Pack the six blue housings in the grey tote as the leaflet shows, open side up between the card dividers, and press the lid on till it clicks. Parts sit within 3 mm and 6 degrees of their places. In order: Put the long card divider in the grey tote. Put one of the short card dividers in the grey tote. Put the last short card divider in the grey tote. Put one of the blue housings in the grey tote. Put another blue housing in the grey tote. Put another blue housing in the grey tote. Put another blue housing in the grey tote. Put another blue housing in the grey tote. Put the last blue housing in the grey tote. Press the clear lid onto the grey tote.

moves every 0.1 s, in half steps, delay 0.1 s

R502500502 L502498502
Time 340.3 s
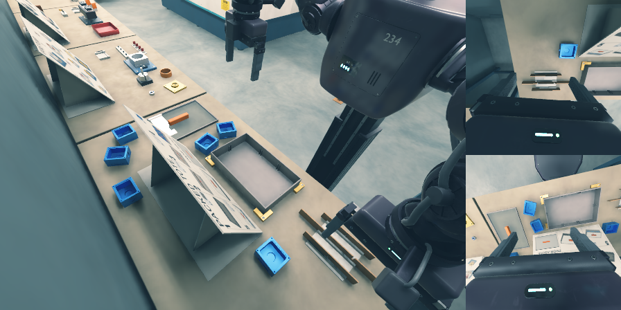C550 R507571390500600500555500417110e524493465 L551589270500600500445500583110e624509285

hold
R501498506
R497498510498498500500
R496498515498496498500
R492496519498496496500
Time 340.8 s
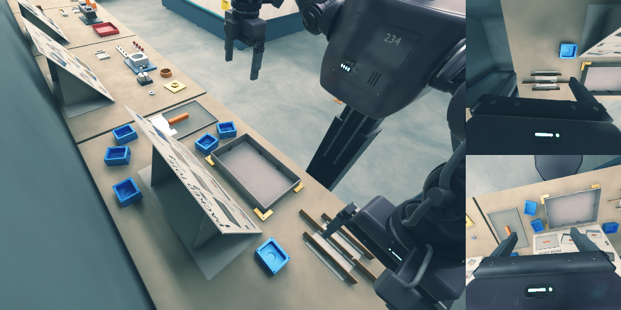C550 R506571391500600499556499417110e524493466 L551589270500600500445500583110e624509285

R491496523498494496500
R489498528496492497500e506504519
R490498531496492497500e509506525
R490498535496490497500e508510529
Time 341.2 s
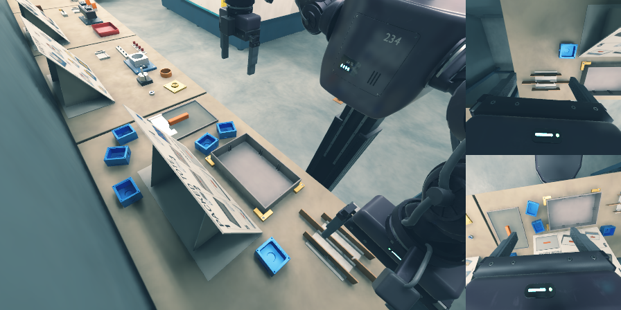C550 R504571397503600497560496420110e525495470 L551589270500600500445500583110e624509285

R490500537493488495500e506514532
R491502539491486493500e506518535
R493504541489484491500e507522537
R497508541487482490500e509526539
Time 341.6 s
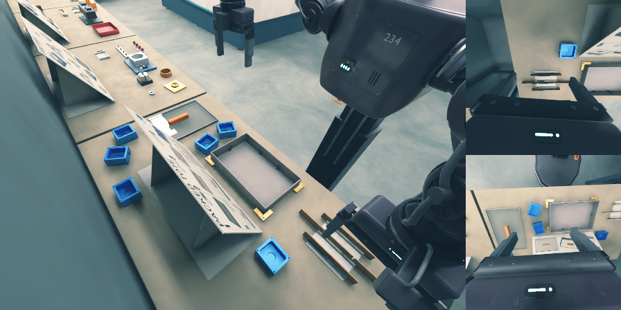C550 R501571405509599491567488427110e527498479 L551589270500600500445500583110e624509285

R501512540485480490500e509530541
R507514537483476490500e507536541
R512516535481472490500e505540542
R516520530477470491500e505546540
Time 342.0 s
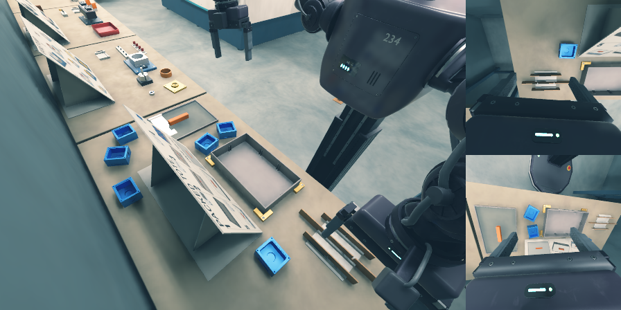C550 R502574413519596481577473442110e529506490 L551589270500600500445500583110e624509285

R521524522472466489500e503550538
R528528515469462490500e500556532 L502500502
R533528508465460490500e500562530
R540528499461456491500e495566523
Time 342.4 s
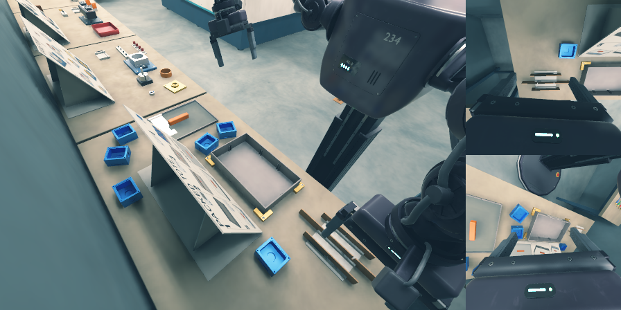C550 R506580417534588467586457473110e530519499 L551589270500600500445500583110e624509285

R547528490457454493500e492570517
R554526481453450496500e489572511
R559522473449448496500e484572498
R565520468447446498500e477576493
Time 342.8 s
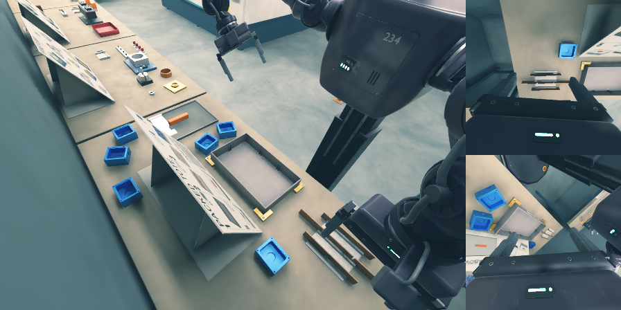C550 R516586414553572455585452522110e529536504 L551589270500600500445500583110e624509285

R568514463444444501500e472580483
R570508459442444503500e465576474
R561504458447448509500e465568464
R548500462455456512500e467548462
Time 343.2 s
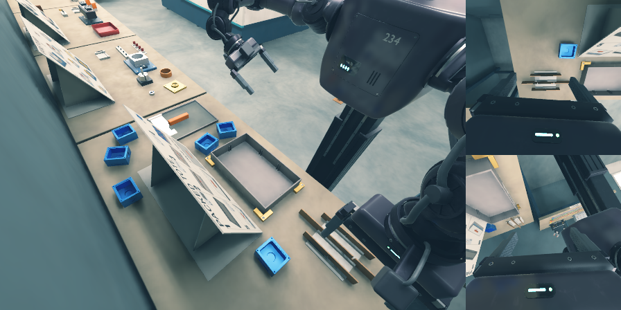C550 R530589405572553455564473572110e523551501 L551589270500600500445500583110e624509285

R535500470463464515500e465530464
R523500473472470518500e470514465
R515500478478474519500e468504466
R508500481480476521500e472498467
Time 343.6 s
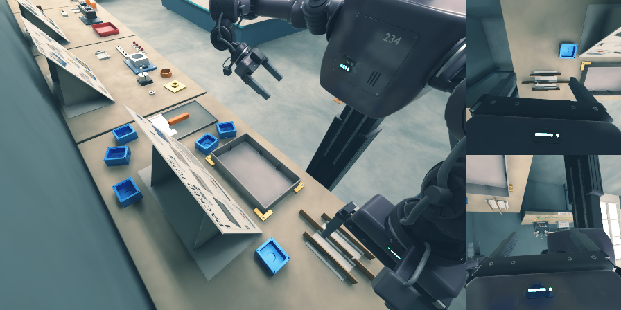C550 R536589398577551462543501590110e517557493 L551589270500600500445500583110e624509285

R504500481483478522500e472490469
R502500484487480524500e474484471
R500502486487480524500e477482473
R499502488489478524500e478472470
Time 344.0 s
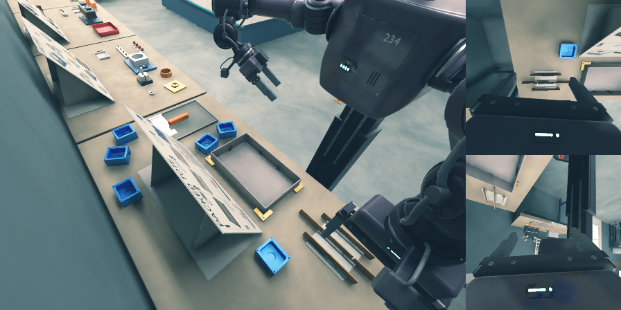C550 R537589394574560469525518595110e511555487 L551589270500600500445500583110e624509285

R495502491489478524500e479468472
R491502493491478525500e479466472
R489504495493478525500e480464472
R488504497493480525500e487466477
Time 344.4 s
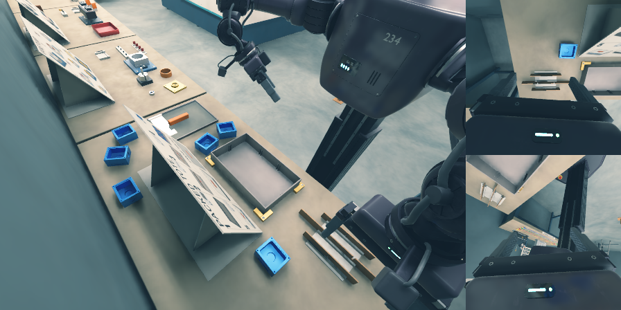C550 R535590392567571476504529596110e507548482 L551589270500600500445500583110e624509285

R484502500495480527500e489460477
R482500502497480527500e489458479
R478500503497482525500e496454480
R475500507497484525500e502452486
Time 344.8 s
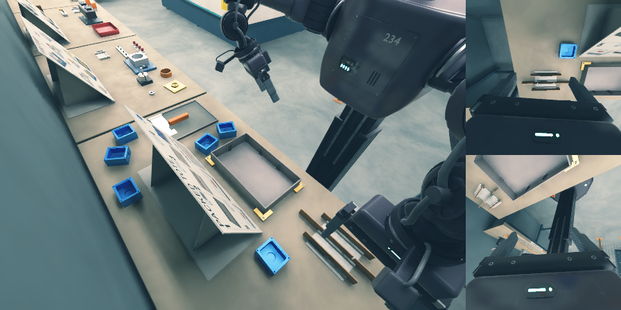C550 R531591391555582483483531594110e505540478 L551589270500600500445500583110e624509285

R471498510499484524500e503454488
R471496512501484524500e502456486
R469496512501486524500e507454489
R467494514501488522500e511454493
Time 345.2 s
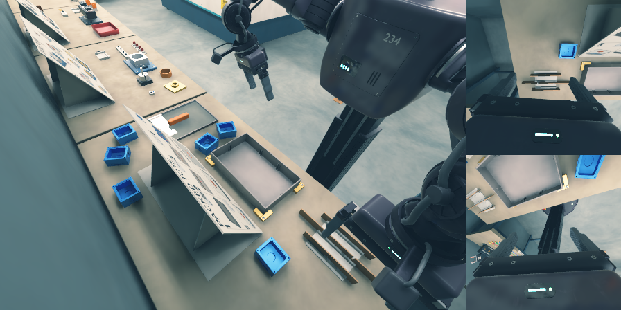C550 R524591393541591488467527590110e506530476 L551589270500600500445500583110e624509285

R468492516503488522500e509462493
R468490516502490520500e511462493
R468490516502492520500e516460496
R468488518502492520500e516464496
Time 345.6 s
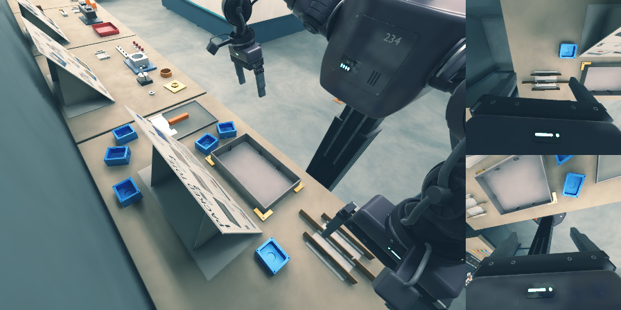C550 R516589396527596493456519588110e509521475 L551589270500600500445500583110e624509285

R470486520504492518500e514468496
R472486520504494516500e516468496
R474486517504496514500e516470498
R476486517504496514500e516472500
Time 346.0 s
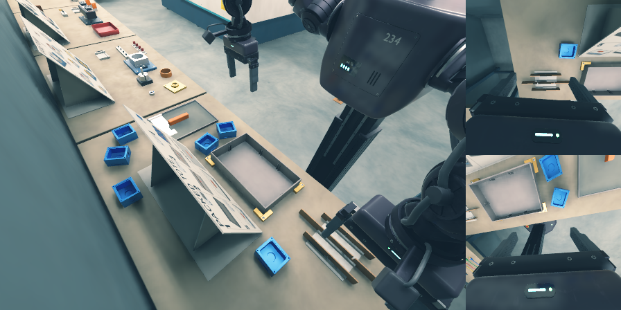C550 R509586400515599496449511585110e513514476 L551589270500600500445500583110e624509285

R478486517504496514500e514476500
R480488517501496512500e514480500
R482488516501498510500e514482500
R486488514503498508500e510484499
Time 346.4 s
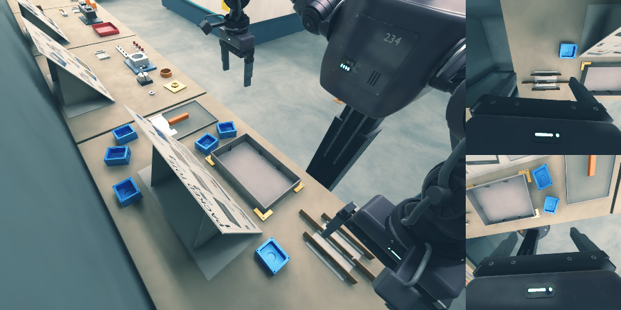C550 R504584404505600498446504584110e516509477 L551589270500600500445500583110e624509285

R489490511503498506500e507486495
R491494509501498506500e506490497
R493494507e504494498
R497496506500500502500
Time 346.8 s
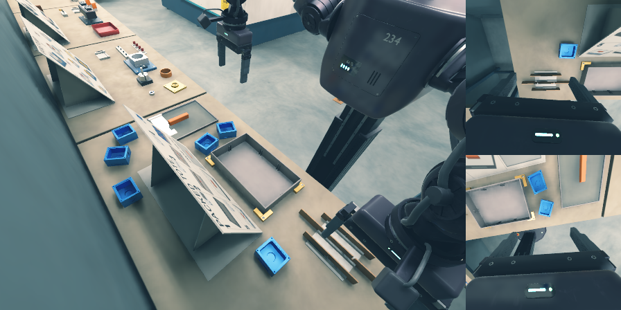C550 R501582406501600499445501583110e519506478 L551589270500600500445500583110e624509285

hold
R502498502
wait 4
R504498503
hold
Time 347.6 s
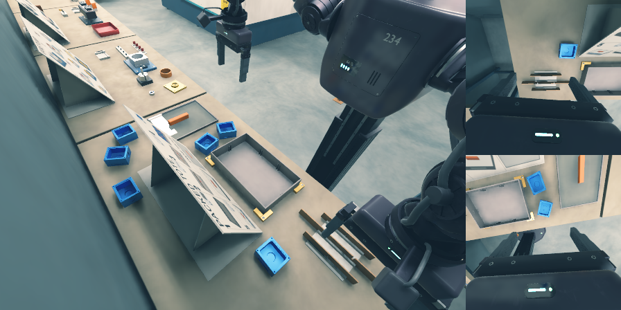C550 R500582406500600500445501583110e519506478 L551589270500600500445500583110e624509285

hold
hold
L509508505500508500460
L517518508500520500460
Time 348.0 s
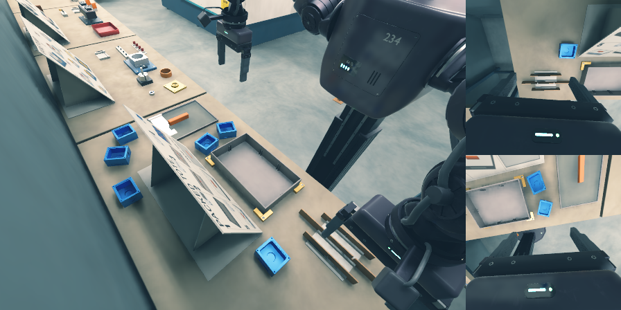C550 R501582406500600500445501583110e519506479 L551589270500600500445500583110e624509285

L530534514500536500460
L543550521500552500500
L556568527500566500460
L562578531500578502460
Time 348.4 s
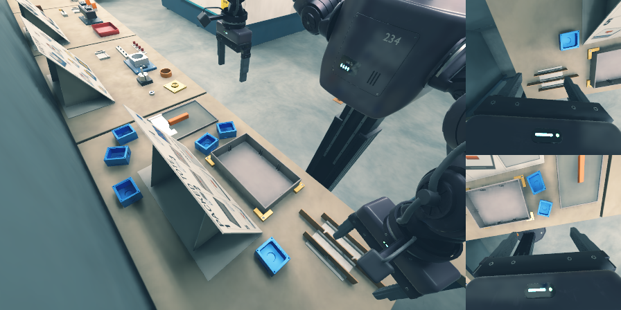C550 R501582406501600500445501583110e519506479 L557597273500600500469500595080e629512283

L564582532500582502460e550550480
L564582532500582500460e548566478
L564582532500584500466e546572482
L562580533500582500500e547570488
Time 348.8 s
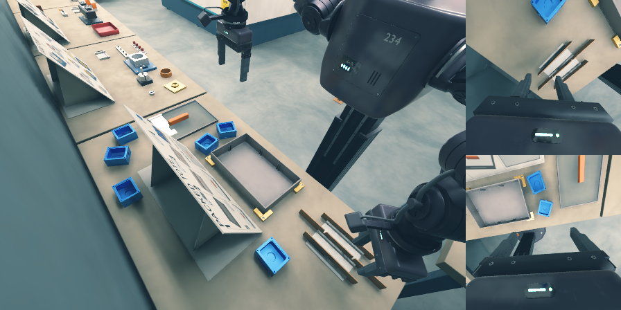C550 R501582406500600500445501583110e519506479 L571615280500600500529500596042e641523278

L554572528500568500500e535558494
L543562521500552500500e526544497
L524546513500532500500e510530497
L511530507500514500500e500518498
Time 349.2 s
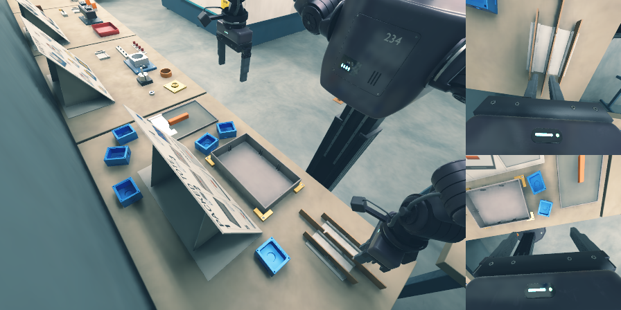C550 R501581406500600500445501583110e519506478 L582631285500600500573500568022e651536276

L502514504e496508498
hold
L502498502
hold
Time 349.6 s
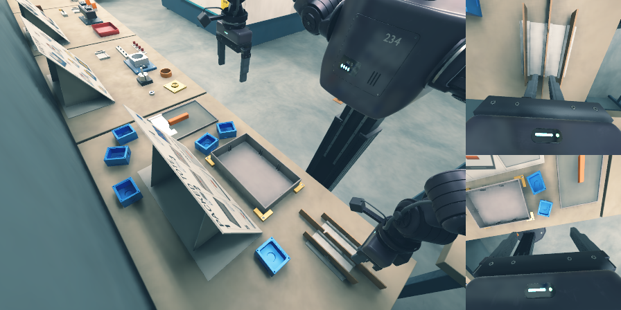C550 R501582406500600500445501583110e519506478 L583636286500600500578500563022e651539276

hold
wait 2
L502496504
hold
hold
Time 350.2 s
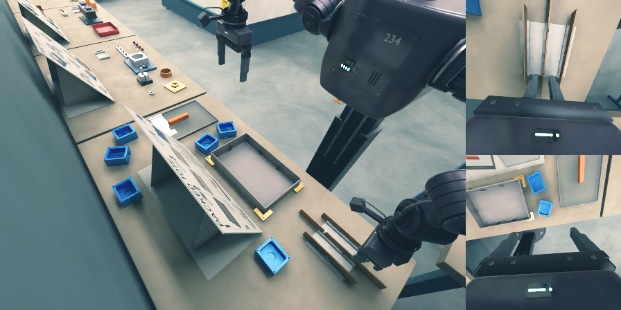C550 R501582406500600500445501583110e519506478 L583636286500600500577500563022e651539276

L500500502
hold
L502504502
L502514502
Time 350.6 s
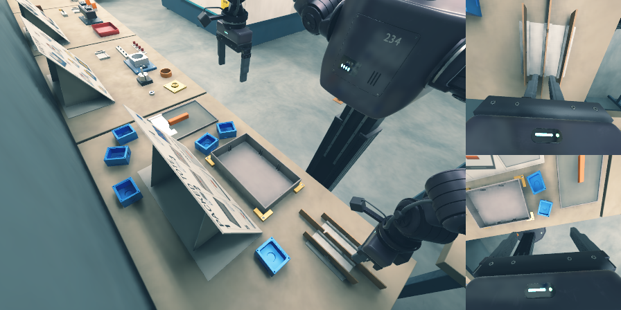C550 R501582406500600500445501583110e519506478 L583636286500600500577500563022e651539276

L502524502498500500500e492512497
L502530500e487516495
L502530500e487518495
L502528502e490516497
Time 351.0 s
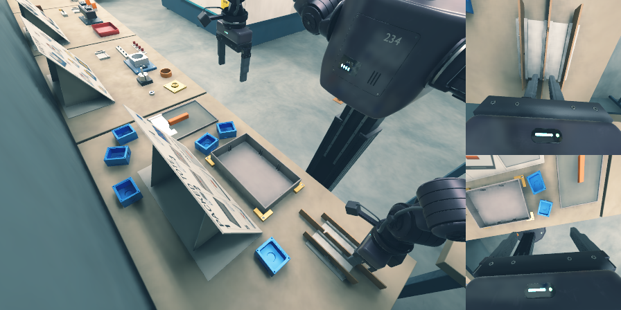C550 R501581406500600500445501583110e519506478 L584641286500600500577500563022e650541276

L502520502500500500478e496514498
Le496504498
hold
hold
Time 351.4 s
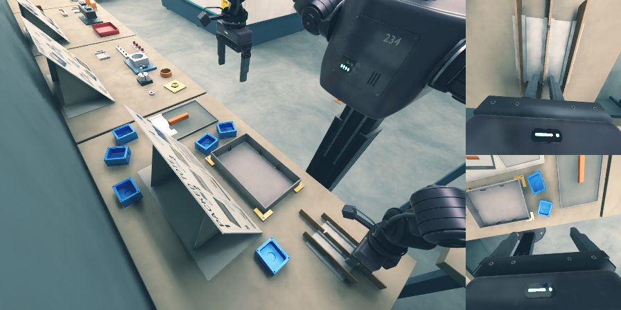C550 R501581406500600500445501583110e519506478 L584645286500600500577500563022e649544276

hold
hold
hold
hold
L500492502
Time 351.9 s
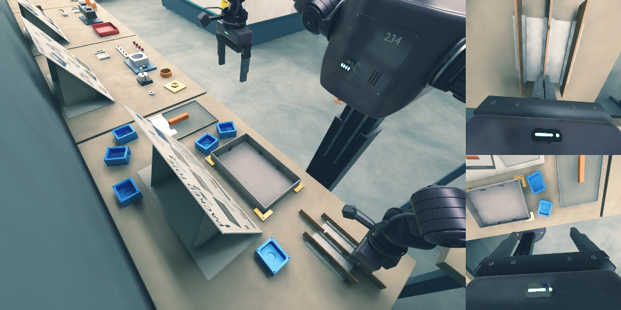C550 R501582406500600500445501583110e519506478 L584645286500600500577500563002e649544275

L500480502
L502460502
L502436504
L494428513
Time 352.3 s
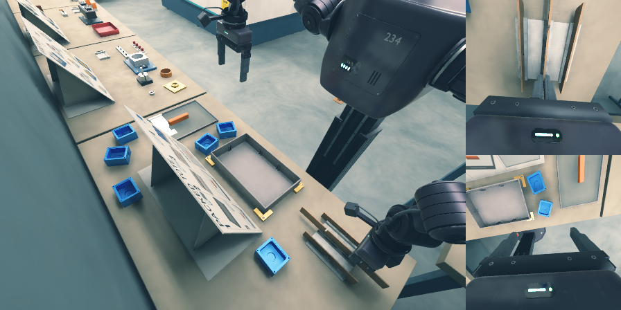C550 R501582406500600500445501583110e519506478 L584640286500600500577500563002e651543276

L481440526500498500500
L463462547500496500500
L444484569500494500500e410472491
L430496583500494500500
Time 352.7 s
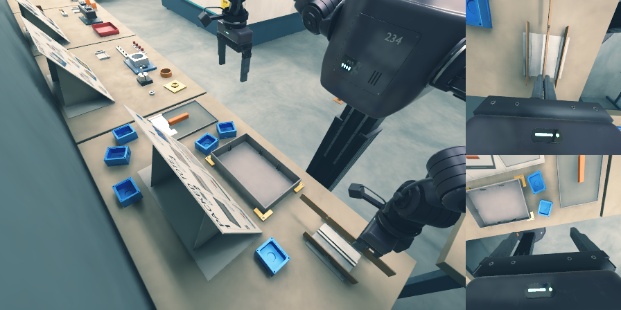C550 R501581406500600500445500583110e519506478 L579628292499600500576501565002e648540275

L425498592500492500500
L425500596500492500500e371468514
L425500596500492500500e368466528
L425498594500492502500e378484537
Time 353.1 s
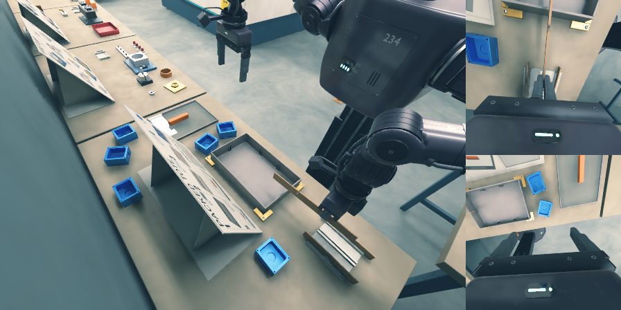C550 R500582406500600500445500583110e519506478 L563628311500600499573500569002e621533276

L425500594502492502500e386500544
L425500592502492502500e393504551
L425500594500492502500e397506561
L432500587500494502500e408490572
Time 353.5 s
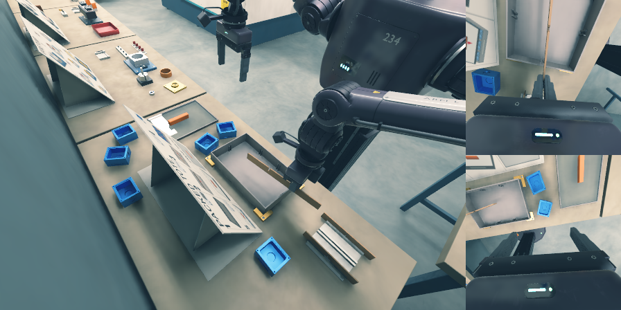C550 R501582406500600500445500583110e519506478 L545628332500600499568500573002e595531286

L441504576500494500500e426490567
L456508554e448502551
L478514531500498502500e471510528
L493514511
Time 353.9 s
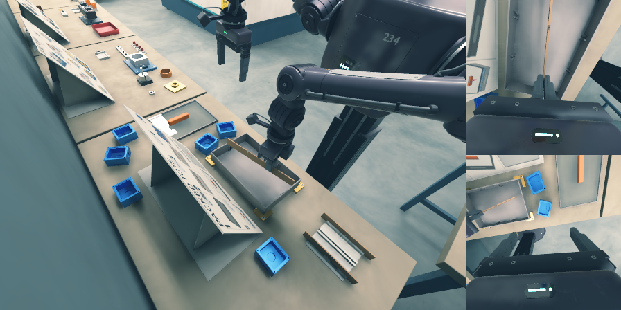C550 R500582407501600500445501583110e519506479 L532629349501600499565500576002e578530300

hold
hold
hold
hold
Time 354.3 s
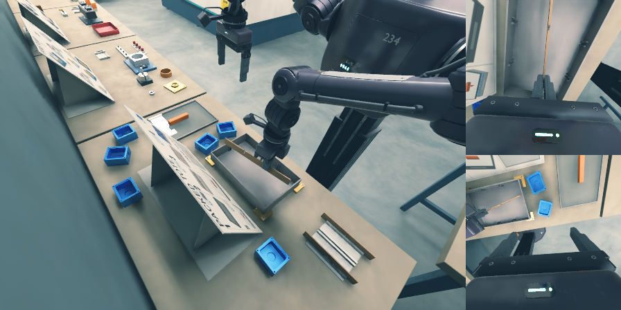C550 R501582406500600500445501583110e519506478 L531631350500600499564501576002e577531301

hold
hold
L503498496
hold
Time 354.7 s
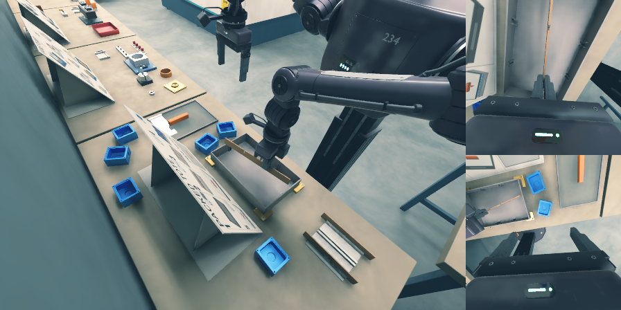C550 R500582407501600500445501583110e519506479 L530631350500600499565501576002e577531301

hold
L504500500
hold
hold
L506502499502498500500
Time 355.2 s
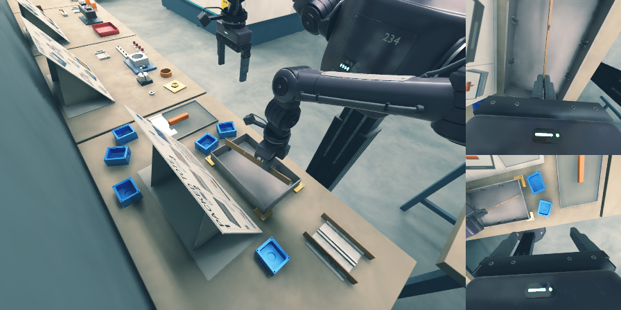C550 R500582407501600500445501583110e519506478 L531631350500600499565501576002e577531301

L508506499
L506508499
L504510500
L504510500
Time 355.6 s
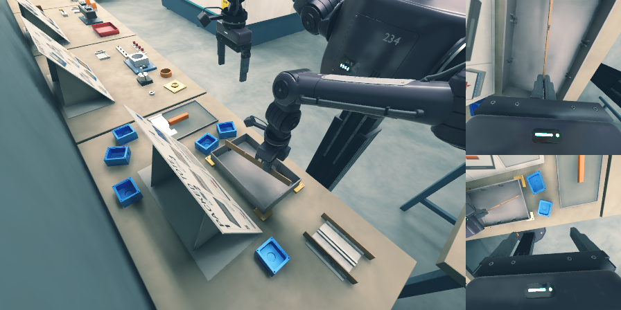C550 R501582406500600500445501583110e519506478 L531633350500600500564500577002e578532300

L504510500
L502510500500504500500
L500508496500514500500
L497506492500520500500
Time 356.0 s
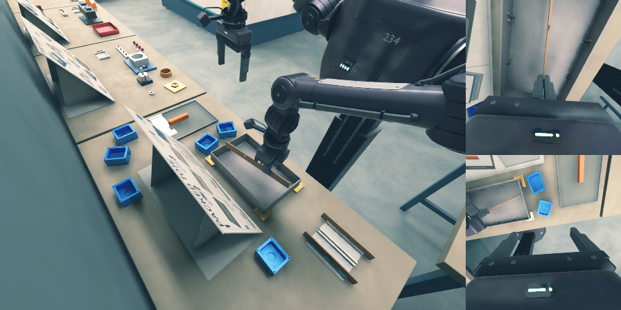C550 R500582407500600500445501583110e519506478 L531635350500600500566500575002e577534301

L495504493500522500500
L497504494500520500500
L500506498500512500500
L502510500
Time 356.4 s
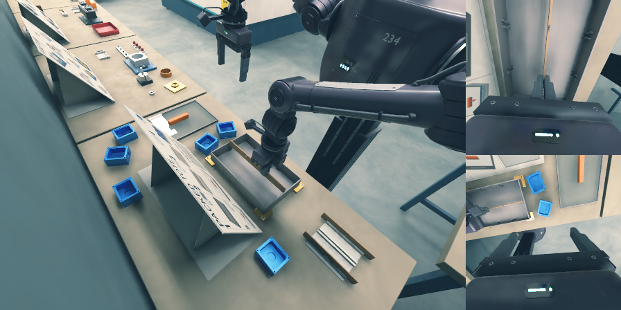C550 R500582407501600500445501583110e519506478 L530637348501600500577500564002e576534301

L502512500
L504510500
L504510500
L504510500
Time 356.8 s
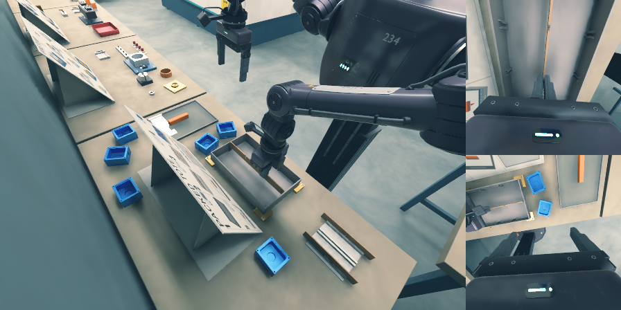C550 R500582407501600500445501583110e519506478 L530639348501600500577500564002e576535302

L504510500
L502510500
L502510500
L502510500
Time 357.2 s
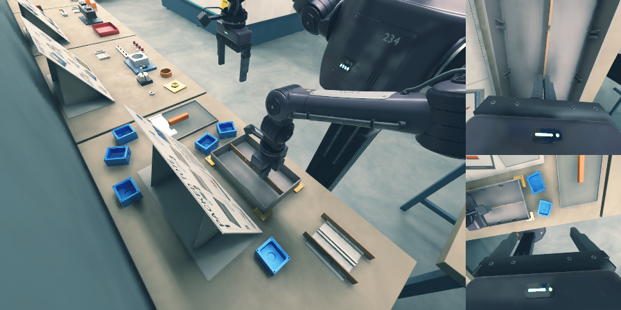C550 R501582407500600500445501583110e519506478 L530642348501600500577500564002e575537302

L504510500
L504510500e495500507
L504510500e495500507
L502506500e498508500
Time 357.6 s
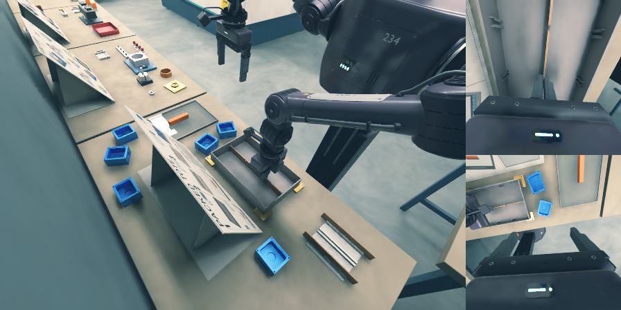C550 R500582406500600500445501583110e519506478 L530644348501600500577500564002e575538303

Le500508498
hold
hold
L504500500500500500520
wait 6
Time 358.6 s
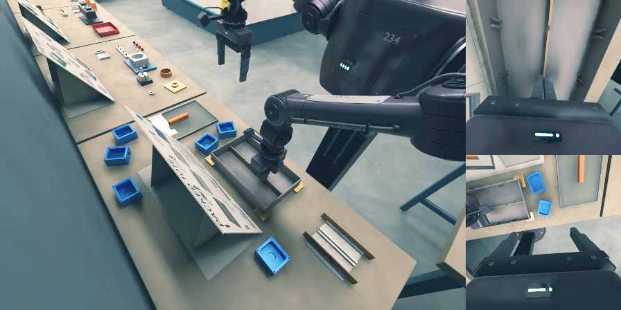C550 R500582407501600500445501583110e519506478 L530645348500600500577500564002e575538302

hold
hold
hold
hold
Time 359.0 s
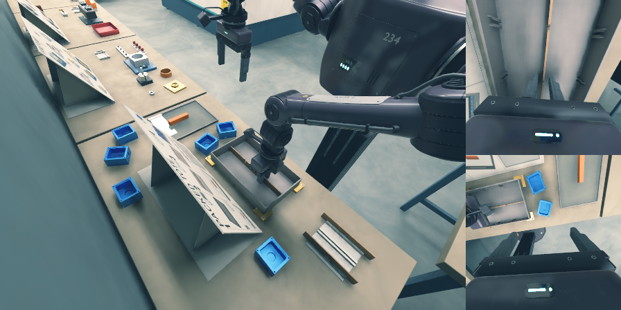C550 R501582407500600500445501583110e519506478 L530645348501600500577500564022e575538302

L502488500
L502474500
L505452495
L511434491500500502500e521458487
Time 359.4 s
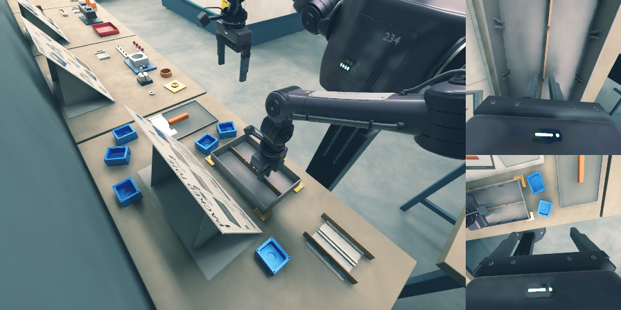C550 R500582407501600500445501583110e519506478 L530641348501600500577500564022e575537302

L529442476
L551464459
L573484439
L589496423e585490437
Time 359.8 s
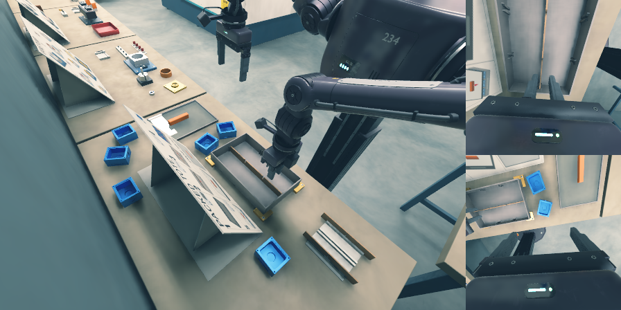C550 R500582407501600499445501583110e519506478 L538631342499600500577501564022e583529295

L597502418e597492440
L597502418500502500500e606498447
L597502420e615504454
L597502420e624508463
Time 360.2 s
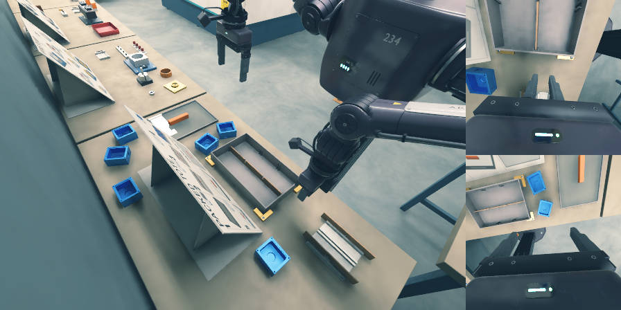C550 R501582406501600500445501583110e519506479 L558631323499600500578500563022e606528282

L597502420e636528471
L595502420e641546485
L588506427
L575510438
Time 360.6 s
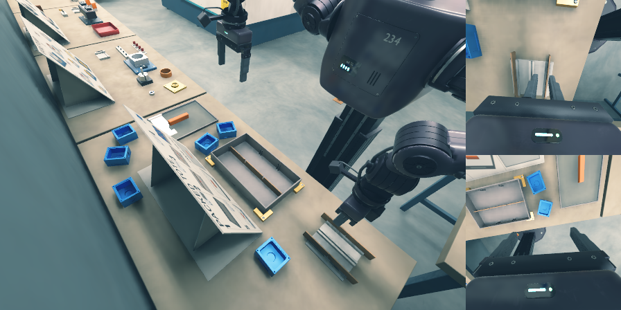C550 R501582406501600500445501583110e519506479 L579632306499600501578500563022e637534275

L548516460
L522522481
L507516493
hold
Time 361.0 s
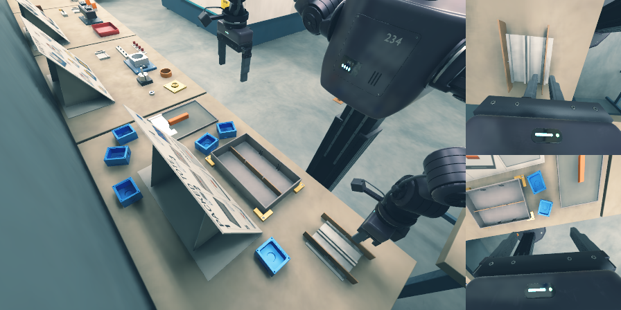C550 R501582406500600500445500583110e519506478 L588636298499600501578500563022e654540277

hold
hold
hold
hold
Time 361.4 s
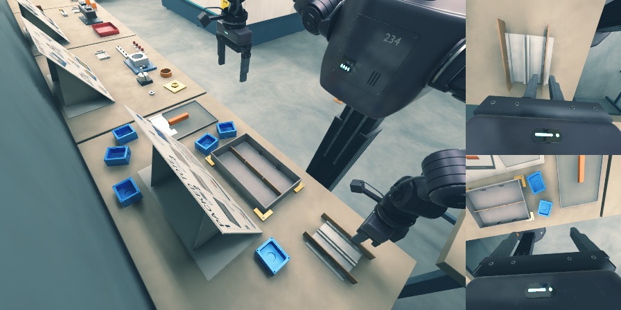C550 R501582406500600500445501583110e519506478 L588636298499600500578500563022e654541277

hold
L498498502
hold
hold
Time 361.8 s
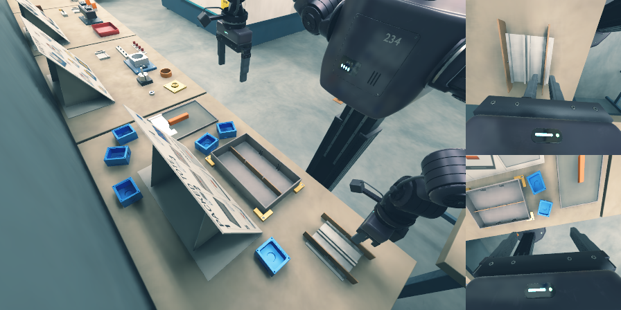C550 R501582406500600500445501583110e519506478 L588636298499600500578500563022e654540277

hold
L502508504
L504520503e490508497
L504528502e492516497
L504530502500500498500e487516495
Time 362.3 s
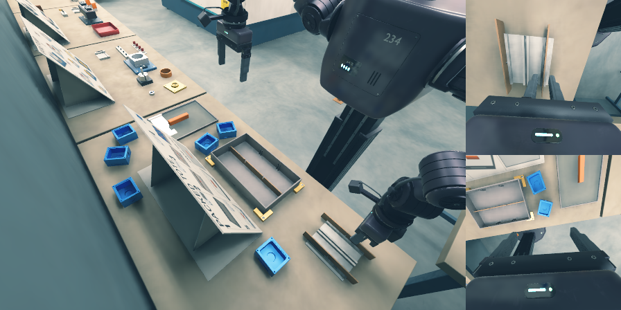C550 R501582406500600500445501583110e519506478 L588638298500600500578500563022e653541276

L502526502
L502520504500500500478
L502512504
hold
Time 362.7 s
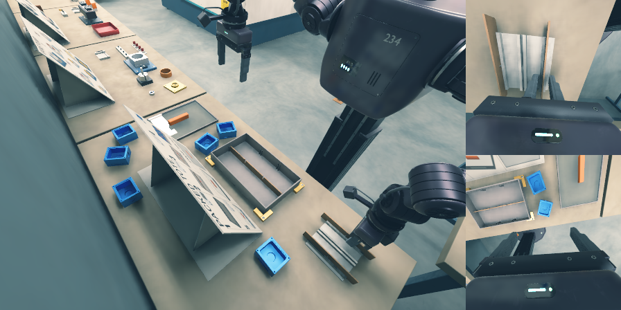C550 R501582406500600500445501583110e519506478 L588644298501600500578499563022e651544276

hold
hold
hold
L502496502
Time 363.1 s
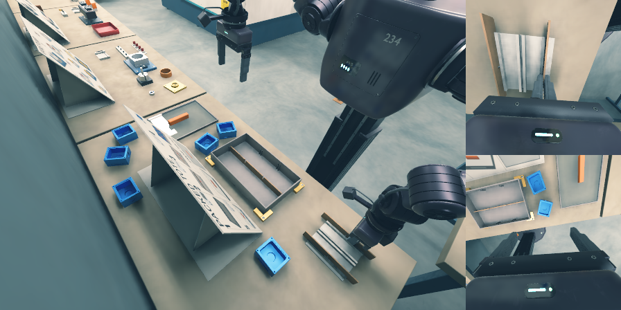C550 R501582406500600500445501583110e519506478 L588645298500600500578500563002e651544276

L502486502
L502470502
L502446502
L497428504498502500500
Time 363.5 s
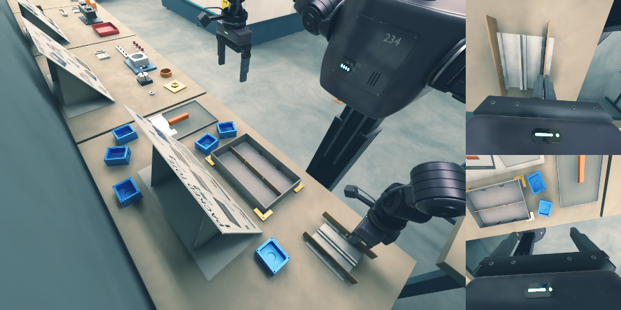C550 R501582406500600500445501583110e519506478 L589642298501600500578499563002e652543276

L484434516500510500500
L464452533500518500500
L440474552500530500500
L421492566500540500500
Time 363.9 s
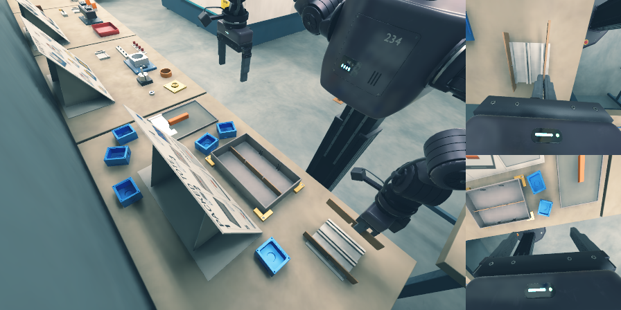C550 R501581406500600500445500583110e519506478 L585628302500600500582500557002e650540276

L411500577500544500500e357470501
L409500582500546500500e355474516
L409498582500548500500e362482529
L409498582502548502500e374486542
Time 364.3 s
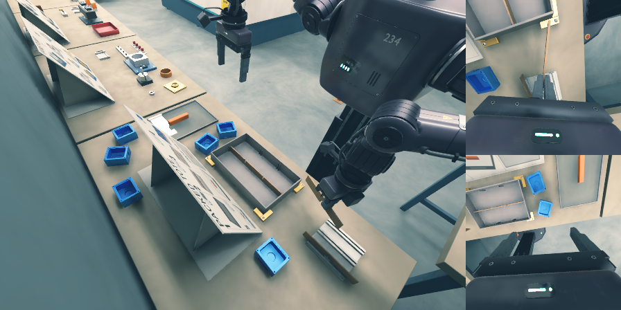C550 R500582406500600500445500583110e519506478 L565628317501600499596499528002e620533276

L409500582502548502500
L409500580500546502500
L409498580500546502500
L409498580500548502500
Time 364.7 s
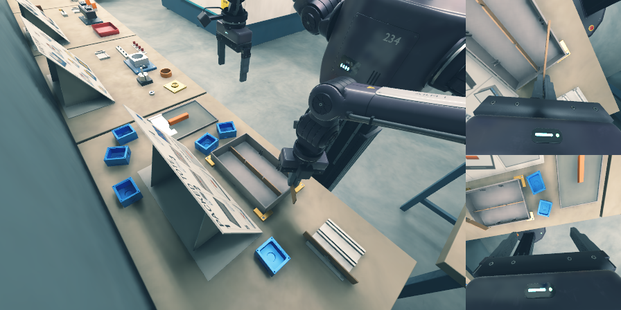C550 R501582406500600500445500583110e519506478 L545628336501600500600499491002e593531288

L411500577500548502500e416496585
L412500575500546502500e425494592
L422500568500540502500
L434504556500534502500
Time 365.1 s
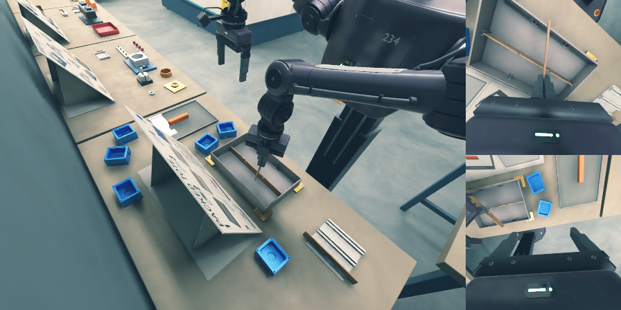C550 R500582407500600500445501583110e519506478 L524628353501600500590499456002e573530306

L460512535500522502500
L482516516500510502500
L495510505
hold
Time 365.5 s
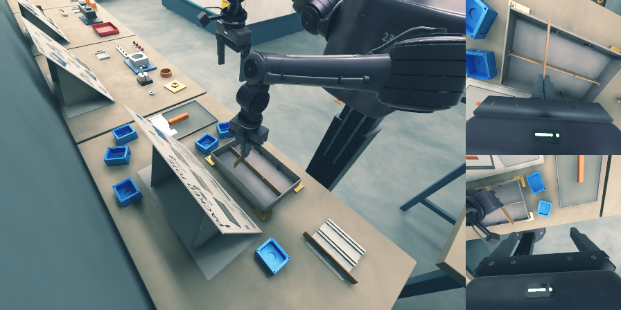C550 R500582407500600500445501583110e519506478 L513631362500600500580500441002e566532318

L504498500500500500500
hold
hold
L502502496
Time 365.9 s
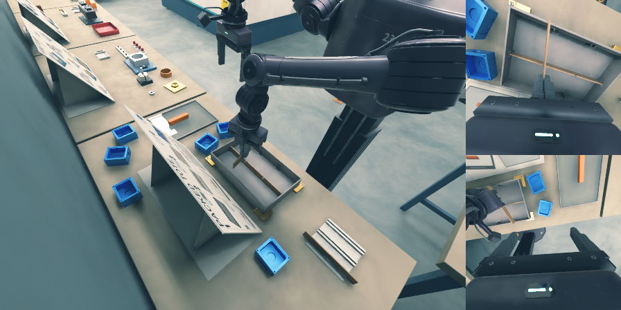C550 R501582406500600500445501583110e519506478 L513631362500600500580500440002e566533319

L501506494
L503510496
L504510498
L504510498
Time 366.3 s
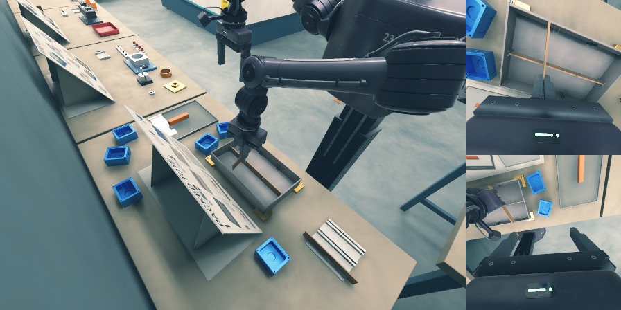C550 R500582407500600500445501583110e519506478 L513632362500600500580500440002e566533318

L502508500
L502508502500506500500
L502508502500520500500
L500508502500530502500
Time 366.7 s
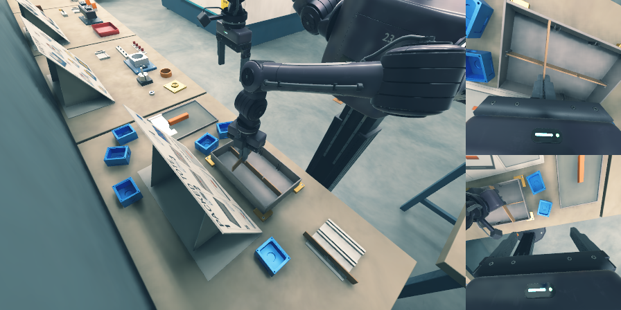C550 R500582407500600500445501583110e519506478 L513635362500600500579499439002e565535319

L498506502500532502500
L500506502500526500500
L502506502
L504508500
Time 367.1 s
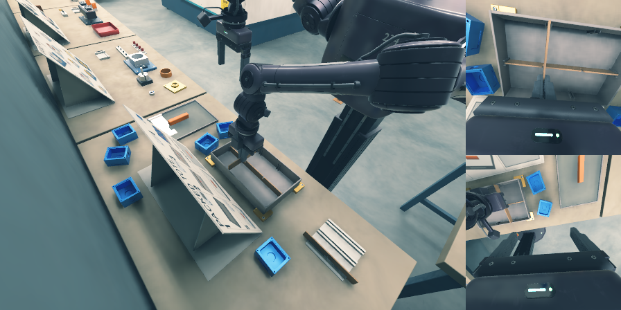C550 R501582407500600500445501583110e519506478 L512637362500600500564500423002e565534320

L504510500
L502510500
L502510500
L504510500
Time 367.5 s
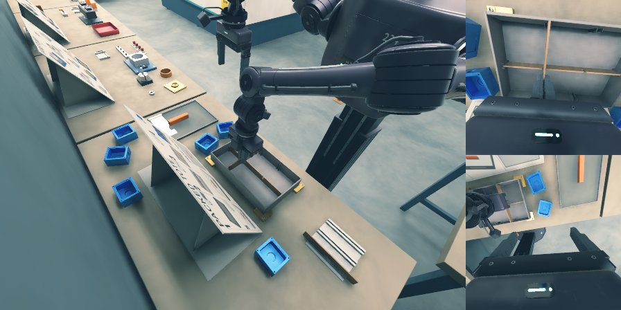C550 R501582407500600500445501583110e519506478 L512639363500600500563500423002e564536321

L504510500
L504510500
L504510500
L502510500
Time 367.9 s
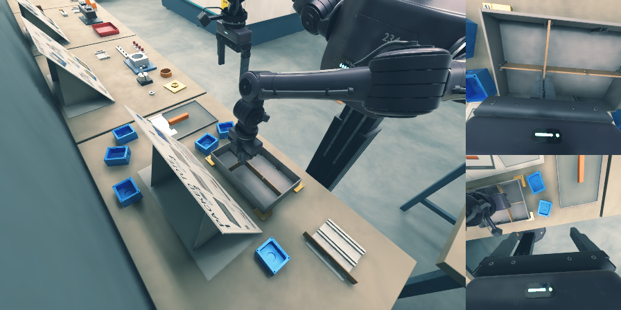C550 R500582407500600500445501583110e519506478 L512642363500600500563500423002e564537321

L502508500
L504508500
L504510500
L502508498
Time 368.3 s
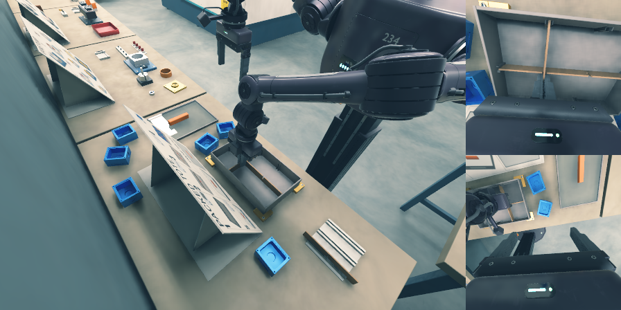C550 R500582407500600500445501583110e519506478 L512644363500600500563500423002e564539322

hold
L504500500
hold
L504500500500502500520
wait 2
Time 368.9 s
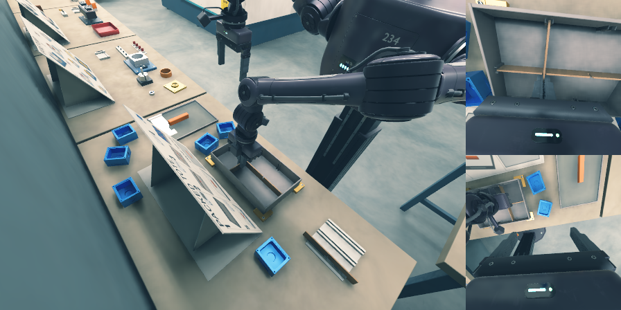C550 R500582407501600500445501583110e519506478 L512645363500600500563500422002e564539322

hold
hold
hold
hold
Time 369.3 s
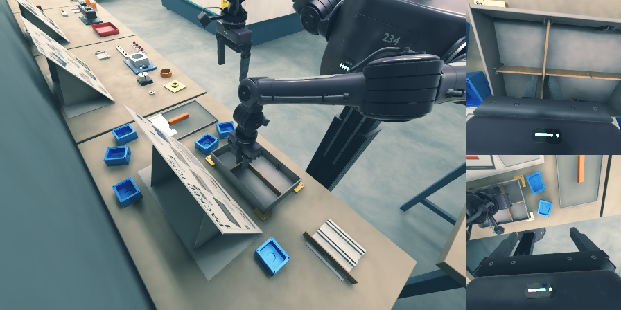C550 R500582406501600500445501583110e519506478 L512645362500600499563500422022e563539322

L502490500
L502476500
L506456497502500500500e505472495
L509436491502504500500e513454488
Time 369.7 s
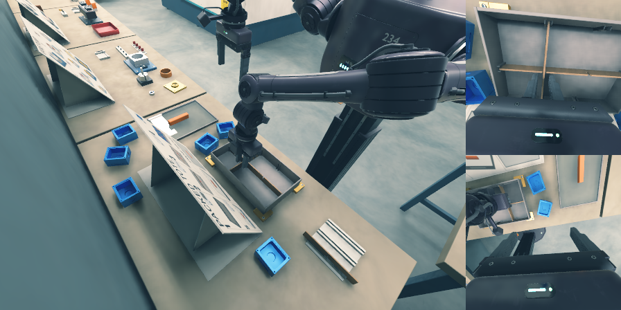C550 R500582407501600500445501583110e519506478 L512642363500600500563500422022e564538321

L521438475500514500500e521456473
L537458455500528500500e529464458
L552480431502542500500e541466443
L566494411500554500500
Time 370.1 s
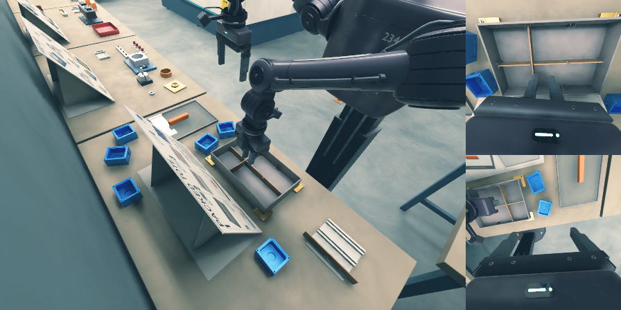C550 R501582407501600499445501583110e519506478 L518631355500600500550500413022e569528315

L573500402500560500500
L576502400500562500500
L576502400500564500500
L577500402500564500500e582504432
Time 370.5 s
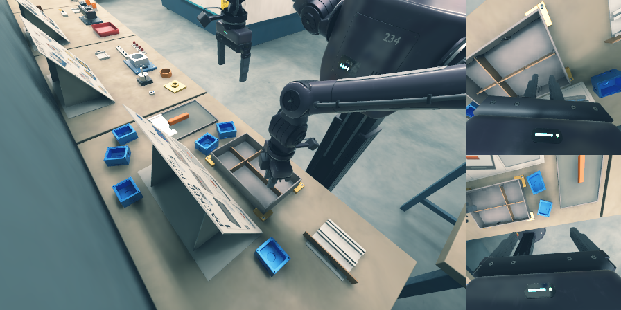C550 R501582406501600500445501583110e519506478 L533631333499600500506500400022e583521299

L575500402500562500500e592518428
L574502400500562498500e599526434
L574502400500564500500e606540441
L576504400500564500500e607542453
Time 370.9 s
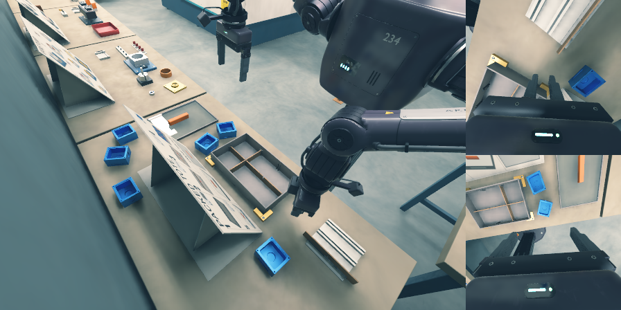C550 R501582406501600499445501583110e519506479 L549631312500600501459500409022e604523284

L569506409498558498500e597538466
L559508424498550498500e574528481
L542514447500536500500e545518492
L521520473500518500500e518516496
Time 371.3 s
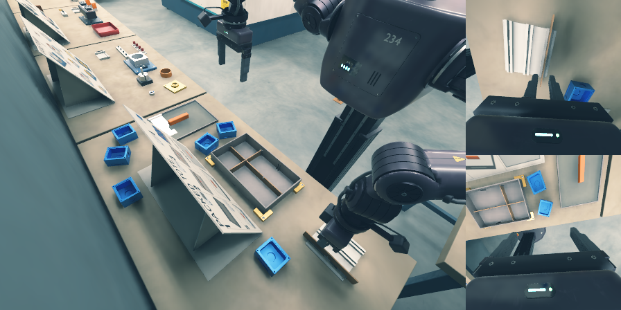C550 R501582406500600500445501583110e519506479 L563633293500600501426500433022e626531276

L507516491498506500500e503518496
L502506500498502500500
hold
L500498502500500500500
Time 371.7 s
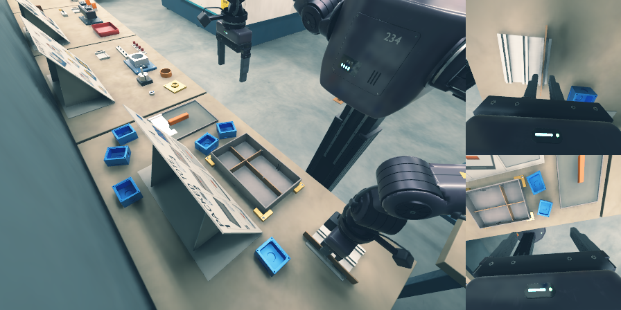C550 R501582406501600500445501583110e519506478 L565636290500600500422500437022e630534275

hold
hold
L502504502
L502514502
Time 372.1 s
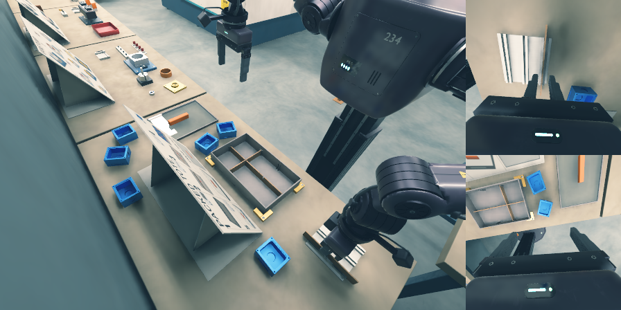C550 R501582406500600500445501583110e519506478 L565636290500600500422500437022e630534275

L500524504
L500530504e490526497
L502530504e494528497
L504524502500500500478
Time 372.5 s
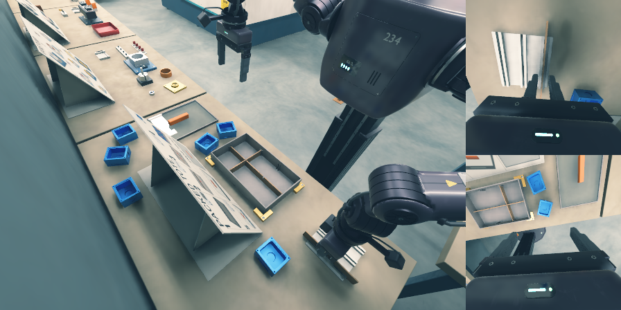C550 R501582406500600500445501583110e519506478 L565642291500600500422500437022e628537274

L502514502
hold
hold
R502498502500500502460
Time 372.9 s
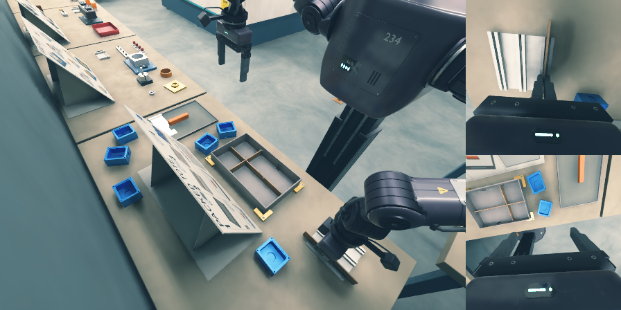C550 R501582406500600500445501583110e519506479 L565645291500600501422501437003e628540274

R500502500500506502460 L500492500
R498508498500514500460 L500480500
R492518497500530500500 L500460502
R485528494500548500500 L500436502498500500500
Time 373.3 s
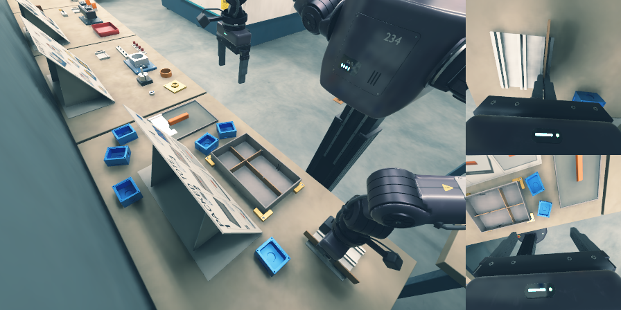C550 R500583406500600500452500588109e519506478 L565642291500600501422500437002e628539274

R480538488500564500460 L497430510500494500500
R478546487500576500460e479510472 L487440522500484500500
R474550487500584500460e479512472 L475462539500474498500
R472550485500586502463e475516473 L463484557500462498500
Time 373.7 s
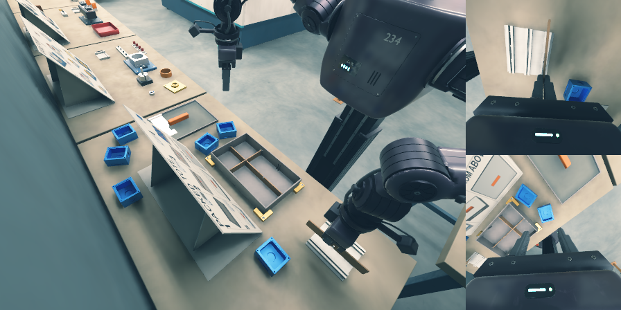C550 R495592403500600500502500600051e515509474 L562628294499600500428500431002e630535275

R472550485500584502500e474520471 L450496571500452500500
R474552487498586502500e477522473 L443498579500446500500
R476550487498586502500e477524473 L444498583500444500500e409488527
R476548485500586500500e474524471 L446500585500444502500e410482535
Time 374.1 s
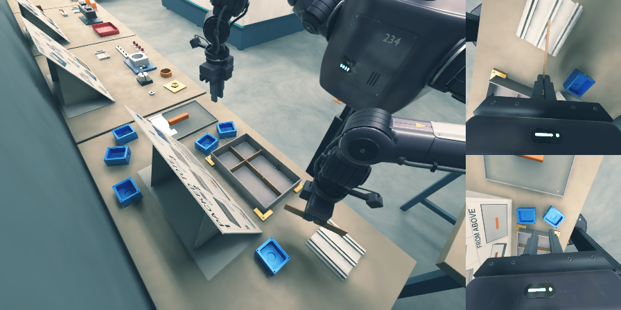C550 R489604399500600500563500578022e509513469 L551627310501600500458500409002e615534277

R476550485500586500500e476526469 L443498581500442502500e412496537
R474550485500586502500e478528468 L443500581502442502500e415496545
R474550485500584502500e478530470 L445500581500442500500e418494552
R476550483498584502500e480532470 L445498581500444500500e420504556
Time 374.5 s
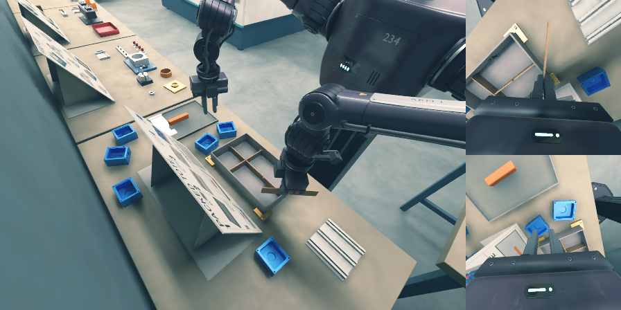C550 R482616396500600501597500523022e504519463 L538628328500600500501500400002e595531286

R476550485498586502500 L449500577500448502500e430504557
R476548485498584502500e479548474 L457504564500454502500e444500553
R480546486500574502500e481552476 L471508544500468502500e459504541
R485544490500562500500e485542476 L485514524500482500500
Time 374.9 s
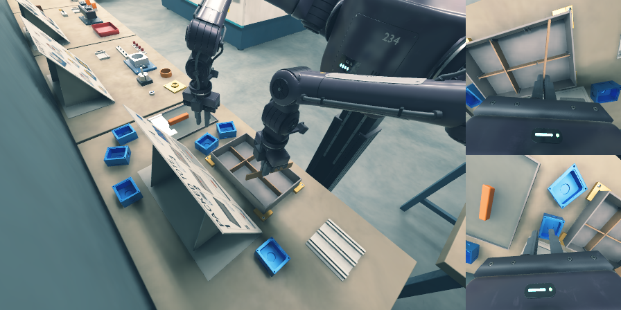C550 R476627393499600500592501460022e500527457 L527628344500600500537500407002e580531298

R491536489498542500500e491524479 L495512509500492500500
R497530494500522502500e494518485
R502518500500508502500
R502504500
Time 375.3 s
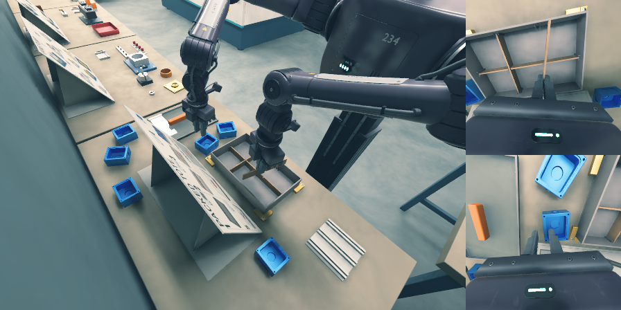C550 R474635391499600501577501437022e498533454 L525631346500600500542500409002e577532301

hold
hold
hold
hold
hold
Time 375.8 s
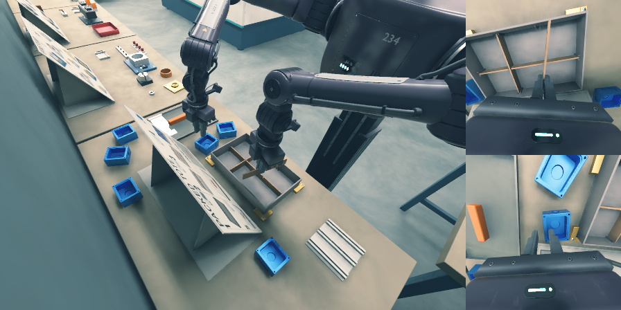C550 R474636391499600500577501437022e498534454 L525631346500600500542500409002e577532301

R504496498 L506500497
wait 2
L504498500
L504500500
L504506502500498502500
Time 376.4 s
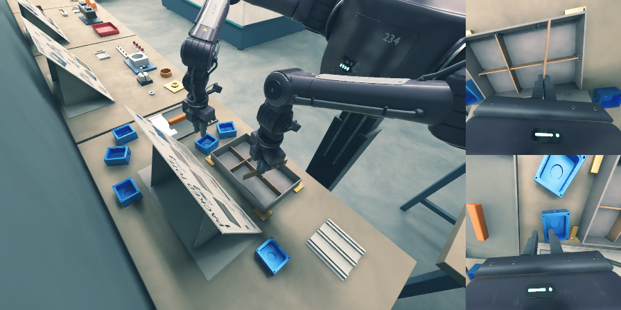C550 R474635391499600500577501437022e498534454 L526631346500600500542500409002e577532301

L504510503
L502510502
L502510500
L502510500
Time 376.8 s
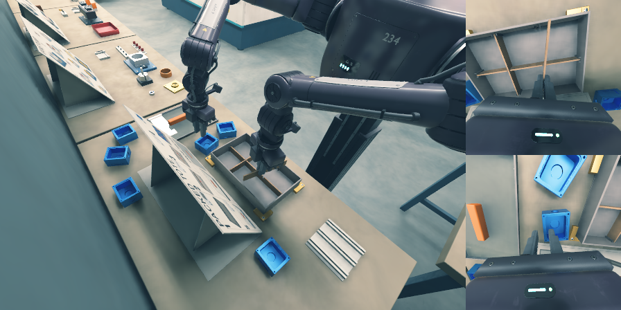C550 R474635391499600500577501437022e498534454 L526633346500600500543500410002e577533301

L502508500
L504508498500490500500
L505508495500476500500
L505506495500468502500
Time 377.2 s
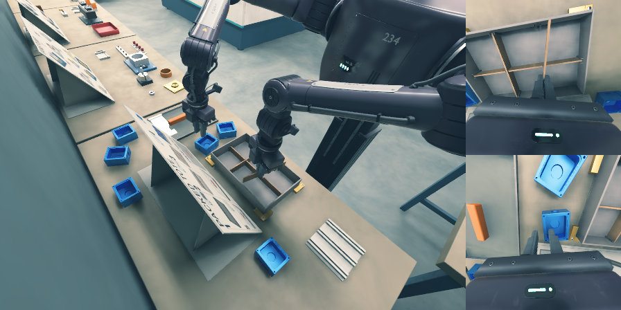C550 R474635391499600500577501437022e498534454 L526635346500600500546500411002e576535301

L505506495500468502500
L506508497500478500500
L504508500
L502508500
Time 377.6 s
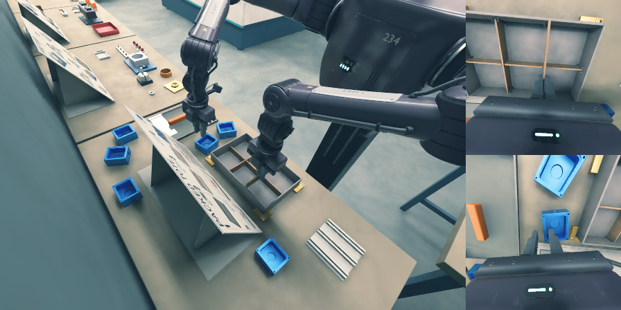C550 R474635391499600500577501437022e498534454 L526637345499600500564500423002e577538300

L502510500
L504510500
L504510500
L504510500
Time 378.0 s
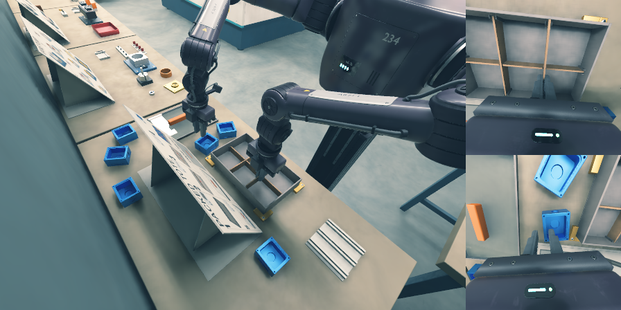C550 R474635391499600500577501437022e498534454 L526639345499600500564500423002e577539300

L502510500
L502510500
L504510500
L504510500
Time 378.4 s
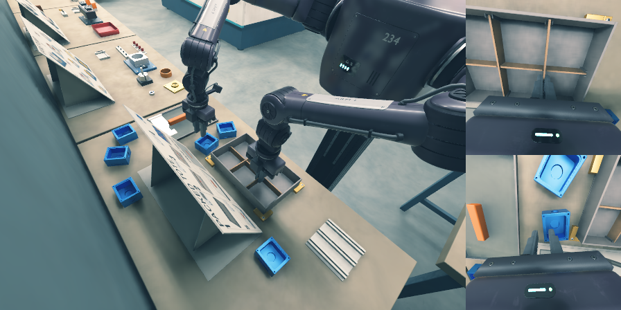C550 R474635391499600500577501437022e498534454 L526642345499600500564500423002e576541300

L504510500
L502510500
L502508500
L502504500
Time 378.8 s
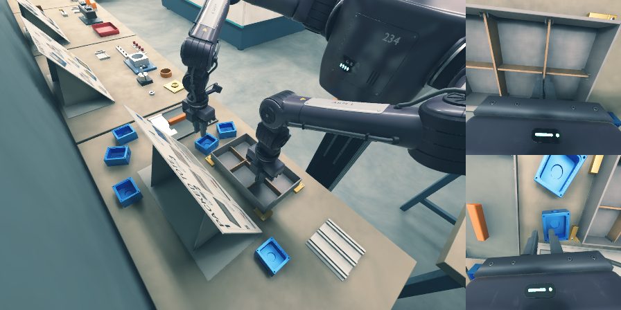C550 R474635391499600500577501437022e498534454 L526644345499600500564500423002e576542301

hold
hold
R504510500
R504524498500500498500
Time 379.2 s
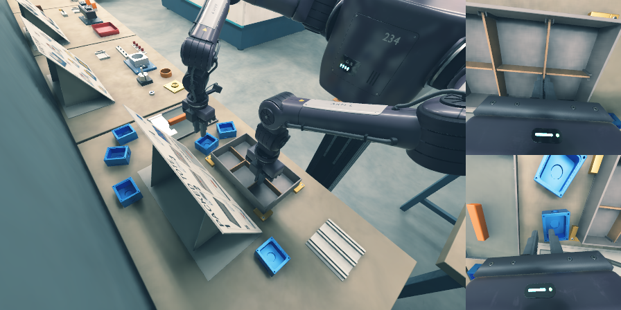C550 R474636391499600500577501437022e498534454 L526645345500600500564500423002e576543301

R504528498
R506524499500500500478 L504500500500500502520
R504514500
R504502500
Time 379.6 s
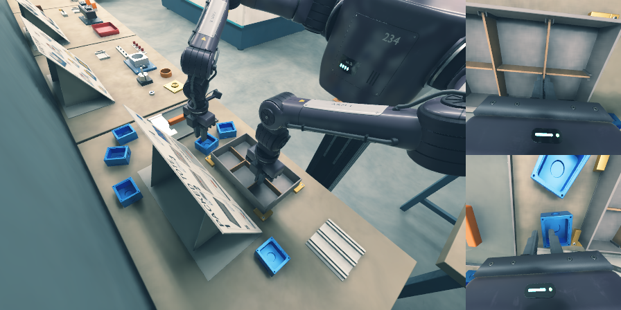C550 R474642390500600500577500437022e497537452 L526645345499600500564501423002e576543300

hold
hold
hold
hold
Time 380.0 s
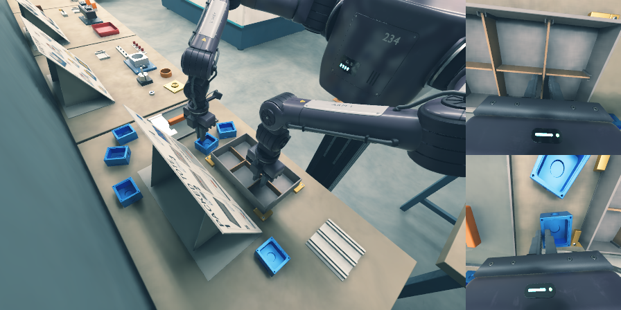C550 R474642390500600500577500437007e497537452 L526645345499600500564501423022e576543300

L502498500500500500500
R502496500 L502496500
R502486500 L502486500
R504470500 L504470498
R504444500 L505448493500496500500
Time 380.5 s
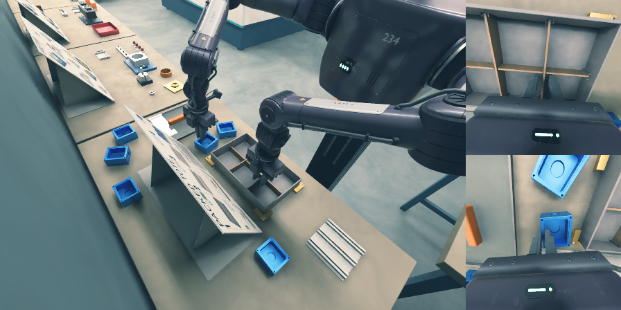C550 R474640390500600500577500437007e497537452 L526643345499600500564501423022e576542300

R506422497e507466505 L506434487500488500500
R519424488500492500500e507462495 L510444467500472500500
R533442476500482500500 L513468440500454500500e531474474
R557466457500466500500 L516488413502434500500e542476467
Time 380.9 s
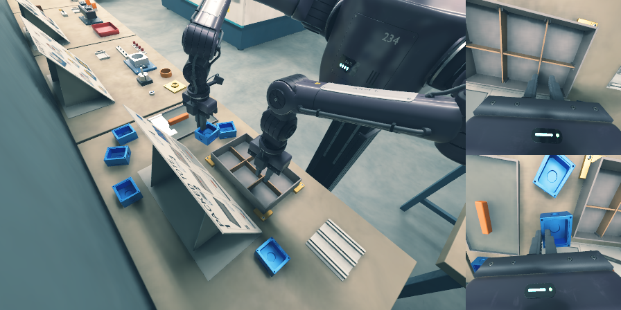C550 R477626389500600500580500440007e499530455 L527631340499600500575501434022e580536297

R577486440500454498500 L518498399502418500500e549496460
R591498433502448498500 L521502393500412500500e553512457
R598498428500444500500 L521502391500412500500
R600498429498442500500 L521502391500412500500
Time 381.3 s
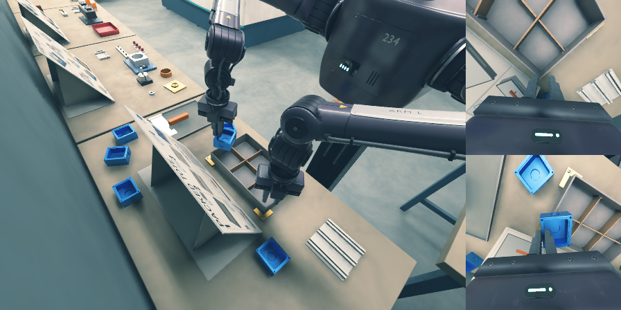C550 R493623376500600501596500472007e499526446 L531631317499600500600501490022e592534287

R600498429500440498500 L521504395500414498500
R598498430500440498500e517490407 L517506409500424500500
R598498430500442500500e523490407 L513510428500438500500
R598498430498442500500e529494408 L511516454500462500500
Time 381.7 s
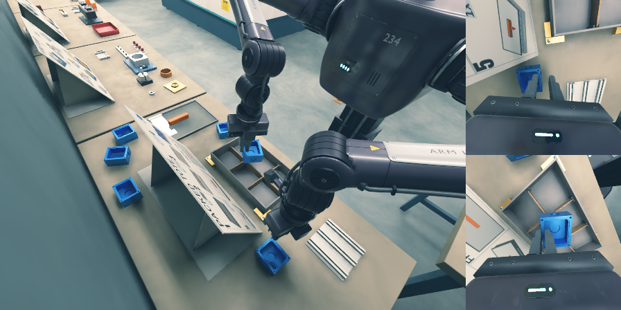C550 R515623359500600501598500518007e501524428 L534632296499600500587501550022e602538281

R594498432498444498500e535496411 L506520481500484500500
R583500439500450498500e538498419 L502512496498494500500
R569504451500458500500e536502431
R545512472498474500500e525508455
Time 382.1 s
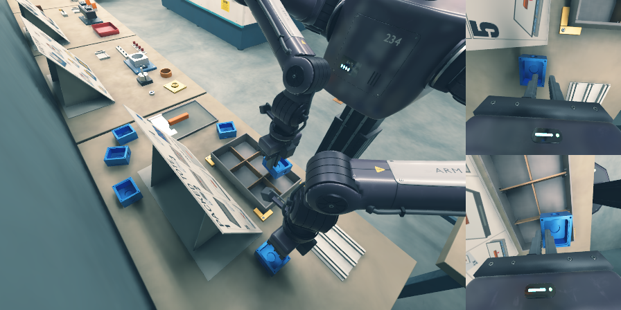C550 R535624344500600501583500555007e508523409 L535636291499600500579500561022e604541280

R523516489498488498500
R506510499500496498500
hold
R500498502500500500500
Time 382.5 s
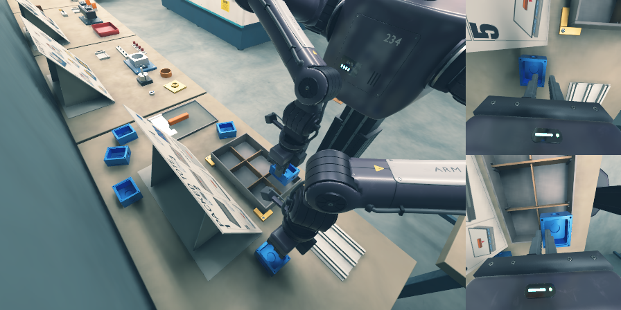C550 R539627341500600500578500563007e512524402 L535636291499600500579501561022e604541280

L502500502
hold
hold
R499498506 L500498504
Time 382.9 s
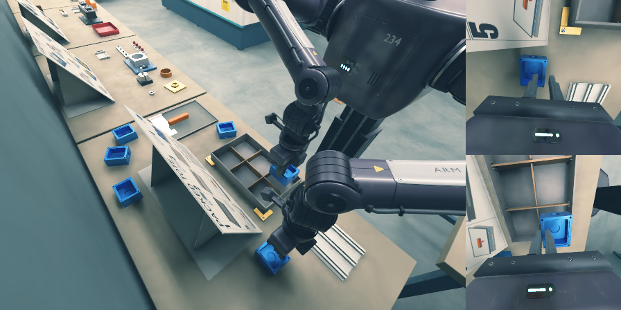C550 R539627341500600500578500563007e512525402 L535636291499600500579501561022e604541280

R497498508 L499498508
hold
hold
hold
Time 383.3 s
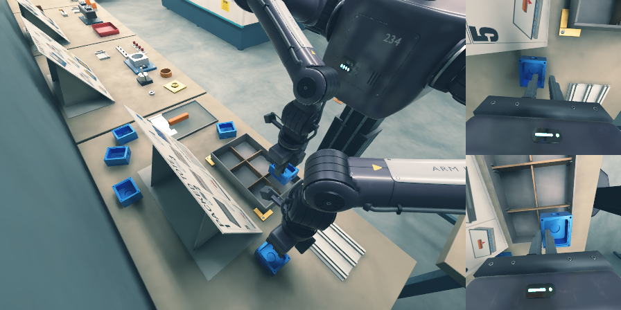C550 R539627342500600500578500563007e511525403 L535636291499600500579501561022e604541280

R504506502
R508518503500498500500
R508534503
R504542503
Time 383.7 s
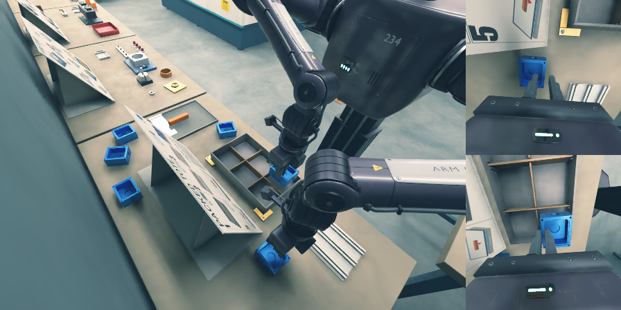C550 R540630342500600500577500564007e512526402 L535636291499600500579501561022e604541280

R502542502500500500500 L502508502
R502536502 L502518502
R502524504 L504524502500500498500
R500516504500500500516 L504522502500500498478
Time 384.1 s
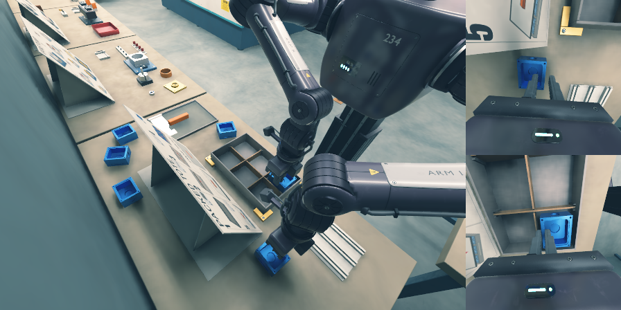C550 R540639342500600501577500564007e512532399 L535639291499600500579500561022e604542280

L502512504
hold
hold
hold
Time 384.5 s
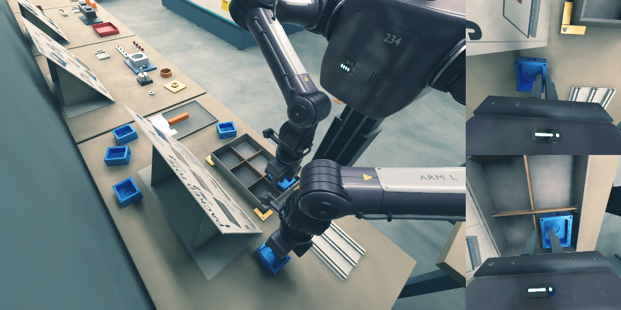C550 R540641342500600501577500564023e512533399 L535642291500600500579500561007e603544280

hold
L502496502
R500486502 L502486502
R499470506500498500500e501478506 L500472504
R492456517498494500500e496464521 L498448504e500468500
R482450534498486500500e486462538 L503430506e503448506
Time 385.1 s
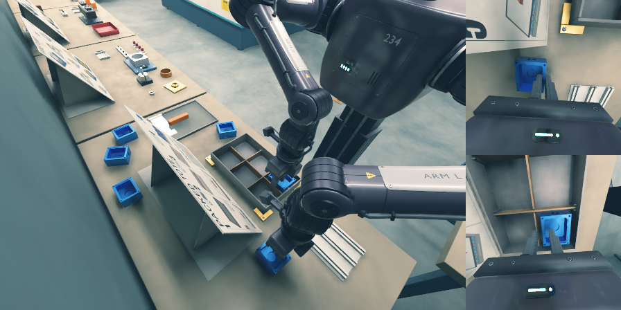C550 R540638342500600501577499564023e512531399 L535639291500600500580500561006e603542280

R465464563500474500500 L506426515e505450505
R448484587500462500500 L512436529e507458505
R438496600500454500500 L522460550e507466505
R434500607500452500500 L527484573500498500500e502482504
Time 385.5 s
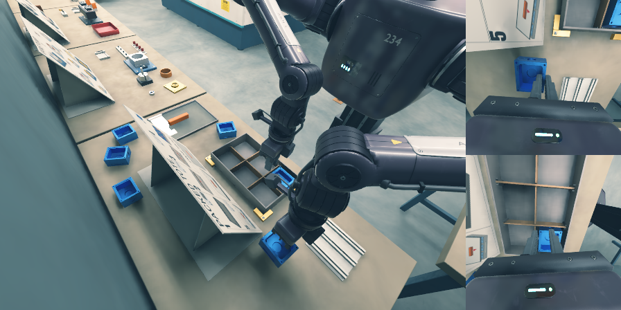C550 R533630354500600500563500578023e506523413 L537625294500600500579500561006e606532281

R437500610500452500500 L516494595e477488513
R437500610500450500500e476510618 L499496609500498500500e453482528
R435502609502450500500e476544634 L484498613500498500500e436486536
R433504611502450500500e488556636 L475500610500498500500e432498538
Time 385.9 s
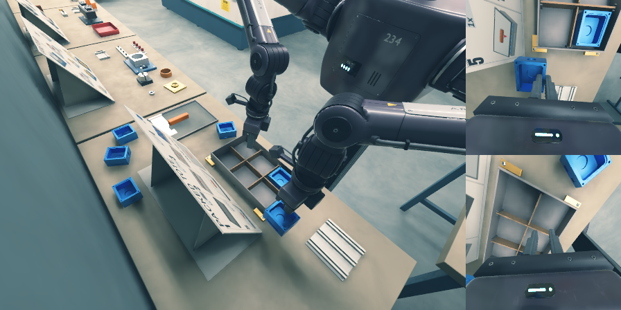C550 R518630377500600500530501595023e501520438 L540623313500600500579500562006e602527283

R433502611500450502500e506550634 L476502598e436506540
R436502606500450502500 L481506577500498502500e448508535
R447504593502456500500 L491512545
R459506574502464500500e525536574 L498514520
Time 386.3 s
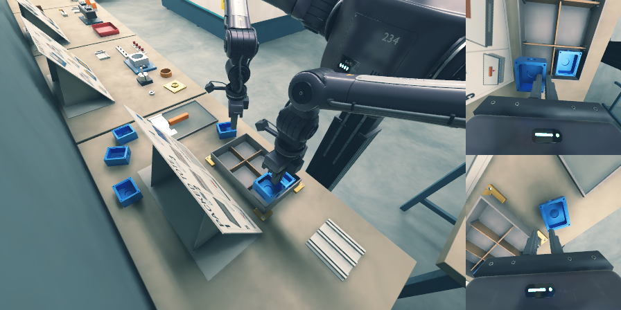C550 R503632402500600499492501600023e502530469 L534624335500600499578500563006e588527292

R473514546500476502500 L502508504502500500500
R487522522 L502502500
R497514504502496502500
hold
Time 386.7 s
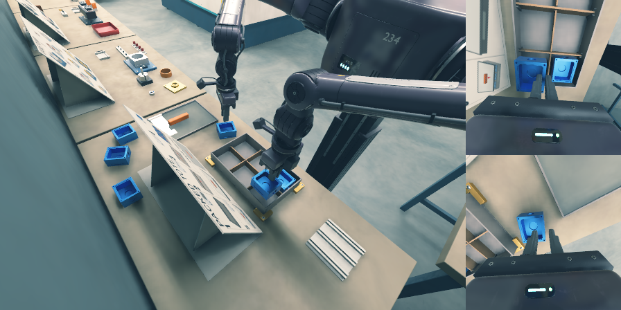C550 R496635413500600499474500597023e507536480 L534626337500600500577499563006e586529293

R504498502500500500500
L504496500
hold
hold
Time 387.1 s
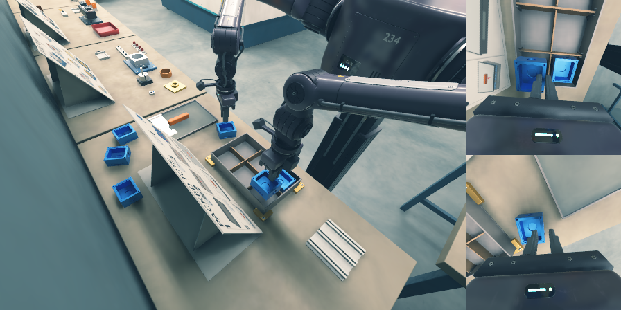C550 R496636413500600500473500596023e507536480 L534626337500600500578499563006e586529293

R502498498
L503498496
L503498496
hold
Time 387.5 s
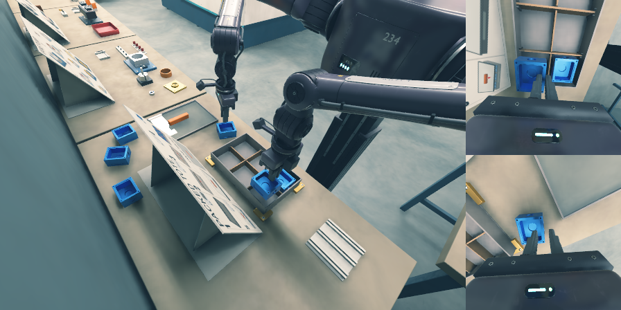C550 R496636413500600500474500596023e507536480 L534626337500600500577499563006e586529293

hold
L504508500498500502500
L506520501498498502500
L506534501
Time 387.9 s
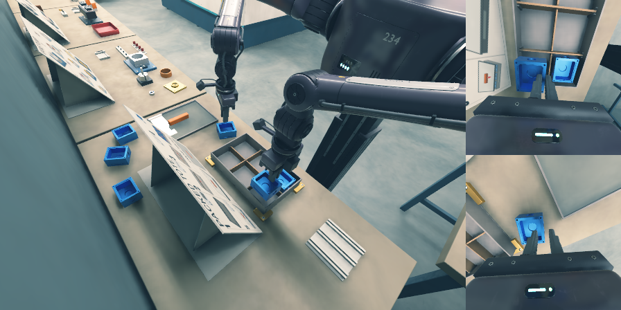C550 R496636413500600500474500596023e507536480 L534627337500600500577500563006e586529293

R504500500 L506544499500500502500
R506510499 L504544500
R510522497e493520493 L504536500
R508526497 L504526500
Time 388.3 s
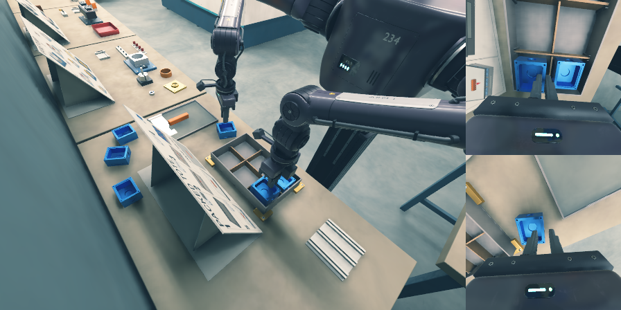C550 R496637413500600500474500596023e506537479 L534636337499600500577501564006e585535293

R504524500500500502478 L502518500500500500516
R504514500e495512495 L502506500
hold
hold
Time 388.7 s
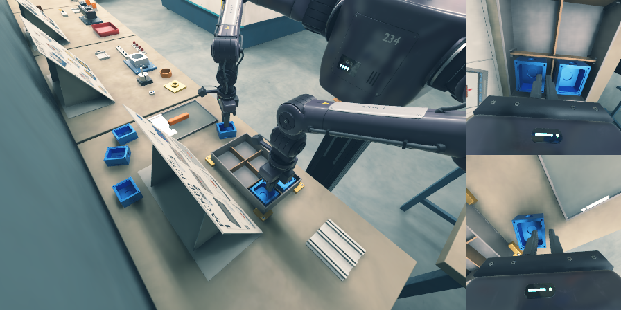C550 R497642413499600500473500596023e505540479 L534641337499600500577501564006e584537293

hold
hold
R502496500 L502496500
R502486500 L502484500
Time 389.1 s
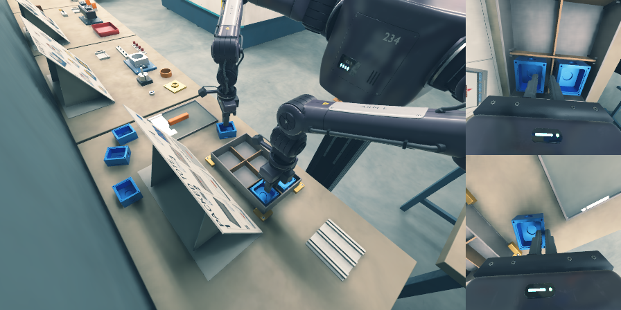C550 R497642413499600500473499596007e505541479 L534641337499600500577501564022e584537293

R502470500 L506468497
R504444500 L516444486e521464491
R506424497 L527424471
R509426491500492500500 L548420448
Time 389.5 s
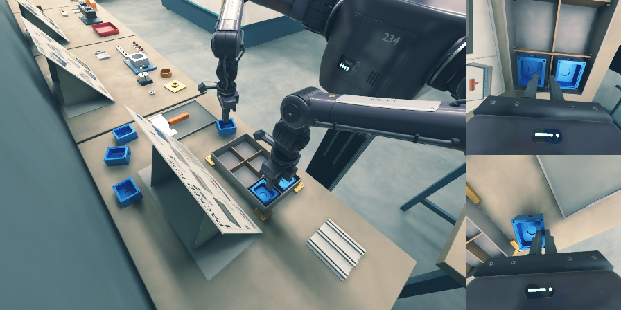C550 R497636413499600500474500596007e507539481 L535634336499600500577501564022e587533292

R512442484500484500500 L564426428
R516466470500472500500 L563436424e591456469
R521484459500460500500 L556446433e579452484
R526496452500450500500 L539462453e555470491
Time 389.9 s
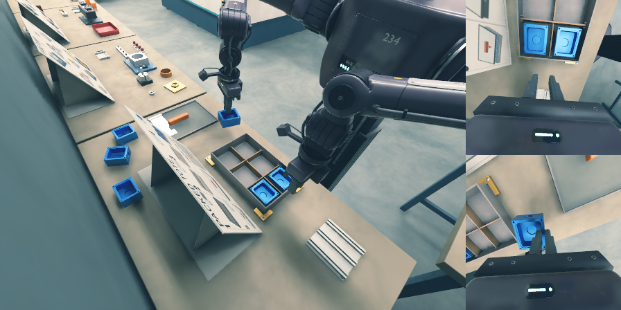C550 R499623409499600500462500592007e507536480 L547617322499600500577501564022e606523283

R530498448500444498500 L525476473
R532498446500442498500e478482438 L513488488
R532498446498442500500e484478435
R532498446498442500500
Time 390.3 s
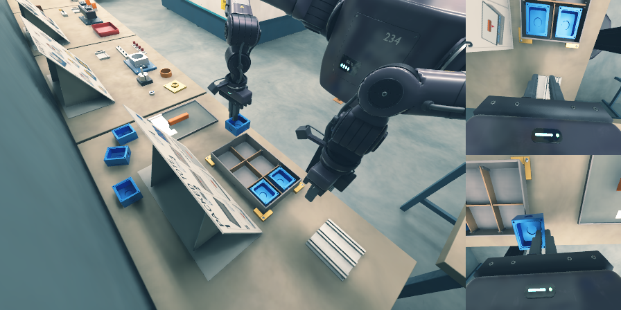C550 R505623398500600500428500569007e502532467 L553612315499600500577501564022e615519281

R532498446500442500500
R532498446500442500500
R532498446500442500500
R532498446500442500500
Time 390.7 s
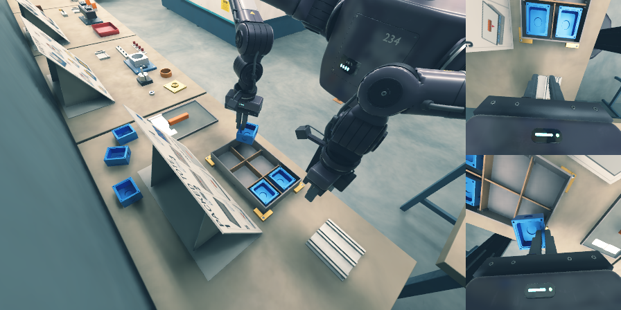C550 R511623386499600500405499530007e499528453 L553612315499600500577501564022e615519281

R532498446498442500500
R532498446498442498500e504488437
R532498446500444498500e508486433
R532498448500444500500
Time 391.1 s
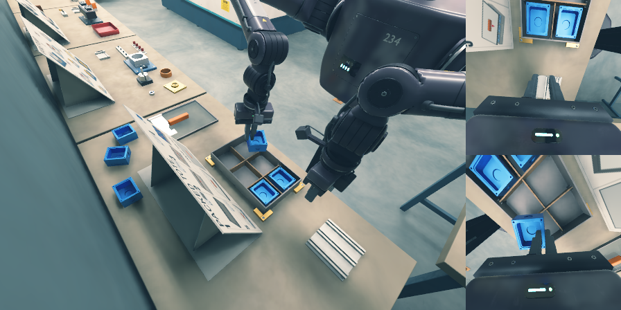C550 R518624373499600500401499485007e499526439 L553612315499600500577501564022e615519281

R530498450500444500500
R525500457500452500500
R520504465498462500500
R514510480498476498500
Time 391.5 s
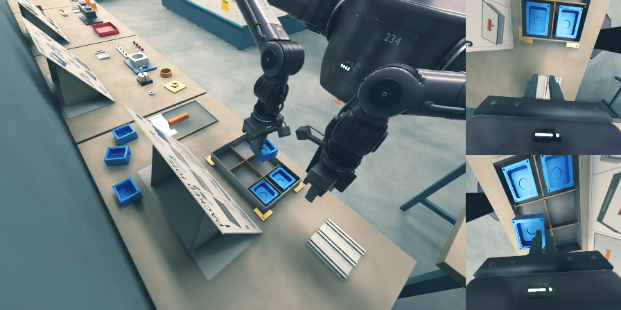C550 R524624362499600501415500447007e502524425 L553612314499600500577501564022e615519281

R507516493500488498500
R504510500500496500500
hold
hold
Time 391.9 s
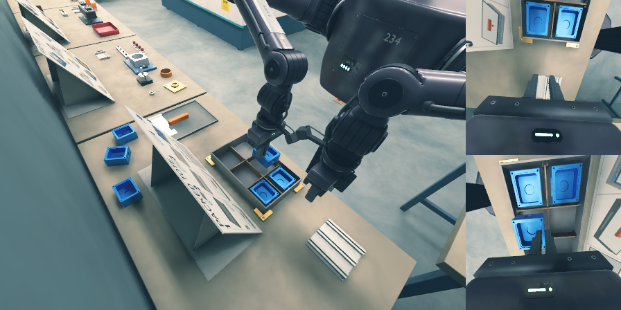C550 R526627358500600500423500437007e502525421 L553612315499600500577501564022e615519281

hold
R500498502
L500498504
L501498506
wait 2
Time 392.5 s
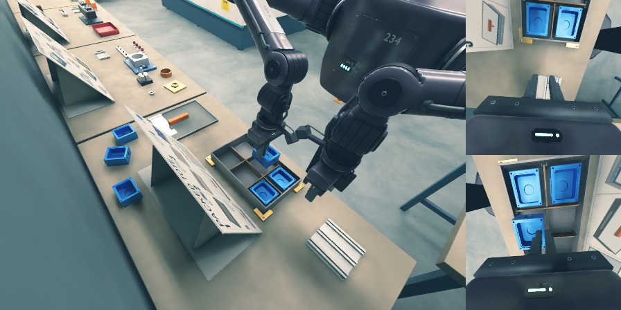C550 R526627358499600500422499437007e502525421 L553612315499600500577501564022e615519281

hold
R501508506
R499520508500498498500
R497534508
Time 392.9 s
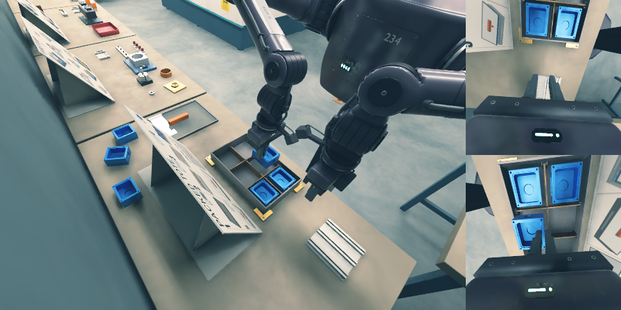C550 R526628359500600500423499437007e502526421 L553612315499600500577501564022e615519281

R499542506
R500542504
R502536504
R502524502
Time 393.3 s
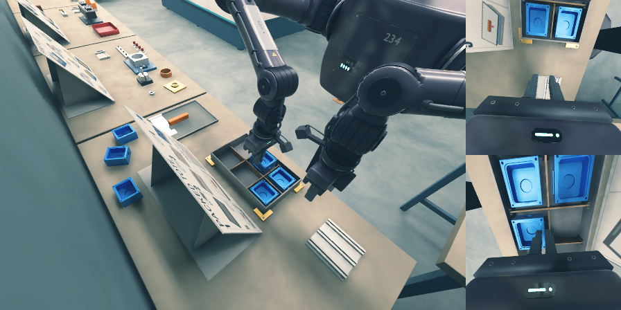C550 R525638360500600500423500436007e501531420 L553612315499600500577501564022e615519281

R502516504500500500516
hold
R502500502
hold
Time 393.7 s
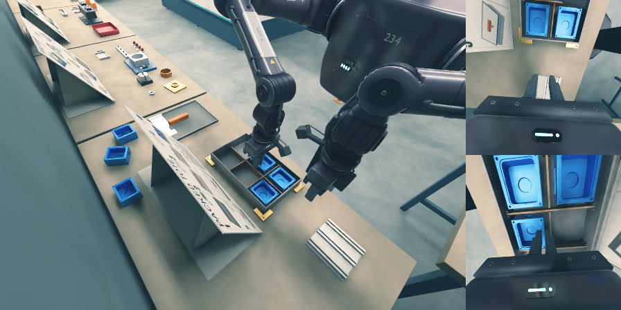C550 R525641360500600500423500436007e501534419 L553611315499600500577501564022e615519281

hold
hold
hold
hold
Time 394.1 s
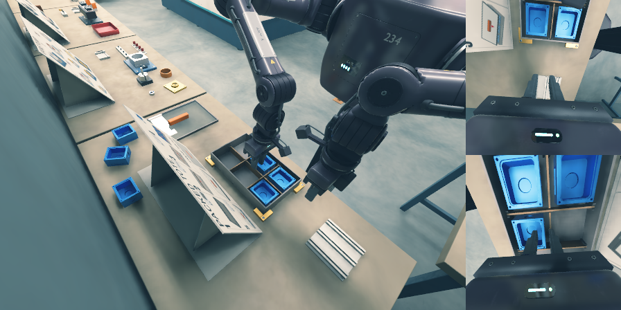C550 R525641360500600500423500436023e501534419 L553612315499600500577501564022e615519281

R500498504 L502498504
R500486504 L513498510
R501468506 L524498517
R506450517500498502500e502466518 L529498521500500498500
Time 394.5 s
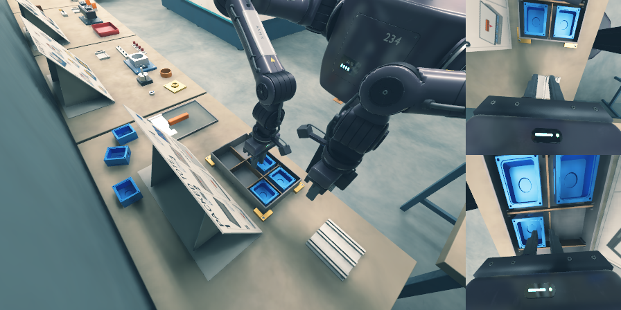C550 R525639360500600500423500436023e501533419 L554612316499600500577501564022e616519281

R508440529e503458528 L527498521
R506452534502498500500 L518498514
R506474530
R502492518
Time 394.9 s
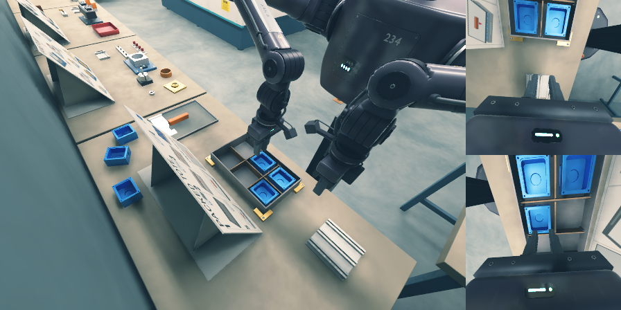C550 R527628366500600500424500435023e501525425 L559611319500600500577500564022e617519281

hold
hold
R504498502 L502500502
hold
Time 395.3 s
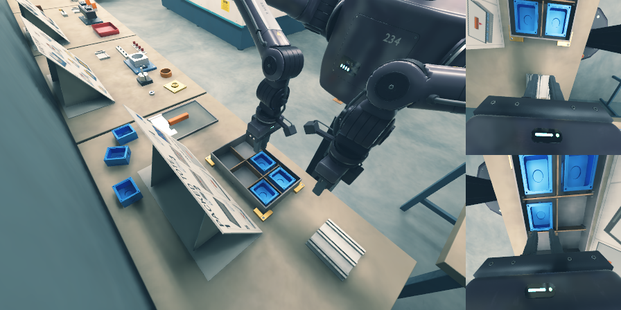C550 R527628367500600501424500435023e501525427 L558611319500600500577500564022e617519281

hold
hold
hold
R502500502
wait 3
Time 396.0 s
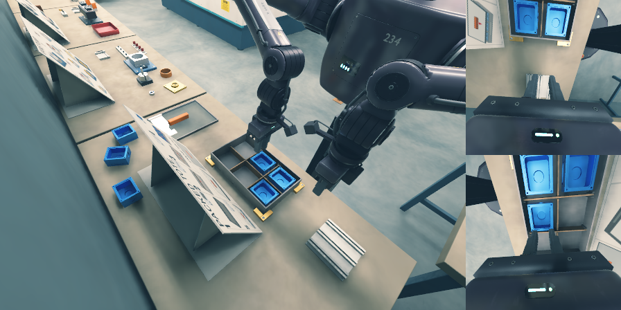C550 R527628367500600501424500435023e501525427 L559612319500600500577500564022e617519281

B502499500
B509495499
B518490499
B528485498
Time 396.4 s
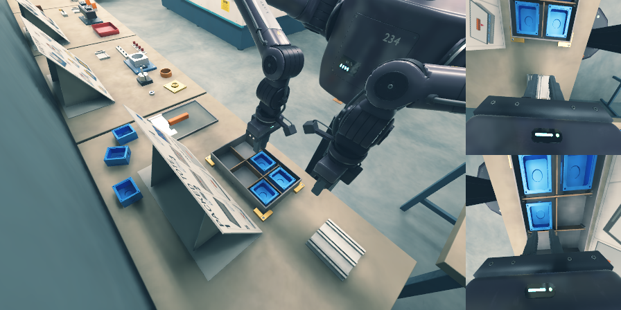C550 R525627367499600501424500435023e499525427 L557611319500600500577500563022e615519281

B535481497
B540478497
B543477497
B544477497
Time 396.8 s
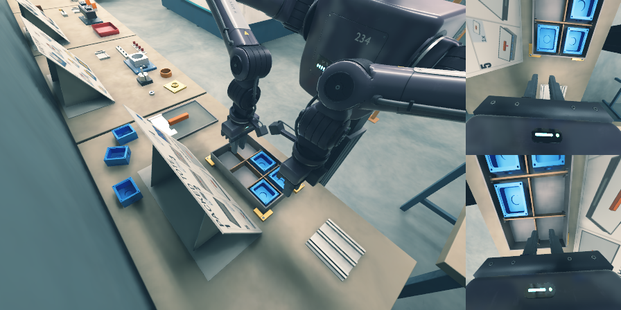C550 R505628366500600501423501436023e483525426 L536612318500600500578500563022e597519279

B542478497
B537480498
B532482498
B524486498
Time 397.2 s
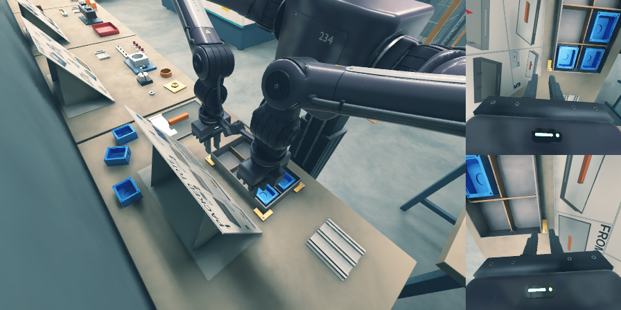C550 R485628365500600501423501437023e462525425 L516612316500600500578500562022e576519277

B515492499
hold
hold
hold
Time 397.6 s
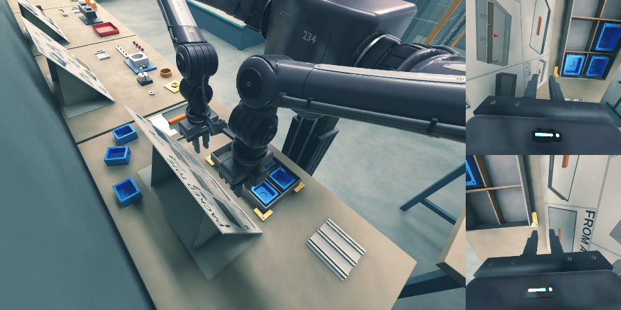C550 R478628365500600501423501437023e454525425 L509612317501600500578500562022e568519277

hold
hold
hold
hold
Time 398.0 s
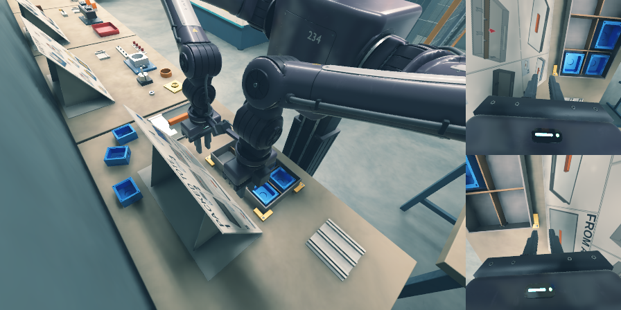C550 R479628364500600501423500437023e454525425 L510612316500600500578500562022e568519277

hold
hold
hold
R493500511
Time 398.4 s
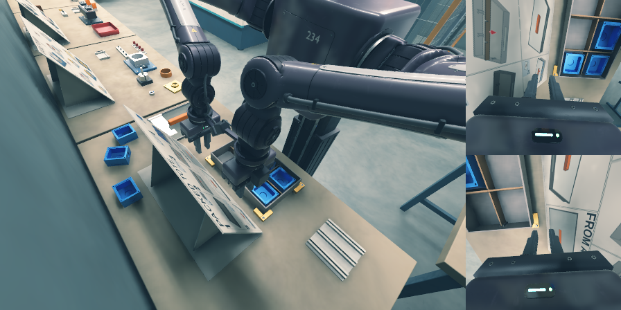C550 R479628365500600501423500437023e454525425 L510612316500600500578500562022e568519277

R481500525
R463500545
R445502565
R432502583
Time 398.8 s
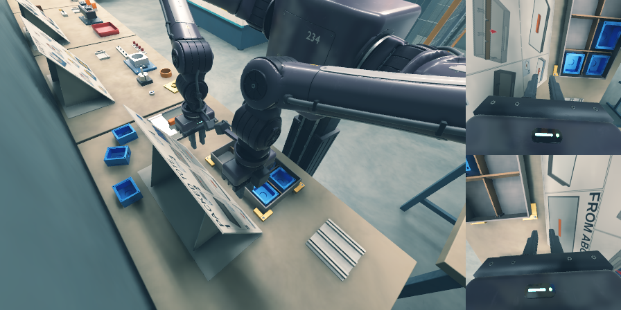C550 R473628371500600501423500437023e453525432 L510612316500600500578500562022e568519277

R425502592
R421502594
R419502593e514524601
R411502581
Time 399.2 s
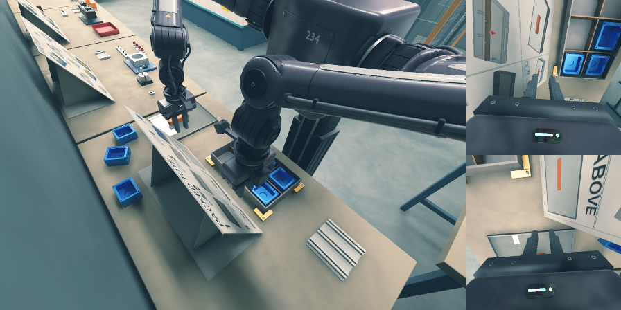C550 R456629391500600500423500437023e454526455 L510612317500600500578500562022e568519277

R402504568500500500500
R392504537
R386504504
R391504465
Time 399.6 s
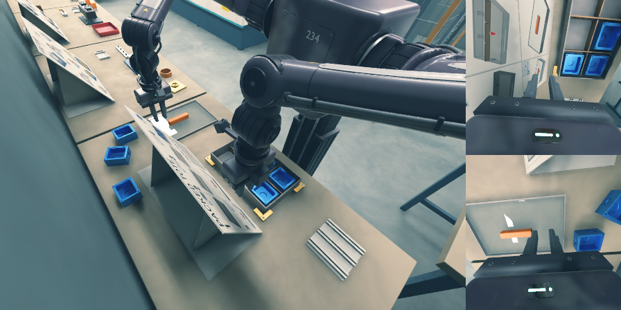C550 R433630403501600500423500437023e457531468 L510611317500600500578500562022e568519277

R401504435
R423502411
R445500392
R478500382
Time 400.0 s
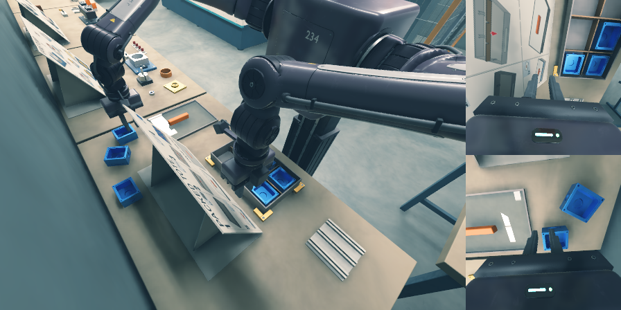C550 R412631388501600500423501437023e451532448 L509612316500600500578500562022e568519277

R505500376
R531498377
R548498383
R555498391498500502500
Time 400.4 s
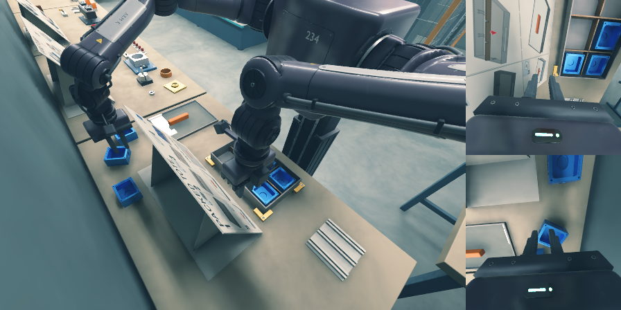C550 R414632362501600500423501437023e452535423 L510612316500600500578500562022e568519277

R554502401
R547512422
R534522446
R517528474
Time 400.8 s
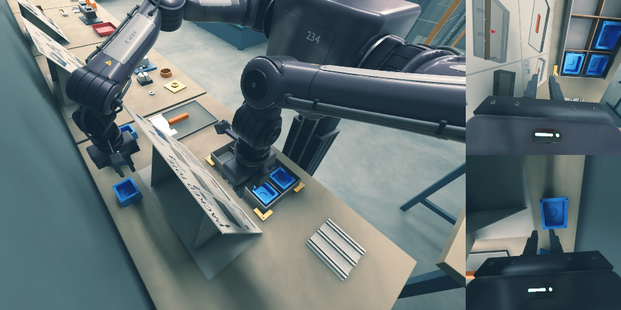C550 R424634341500600500423500437023e458538405 L510612316500600500578500562022e568519277

R507528493
R502516504
hold
R502498504
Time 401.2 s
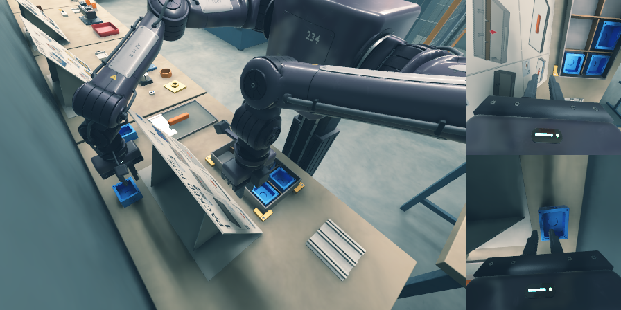C550 R425638339500600500423500437023e460542401 L510612316500600500578500562022e568519277

hold
R502500502
R502506504
R505512505
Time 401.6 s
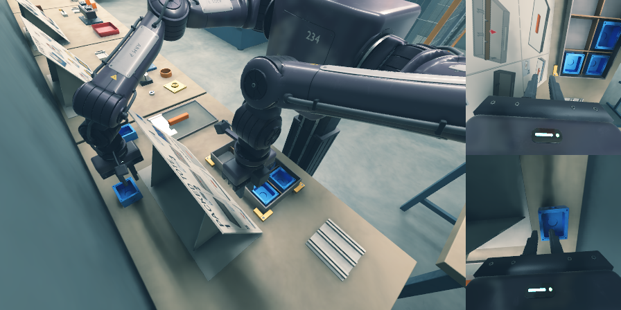C550 R425639339500600500423500437023e460542401 L510612316500600500578500562022e568519277

R505514507
R505512507500500500478
R503506506
hold
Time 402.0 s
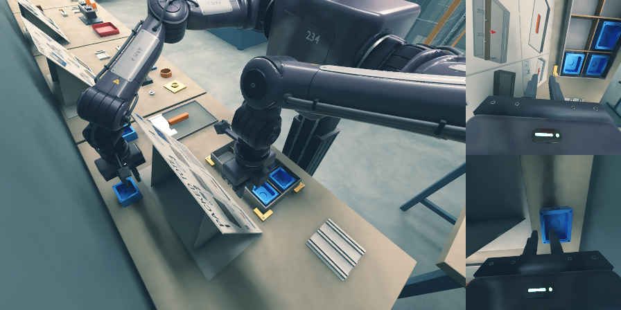C550 R426642339500600500423500437023e460544401 L510612316500600500578500562022e568519277

hold
hold
hold
R502496504
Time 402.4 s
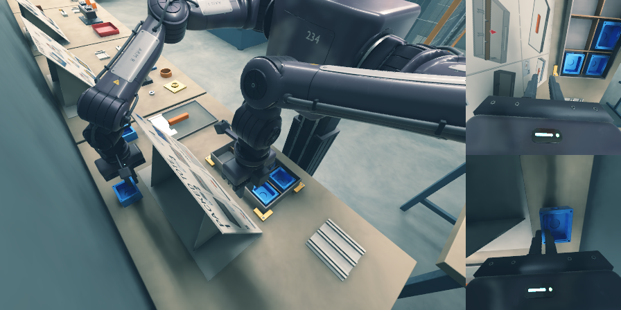C550 R426642339500600500423500437007e460544401 L510612316500600500578500562022e568519277

R502484502
R502468498
R500444484
R499426476
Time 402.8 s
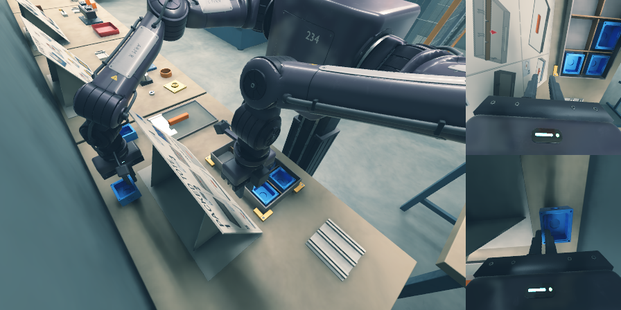C550 R426637339500600500423500437007e460542401 L510612316500600500578500562022e568519277

R494428485
R484442504
R470466538
R456484572
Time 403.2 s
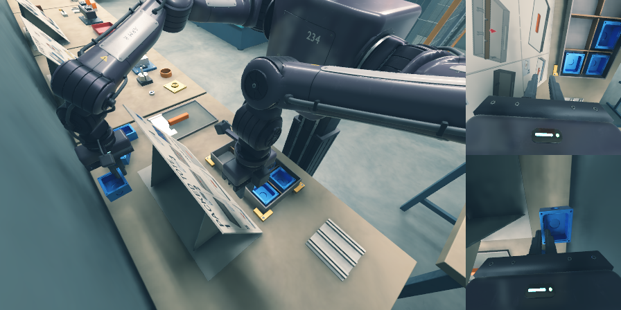C550 R423624336500600500423500436007e463536398 L510612316500600500578500562022e568519277

R445496597
R439496608
R441498612
R445496611
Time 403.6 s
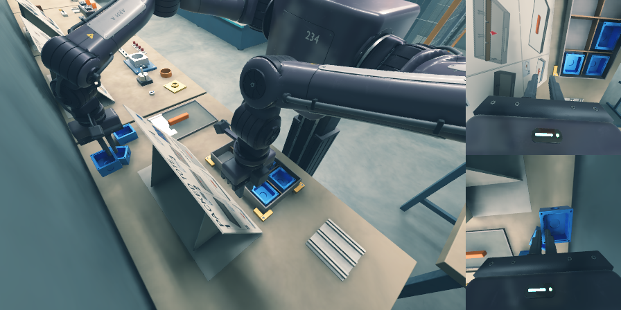C550 R410623357500600500423500437007e456533413 L509612317500600500578500562022e568519277

R456496616
R470498620
R497498623
R525498620e503482608
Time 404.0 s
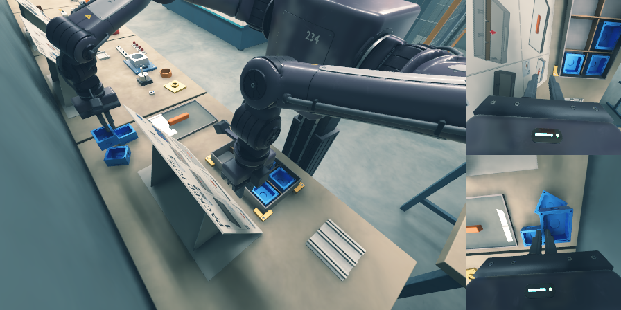C550 R401623383500600500423500437007e452530432 L510612316500600500578500562022e568519277

R554496608
R578496595
R598498575
R611498555
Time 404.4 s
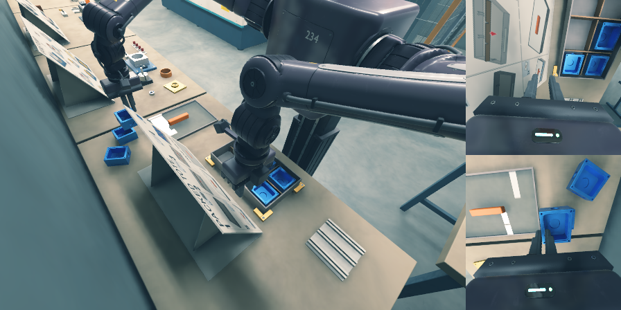C550 R414623406499600500423499437007e455527460 L510611317500600500578500562022e568519277

R620498528
R625498501e518504536
R624498473
R619498453
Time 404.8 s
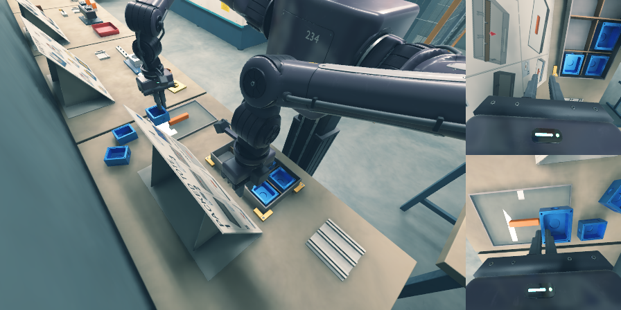C550 R440623410499600500423499437007e461530476 L510612317500600500578500562022e568519277

R611498438
R606498429
R604498425e472474401
R606498425e475476390
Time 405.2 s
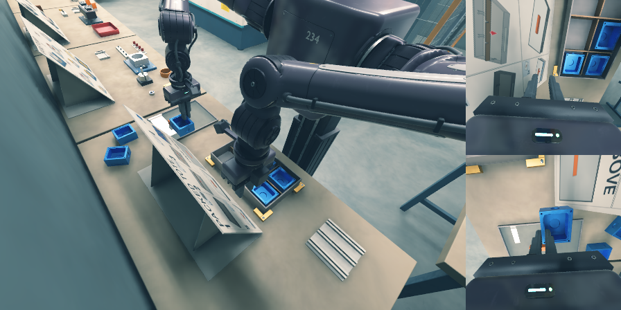C550 R464623396499600500423500437007e457527467 L509612317500600500578500562022e568519277

R606498425e482484383
R604498425e491490376
R604498425e502496371
R604498427e514500369
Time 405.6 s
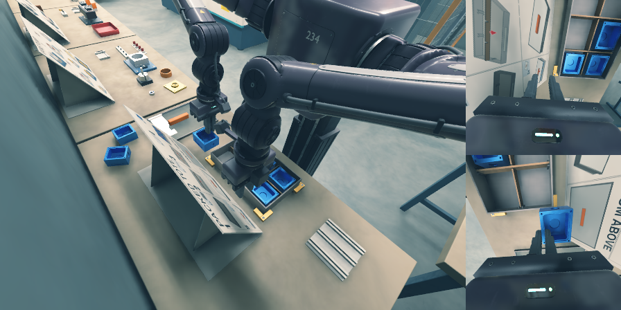C550 R487623380500600500423500437007e453522441 L510612316500600500578500562022e567519277

R604498427e525504372
R600498429e538506379
R591500437
R576504448
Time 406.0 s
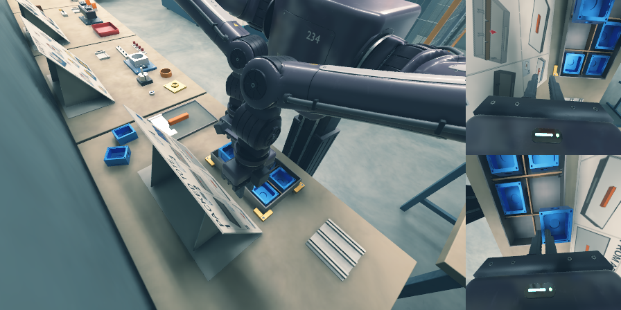C550 R509624364500600501423500436007e459523411 L510612316500600500578500562022e568519277

R550512468
R524516485
R508510497
hold
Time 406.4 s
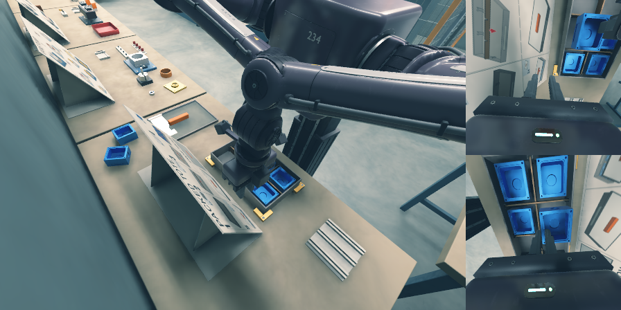C550 R519627357500600500423500437007e466526398 L510612316500600500578500562022e567519277

hold
hold
hold
hold
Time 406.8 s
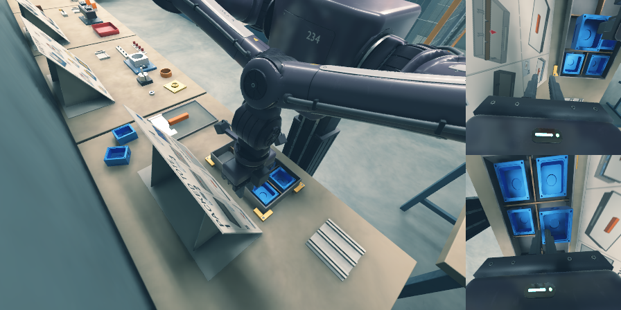C550 R518627357500600500423500437007e466526397 L510612316500600500578500562022e568519277

R498498504
hold
R498498502
hold
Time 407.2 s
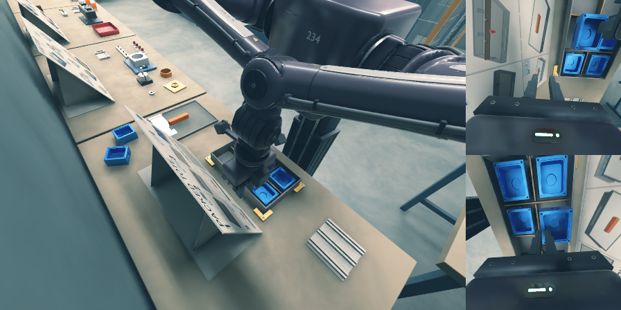C550 R518627357500600500423500437007e466526398 L510612316500600500578500562022e568519277

hold
hold
R500508504
R500520504
R502534504
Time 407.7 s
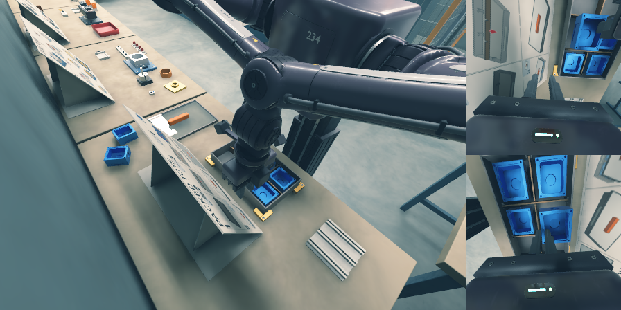C550 R518628357500600500423500437007e466527397 L510612316500600500578500562022e568519277

R502542504
R500540502
R500534502
R502524502
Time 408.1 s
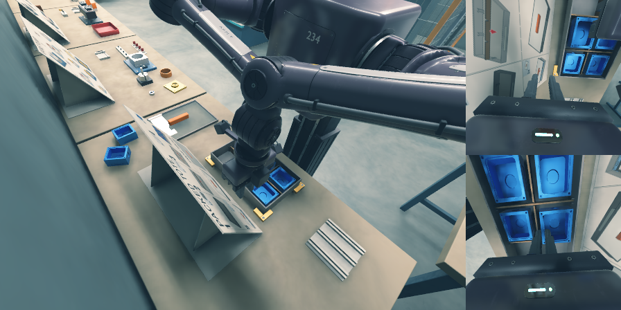C550 R518636357500600500423500437007e466532395 L510612316500600500578500562022e568519277

R500516504498500500516
R500508504
hold
R500498502500500500500
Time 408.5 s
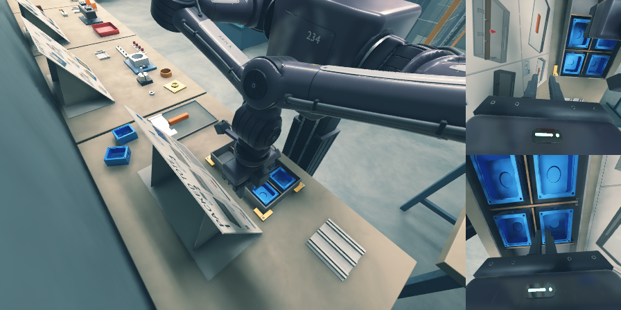C550 R518641357500600500423500437010e466535394 L510612316500600500578500562022e568519277

R500496502
R500486502
R498474504
R489460511500506500500
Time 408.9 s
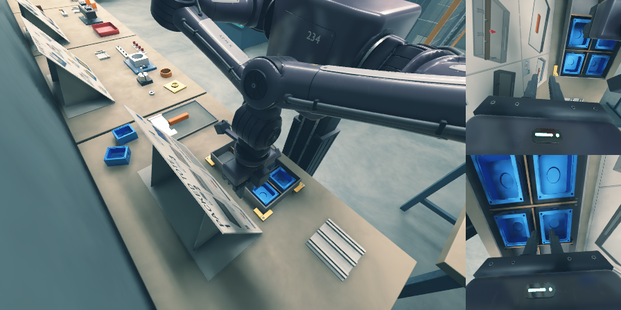C550 R518640357500600500423500437023e466534394 L510612316500600500578500562022e568519277

R474450519500516500500
R450464534500530500500
R425484547500542500500
R408496558500550500500e458490600
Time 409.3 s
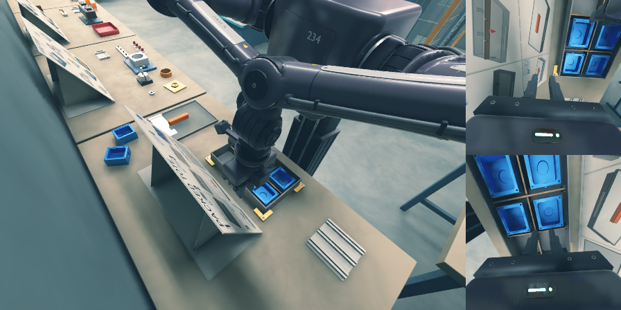C550 R512631361500600500415500447023e461529403 L510612316500600500578500562022e567519277

R401500560500554500500e463496609
R399500563500558500500e470504617
R399500565500558500500
R399500563500556502500
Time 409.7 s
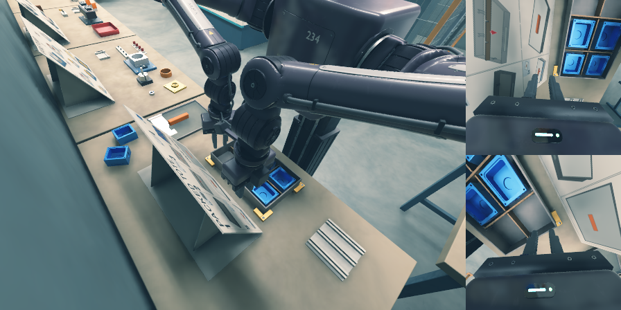C550 R490631373500600500401500485023e453528428 L510612316500600500578500562022e568519277

R399500563500556502500
R398500559500558500500
R396500557502558500500
R393500545502558502500e511506553
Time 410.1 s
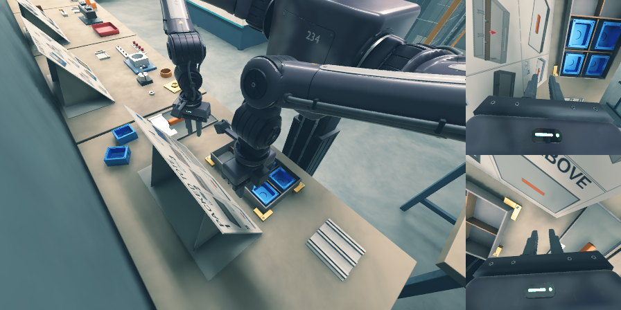C550 R467631387500600499404500530023e452531453 L510612316500600500578500562022e568519277

R389500532500560502500e508504529
R385500512500560500500e498508502
R382500494500558502500e491506473
R388500475500556502500
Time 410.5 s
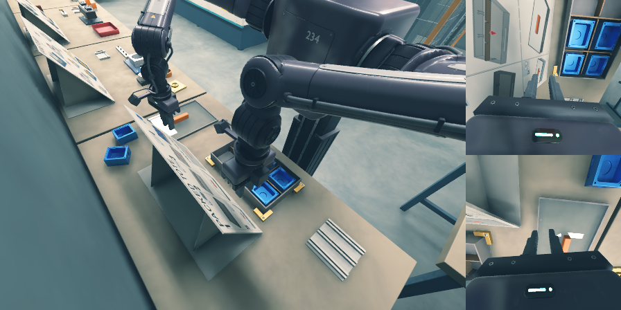C550 R442631394501600500428501569023e454533461 L510611317500600500578500562022e568519277

R392500459500554502500
R399500446500548502500
R406500439500544502500
R421502443500538502500
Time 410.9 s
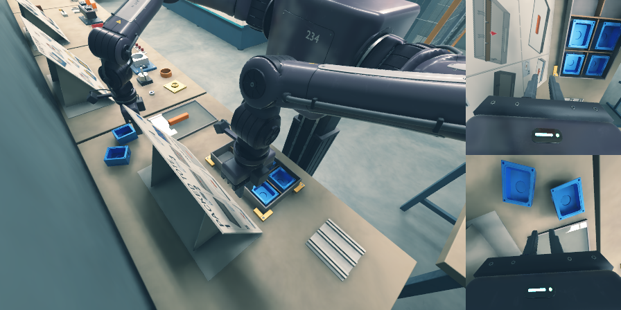C550 R417632386500600500462500592023e451535447 L509612317500600500578500562022e568519277

R436508451500530502500
R464514470500518502500
R488518487
R498512496498502502500
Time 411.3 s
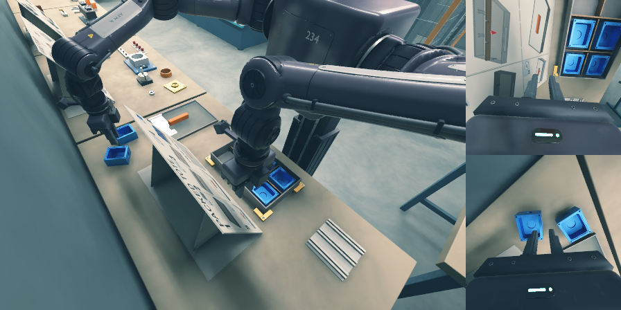C550 R402634376500600500484500599023e450540428 L509612316500600500578500562022e568519277

hold
R502500502
hold
hold
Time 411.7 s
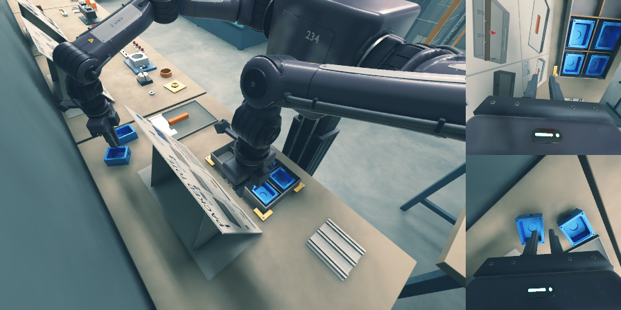C550 R401636375500600500485500599023e451541427 L510611317500600500578500562022e568519277

hold
hold
R506496501
hold
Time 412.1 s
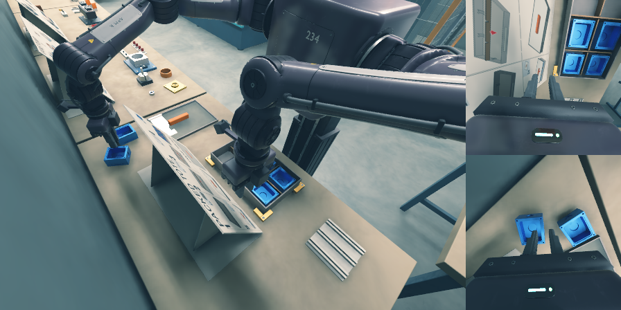C550 R402636375500600500485500599023e451542428 L510612316500600500578500562022e568519277

hold
hold
R506512499
R508524497502500498500
R508526499
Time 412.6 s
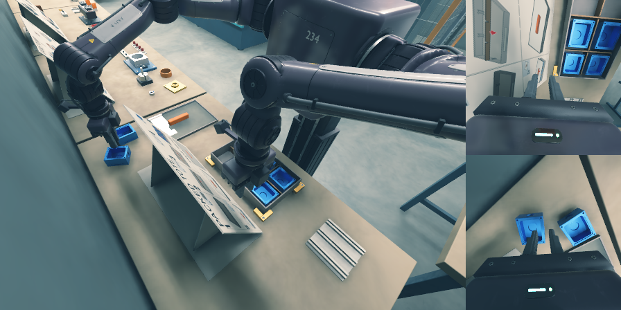C550 R402637375500600500485500599023e450542428 L510612316500600500578500562022e568519277

R506524501500500500478
R504514502
hold
R502498502
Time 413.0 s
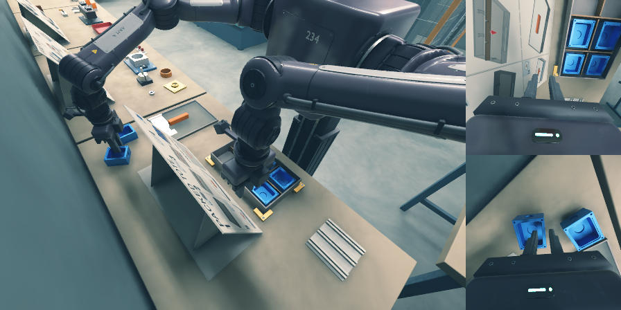C550 R403642375500600500485500599023e451545426 L510612316500600500578500562022e568519277

hold
hold
R502496502
R502484502
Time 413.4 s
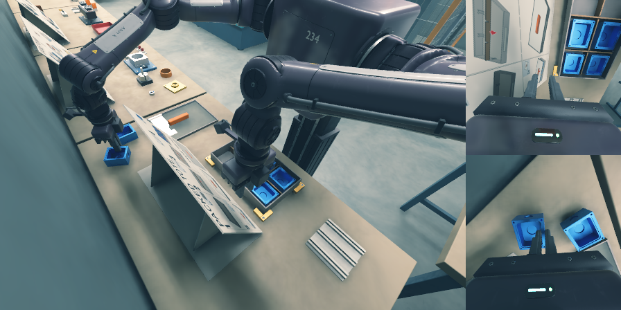C550 R403642375500600500485500599007e451545426 L510612316500600500578500562022e568519277

R502468502
R504440502
R507418505e503454508
R509424521
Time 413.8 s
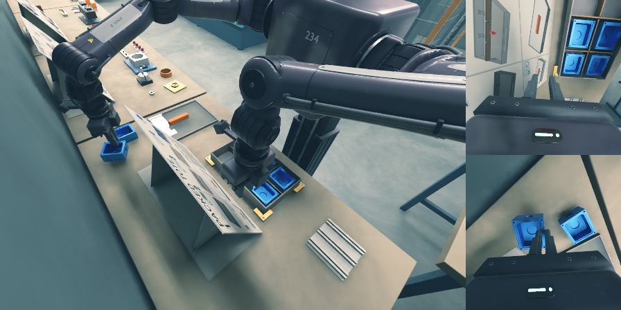C550 R403633375500600500485500599007e451541427 L509612316500600500578500562022e568519277

R515444540
R532470565
R551490584
R573498590
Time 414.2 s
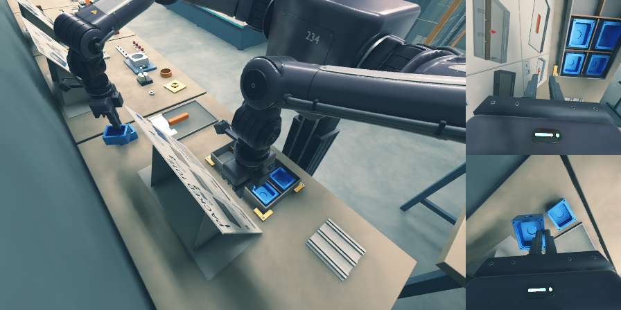C550 R408623385500600500485499599007e451533440 L510612316500600500578500562022e568519277

R591496582
R605496570500504500500e526502594
R613498555500510498500e528506577
R620500530500520498500e523510556
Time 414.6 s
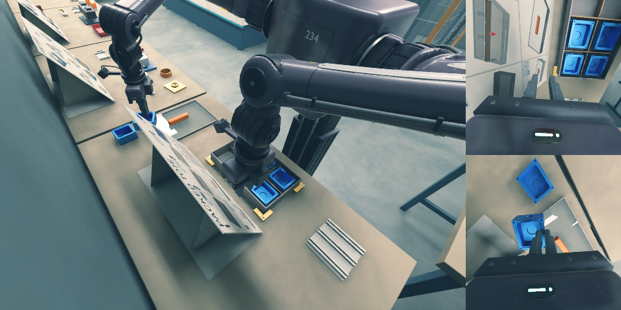C550 R428623403499600500487500599007e455533465 L509611317500600500578500562022e568519277

R624500505502528500500e511506527
R622498477502536500500e497486488
R619498455500542498500e485478458
R616498444500546498500e476482432
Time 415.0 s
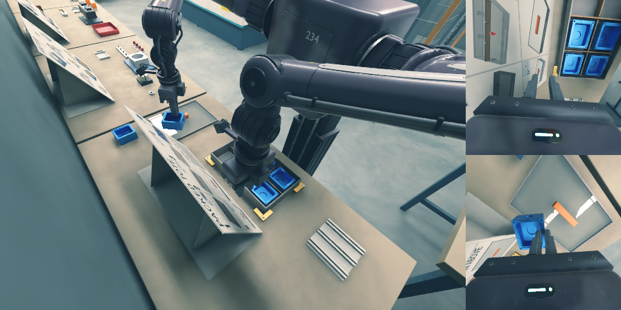C550 R454623402499600500511500599007e459533473 L510611317500600500578500562022e568519277

R611498436500546498500e473482411
R611498434500546498500e477470394
R611498436500548500500e483472381
R611498436500548500500e491486374
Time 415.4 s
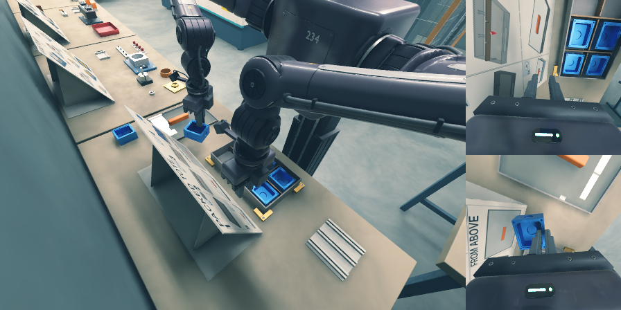C550 R478623388500600501545499589007e453528455 L509612316500600500578500562022e568519277

R609500436500546498500e501498373
R598502444498542500500
R583504454498536500500
R555510469500524498500
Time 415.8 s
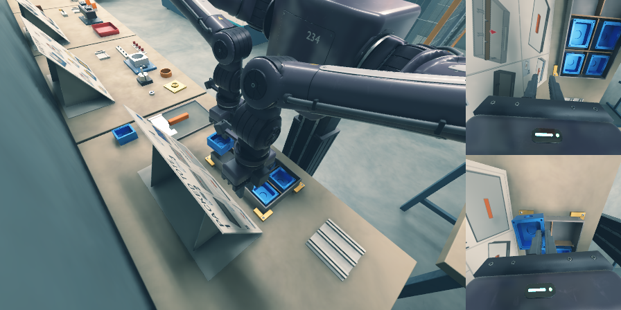C550 R500624375500600501572500570007e453526426 L510612316500600500578500562022e568519277

R527516487500512498500
R508510497
R502502504
R500498504
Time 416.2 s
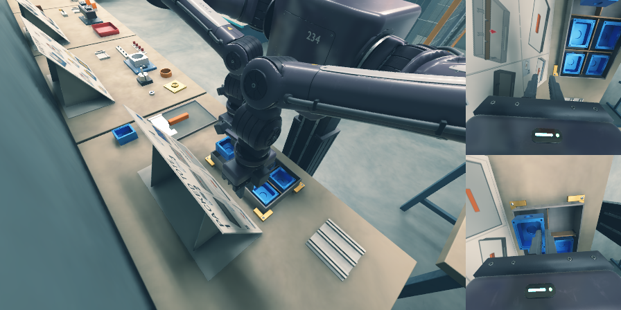C550 R506626372501600501577499564007e455530417 L510612316500600500578500562022e568519277

R500498502498500502500
hold
hold
hold
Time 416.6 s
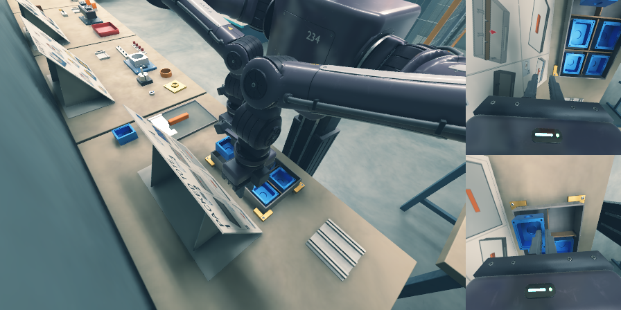C550 R506627372500600500577500564007e455530416 L510612316500600500578500562022e568519277

hold
R500498504
R498498504
hold
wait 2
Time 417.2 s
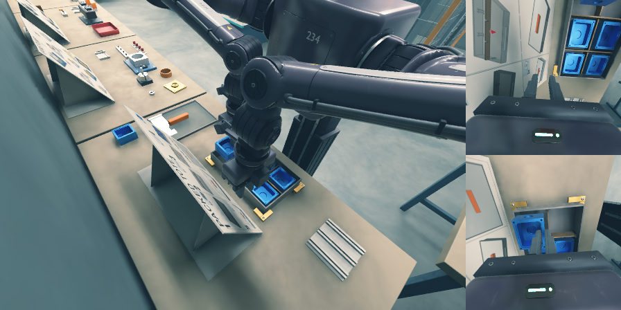C550 R505627372500600500577500564007e455530417 L510612316500600500578500562022e568519277

R504508500
R504520498498500498500
R504534500
R502544502
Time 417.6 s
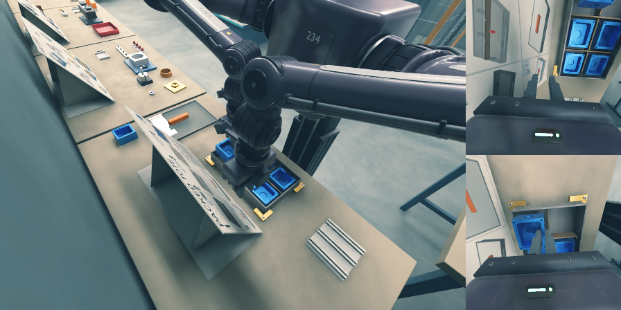C550 R506630371501600499577500563007e455531416 L510612316500600500578500562022e568519277

R502542502
R502534502e501518490
R500524502e501512494
R500518502500500500516e500510498
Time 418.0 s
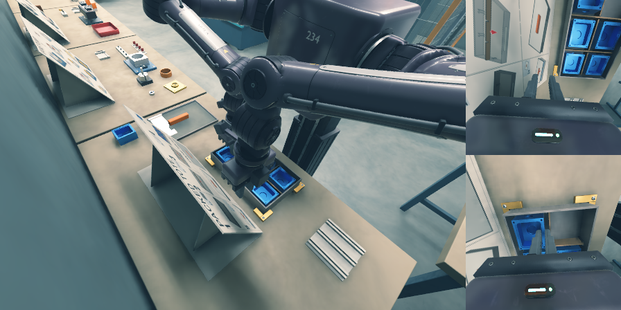C550 R506639371501600499577500564007e455537414 L510612316500600500578500562022e568519277

hold
hold
hold
hold
hold
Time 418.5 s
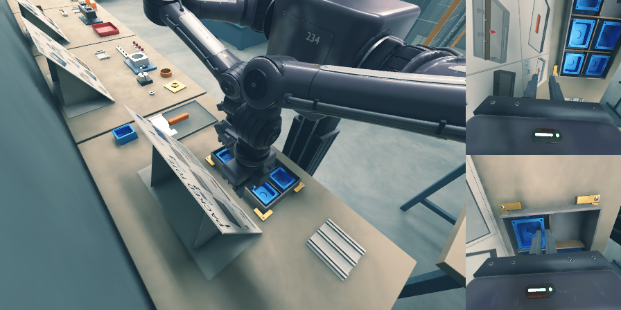C550 R506641371501600500577499564007e455538413 L510612316500600500578500562022e568520277

hold
hold
R502498504
R502488504
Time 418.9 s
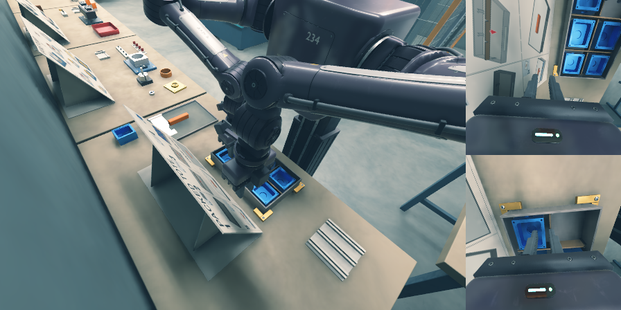C550 R506641371501600500577499563023e455538413 L510612316500600500578500562022e568520277

R498472502
R487458508500494502500
R472452518502486502500
R447464531502474502500
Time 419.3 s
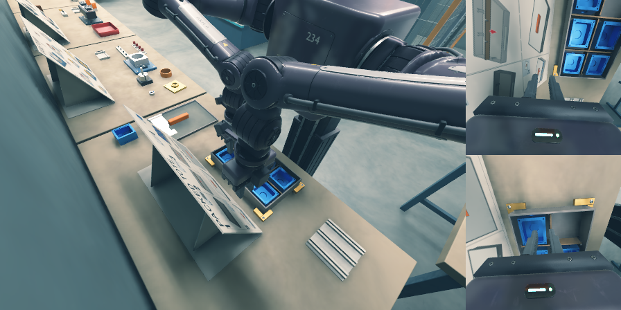C550 R504634372500600500575500566023e454535416 L510612316500600500578500562022e568520277

R421484544500462500500
R404496552500454500500e487482608
R396500555500450500500e497484607
R391502552500448500500e504492600
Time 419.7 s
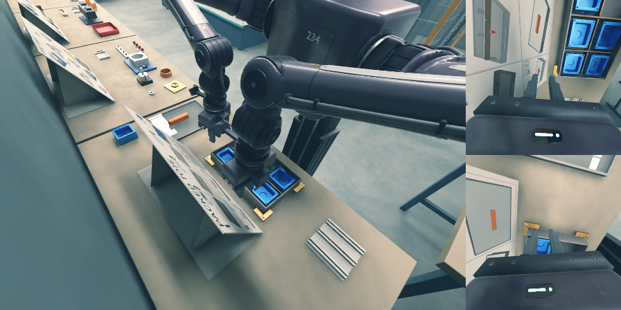C550 R485630381500600500552500585023e452529435 L510611316500600500578500562022e568519277

R388500544500446500500e509498588
R388500536500446502500e510498565
R385500530500446502500
R384500522500446500500e503514528
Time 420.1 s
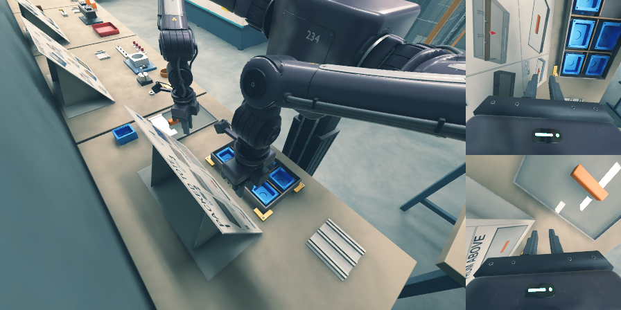C550 R460631391500600500514500599023e453528455 L510612317500600500578500562022e568519277

R383500514500446500500
R382500506500446502500
R381500498500446502500e490510469
R382500494500446502500e486516455
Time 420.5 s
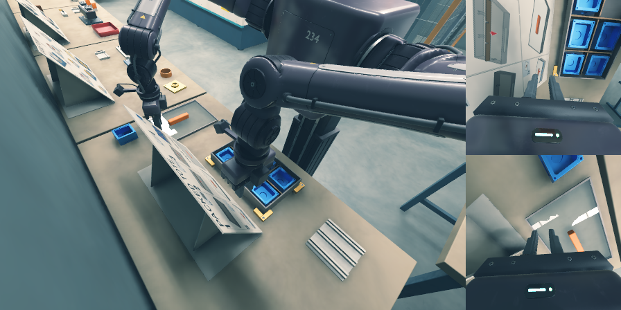C550 R433631393501600500474500597023e454529458 L509612317500600500578500562022e568519277

R386500492500448502500e485522443
R400502490500454502500
R422510491500464502500
R453516494498478502500
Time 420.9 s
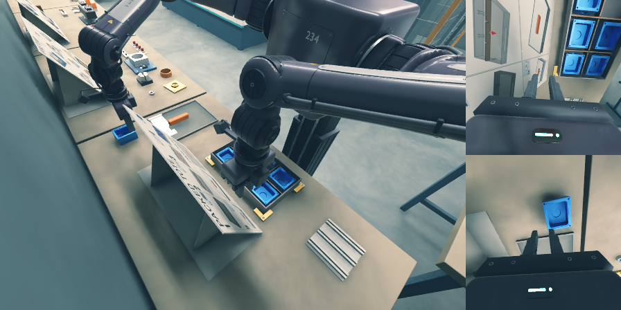C550 R409632391500600501441500581023e451533448 L509612316500600500578500562022e568519277

R482518498498490502500
R496512502500496500500e496520486
hold
hold
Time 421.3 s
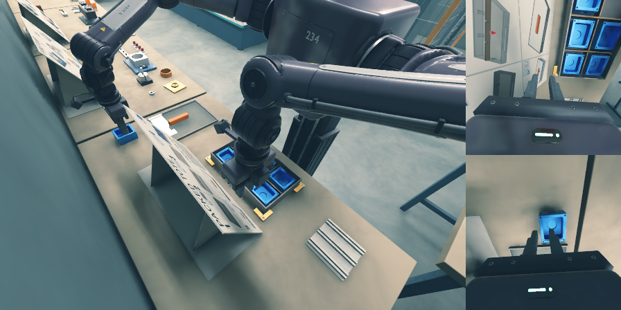C550 R404636391500600500435500576023e450536443 L510611317500600500578500562022e568519277

R504498500
hold
hold
R504498500
R506498499
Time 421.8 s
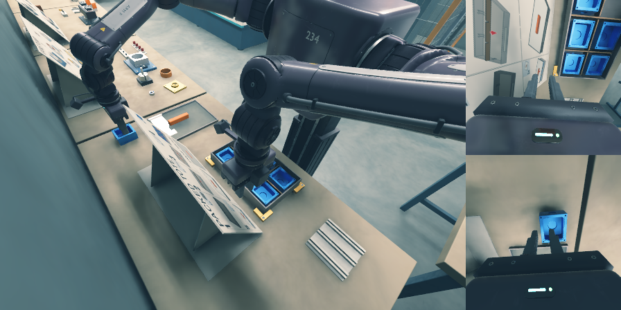C550 R404636391500600500435500576023e450536443 L510612316500600500578500562022e568519277

hold
hold
hold
R504510502
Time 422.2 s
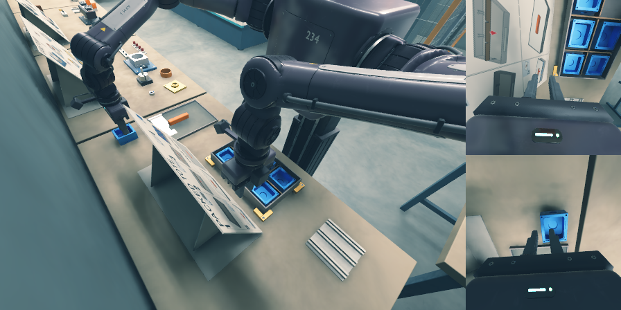C550 R405636391500600500435500576023e450536443 L510612317500600500578500562022e568519277

R506522501500500502500
R506526501
R504522500500500500478
R504514500
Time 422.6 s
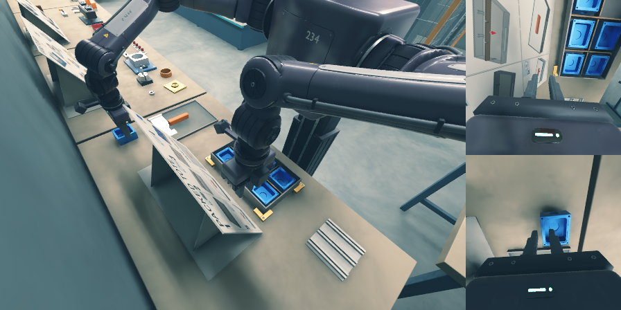C550 R405640391500600500435500576023e450538443 L510612317500600500578500562022e568519277

hold
hold
hold
hold
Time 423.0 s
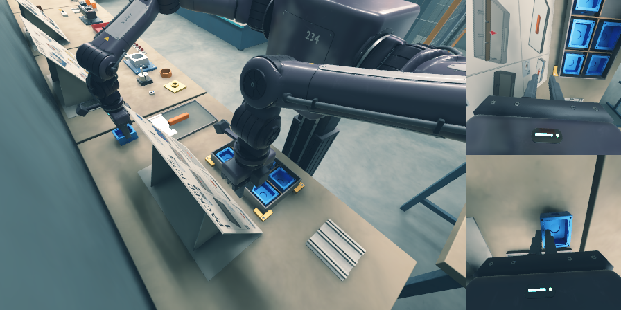C550 R405642390500600500435500576007e450540442 L510612316500600500578500562022e568519277

R502496502
R502484502
R502468502
R504444500
R508424499500502502500
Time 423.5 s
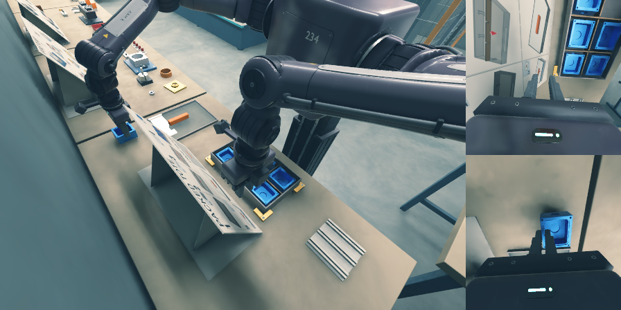C550 R405639391500600500435500576007e450538443 L509612316500600500578500562022e568519277

R520424500500508502500
R540442501500516500500
R571468501500528500500
R597486500500540500500
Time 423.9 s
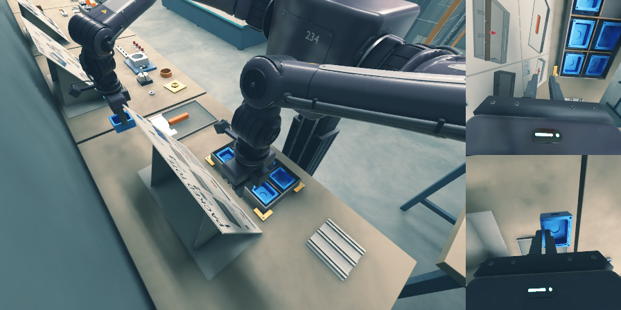C550 R410624391499600500440499580007e452531448 L510612316500600500578500562022e568519277

R613496500500546500500e506504535
R619498498500550500500e507494525
R622498495500552498500e504496518
R624500493500550498500e501500506
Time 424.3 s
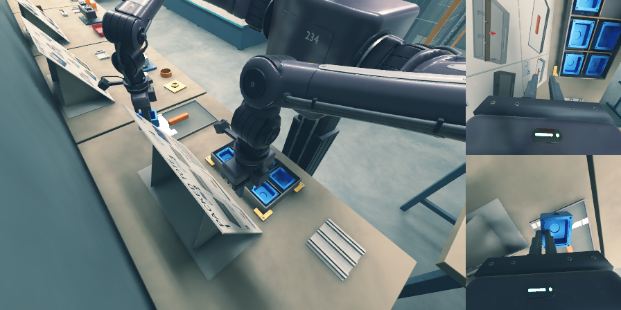C550 R433623390499600500470500596007e453531458 L510612317500600500578500562022e568519277

R624500489500550500500e500486486
R623500487500552500500e498484468
R621500483500552498500e493494459
R622500479500552498500e491496443
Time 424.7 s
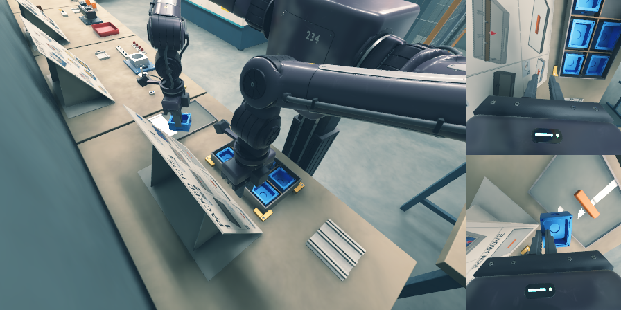C550 R460623388499600500509500600007e454529457 L510612317500600500578500562022e568519277

R622500475502552498500e494480420
R620500473502552500500e496480404
R619500469500550500500e501492393
R617500468500550500500e506504386
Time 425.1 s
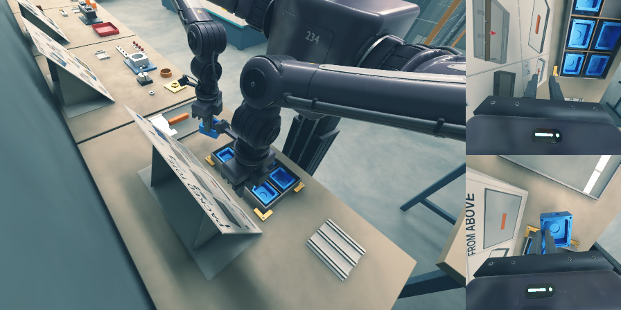C550 R486623383499600500547500588007e452526441 L510611317500600500578500562022e568519277

R603502471500546498500e517508393
R586506477500538498500
R557512489500524498500
R528514497500512500500
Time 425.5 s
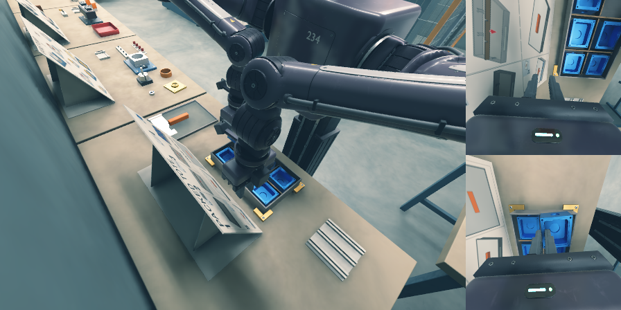C550 R508625376499600500574500567007e456527417 L510612316500600500578500562022e568519277

R510510501
hold
R500498502
hold
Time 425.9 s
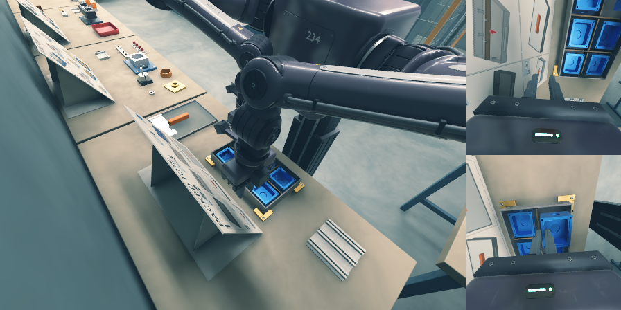C550 R512627375499600500577500563007e457529412 L510612316500600500578500562022e568519277

hold
hold
R498498504
hold
hold
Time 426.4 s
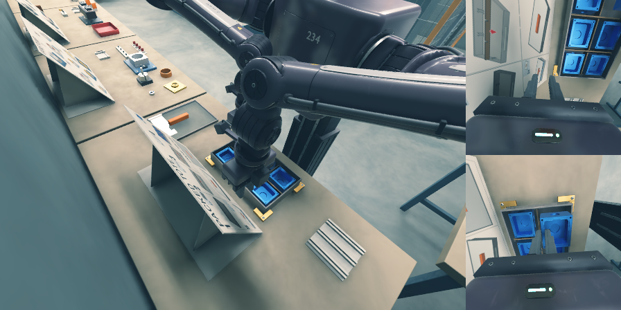C550 R512627376499600500577500563007e457529413 L510612316500600500578500562022e568519277

R500500502
hold
hold
R502506504500500498500
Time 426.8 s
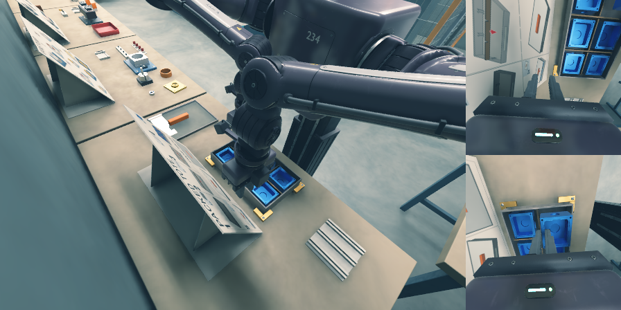C550 R511627376499600500577500563007e457529413 L510612316500600500578500562022e568519277

R503518506
R503534506500500498500
R502542504
R502540502498500498500
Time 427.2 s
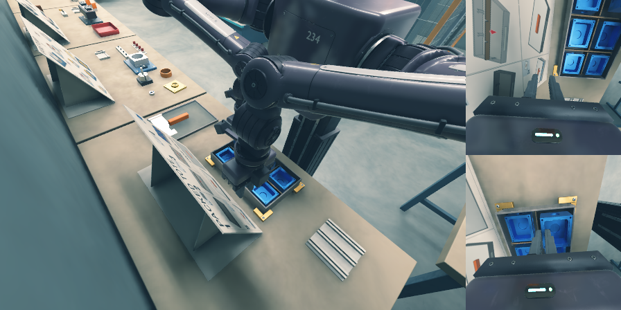C550 R512633376500600500577499563007e456533413 L510612316500600500578500562022e568519277

R502532502
R502524504
R502516504500500500516
R500508502
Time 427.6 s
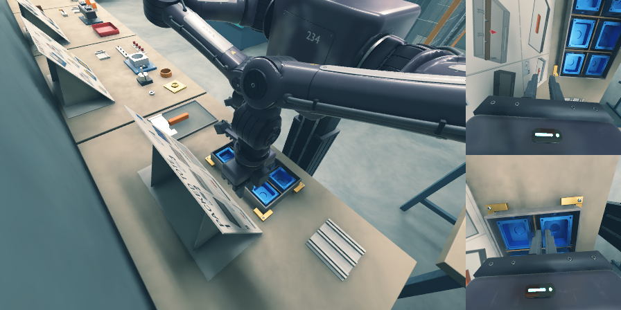C550 R512640376501600499577500563007e455539411 L510612316500600500578500562022e568519277

hold
hold
hold
hold
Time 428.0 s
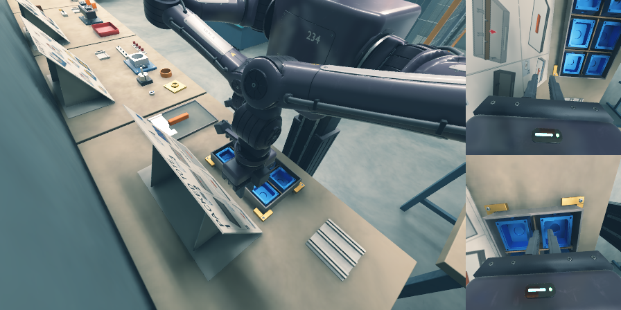C550 R512641376501600499577500563022e455539411 L510612316500600500578500562022e568519277

R502496502
R502486502
R500474504
R489458511500492502500
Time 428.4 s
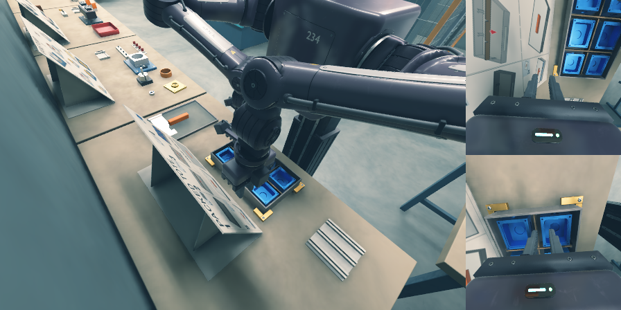C550 R512639376501600499577500563023e455539411 L510612316500600500578500562022e568519277

R474450521500482502516e493454543
R452464536500466500500
R430486553500450500500
R413498563500438500500
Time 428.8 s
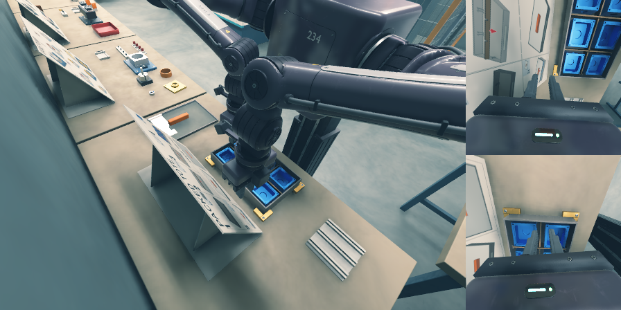C550 R504631382500600500563500577023e453531422 L510612316500600500578500562022e568519277

R404500568500432500500
R402500572500430500500e513494641
R404502570500430502500
R406502568500430502500
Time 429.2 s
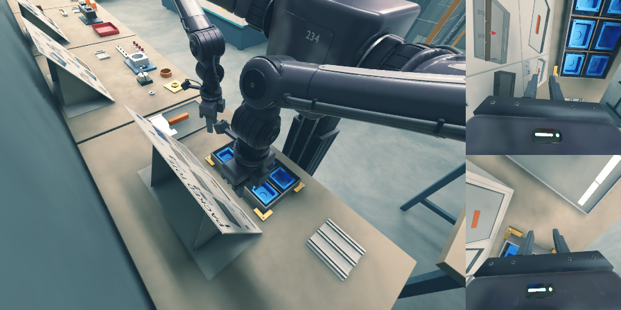C550 R482631397501600500517500598039e453529452 L509612317500600500578500562022e568519277

R404502568500428502500
R404500568500428502500e540534596
R406502568500432500500
R419506560502440500500e528532551
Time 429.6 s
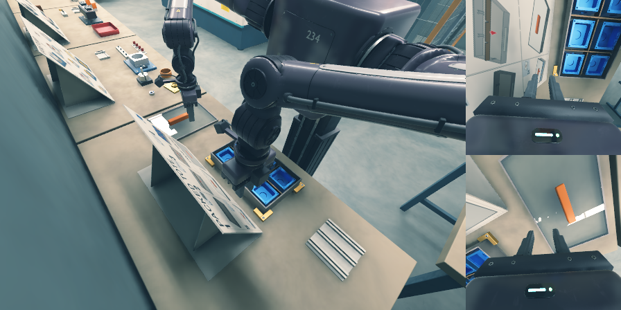C550 R461631412501600499465501594039e461534478 L510611317500600500578500562022e568519277

R435510546500452502500e520526532
R461516529500470502500
R483518512500486502500
R496512502502494502500
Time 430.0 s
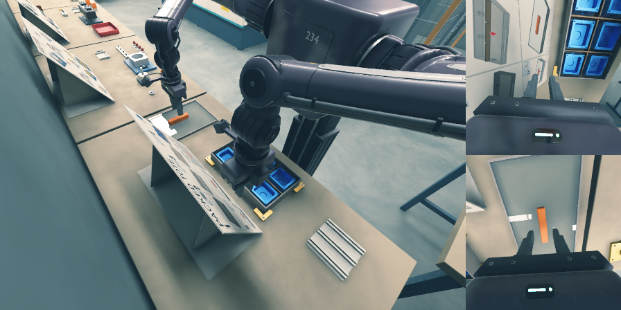C550 R448635421501600499438501579039e467540487 L509612317500600500578500562022e568520277

hold
hold
hold
hold
hold
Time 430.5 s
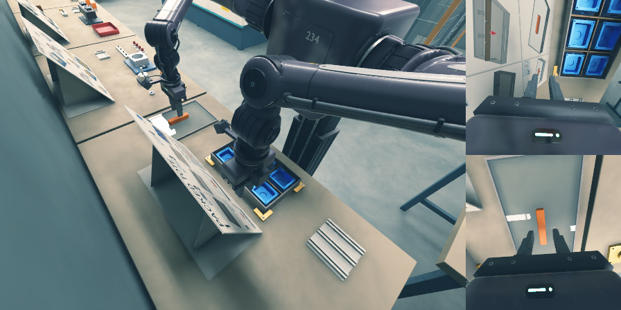C550 R448636421500600500437500578039e466540486 L510612317500600500578500562022e568519277

R504498498
hold
R504498498
hold
hold
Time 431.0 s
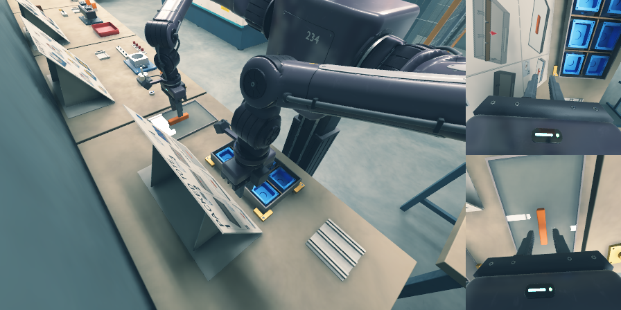C550 R448636420500600500437500578039e466540486 L509612317500600500578500562022e568519277

R504508500
R504520500
R504528500e494518497
R504532500498500502500e496524498
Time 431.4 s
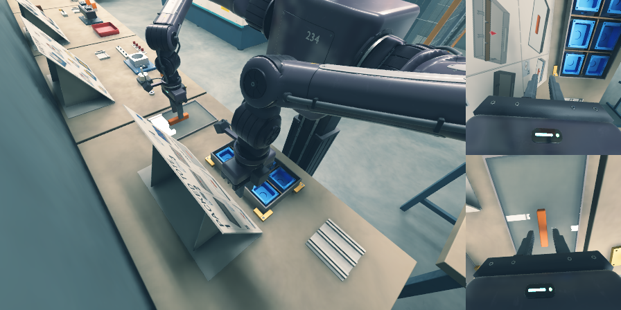C550 R448639420500600500437500578039e465540485 L510612317500600500578500562022e568519277

R504530500e496516497
R502524500500500500462e493510495
R502512500
hold
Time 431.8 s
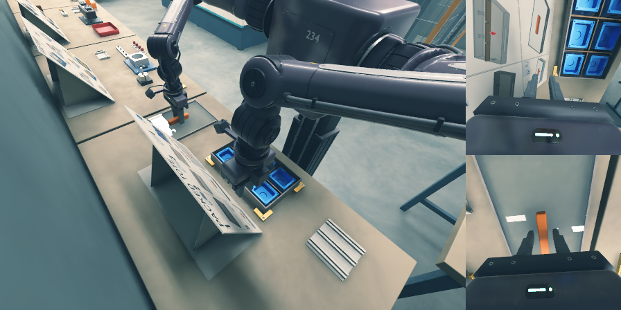C550 R448645420500600500437500578039e465544485 L509611317500600500578500562022e568519277

hold
hold
hold
hold
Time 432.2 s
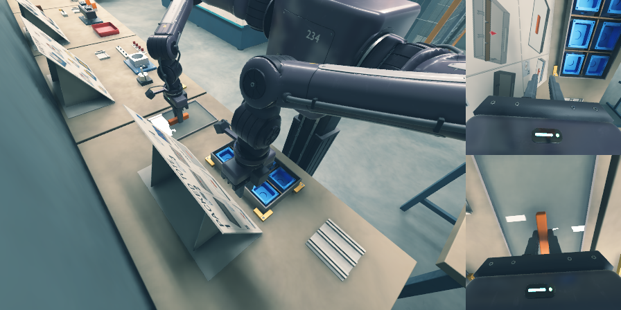C550 R448645420500600500437500578018e464544485 L510612317500600500578500562022e567519277

hold
R504496500
R504486500
R502470500
R502446500
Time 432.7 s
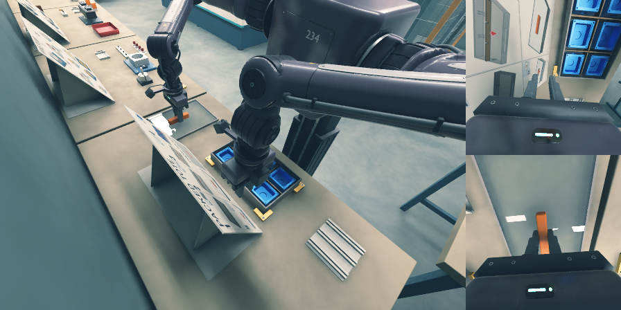C550 R448644420500600500437500578018e465544485 L509612317500600500578500562022e567519277

R504426500
R509428493500506502500
R517442488500516500500
R526466479500530500500
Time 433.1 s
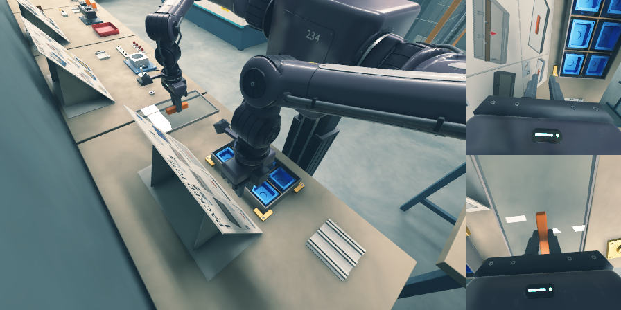C550 R450630419499600500440500580018e467542488 L510611317500600500578500562022e567519277

R537486469500540500500
R544494464500548500500e478484468
R549498460500556500500
R551498457500558500500
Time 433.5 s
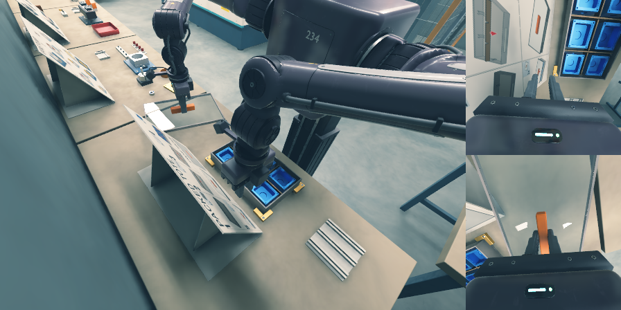C550 R457627412499600500470500595018e464540484 L509612317500600500578500562022e567519277

R553498459500558500500
R549496460500558500500
R549498460500558498500e475474441
R551498457498558500500e476470436
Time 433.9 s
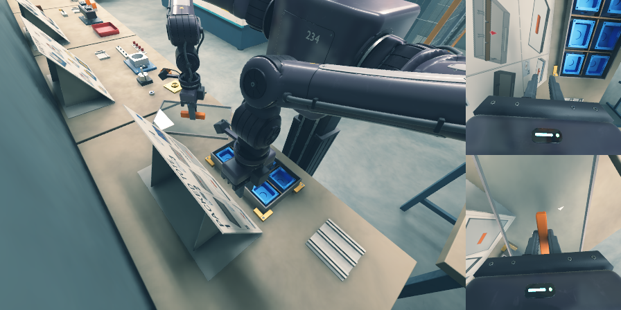C550 R468627403500600500514500599018e458538474 L510612317500600500578500562022e568519277

R553498455498560500500e478484432
R564498448500560500500e473494415
R575498438500556500500e478480388
R584498429500548500500e488472368
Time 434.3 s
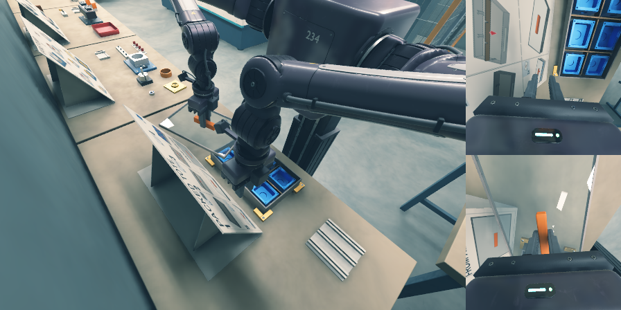C550 R481627392499600500556501583018e453534458 L510612317500600500578500562022e568519277

R590498425500538498500e499484363
R594498424500526498500e510498366
R594498424498516500500e528490364
R592498424498510500500e545482370
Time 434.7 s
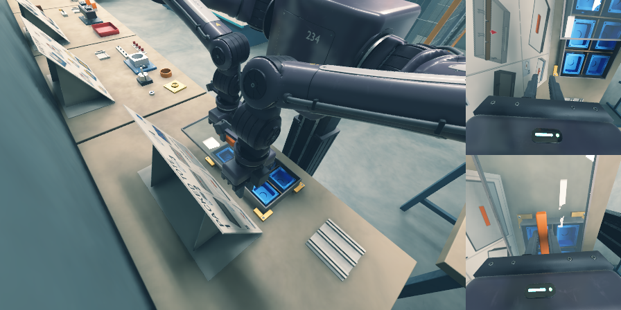C550 R500627375500600500576500565018e452530427 L510612316500600500578500562022e568519277

R590498427e552492383
R581502436e551506403
R566504448
R541510469
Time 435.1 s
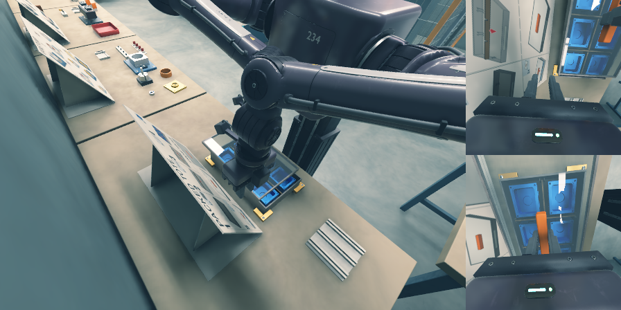C550 R519628359499600500578500563018e463528400 L510612316500600500578500562022e568519277

R519514488
R506510497
hold
hold
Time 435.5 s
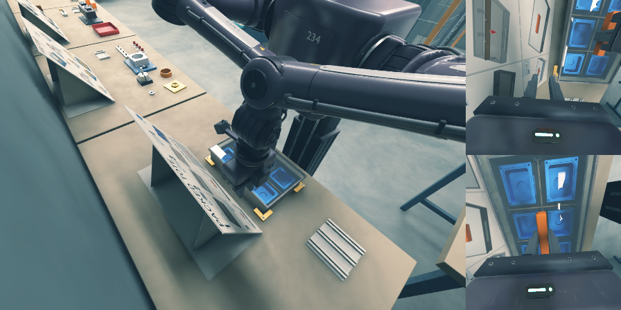C550 R523630356500600500577501563018e468531393 L510612316500600500578500562022e567519277

hold
hold
hold
R498498504
R499498506
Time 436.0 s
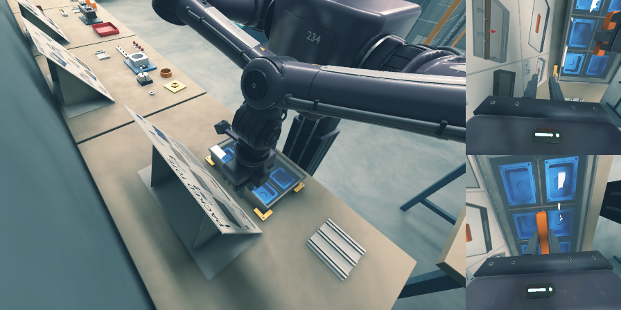C550 R523630356500600500577501563018e468531393 L510612316500600500578500562022e568519277

R499498506
hold
hold
hold
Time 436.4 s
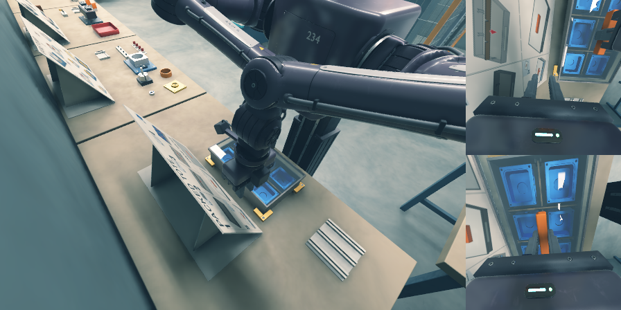C550 R523630356500600500577501563018e467531394 L510612316500600500578500562022e568519277

R502506502
R504512502502500500500
R502514504
R502514504
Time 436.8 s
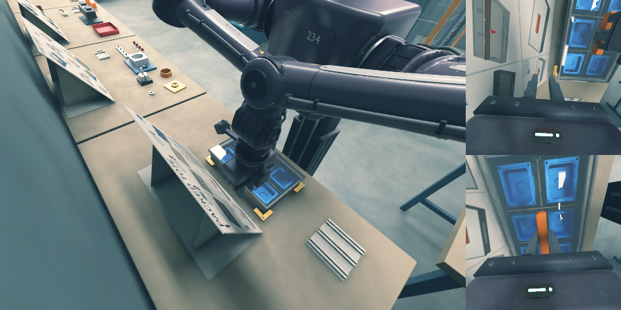C550 R523632356500600501578500563018e468532393 L510612316500600500578500562022e568519277

R502512504
R500510502
R500510502
R500510502
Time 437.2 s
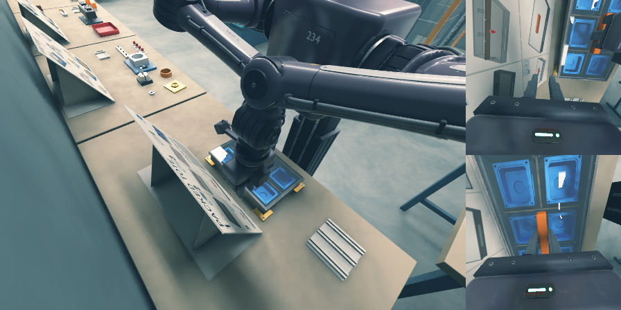C550 R523635356500600500577500563018e468534392 L510612316500600500578500562022e567519277

R500512502
R500518502
R500520502
R502522502
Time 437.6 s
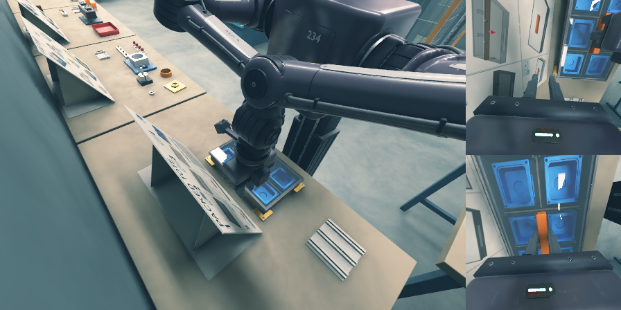C550 R523635357500600500577500563018e468534392 L510612317500600500578500562022e567519277

hold
hold
R502516502
R502508502
R502502502
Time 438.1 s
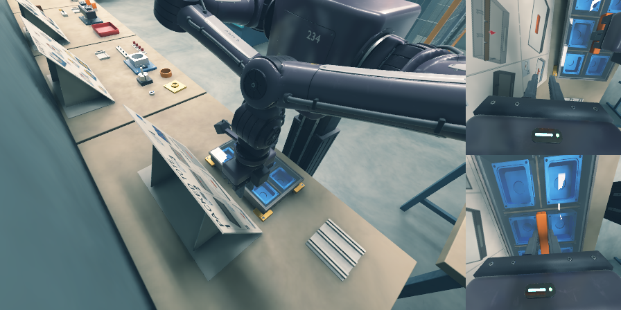C550 R523635357500600500577500563018e468534392 L510612316500600500578500562022e567519277

R502496502
hold
hold
R502498504500500500500
hold
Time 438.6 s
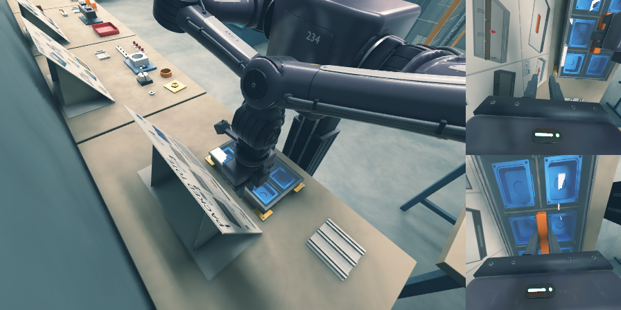C550 R523635357500600500577500563018e468534392 L510611316500600500578500562022e568519277

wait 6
R500498504500500500521
hold
hold
hold
hold
hold
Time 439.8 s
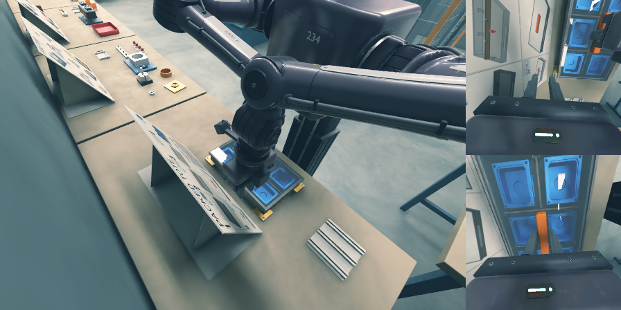C550 R523635357500600500577500563029e468534392 L510612316500600500578500562022e568519277

R500496502
R500484500
R500466500
R498442504e504448516
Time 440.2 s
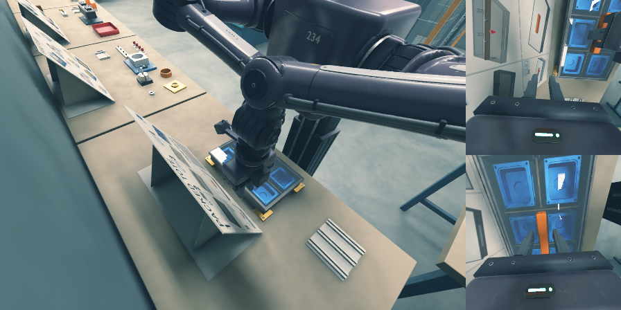C550 R523634356500600500577500563039e468534393 L510612316500600500578500562022e568519277

R492426513e502428530
R472430534e483442557
R450442556
R433448575
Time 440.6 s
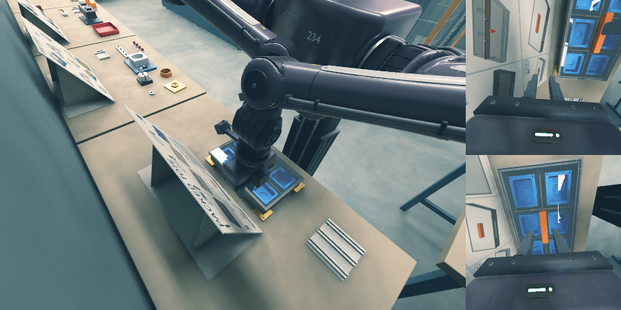C550 R520620359499600500577500563039e466521400 L510612316500600500578500562022e567519277

R425454582
R431462577
R443468565e491474610
R463476545e509464577
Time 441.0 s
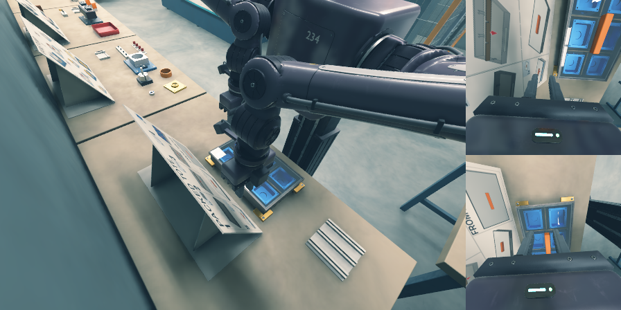C550 R504610376500600500577500563039e457517427 L509612317500600500578500562022e568519277

R479486525e508480545
R493494509
R498498502
hold
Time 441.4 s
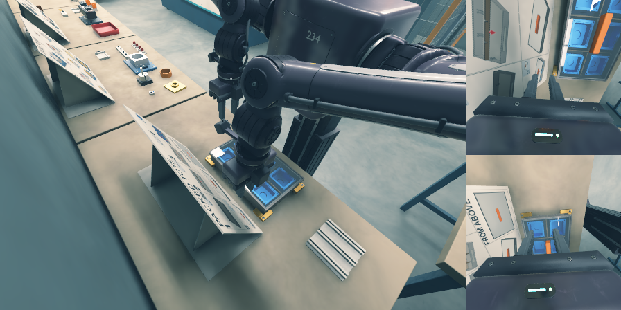C550 R499606382500600500577500564039e458512439 L510612316500600500578500562022e568519277

hold
hold
hold
hold
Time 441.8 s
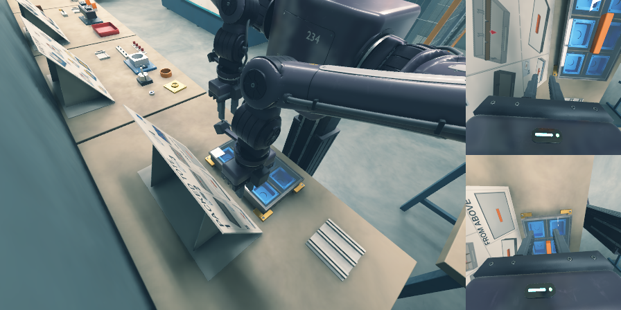C550 R498606382500600500577500563039e458512439 L510612316500600500578500562022e568519277

R504500502
hold
hold
hold
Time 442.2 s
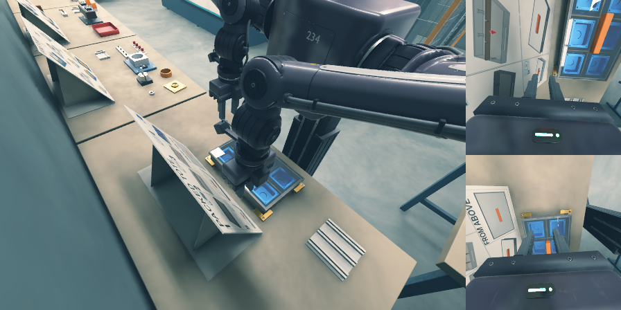C550 R499606382500600500577500563039e458512438 L510612316500600500578500562022e568519277

hold
hold
hold
hold
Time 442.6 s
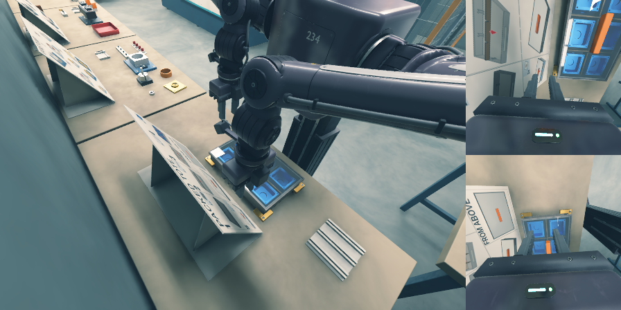C550 R499606382500600500577500563039e458512438 L510612316500600500578500562022e568519277

hold
hold
hold
hold
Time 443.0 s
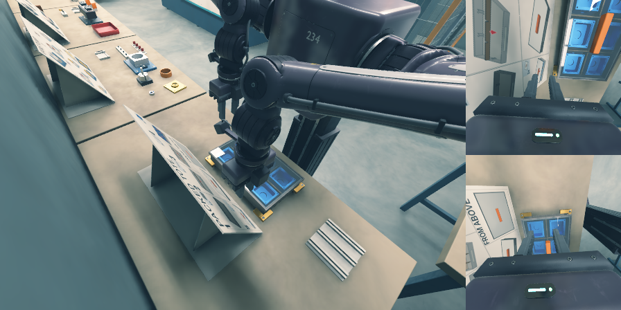C550 R499606382500600500577500563039e458512438 L510612316500600500578500562022e568519277

done
